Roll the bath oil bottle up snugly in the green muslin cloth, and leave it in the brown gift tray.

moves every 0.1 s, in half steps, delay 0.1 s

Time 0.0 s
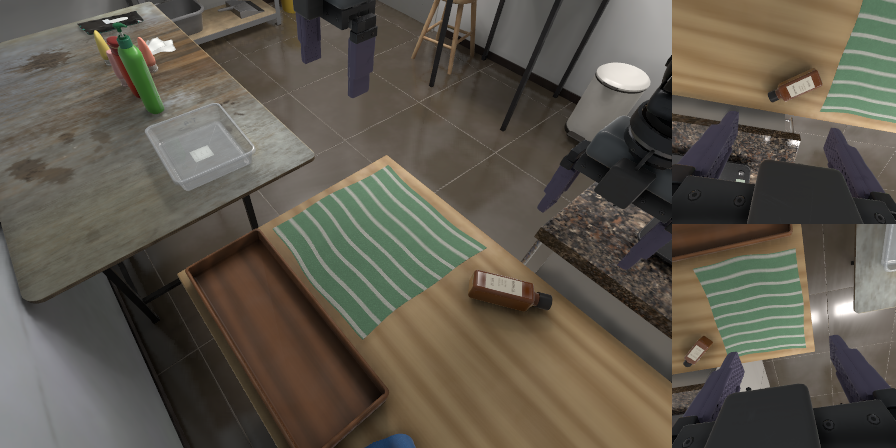C553 R500574367500600500439500579094e547536442 L575595315500600500439500580094e643548375

hold
B503496500
B510485500
B519472500
B525463500
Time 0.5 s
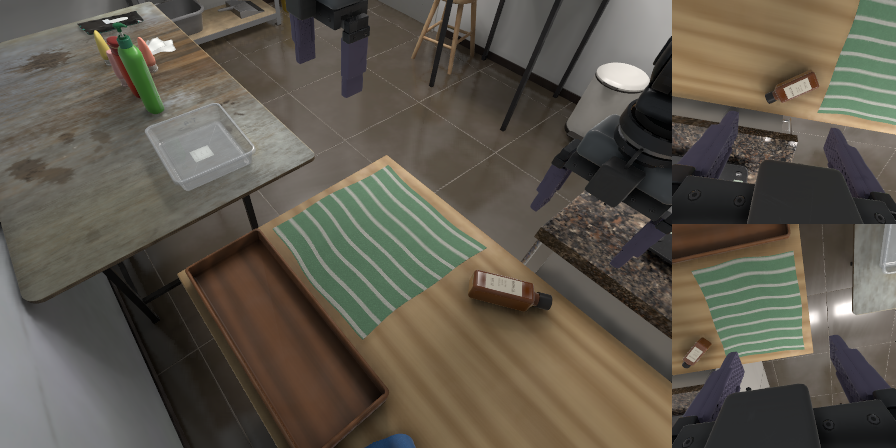C553 R496574368500600500439500579094e544536443 L571595317500600500439500579094e640548376

B527462500
B523468500
B513480500
hold
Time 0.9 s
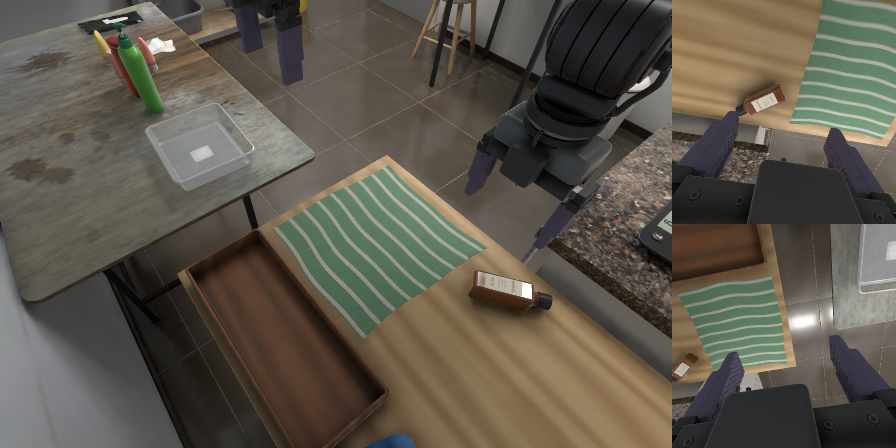C553 R476574374500600500439500580094e526536449 L552595323500600500439500580094e622548382

hold
hold
hold
hold
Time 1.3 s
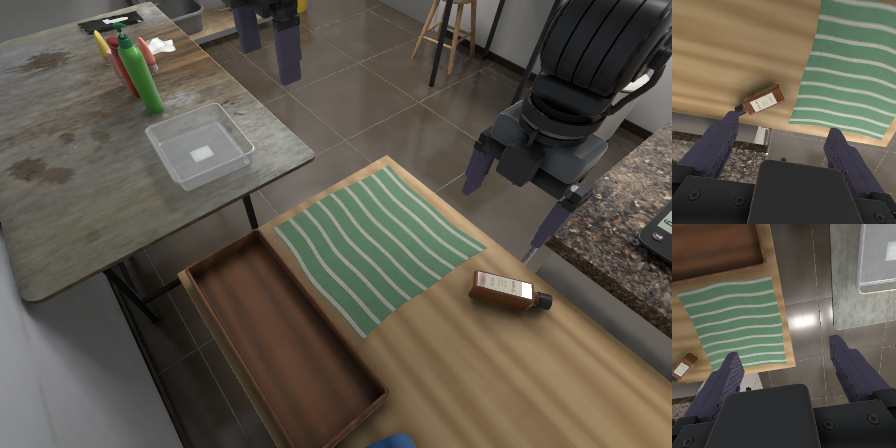C553 R477574374500600500439500579094e525536449 L553595323500600500439500579094e621548382

hold
R497500497 L506494500500480500500
R494502494 L513488500500458500500
R492502491 L517484499500444500500
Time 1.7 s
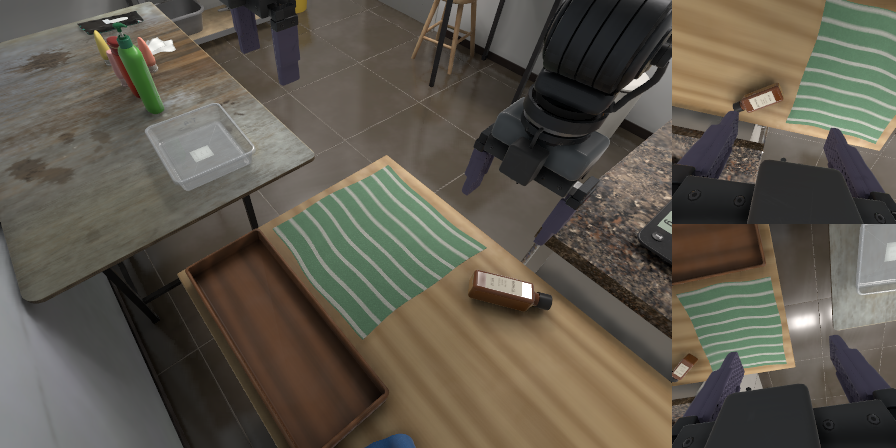C553 R476574374500600500439500580094e524536449 L553594323500600500431500573094e621548382

R492502491 L517480499500436500500
R490502491 L517480499500432500500
R490504491 L519482500500432500500
R490504491 L521482500500434500500
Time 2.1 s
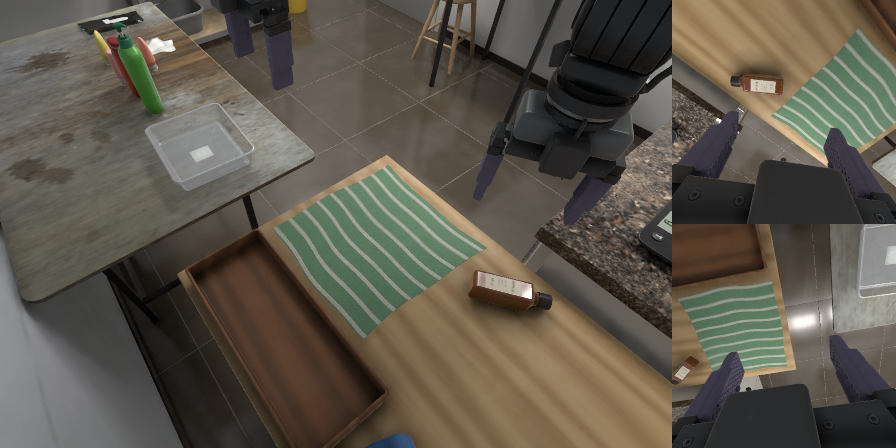C553 R474575372500600500439500579094e523535447 L557590323500600500405500532094e625548381

R490504491 L519480500500434500500
R490502491 L520480498500434500500
R490502493 L519480500500434500500
R490502493 L519480500502434501500
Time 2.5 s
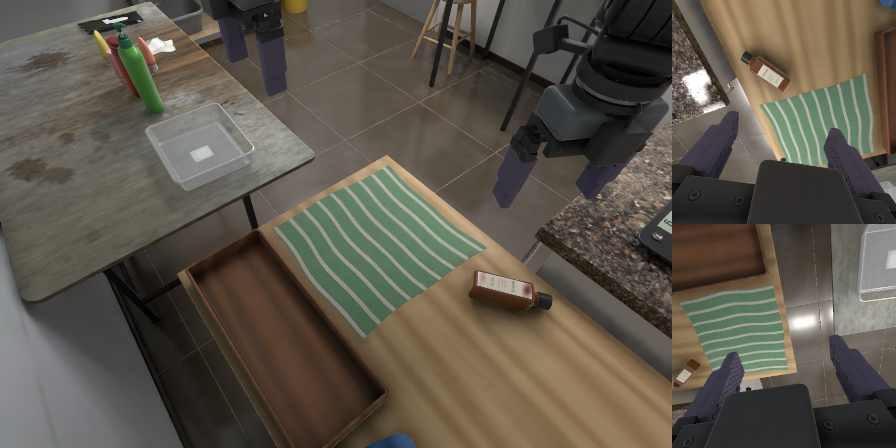C553 R472575370500600500439500579094e522533445 L562586323500600499402500481094e630547377

R490502491 L519480500502434501500
R491502489 L519482500501432498500
R490504491500502500500 L519482500501432498500
R490502491 L520480498500434500500
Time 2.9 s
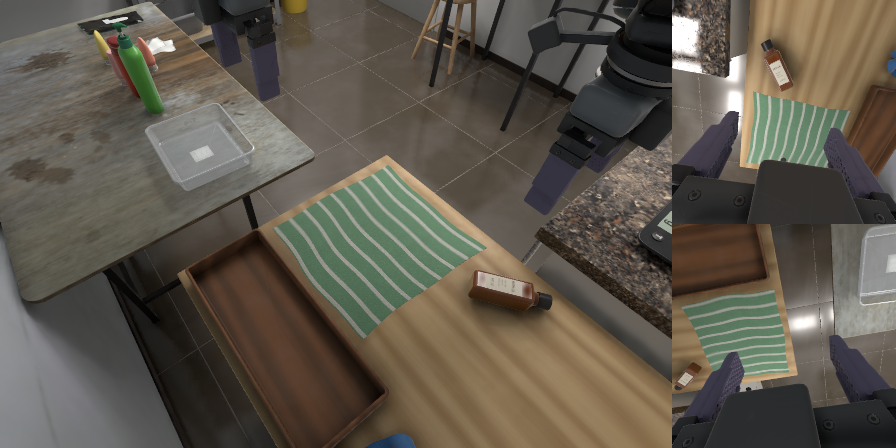C553 R470576368500600500439500580094e521531443 L566581323500600500424500435094e635546373

R490502491 L519480500500436500500
R492504491 L517484499500442500500
R492502493 L513486500500452500500
L508492500500472500500
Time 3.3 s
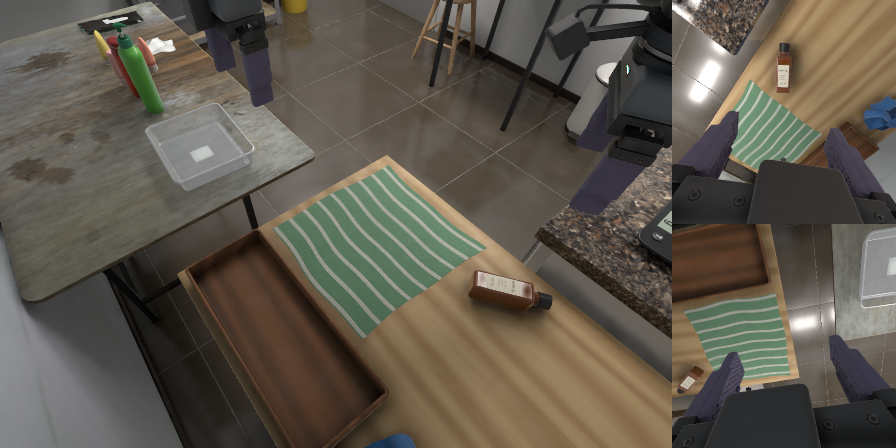C553 R468577366500600500440500580094e519529441 L570577322500600500461500408094e639544368

hold
L500500500
L498500499500500500500
hold
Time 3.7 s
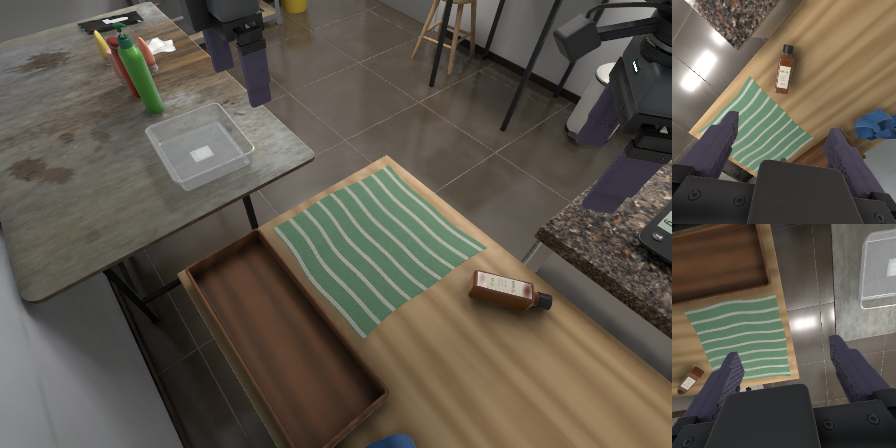C553 R468577366500600500440500580094e519529440 L570577322500600500469500405094e641544367

R500502500
R500506500 L500504500
R500514500e500514500 L500514500e501514498
R500524500e500526500 L502524501e501526496
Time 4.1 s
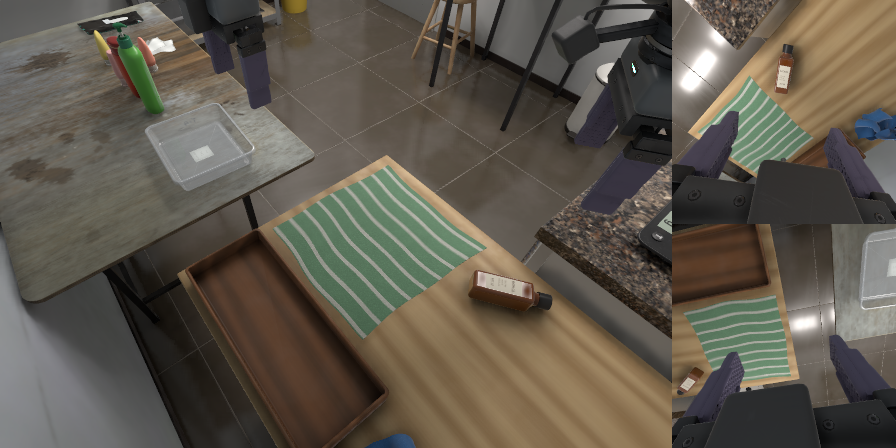C553 R468578366500600500440500580094e519529440 L570577322500600500469500405094e641544367

R500532500e500536500 L502532501e501536496
R500538500e500540500 L500540500e498540499
R500548500e500542500 L500550500e497544503
R500554500e500542500 L500552500e496544505
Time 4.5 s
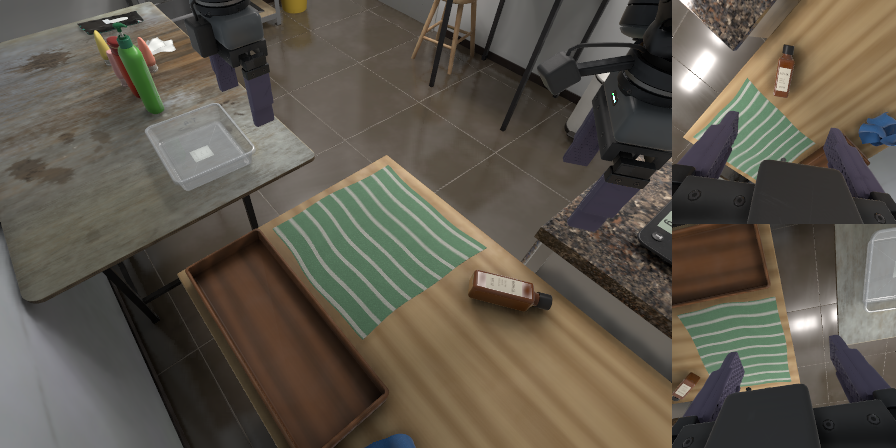C553 R468586366500600500440500580094e519536440 L570586322500600500469500405094e641551367

R500548500e500542500 L500546500e497542503
R500540500e500542500 L500542500e500540500
R500538500e500540500 L500540500e500540500
R500542500e500540500 L500542500e500540500
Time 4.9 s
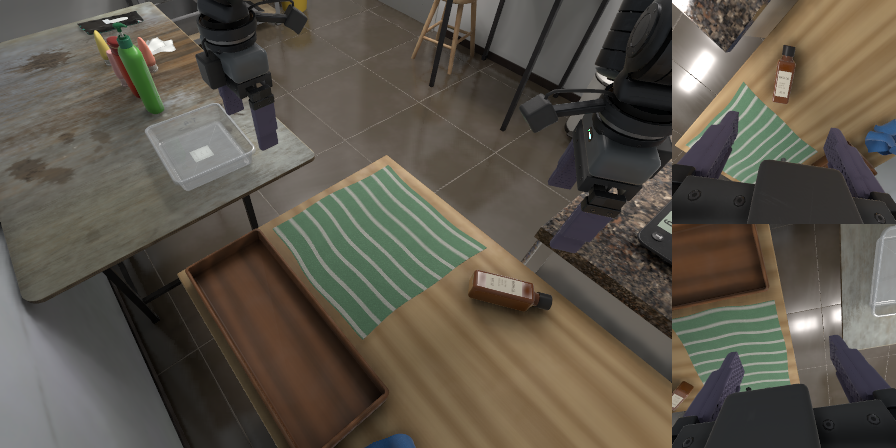C553 R468596366500600500440500580094e519545440 L570596322500600500469500405094e640561367

R500540500e500540500 L500540500e500540500
R500540500e500540500 L500540500e500540500
R500540500e500540500 L500538500e500540500
R500538500e500540500 L500538500e501540498
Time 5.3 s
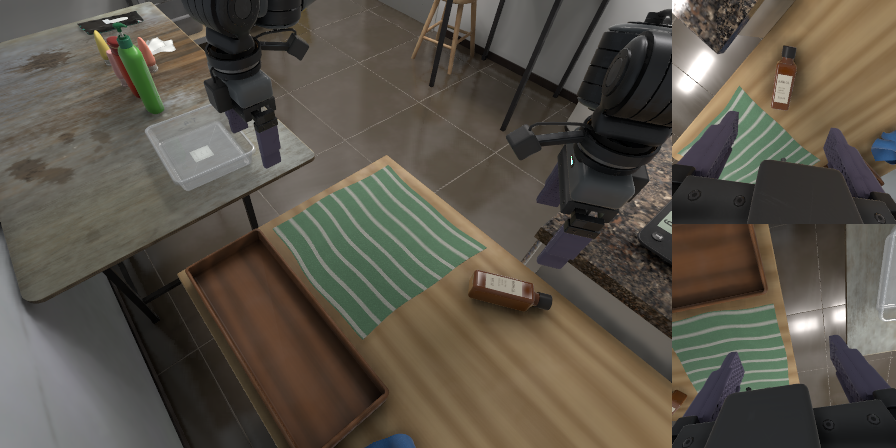C553 R468605366500600500440500580094e519554440 L570605322500600500469500405094e640569368

R500538500e500540500 L500540500e498540499
R500538500e500540500 L500538500e498540499
R499540502e500540500 L500540500e500540500
R500542500e500540500 L500542500e500540500
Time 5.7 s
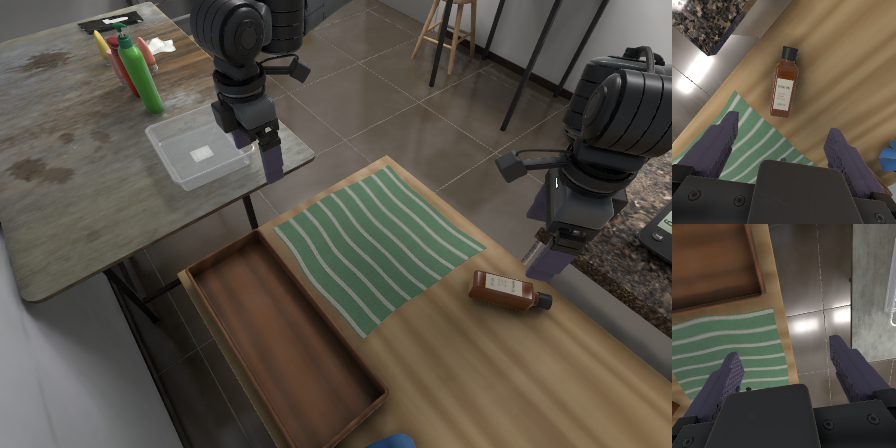C553 R468614366500600500440500580094e519563440 L570614322500600500469500405094e640578367

R500542500e500540500 L500542500e500540500
R500540500e500540500 L500538500e500540500
R500538500e500540500 L500536500e501540498
R500540500e500542500 L500540500e500540500
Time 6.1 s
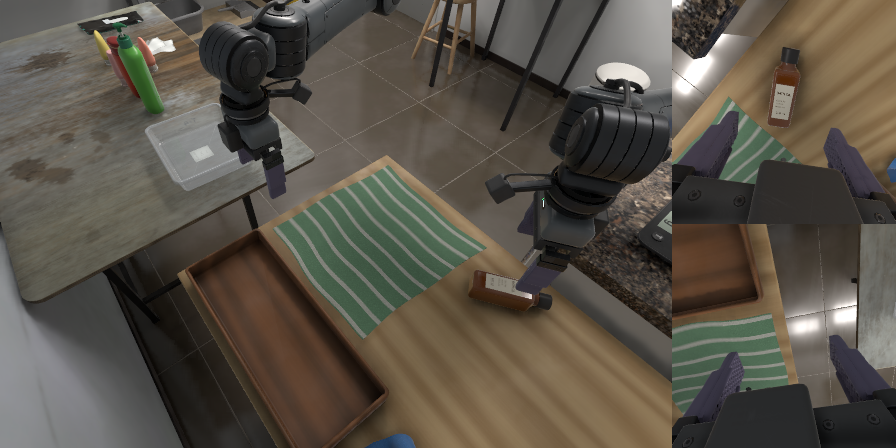C553 R468623366500600500440500580094e519572440 L570623322500600500469500405094e640587367

R500538500e500542500 L500540500e498540499
R500540500e500540500 L500540500e500540500
R500538500e500540500 L500538500e501540498
R500534500e500540500 L500534500e502540494
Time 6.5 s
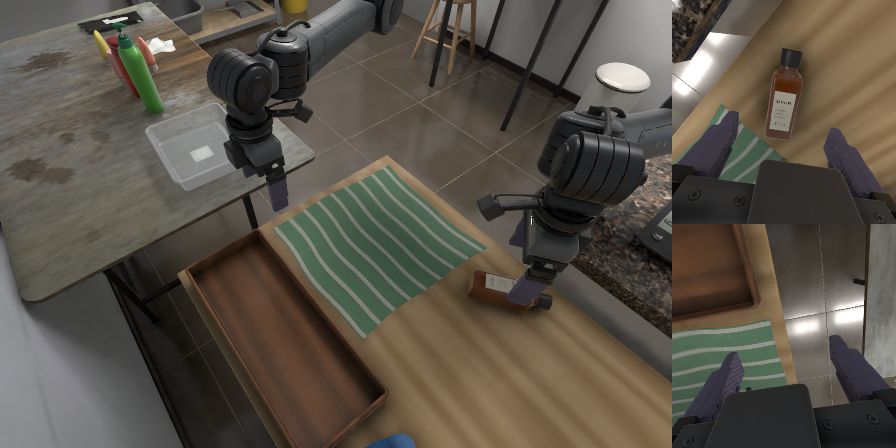C553 R468631366500600500440500580094e519581440 L570631322500600500469500405094e640596367

R500524500e498536499 L500524500e500534492
R500514500e500522500 L500514500e499520496
hold
hold
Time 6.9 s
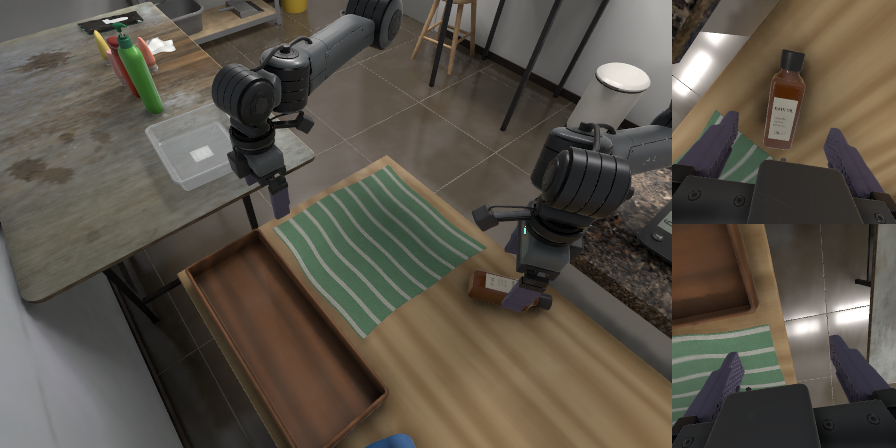C553 R468636366500600500440500580094e519588440 L570636322500600500469500405094e641603366

hold
hold
hold
L501514502500498500481
L501528502
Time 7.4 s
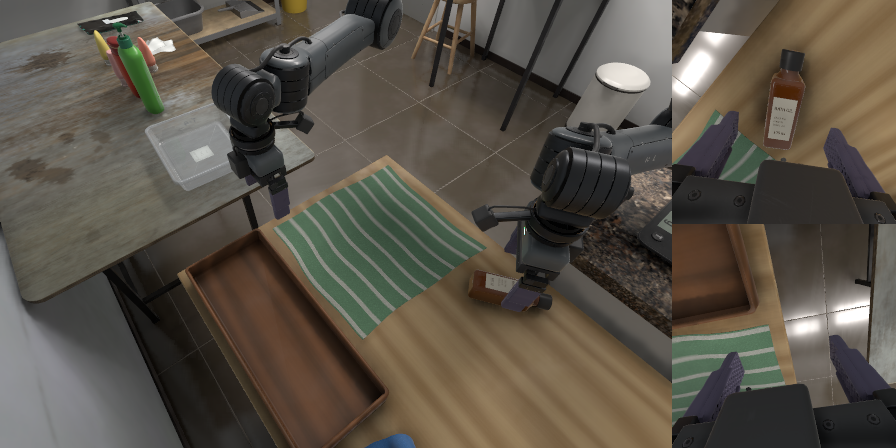C553 R468636366500600500440500580094e519588440 L570636322500600500469500405094e641603366

L501540504
L499546502501498498500
L499542502
L500532500500500500500
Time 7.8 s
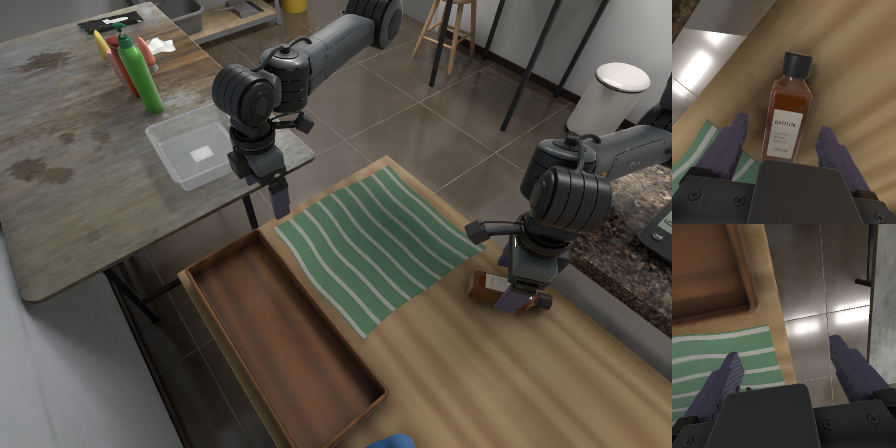C553 R468636366500600500440500580094e519588440 L570644323501600500470500405075e639604371

L500518500
hold
hold
L500500500500500500460
L500500500500500500460
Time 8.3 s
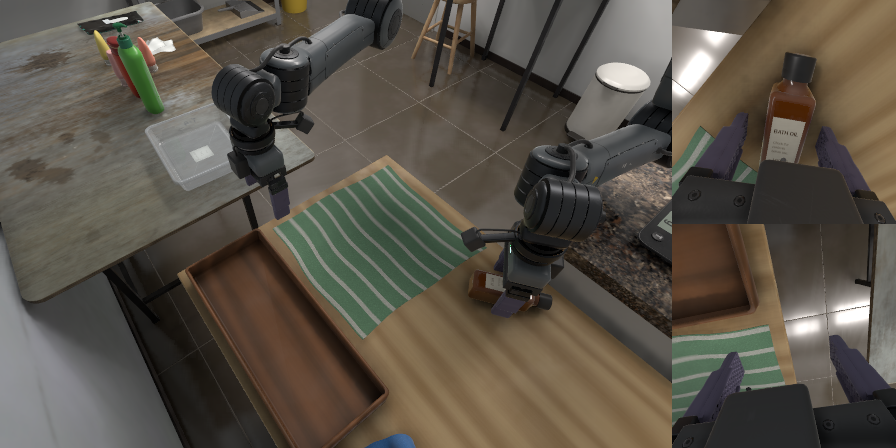C553 R468636366500600500440500580094e519588440 L570648323501600500470500405075e638605373

L500500500500500500460
hold
L500500500500500500460
L500500500500500500460
L500500500500500500460
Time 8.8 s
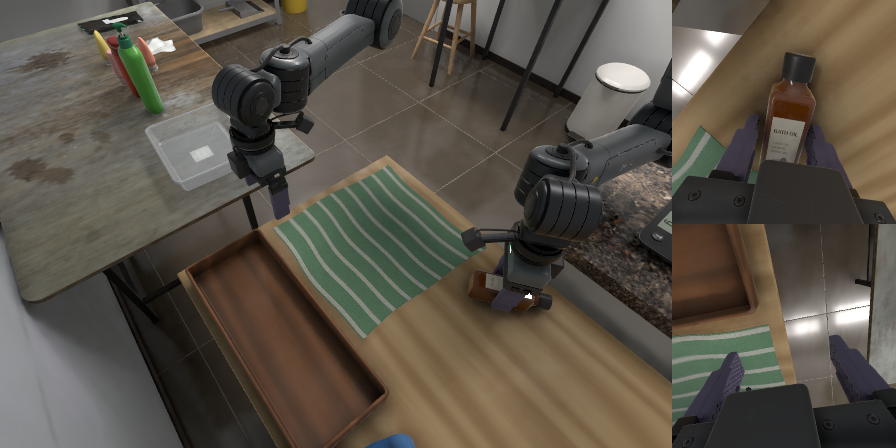C553 R468636366500600500440500580094e519588440 L570648323501600500470500405045e638605373

L500500500500500500490
L500500500500500500490
L500500500500500500490
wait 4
L498484501
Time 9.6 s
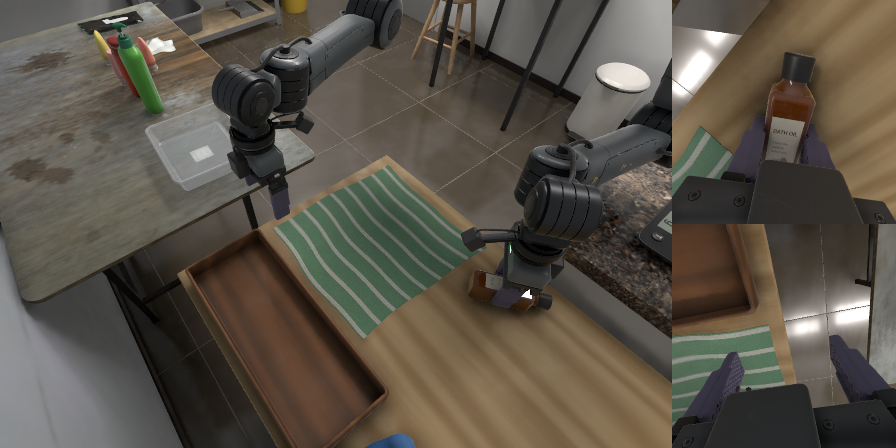C553 R468636366500600500440500580094e519588440 L570648323501600500470501405039e638605373

L492470506500502500500
L472464516500510500500
L448466532500518500500
L430478543500524500500
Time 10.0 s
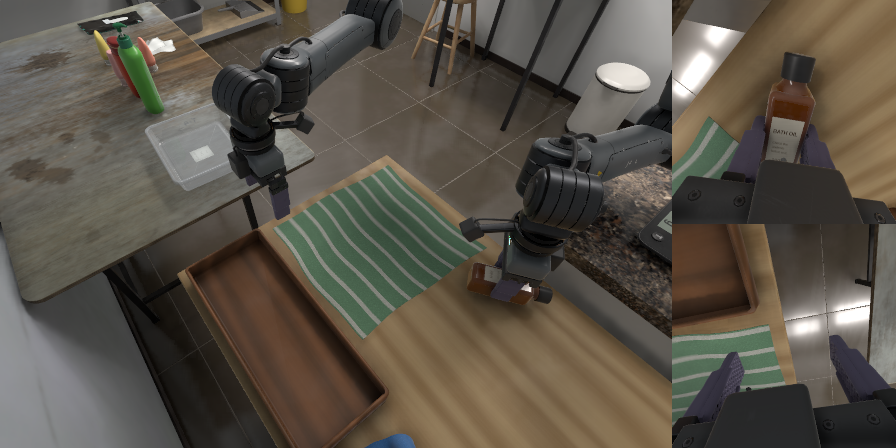C553 R468636366500600500440500580094e519588440 L568643325501600500467500405039e638604370

L420492549501528502500
L417498552501528502500
L417498552499528502500
L418498550499528502500
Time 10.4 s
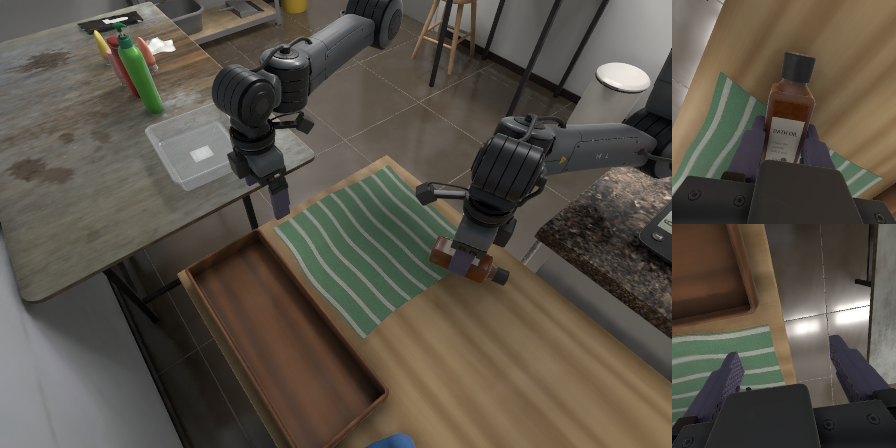C553 R468636366500600500440500580094e519588440 L551641335500600500449500414039e629605367

L417498552500528500500
L417498552500528500500
L420498551501528502500
L425500548501526502500
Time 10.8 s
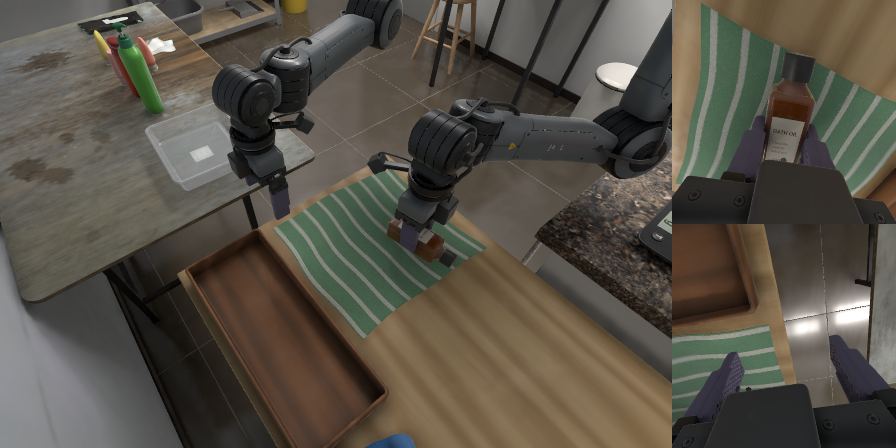C553 R468636366500600500440500580094e519588440 L533641347501600500432500427039e616605368

L433504542500522500500
L451512531500516500500
L469522520499510502500
L487530509
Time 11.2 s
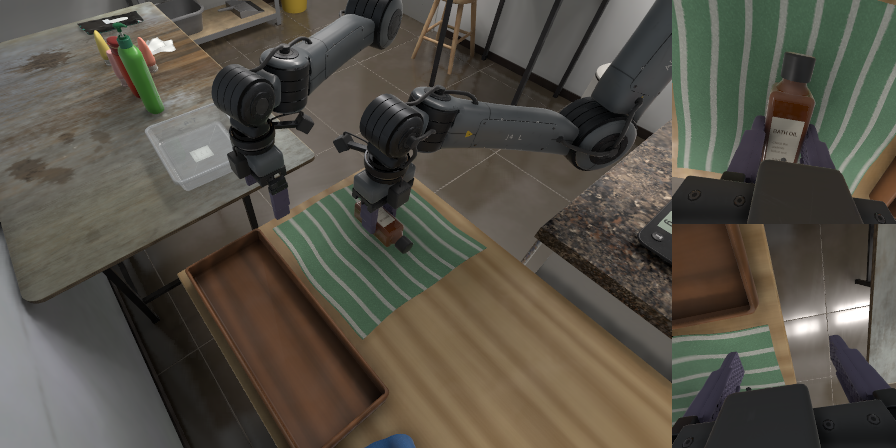C553 R467636366500600500440500580094e519588440 L519642356500600500421500439039e604603372

L497530503500502500500
L500518500
hold
hold
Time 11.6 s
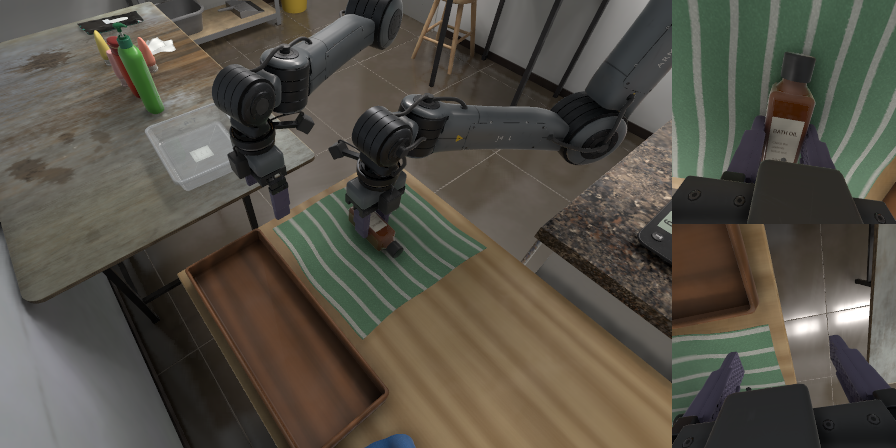C553 R468636366500600500440500580094e519588440 L517648357500600500419500441039e603604375

hold
hold
L500500500500500500517
hold
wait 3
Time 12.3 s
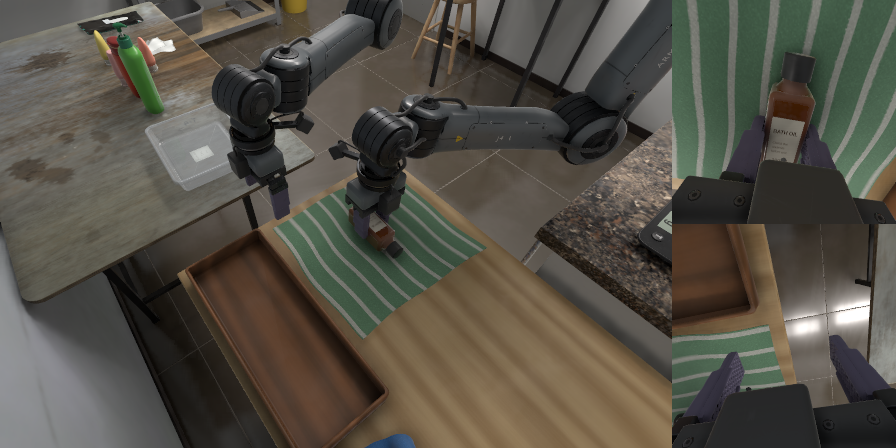C553 R468636366500600500440500580094e519588440 L517648357500600500419500441048e603604375

hold
L500490500
L500472500
R501500496500500500460 L497458489500510500500
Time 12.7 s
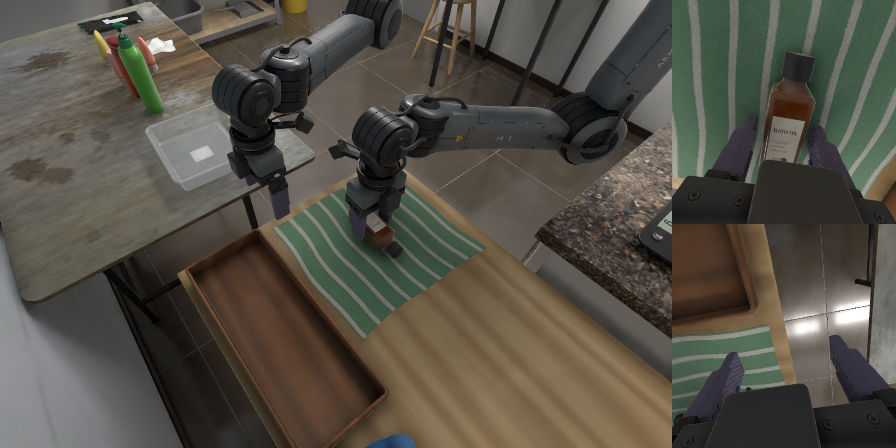C553 R468636366500600500440500580094e519588440 L517647357500600500419500441056e603604374

R502502492500500500460 L495454469500526500500
R504502487500500500460 L493466450500542500500
R505504483 L488486436500556500500
R508504481500500500460 L488498429500564500500
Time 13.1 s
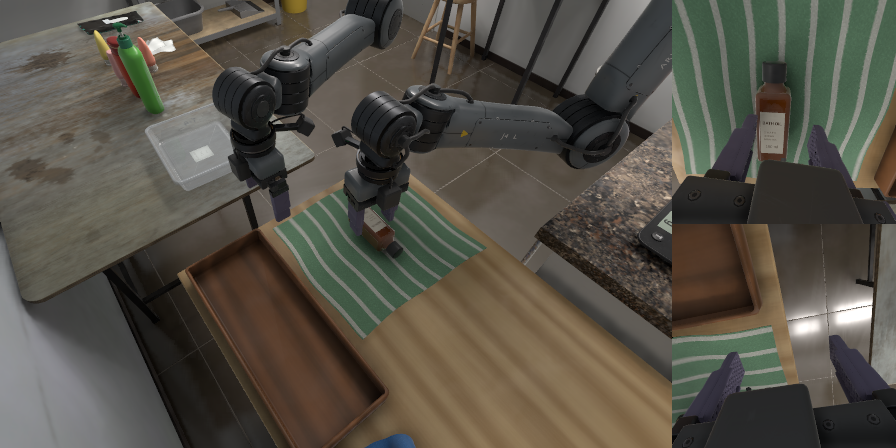C553 R468636364500600500440500580087e519587439 L516638351500600500410499457056e601602371

R508504481500500500463 L489502428500566500500
R508504480 L487502427500566500500
R506504479500502500500 L488502425500564500500
R506504481 L488500425500566500500
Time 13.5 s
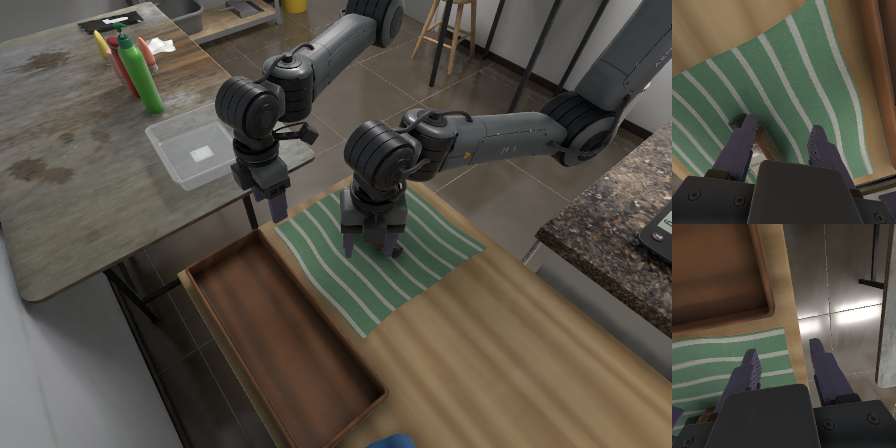C553 R470638360500600500440500580049e519585436 L513638335500600501400500505056e594600370

R508504481 L489500428498566499500
R510508482 L484504430498566501500
R508512481 L478510437500564500500
R507514483 L472512449500558500480
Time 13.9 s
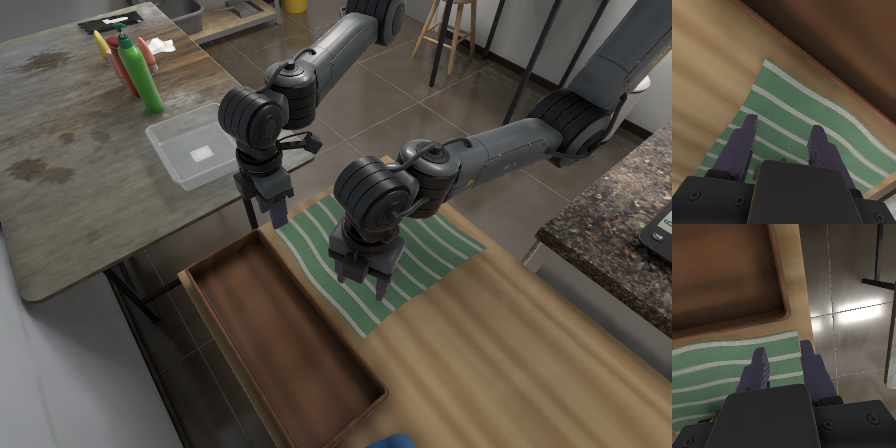C553 R472639356500600500441500581036e519582433 L510639319500600500415500553056e587596365

R509514486 L468512463499550502500
R509512492 L477510480499534502500
L490506493500514500500
hold
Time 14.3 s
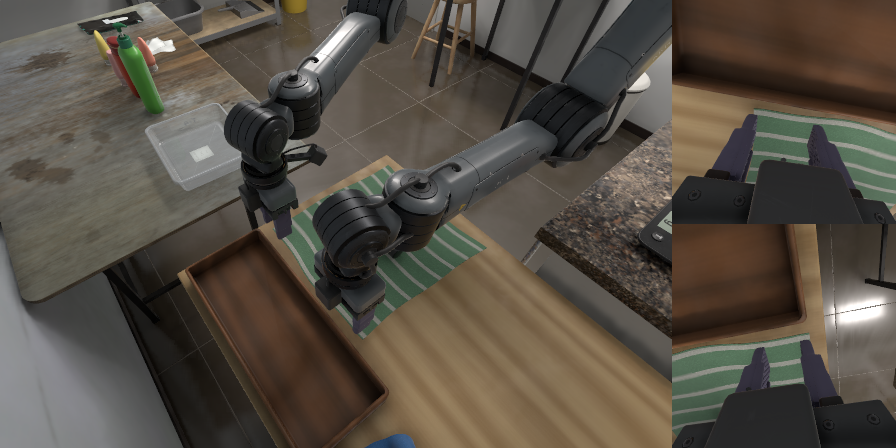C553 R473642353500600500441500581036e519580430 L504642311500600501440500580056e580590359

hold
hold
hold
hold
R496512499 L502512501498500499500
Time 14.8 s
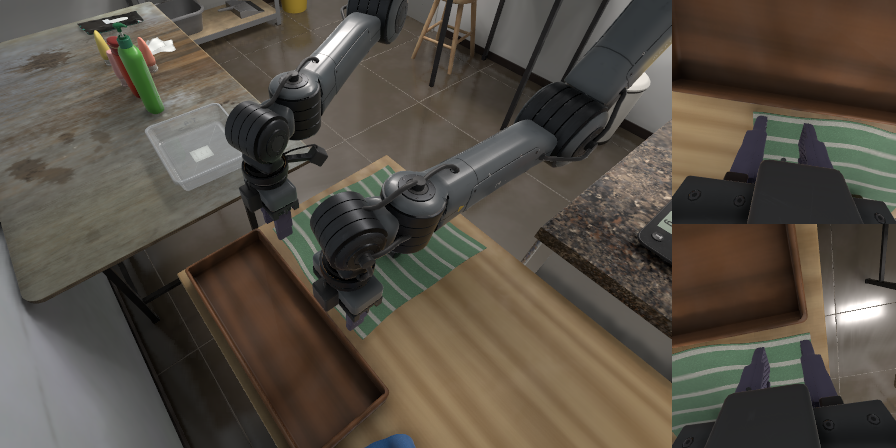C553 R473642353500600500441500581036e519581430 L503642311500600501441500581036e580589359

R494526498 L502524501
R499536498 L502536501
R501540498 L500540500
R500538500 L500538500
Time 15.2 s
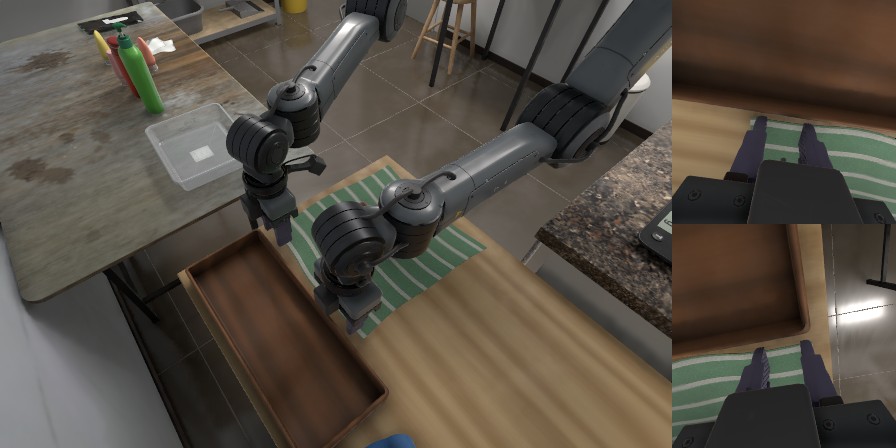C553 R473648353500600500441500581036e519579429 L504648311501600500441501581036e581590358

R500530500 L500530500
R500516500 L500516500
hold
hold
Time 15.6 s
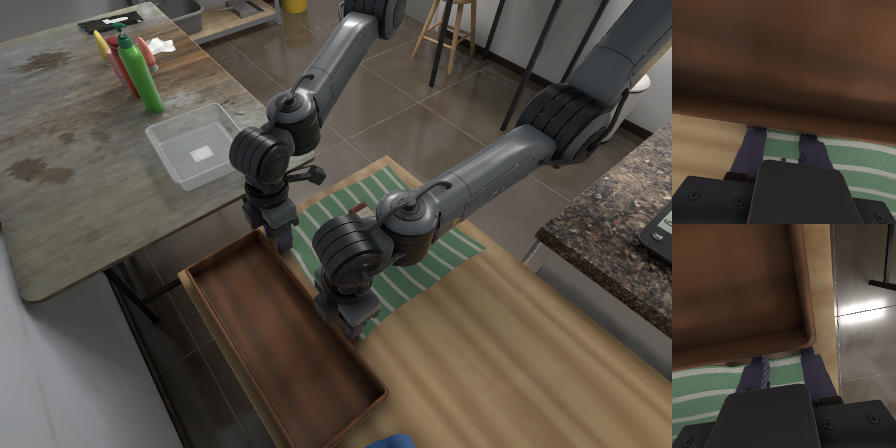C553 R472652352500600500441500581036e518577428 L503652311500600500441500581036e580589358

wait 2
R501506502
hold
R503504503500502500492 L501504502500500500490
R504504501 L501504504500500500490
R505504497500500500490 L500506506500500500490
R506506495 L498506508500500500490
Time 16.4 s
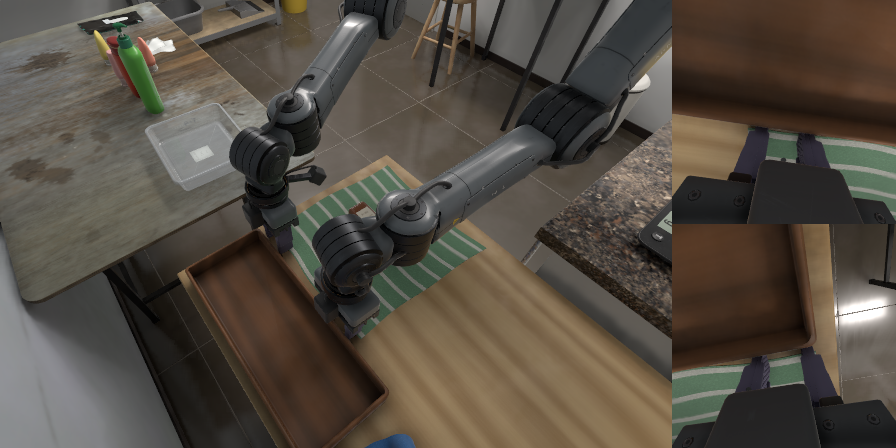C553 R472652352500600500441500581036e518577428 L503652311500600500441500581032e580589358

R505506497 L500506508500500500490
R504506499500500500490 L500506508
R506506500500500500490 L500506508500500500494
R506506500500500500494 L500508508
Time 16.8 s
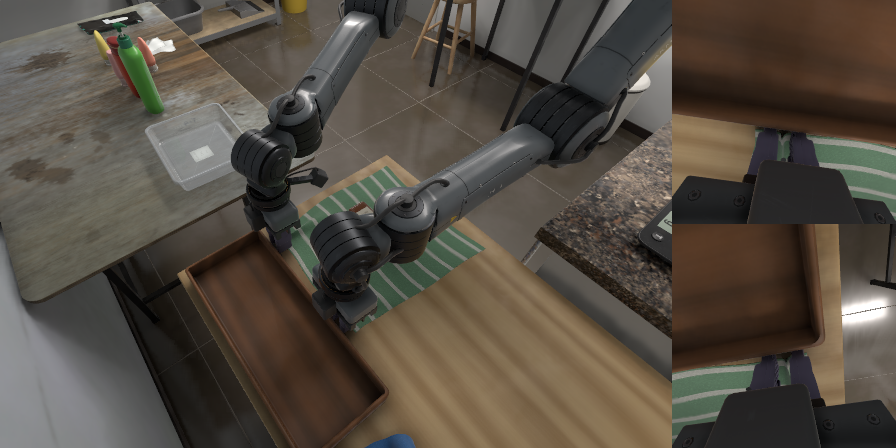C553 R473652351500600500441500581016e518576427 L502652312500600500441500581011e580589358

R507506498500500500492 L500506508500500500497
R505504497 L500506508
R505506497500500500495 L500506508500500500495
R507506498 L500506508
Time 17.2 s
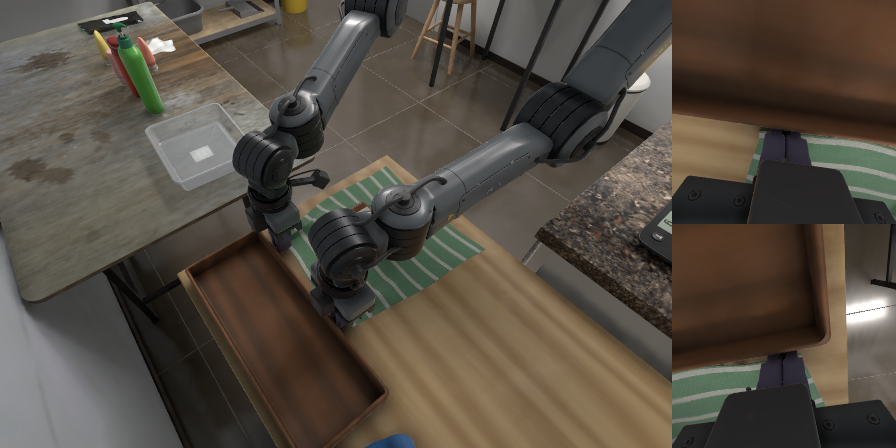C553 R474652350500600500441500581002e518575426 L502652313500600499441500581002e580589359

R507506498 L500506508
L500506508
hold
hold
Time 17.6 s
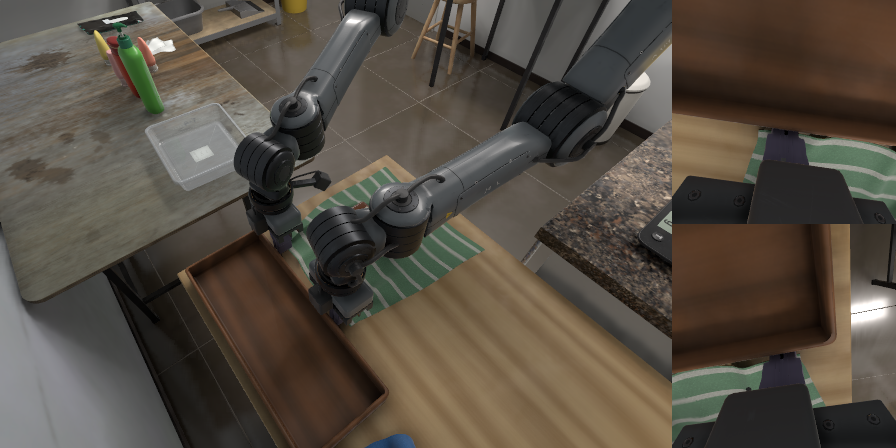C553 R474652349500600500441500581002e518575425 L501652314500600499441500581002e580589359

hold
hold
R505490504496500507500 L505490506496500505500
R508472507491500514500 L508470509492500512500
R521454515486500519500 L518452516486500519500
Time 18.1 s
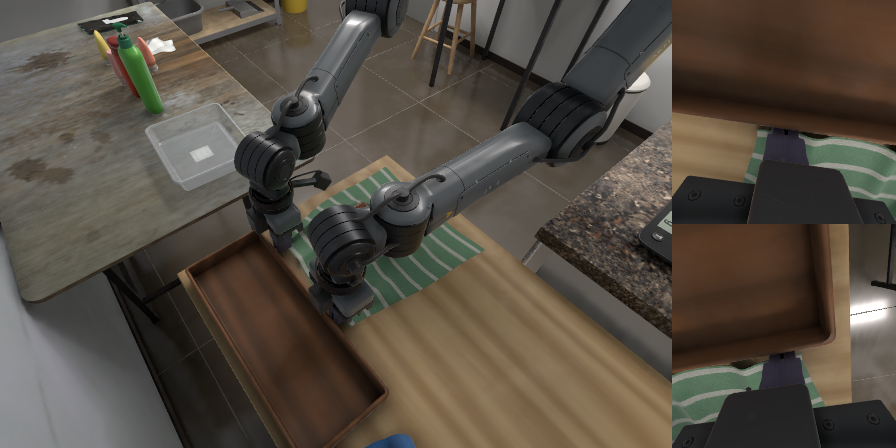C553 R474651349498600498441500581002e520577427 L501651314498600498441500581002e581591360

R526438518483500522500 L523440520483500522500
R538434526485500522500 L535436528483500522500
R546434533485500522500 L544436532485500522500
R555442540482500524500 L553442539482500524500
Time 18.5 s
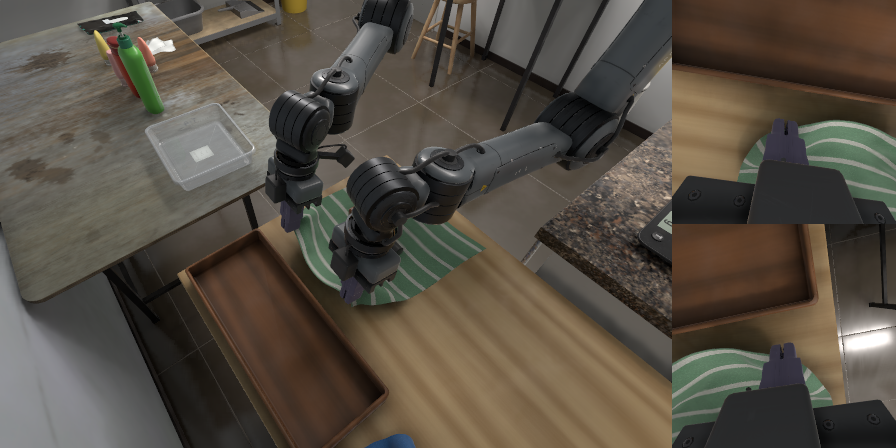C553 R480639353482598487441500581002e525592443 L507639318483598487441501581002e595600368

R562452544482500524500 L560452544482500524500
R569464548482500526500 L565466547482500526500
R573476550479500527500 L567476548479500527500
R567494548482500526500 L563492547479500527500
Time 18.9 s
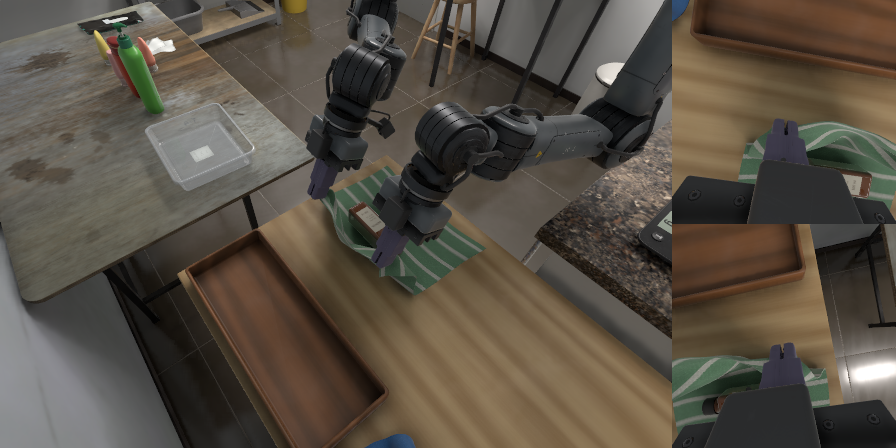C553 R493628362464590474441500581002e518598463 L519628327465590474441500581002e618606375

R560510542483498522500 L554508542484502524500e644462427
R553520537483498520500e399430509 L547520537485502522500e613446411
R549536538486500519500e408418478 L543534538485500521500e581440408
R543548538488500517500e431416445 L546546533486500519500
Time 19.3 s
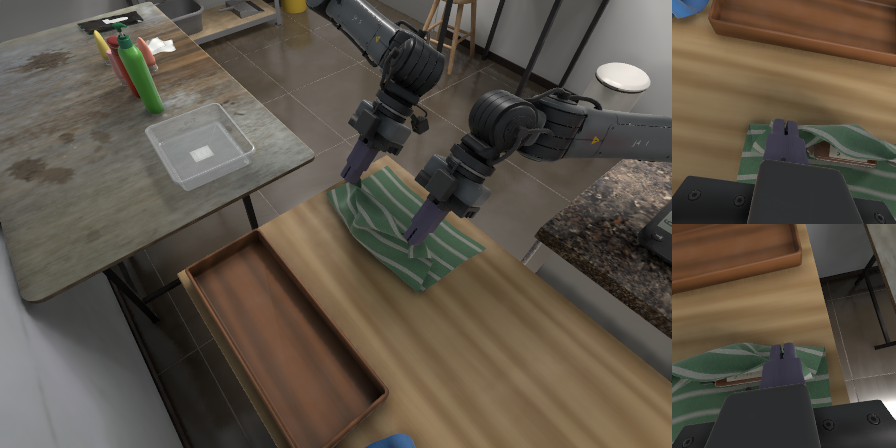C553 R507629371449577462441500581002e495586471 L531629337449577463441500581002e649599359

R535546530490500514500e463436438 L540542519489500515500
R523536522493502508500 L529534515493498510500
R510522514498502506500 L514520510494498505500
R503506505499500502500 L503508503498500501500
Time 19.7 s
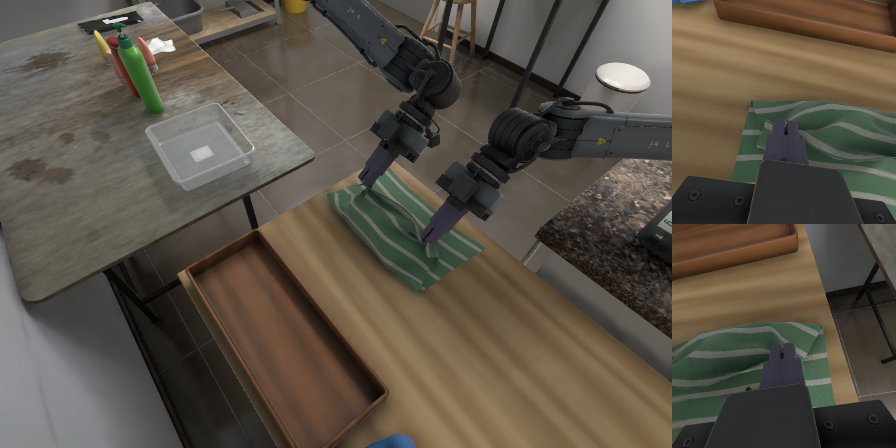C553 R514638377441567456441501581002e485572459 L540638342441568457441500581002e658592352

R500500500
hold
hold
hold
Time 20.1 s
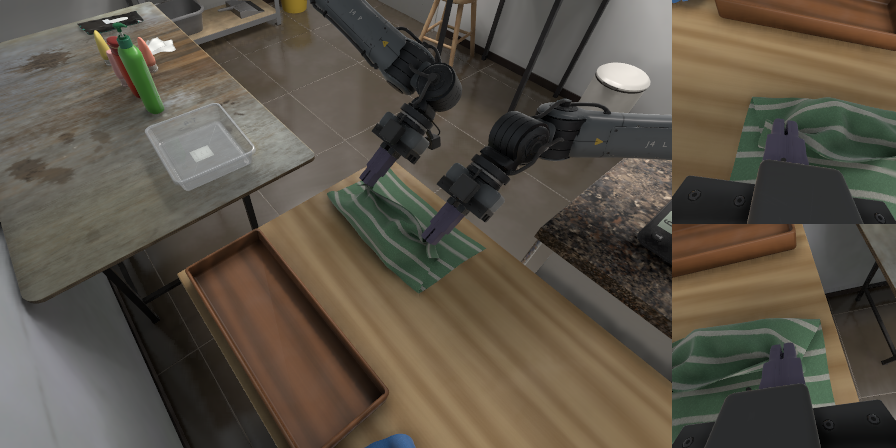C553 R515639378440567456441500581002e485571458 L540639343440567456441501581002e658592353

hold
R497500503500500500520 L501500498500500500520
R496500507 L504500495
R496500505
R499498502 L504498499
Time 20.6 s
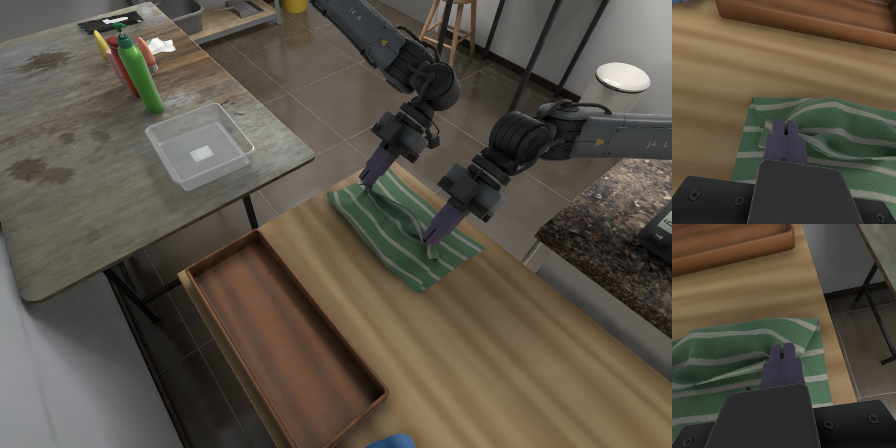C553 R514639379440567456441500581002e485571458 L540639342440567456441501581002e658592352

R510488507 L510488507
R518478516502500501533 L518478516502498501540
R510474528504500495500 L514476521513488500540
R495476538508500488500 L504476522523474499540e472528531
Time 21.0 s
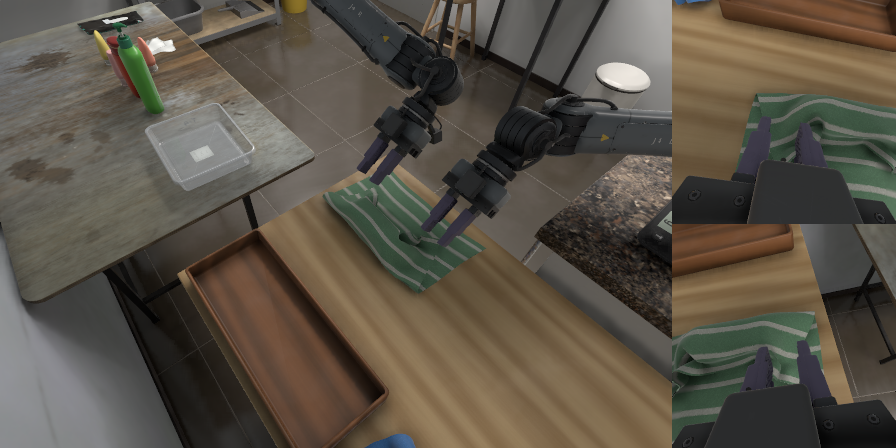C553 R516636381440567456441500581036e484569458 L543636344440567456441500580036e660591353

R473482542513500485500 L481484519534462500536
R457490537514500483500 L468496515540456500500
R453496536514500483500 L465500512542456500500e395540522
R453496536514500483500e574574613 L464500514542456500500e385512460
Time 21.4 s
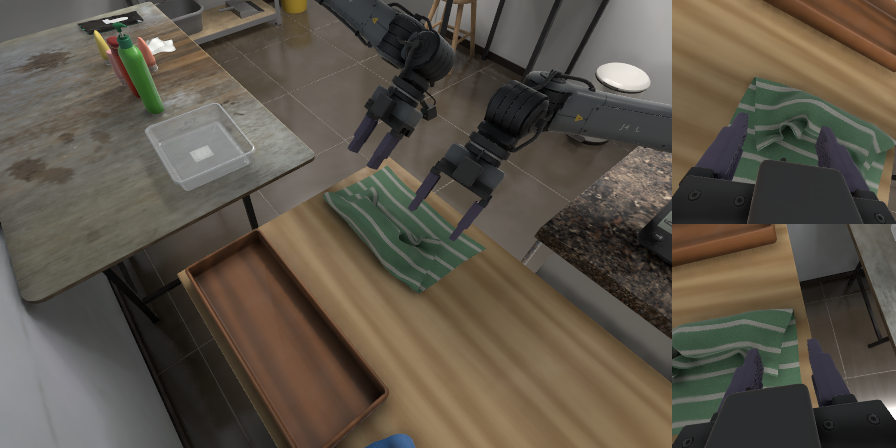C553 R512632389448577462441500581050e485577478 L540633348451577459422483561082e649600361

R458496529511500485500e589570586 L465502512539458497500e386480406
R461496524509500486500e591558559 L467502505535460496500e411470410
R464498522510500488500e591552538 L471504506531456493500e434478448
R466498527510500488500e590544521 L469508513532452491500e443492487
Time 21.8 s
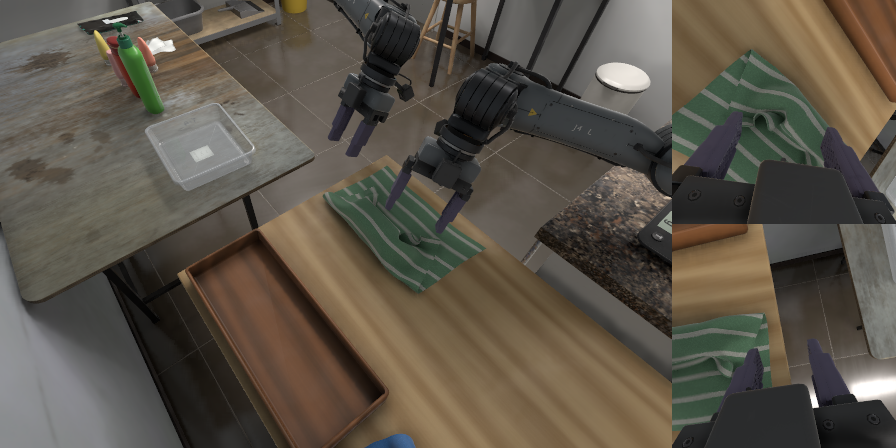C553 R502631396459586469441500581050e504593498 L533633350463588470408471527086e627598349

R466498527510500488500 L464510514531448489500e441504513
R470496524510502488500 L462512515529448486500e435508526
R473496519508502488500 L464512514530448484500e432506531
R473498519507500490500 L464512516530446484500e433506540
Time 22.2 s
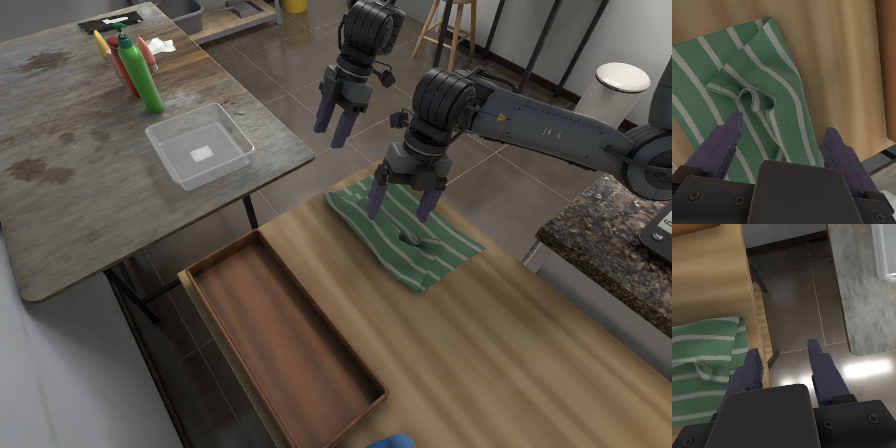C553 R495630402467592476441500581050e522601501 L526635354481596480404478484086e614598349

R477498520509500490500 L466512517526450483500e442506547
R480498519509500492500 L470510516523456486500e452506548
R484498512504500493500 L478506510516468490500e467504538
L490504505507486496500e484502518
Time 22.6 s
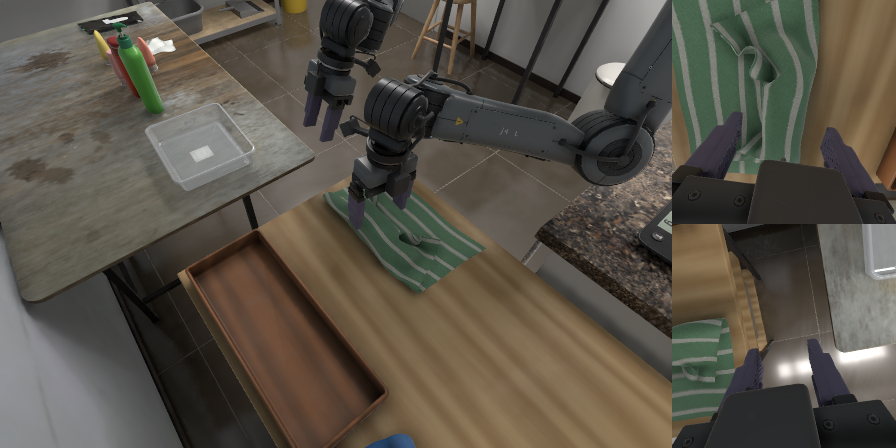C553 R490630406475595482441499580050e530604497 L518638357498600497416496446086e601599359

Le496500505
hold
hold
L501516498
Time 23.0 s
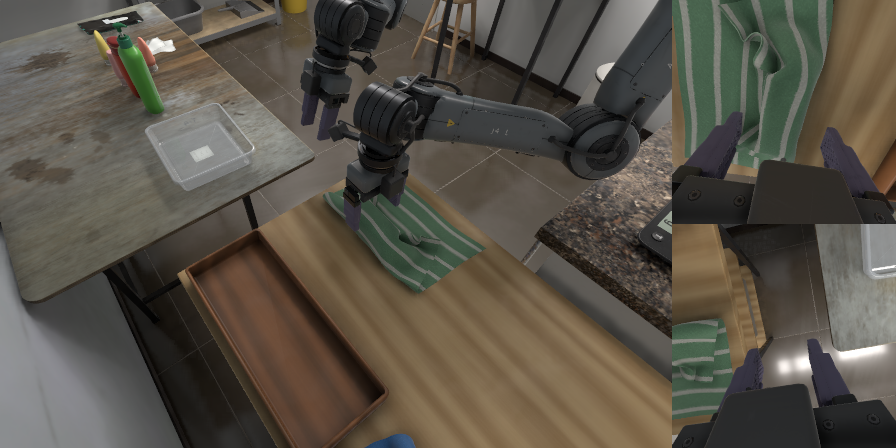C553 R489630407476596482441500580050e531604496 L517638358500600500419500441086e599599361

L501532496498500499474
L502534499
L500526500500500500460
L500514500500500500460
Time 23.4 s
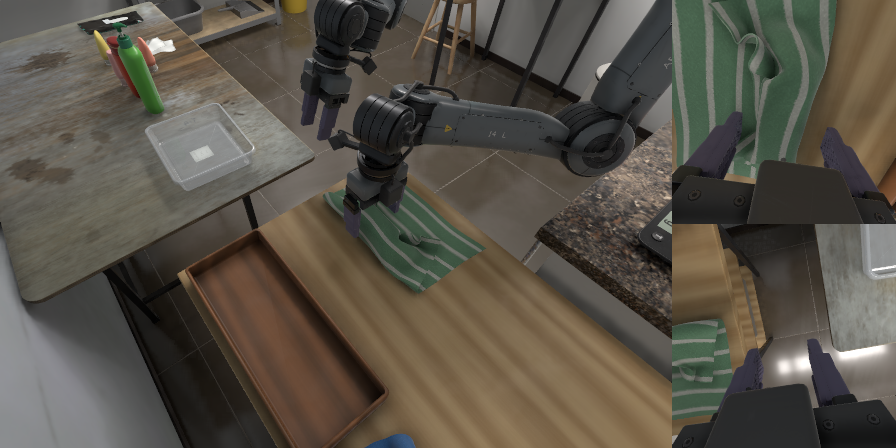C553 R489630407476596482441500581050e531604496 L517643357500600499419500441086e599600365

L500506500500500500460
L500502500500500500460
L500500500500500500490
L500498500500500500490
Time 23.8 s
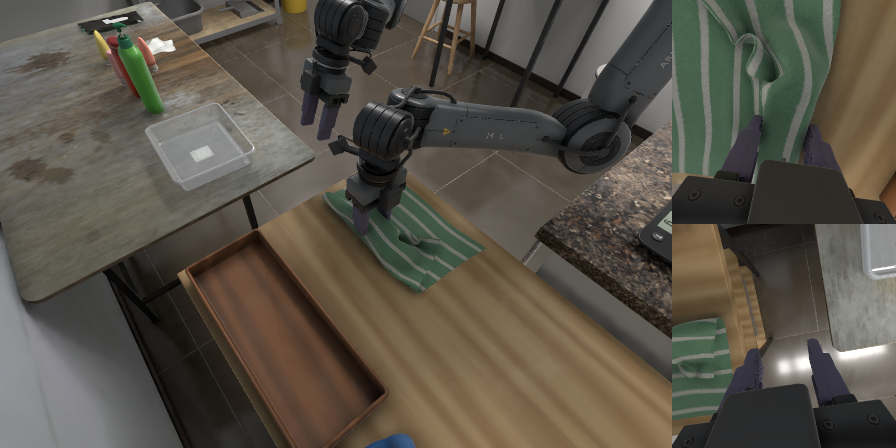C553 R489630407476596482441500581050e531604496 L517645357500600500419500441046e599601366

L501500498500500500490
L501500498500500500490
L500500500499500502490
L500496500493500510500
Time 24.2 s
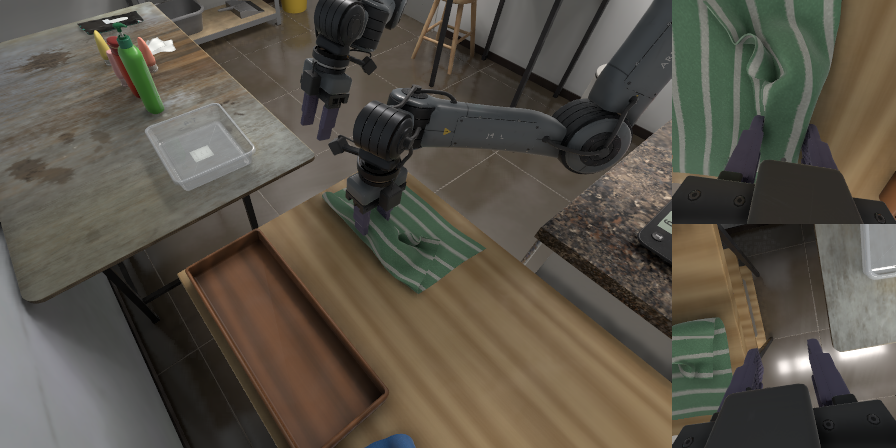C553 R489630407476596482441500581050e531604496 L517645357500600500419500441042e599601366

L501494502486500519500
L505494504479500529500
L505492504472500537500
L506494506468500542500
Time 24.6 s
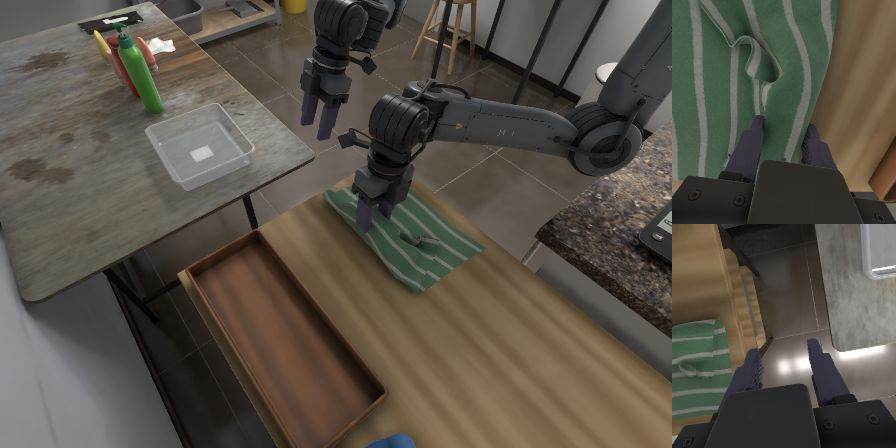C553 R489630407476596482441500581050e531604496 L517644358486599490420483442042e606603367

L506496506465500546500
L509500505464500548500e606514589
L509502505464500548500e609502561
L509504505464500548500e594492527
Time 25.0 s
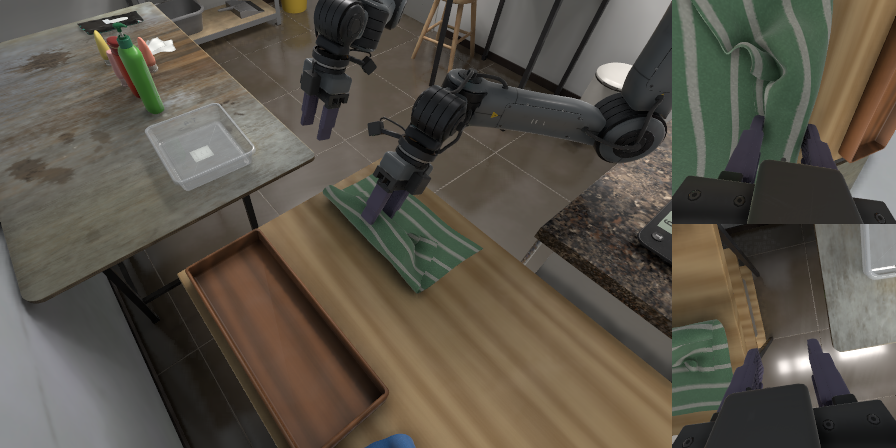C553 R489630407476596482441500581050e531604496 L519643359459586469431449449042e627607381

L508508507468500544500e574488506
L508508509474500538500
L506508508481502528510
L503506503489502515507
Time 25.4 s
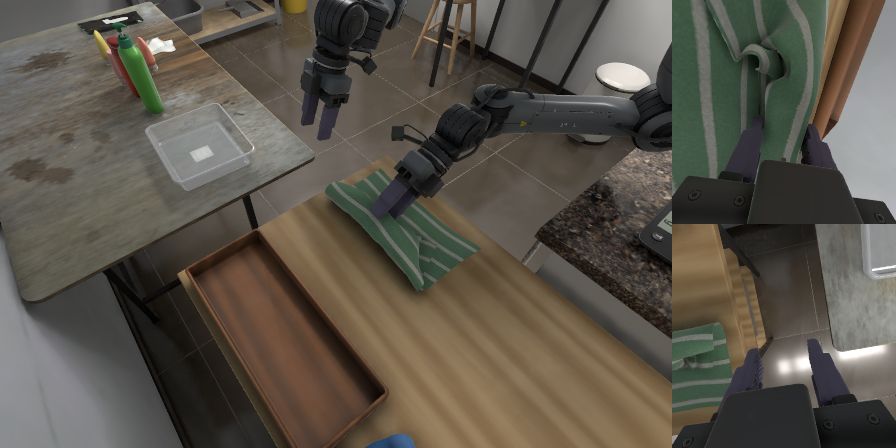C553 R489630407476596482441500581050e531604496 L521644360432554450457416468042e643605384

hold
hold
L500504500503500497500
L505502504512498483500
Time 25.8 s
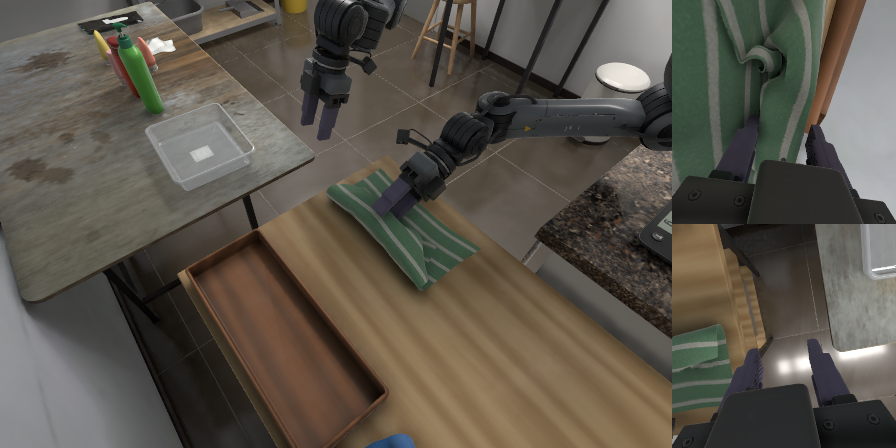C553 R489630407476596482441500581050e531604496 L522644361428546448463411473052e645605384

L508496507523498467537
L510494507529500459500e463508512
L507492504532500456500e440510505
L502492501531500459500e423510497
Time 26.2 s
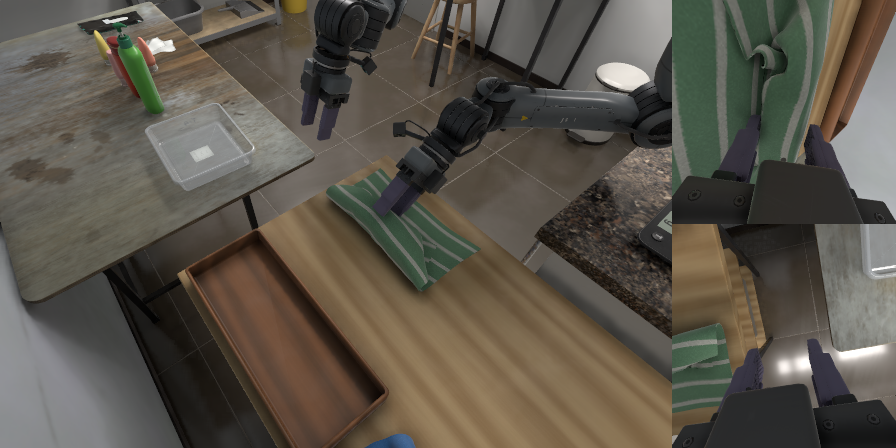C553 R489630407476596482441500581050e531604496 L523644362440567455446426461050e641606386

L498492499527500466500e413508477
L496494501522500469500e400500431
L489494501524502470500e396480363
L488496492524500470500e410462349
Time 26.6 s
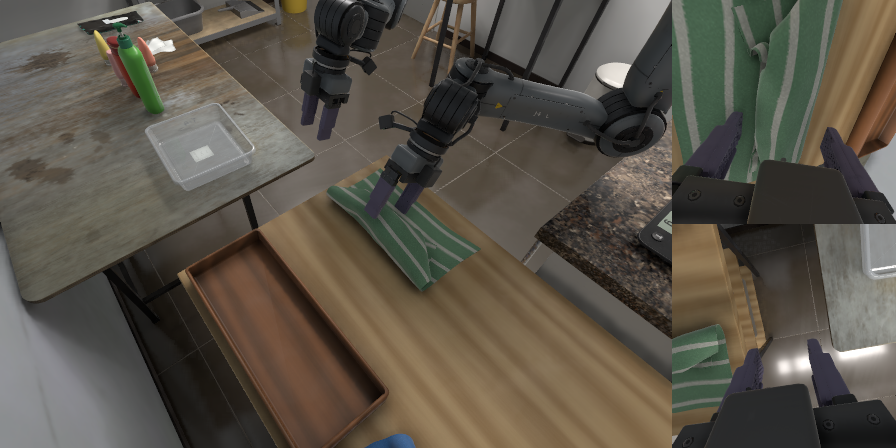C553 R489630407476596482441500581050e531604496 L524642362461588471429452448086e623607380

L493498483523498467500e435464398
L497500491523498465500e455480461
L499506498525500466500e463494503
L501512498521500471500e468500522
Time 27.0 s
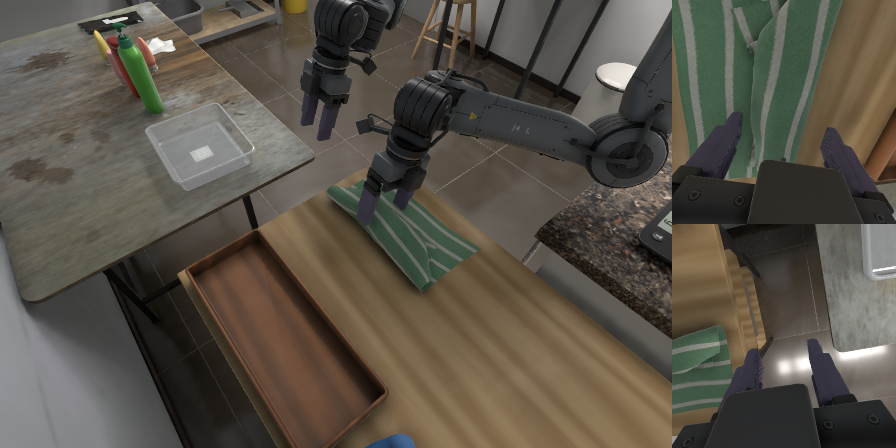C553 R489630407476595482441500581050e531604496 L521642361483598487421479442086e608601359

L501516498515500479500e478502525
L502516501510500488500
L502510501
hold
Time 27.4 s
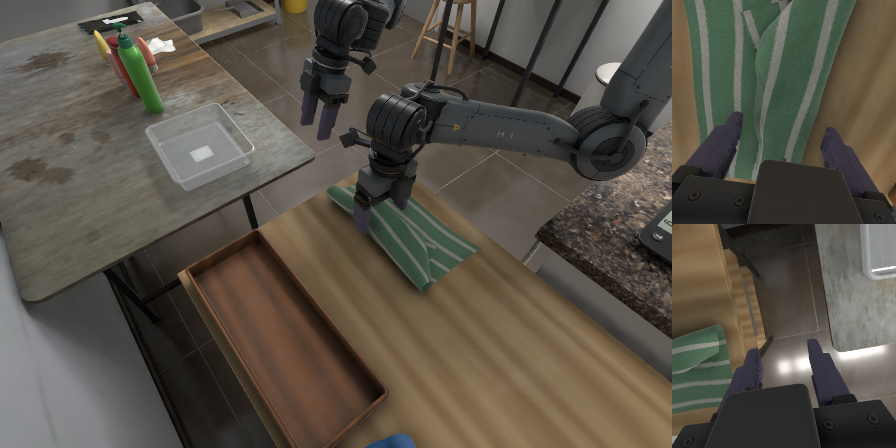C553 R489630407476596482441500581050e531604496 L522645361500600500419500441086e603601363

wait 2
L500500500500500500460
L500500500500500500460
L500500500500500500460
hold
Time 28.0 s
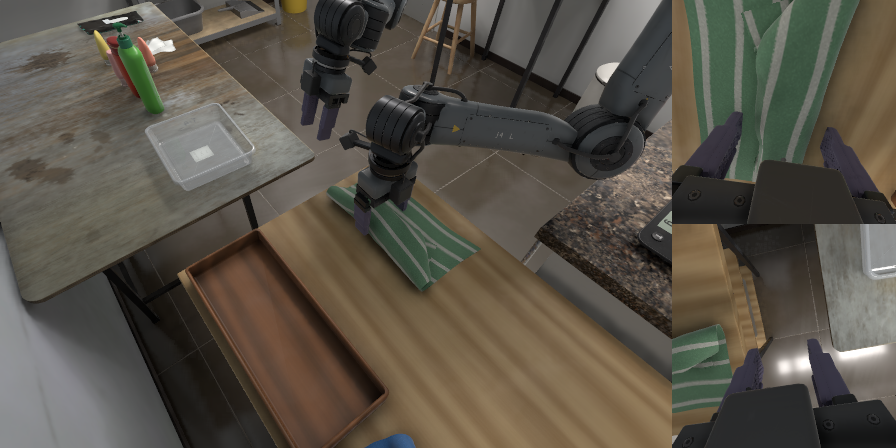C553 R489630407476596482441500581050e531604496 L522645361500600500419500441086e603601364

L500500500500500500460
L500500500500500500460
L500500500500500500490
L500500500500500500490
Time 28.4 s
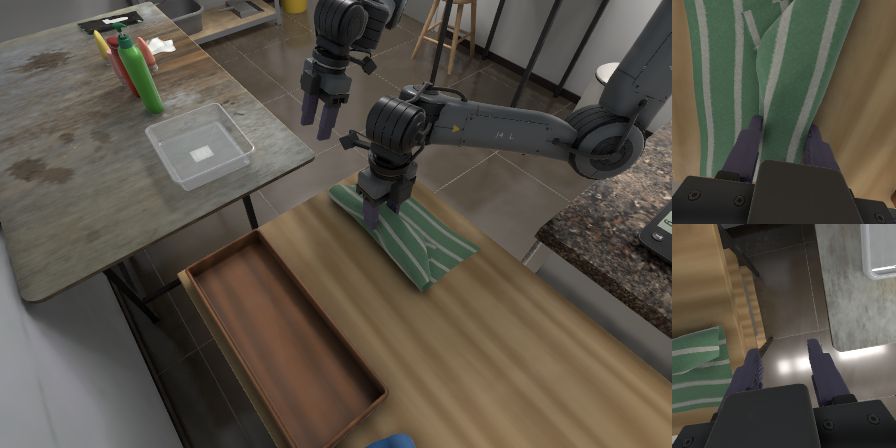C553 R489630407476596482441500581050e531604496 L522645361500600500419500441043e603601364

L500500500496500505490
L499498502490500514490
L501496502481502521500
L504494501474502532500
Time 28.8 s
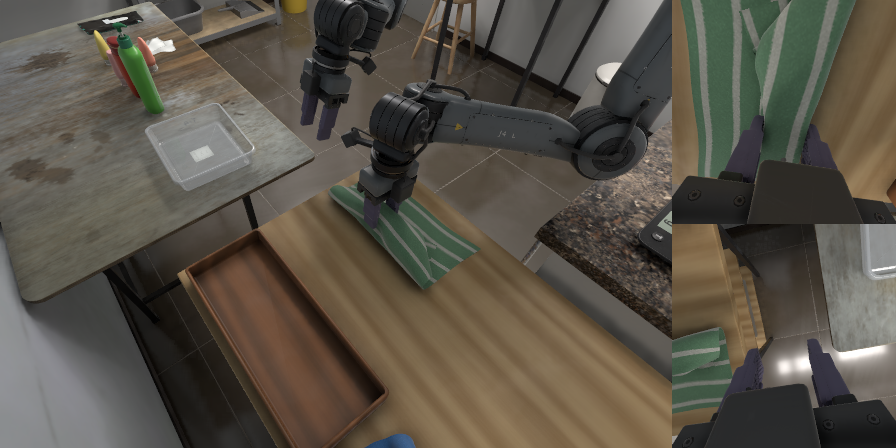C553 R489630407476596482441500581050e531604496 L521645361495600497420494441042e605602364

L501494502471500541500
L503498503468500544500
L505500504465500546500e599520585
L506502502464498548500
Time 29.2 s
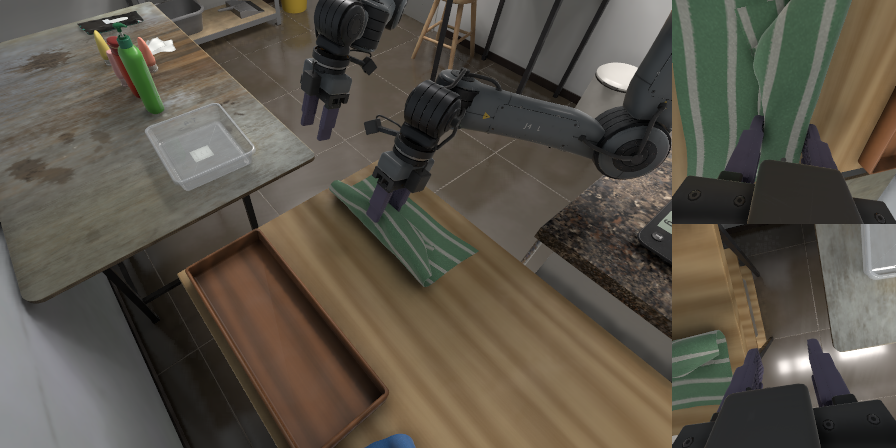C553 R489630407476596482441500580050e531604496 L522643361468592476426460446042e619605369

L506504502464498550500e601496546
L507508504464500548500
L506510506469502541500
L508510509475502532500
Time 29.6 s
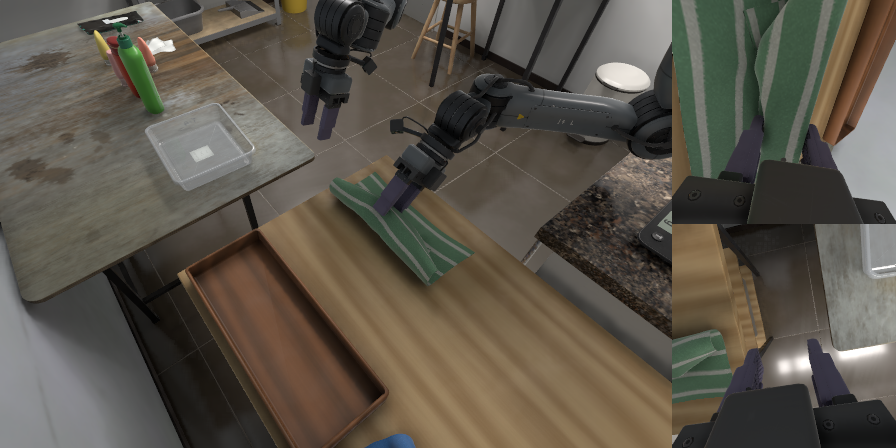C553 R489630407476596482441500581050e531604496 L523643362439565454448424462042e640605380

L506510506485500522510
L501508502493500510507
hold
hold
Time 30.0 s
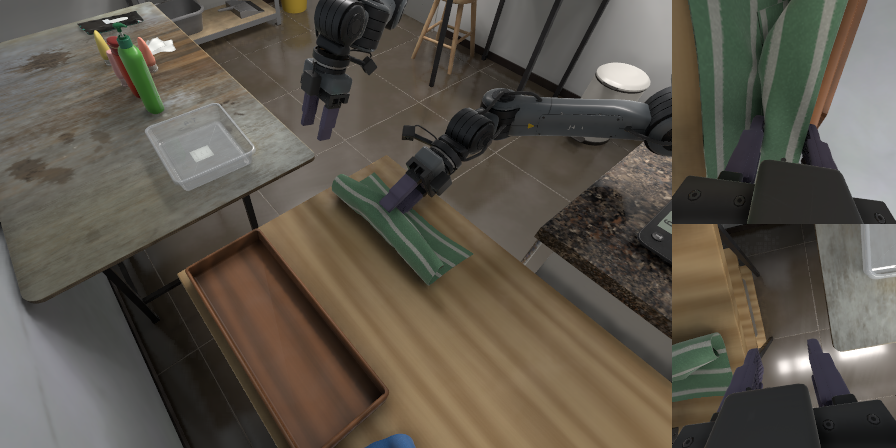C553 R489630407476596482441500581050e531604496 L525644363429546447463411473042e646604380

hold
hold
L502500501507500492500
L507498504517500478500
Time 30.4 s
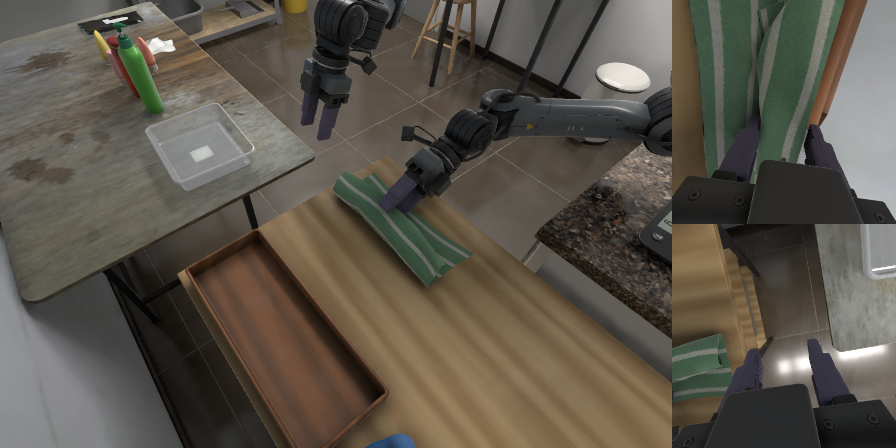C553 R489630407476596482441500581050e531604496 L525645363429546447463411473049e646604380

L509496505526500464537e480506504
L509494505531500455500e456510507
L505490504529500459500e440512511
L501492504524500470500e438510506
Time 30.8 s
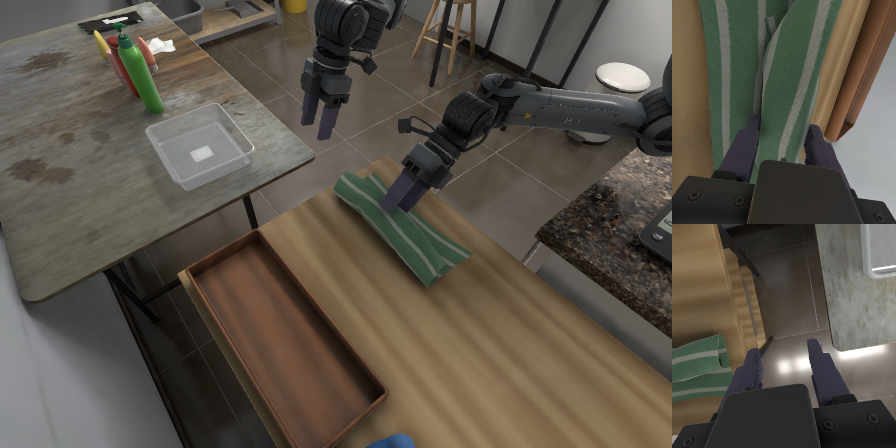C553 R489630407476596482441500581050e531604496 L527644364443570457443429459050e641605381

L498496501518500476500e437508493
L497496497515500478500
L491492503517502480500e424492420
L491494501520500477500e418470351
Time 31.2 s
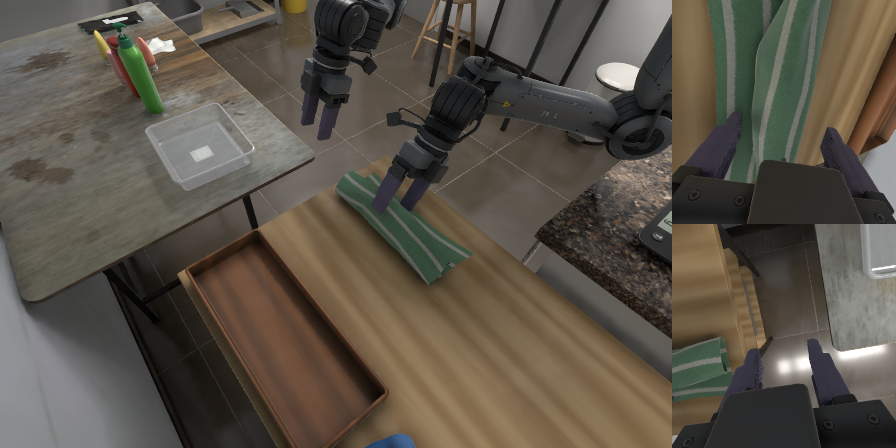C553 R489630407476596482441500581050e531604496 L527643364459586469430448450086e628607380

L495500484526498464500e418460364
L494500479531498455500e435474440
L494502494530500457500e453494502
L499510502525500466500e466504527
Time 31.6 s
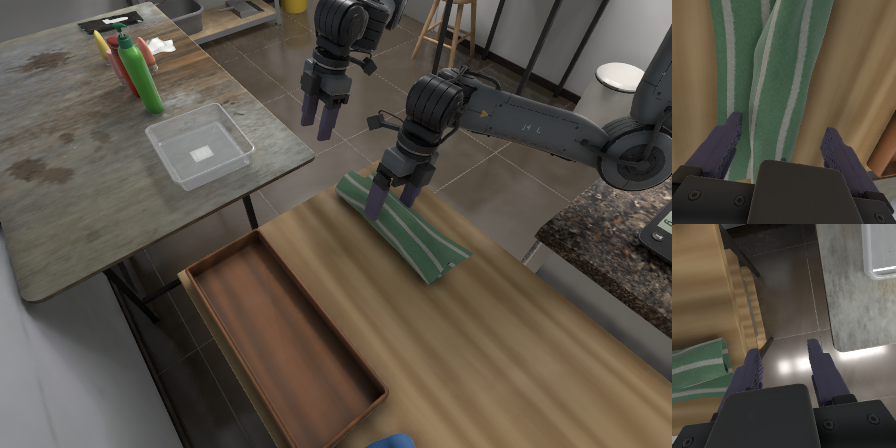C553 R489630406476595482441500581050e531604496 L525642363481597486421476443086e612601357

L502518501517500478500
L502518499510500488500
L501510498
hold
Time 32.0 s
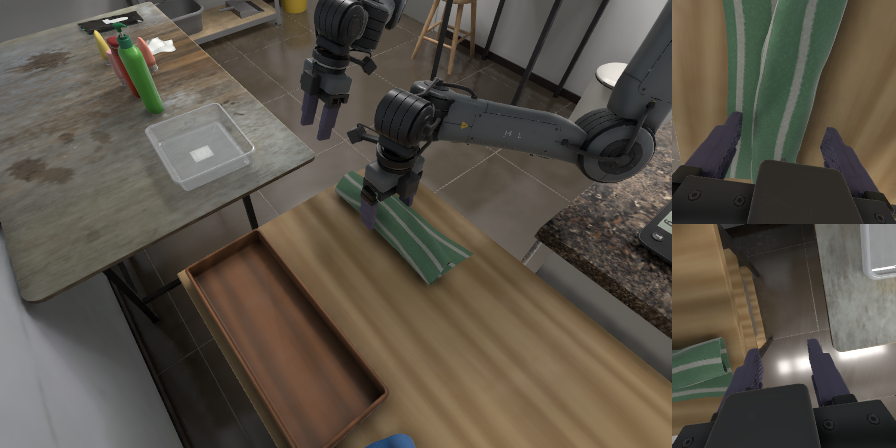C553 R489630407476596482441500581050e531604496 L525644363499600499419498441086e606602362

hold
L503500503500500500474
L507500504500498500460
L505500504500498500460
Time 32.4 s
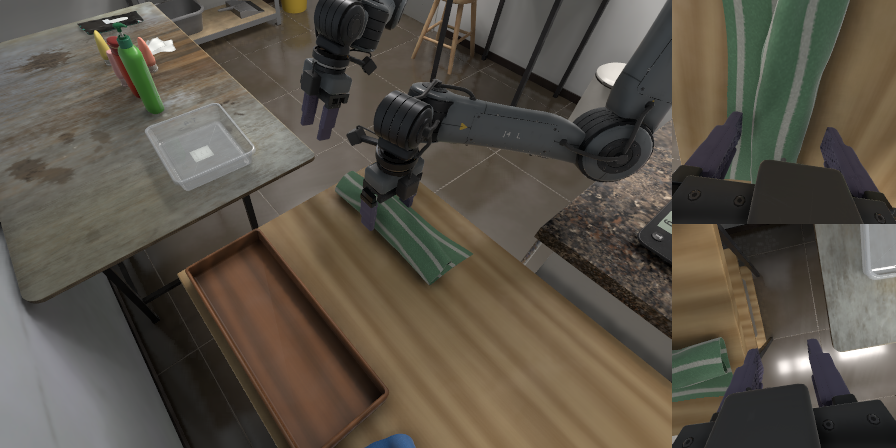C553 R489630407476596482441500581050e531604496 L525645363500600500419500441086e606602363

L502500501500500500460
hold
L498500499500500500460
L500500500500500500460
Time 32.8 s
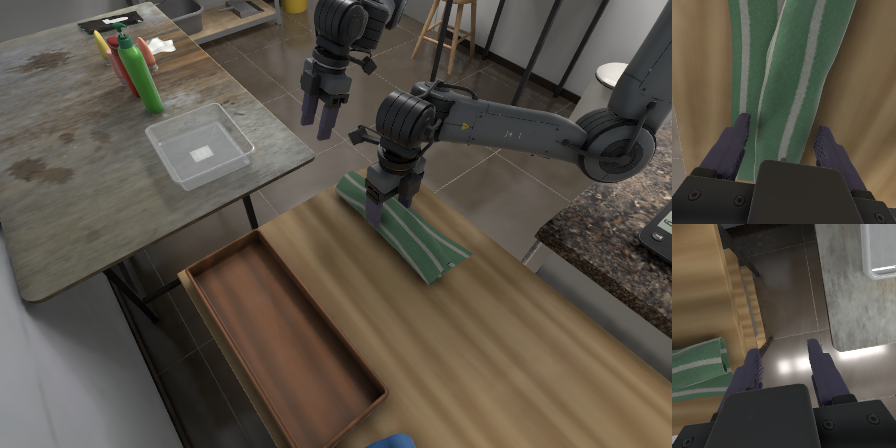C553 R489630407476596482441500581050e531604496 L526645364500600500419500441063e607602362

L500500500498500499490
L500500500498500499490
L500500500500500500490
L500500500500500500490
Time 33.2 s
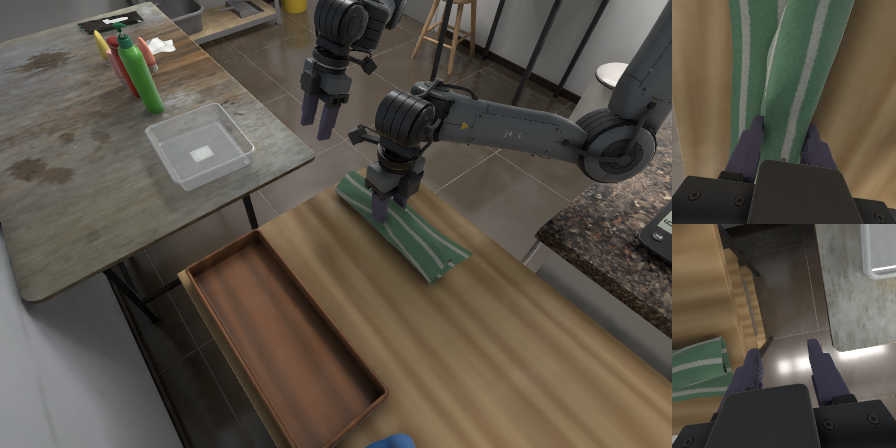C553 R489630407476596482441500581050e531604496 L525645364500600499419500441042e607602362

L500500500500500500490
hold
hold
L500498500493500508500
L500494500486500519500
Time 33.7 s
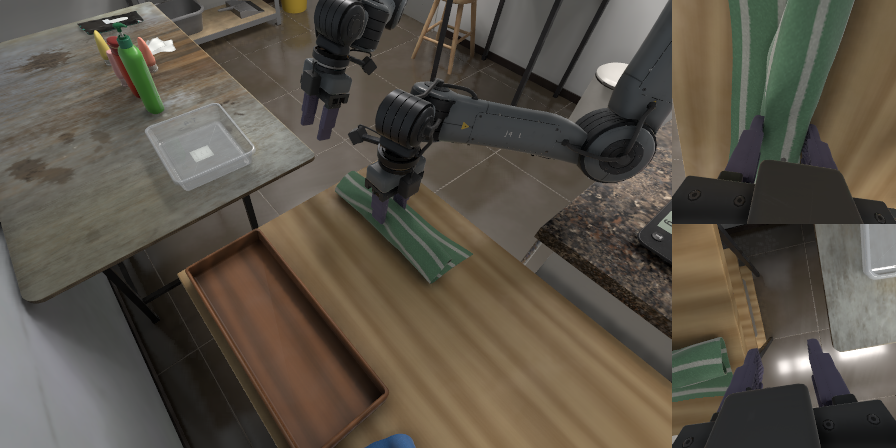C553 R489630407476596482441500581050e531604496 L526645364500600499419500441042e607602362

L502492501478500531500
L504492501472500537500
L503494503468500542500
L503498503467500546500
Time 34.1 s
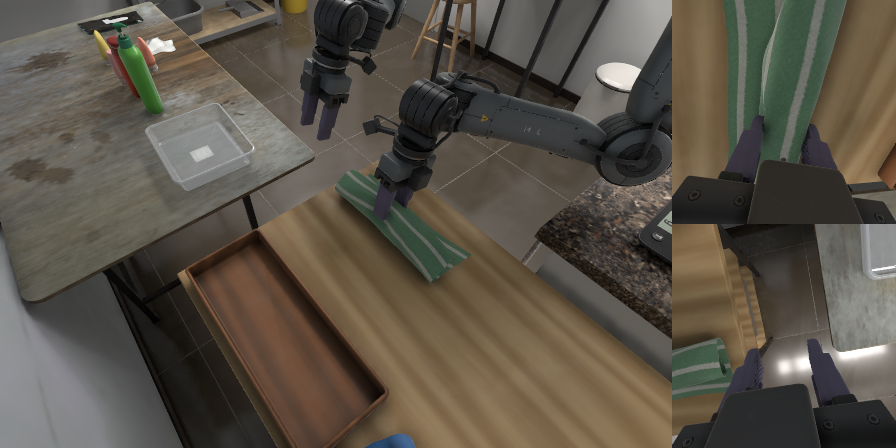C553 R489630407476596482441500581050e531604496 L526644364479596484422474443042e617603361

L505500504464500548500
L507502504464500548500
L505506504465500546500e576492513
L506508506468500544500
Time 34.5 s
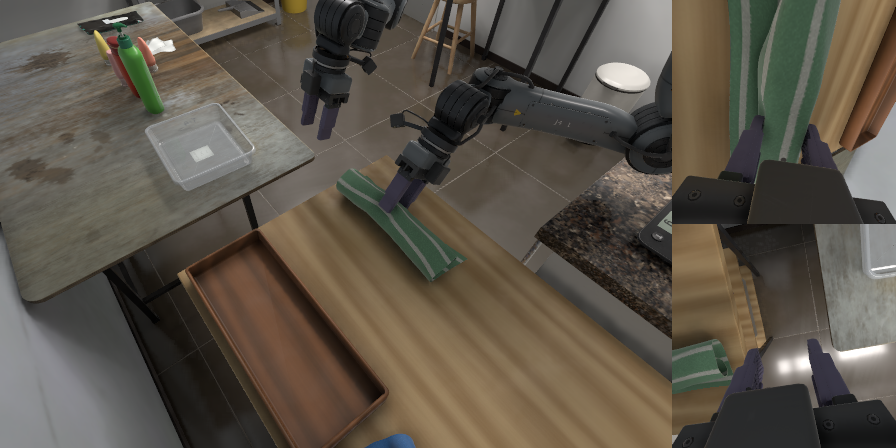C553 R489630407476596482441500581050e531604496 L527643365448576461439435455042e636605371

L506510506472500537500
L506510506479502527510
L503508503490502514507
hold
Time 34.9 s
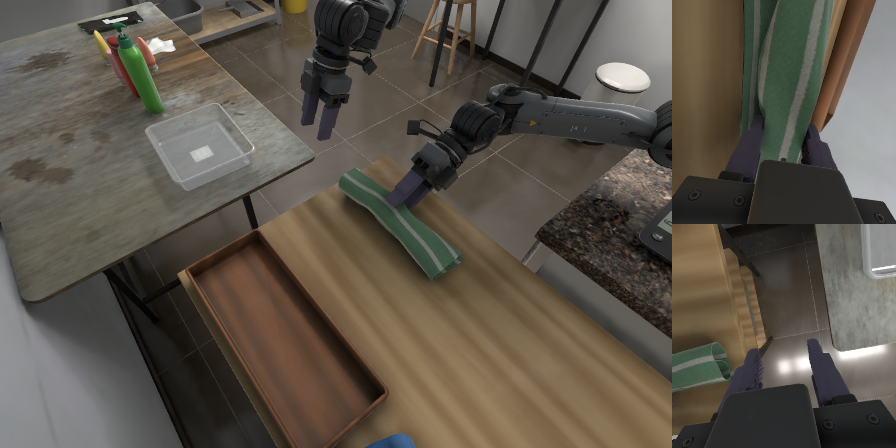C553 R489630407476596482441500581050e531604496 L528644366430549448461413471042e644603371

hold
L500504500503500497500
L506502502512500483500
L509498505522500469537
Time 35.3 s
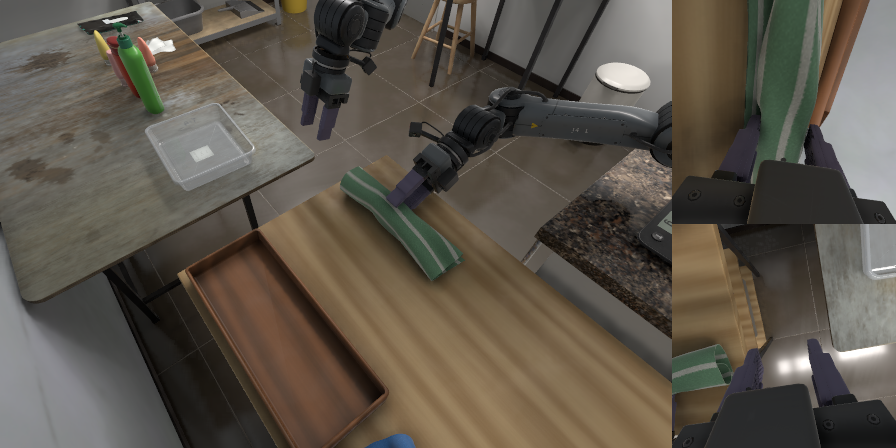C553 R489630407476596482441500581050e531604496 L529645366429547448462412472049e645603371

L508494507529500459500e473508506
L506492506532500456500e451512508
L503492503528500465500e447510509
L500494500518500474500
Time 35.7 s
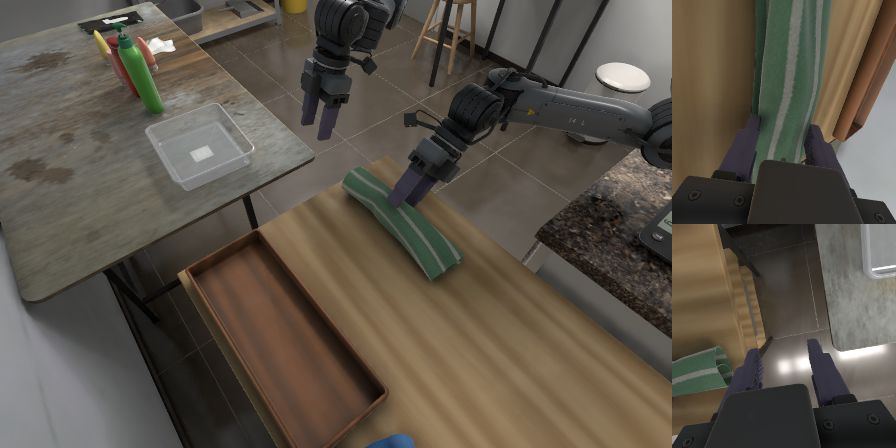C553 R489630407476596482441500581050e531604496 L531644367446574460440433456049e640605372

L499496498515500479500
R500500500 L496496499514500481500e434500476
L490494505515500484500e424480408
L490496497518500476500e425460368
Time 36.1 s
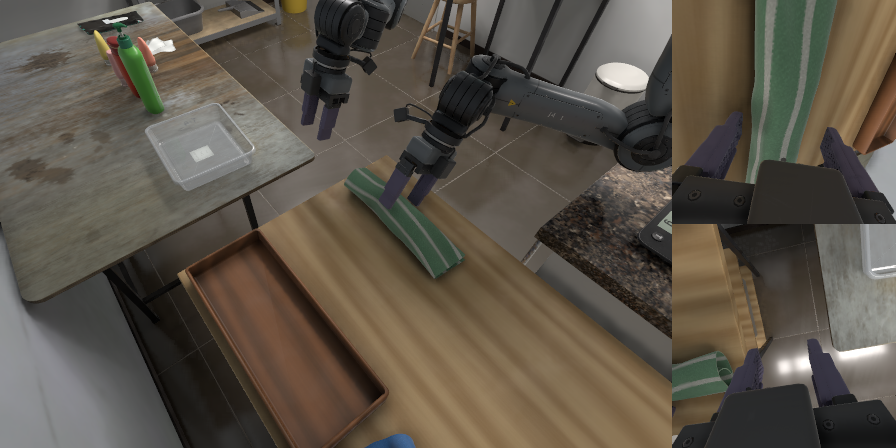C553 R489630407476596482441500581050e531604496 L531642368460587471430450449086e628606371

L496500480524498461500e440468417
L495500484531498455500e456494493
L496504501531500459500e465510533
L501512502524500470500
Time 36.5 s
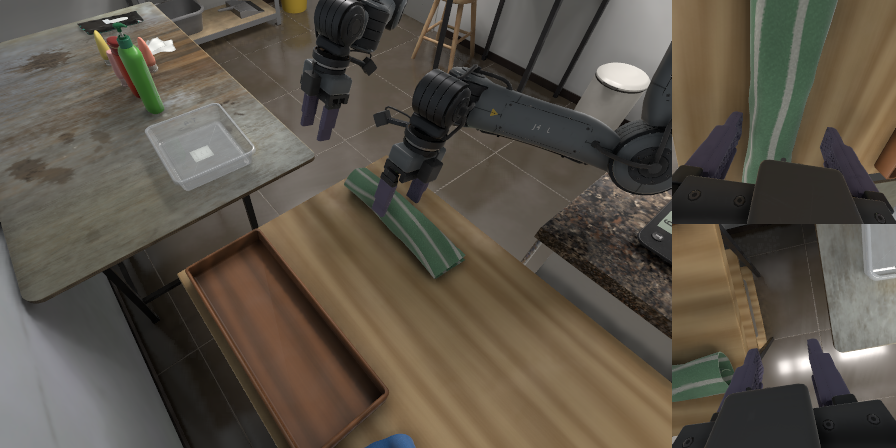C553 R489630406476595482441500581050e531604496 L529642366479596484422473443086e615601355

L503518497515500479500e479506529
L501516496508500488500
L500510500
hold
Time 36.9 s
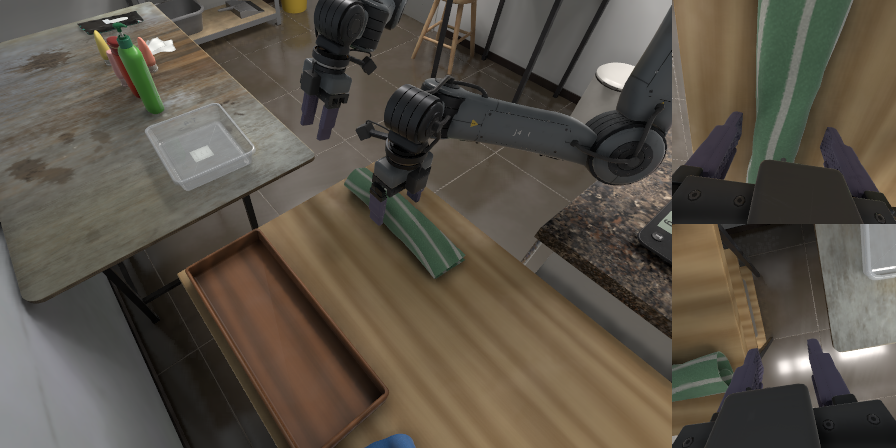C553 R489630407476596482441500581050e531604496 L529645366500600500419500441086e610602362

hold
L500500500
L501500502500500500474
L506500506
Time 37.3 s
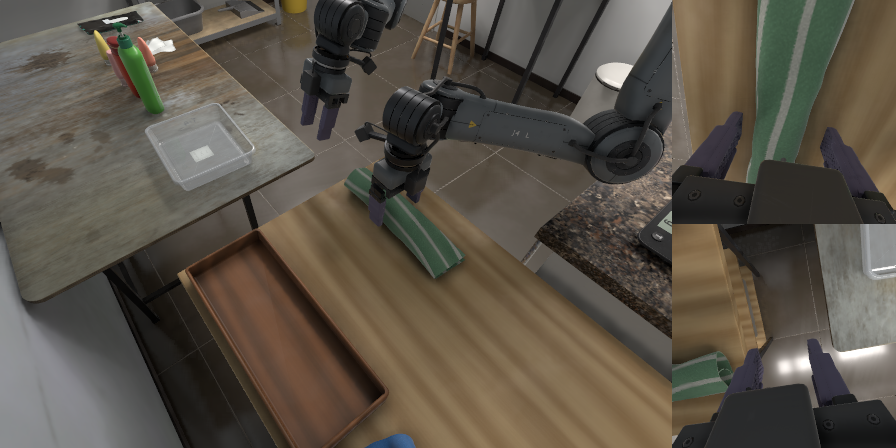C553 R489630407476596482441500581050e531604496 L529645366500600500419500441086e610602362

L509500505499500502460
L506500502499500502460
L502500501500500500460
L499498502500500500460
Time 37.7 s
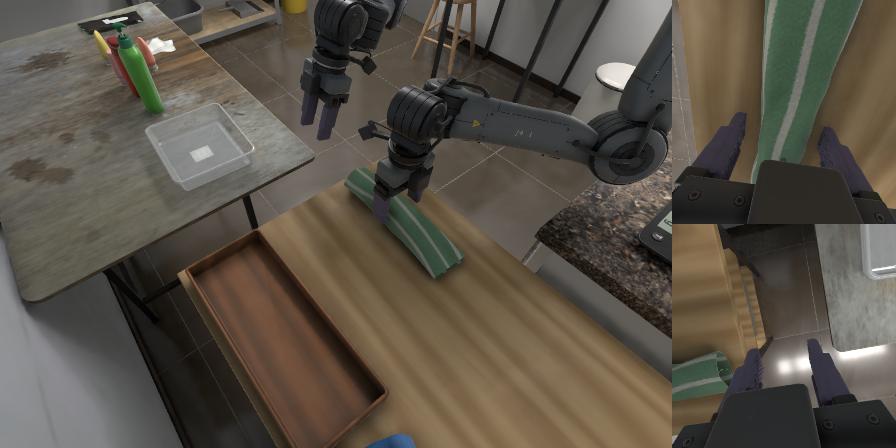C553 R489630407476596482441500581050e531604496 L530645367500600500419499441072e611602362

L499498502500500500460
L500500500500500500490
L500500500500500500490
L500500500500500500490
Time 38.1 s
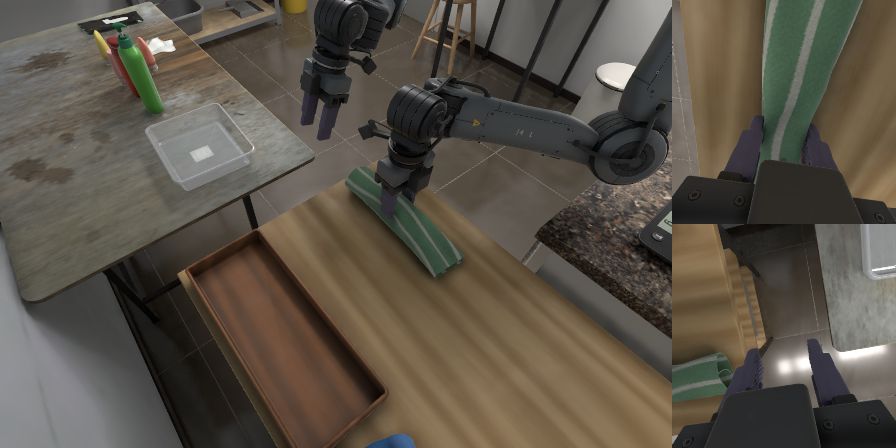C553 R489630407476596482441500581050e531604496 L530645367500600500419500441043e611602361

L500500500497500503490
L500496500491500514500
L502494501482500524500
L504494501475500532500
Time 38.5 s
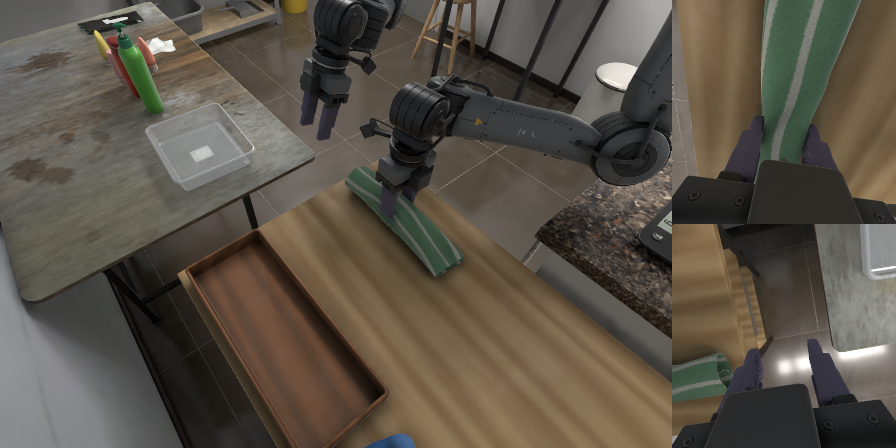C553 R489630407476596482441500581050e531604496 L530645367495600497420494441043e613602361

L504494501471500539500
L503494503468500544500
L503498503464500548500
L503500503464500548500
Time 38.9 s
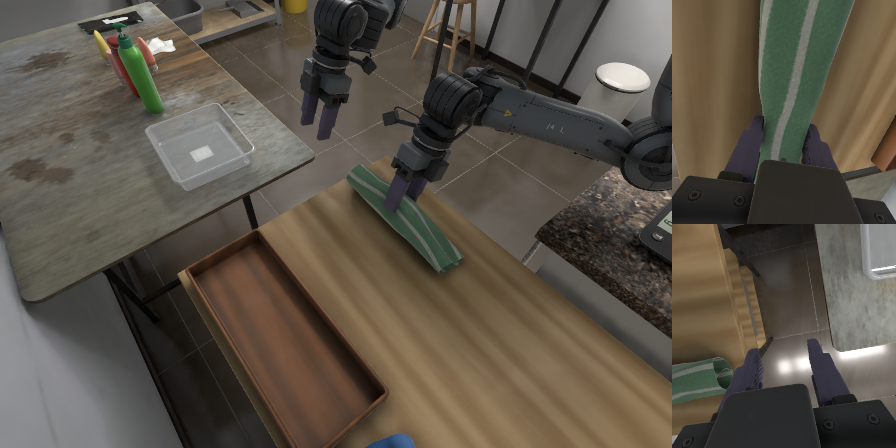C553 R489630407476596482441500581050e531604496 L531643367467591476426459446043e625602357

L505504504465500546500e554502515
L507508504465500546500e562506538
L508508507469500541500e559506547
L510510507475500532500e541504538
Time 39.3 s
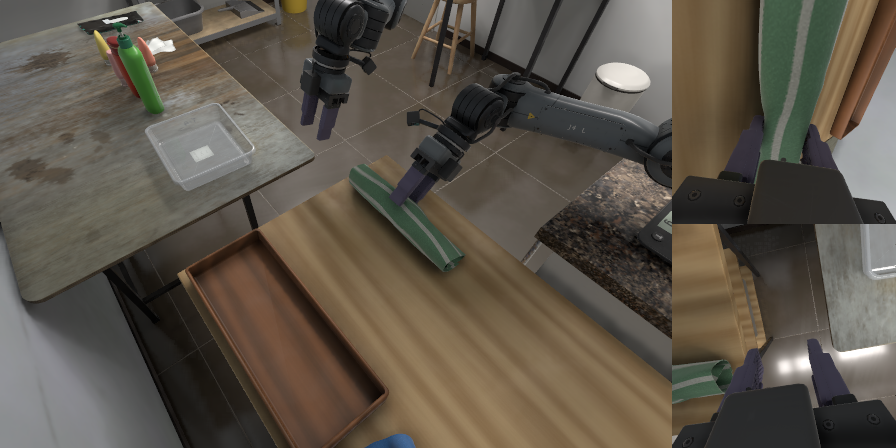C553 R489630407476596482441500581050e531604496 L532643368439565455448424462043e637602360

L505508506483500522510e521502521
L501506502493500510506
hold
hold
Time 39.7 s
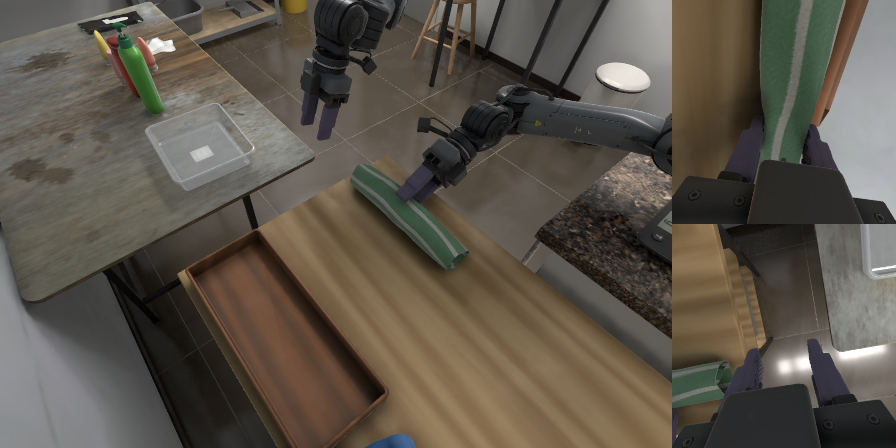C553 R489630407476596482441500581050e531604496 L533644369428546448463411473043e643602365

hold
hold
L500500500505500491500
L505496504515500478500
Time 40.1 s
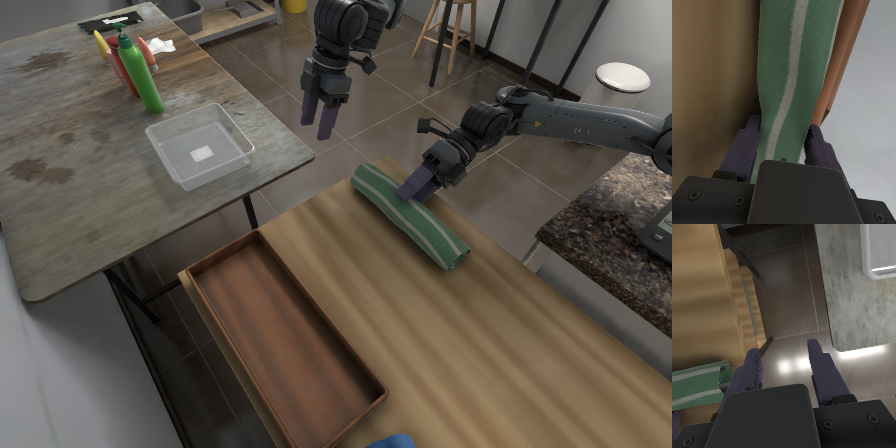C553 R489630407476596482441500581050e531604496 L533645369429546448463411472049e643602365

L507496504518500474500e493498489
L505498504511500485500e480496471
Le471494460
Le469494459
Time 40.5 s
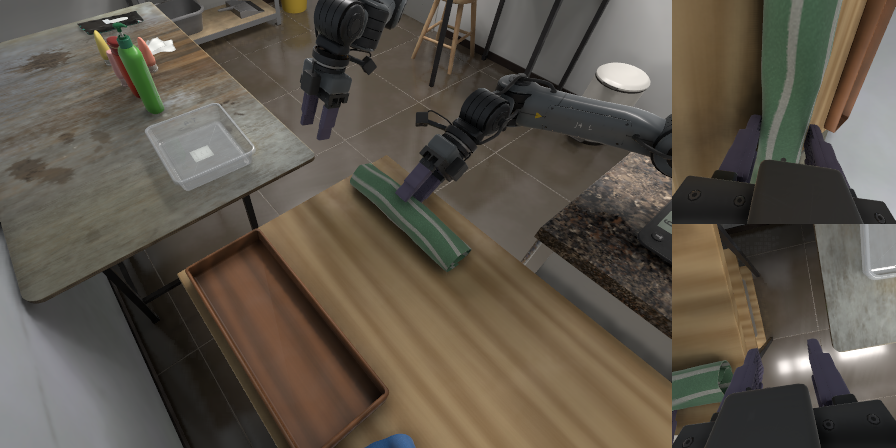C553 R489630407476596482441500581050e531604496 L534644370436561453451421464049e641602362

L498500499500500500537e468492461
L502498501510500488500e457490455
L506494500525500468500
L504490501533500454500e452498485
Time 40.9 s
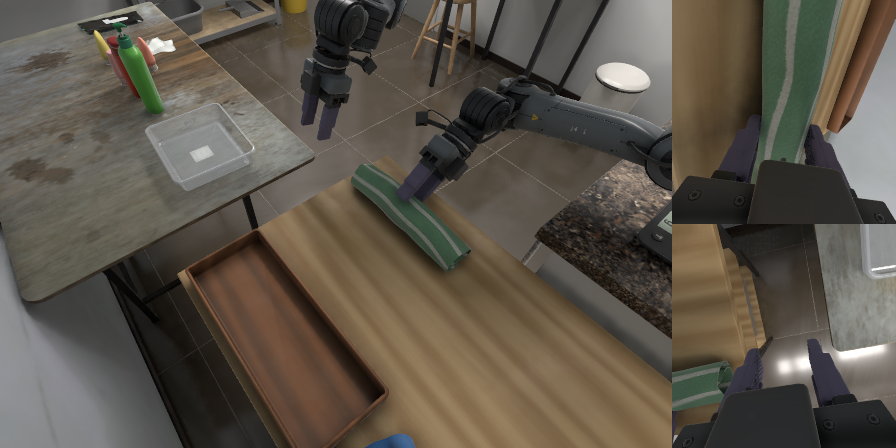C553 R489630407476596482441500581050e531604496 L535644370438565455448424462056e633600354

L497490503536500450500e428486461
L488490498538500451500e441488475
L485492487536500450500e464510520
L494498494535500454500e474522551
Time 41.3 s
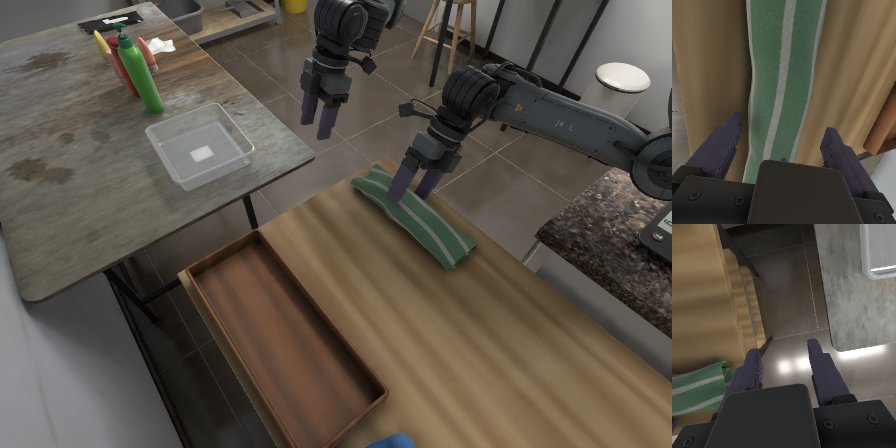C553 R489630407476595482441500581050e531604496 L534642370466591475427458447086e622598348

L498506499529500461500e469518547
L501512498522500469500
L501518498514500481500
L500516500507500490500
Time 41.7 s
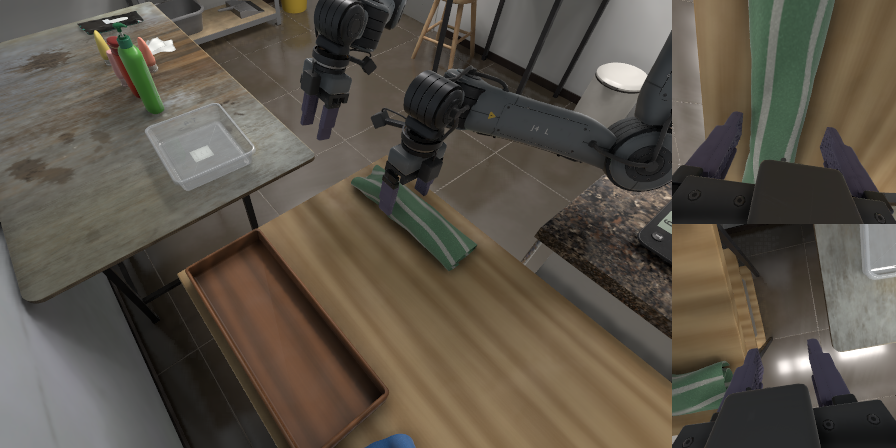C553 R489630407476596482441500581050e531604496 L533643369495600496419494441086e615602358

hold
hold
hold
hold
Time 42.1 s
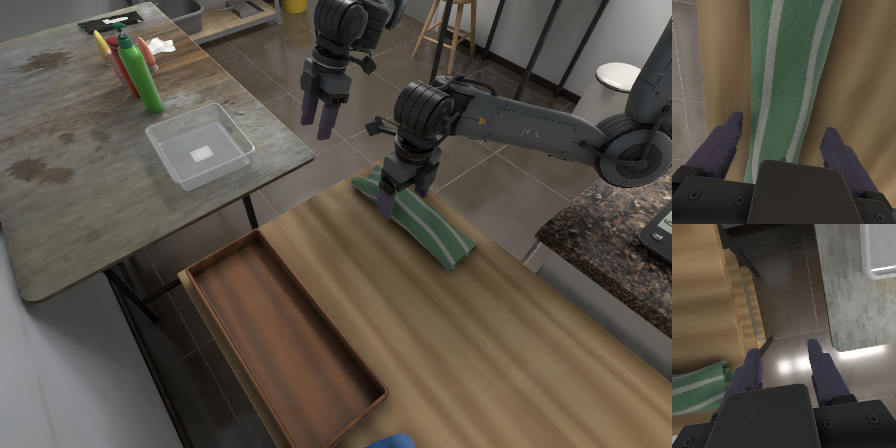C553 R489630407476596482441500581050e531604496 L533645369500600500419500441086e613602360

L504510501500498500478
L507518504500498500460
L505514504500500500460
L502506501500500500460
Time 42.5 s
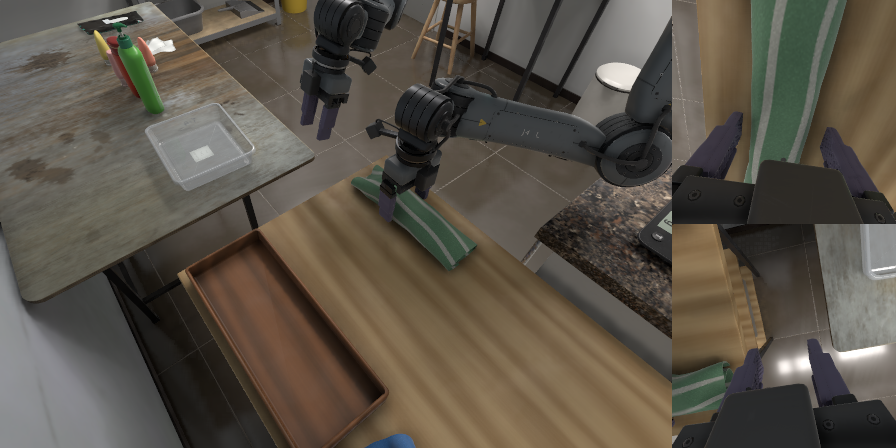C553 R489630407476596482441500581050e531604496 L534647370500600500420500441086e614603361

L498500499500500500460
L500498500500500500490
L500500500500500500490
L500502500500500500490
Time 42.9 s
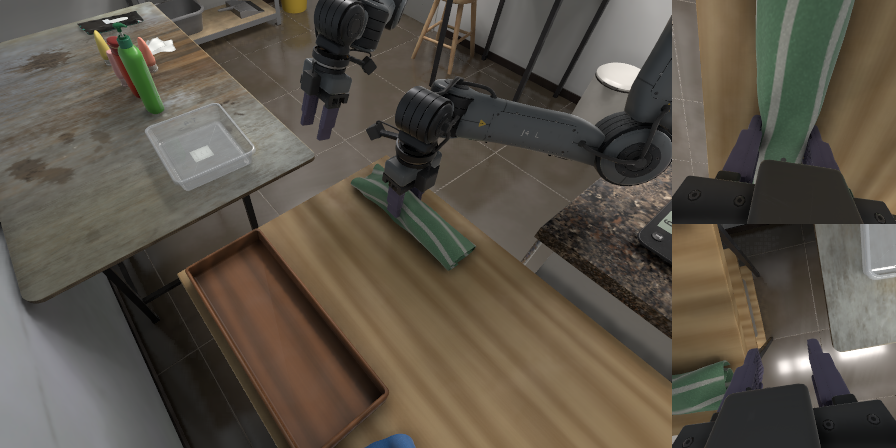C553 R489630407476596482441500581050e531604496 L534648370500600500419500441044e615603362

L500500500500500500490
L500500500500500500490
L500500500500500500490
L500500500500500500490
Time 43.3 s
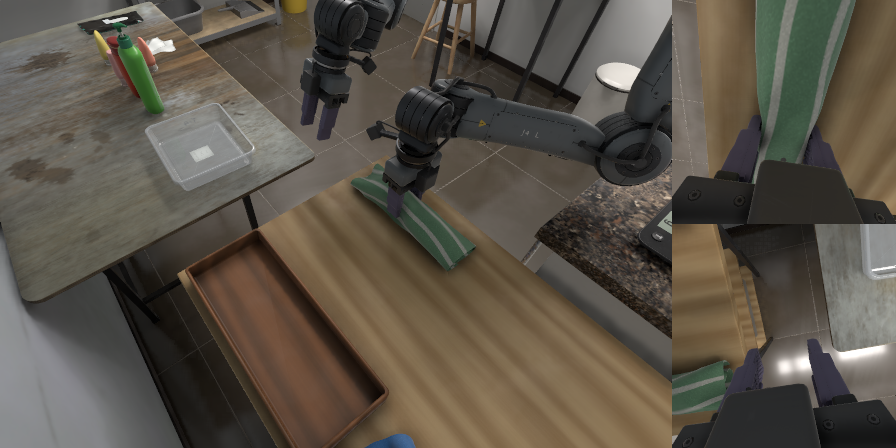C553 R489630407476596482441500581050e531604496 L534648370500600500419500441044e615603362

L500500500500500500490
L500500500500500500490
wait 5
L491494489499500504500
L480486475498500506500
L466478460496500507500
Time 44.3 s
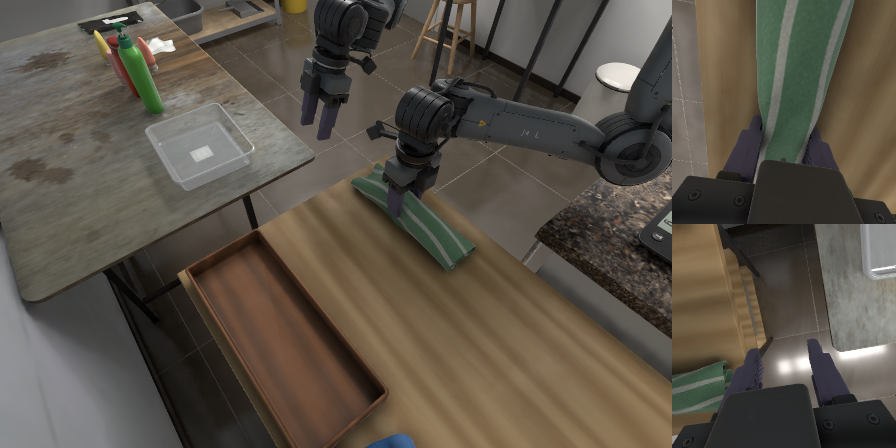C553 R489630407476596482441500581050e531604496 L533647369499600499420499441044e614603362

L455470449494502506500
L449466442494500506500
L446468437496500507500
L443470432496500505500
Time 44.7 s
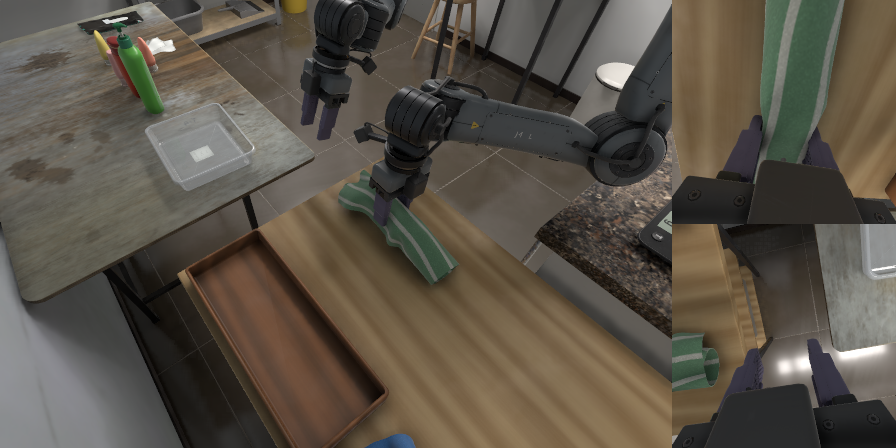C553 R489630407476596482441500581050e531604496 L526642360495600496419494441044e608602360

L442472430497498503500
L440472429
L442472430497498503500
L445474433
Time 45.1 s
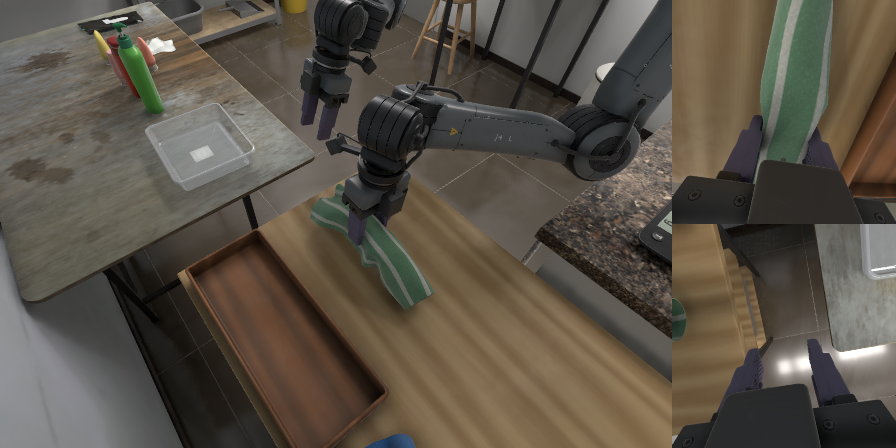C553 R489630407476596482441500581050e531604496 L512636344492600494420490441044e596598361

L451476441
L462480455499498502500
L474486469
L488494484498500501500
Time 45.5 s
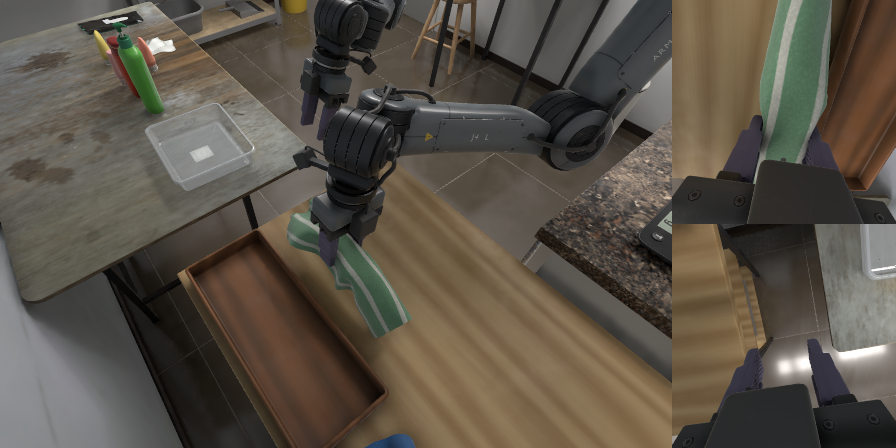C553 R489630407476595482441500581050e531604496 L501631331490599494421489440044e584593361

hold
hold
hold
hold
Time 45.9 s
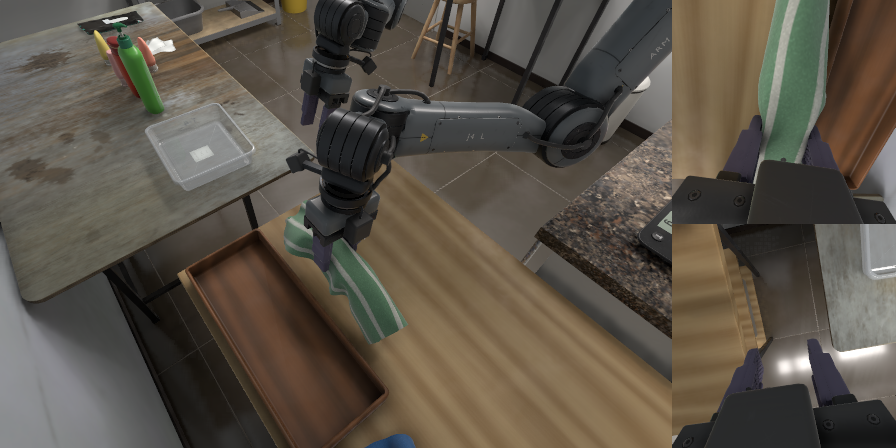C553 R489630407476596482441500581050e531604496 L499630329490599493421487440044e582592361

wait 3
L486498490
L472496477499500502500
L453494463497500503500
L441494455497498503500
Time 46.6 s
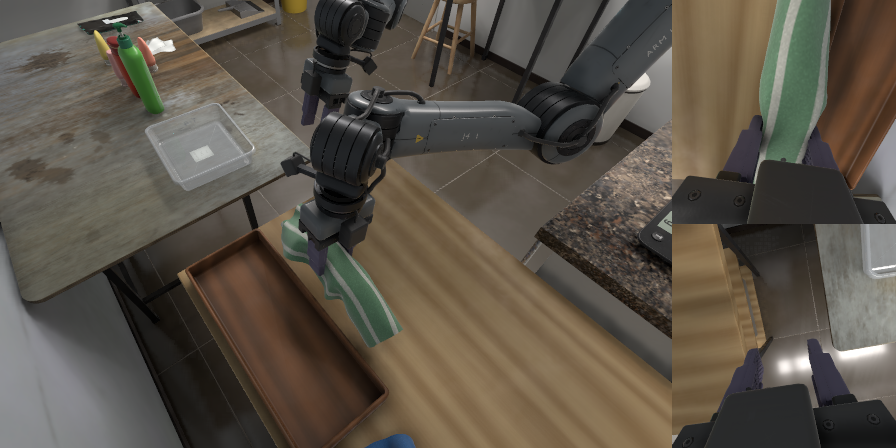C553 R489630407476596482441500581050e531604496 L497630327489599493421487440044e579590362

L436494451497498503500
L438498451494500505500
L450514459
L463530472
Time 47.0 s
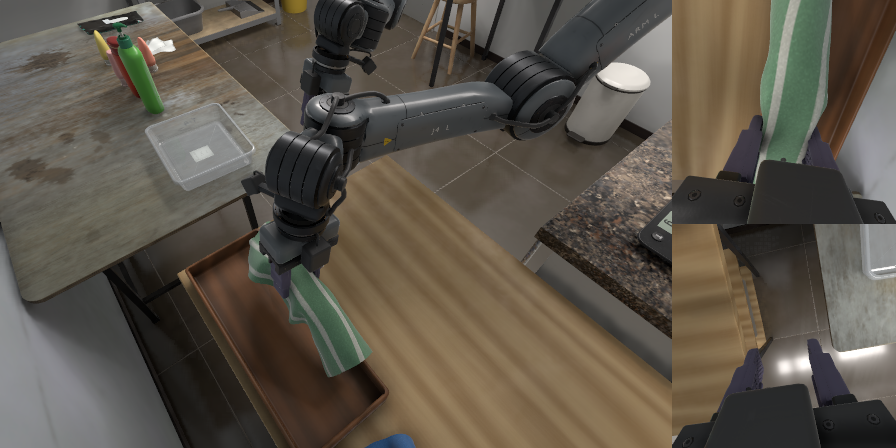C553 R489630407476595482441500581050e531604496 L483630316487599490422484440044e565579364

L474538482
L483540486
L487538488
L485532487
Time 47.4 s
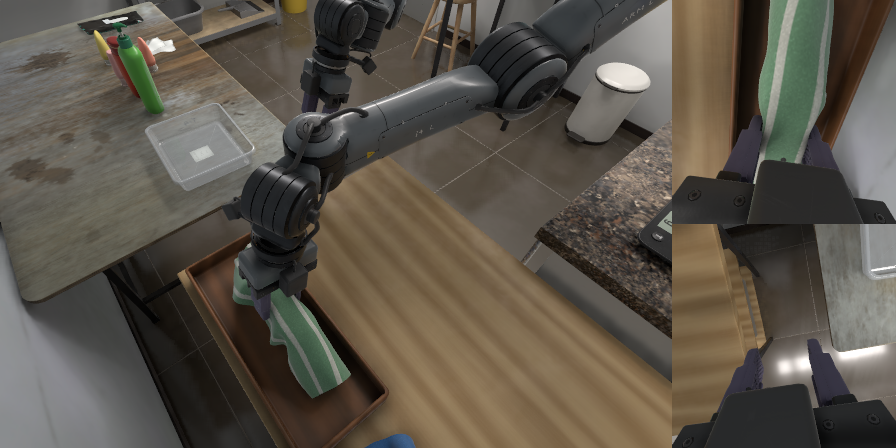C553 R489630407476596482441500581050e531604496 L477638312487599490422483440044e558571363

L485528487
L489522488
L494512494
hold
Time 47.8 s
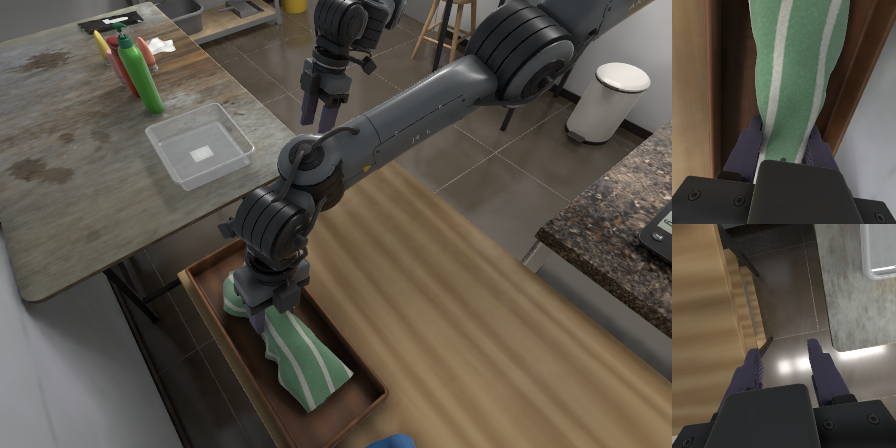C553 R489630407476595482441500581050e531604496 L474644309487599489422483440044e555562358

hold
L500500500
hold
hold
hold
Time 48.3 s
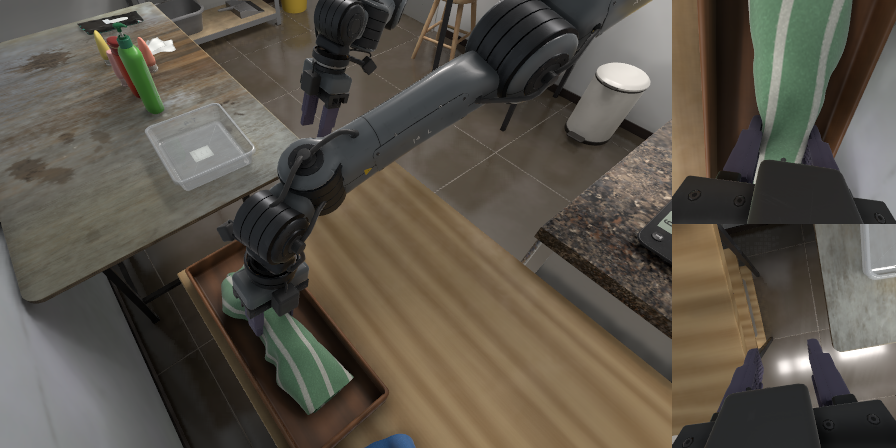C553 R489630407476596482441500581050e531604496 L474645309487599489422483440044e554560357

L500500500500500500526
hold
hold
hold
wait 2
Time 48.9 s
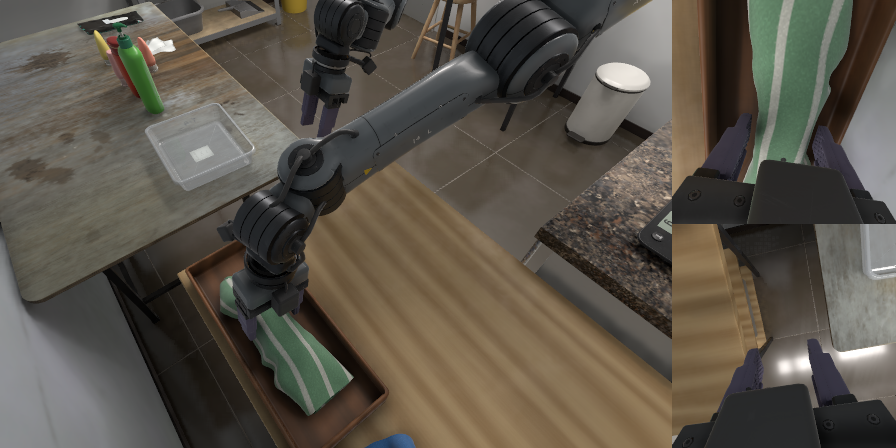C553 R489630407476596482441500581050e531604496 L474645309487599489422483440070e554560357

L500496500
L503480503
L507460504
L515442511
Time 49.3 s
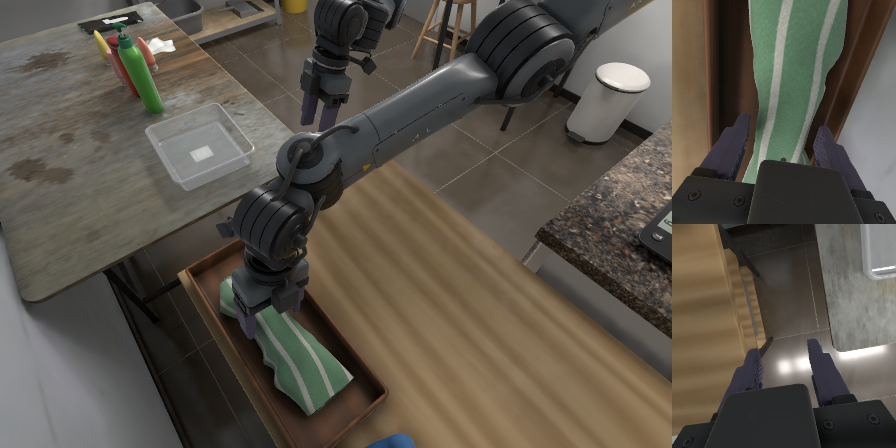C553 R489630407476596482441500581050e531604496 L474642309486598489422483440070e555562358

L522428515
L532424525
L537430528
L532448525
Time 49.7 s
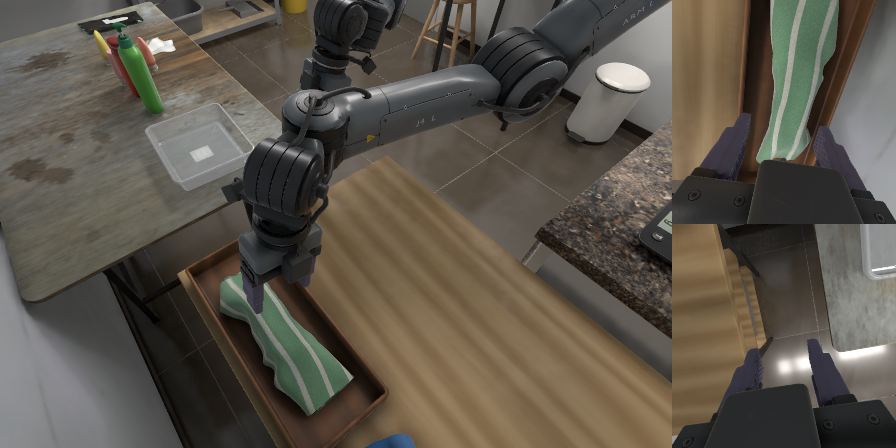C553 R489630407476596482441500581050e531604496 L480626313486598489422482440070e560573363

L522468517
L510486509
hold
L502500501
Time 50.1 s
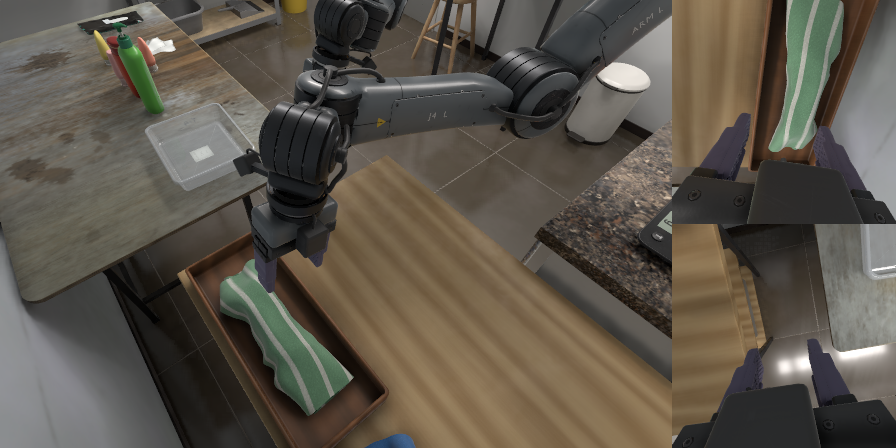C553 R489630407476596482441500581050e531604496 L484620317486598489422482440070e565578361

hold
L501500498
hold
hold
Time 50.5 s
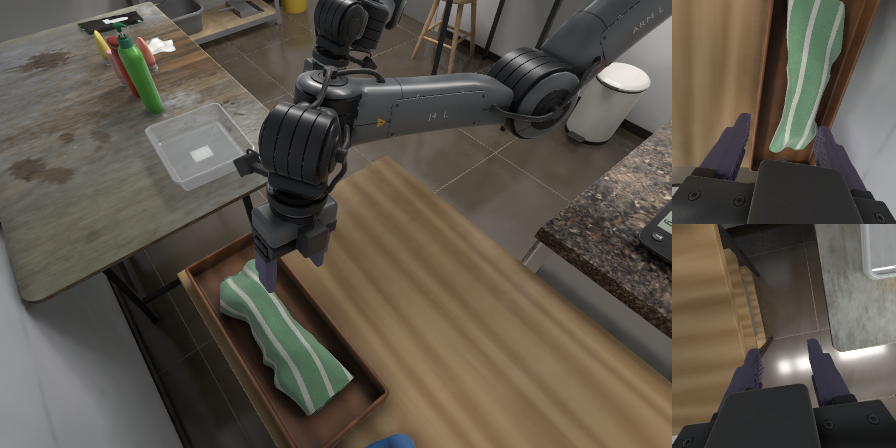C553 R489630407476596482441500581050e531604496 L484620317487599489422483440070e565577361

hold
hold
hold
hold
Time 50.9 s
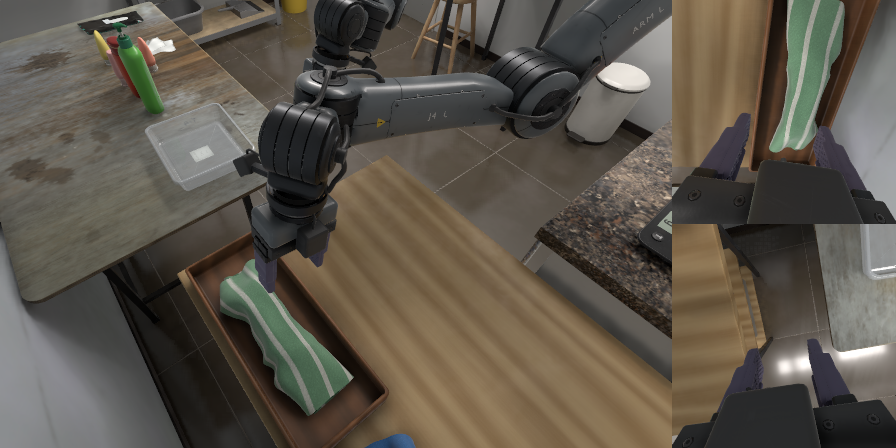C553 R489630407476596482441500581050e531604496 L484620317487599489422483440070e565577361

hold
hold
hold
hold
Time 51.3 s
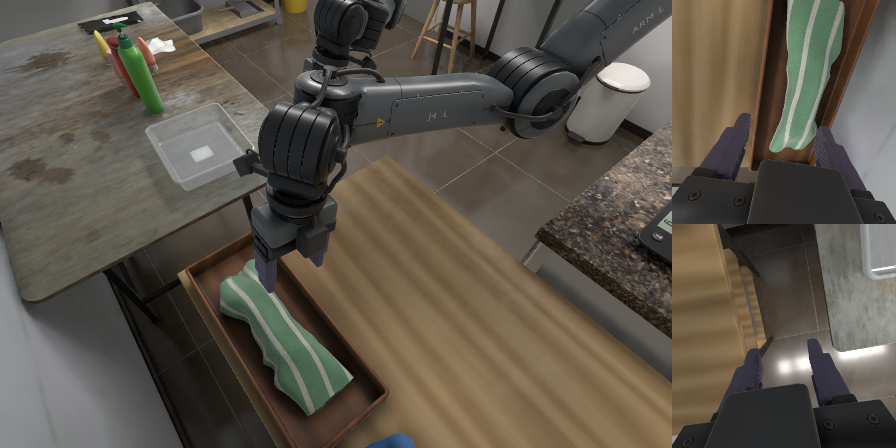C553 R489630407476596482441500581050e531604496 L484620317487599489422483440070e565577361

done
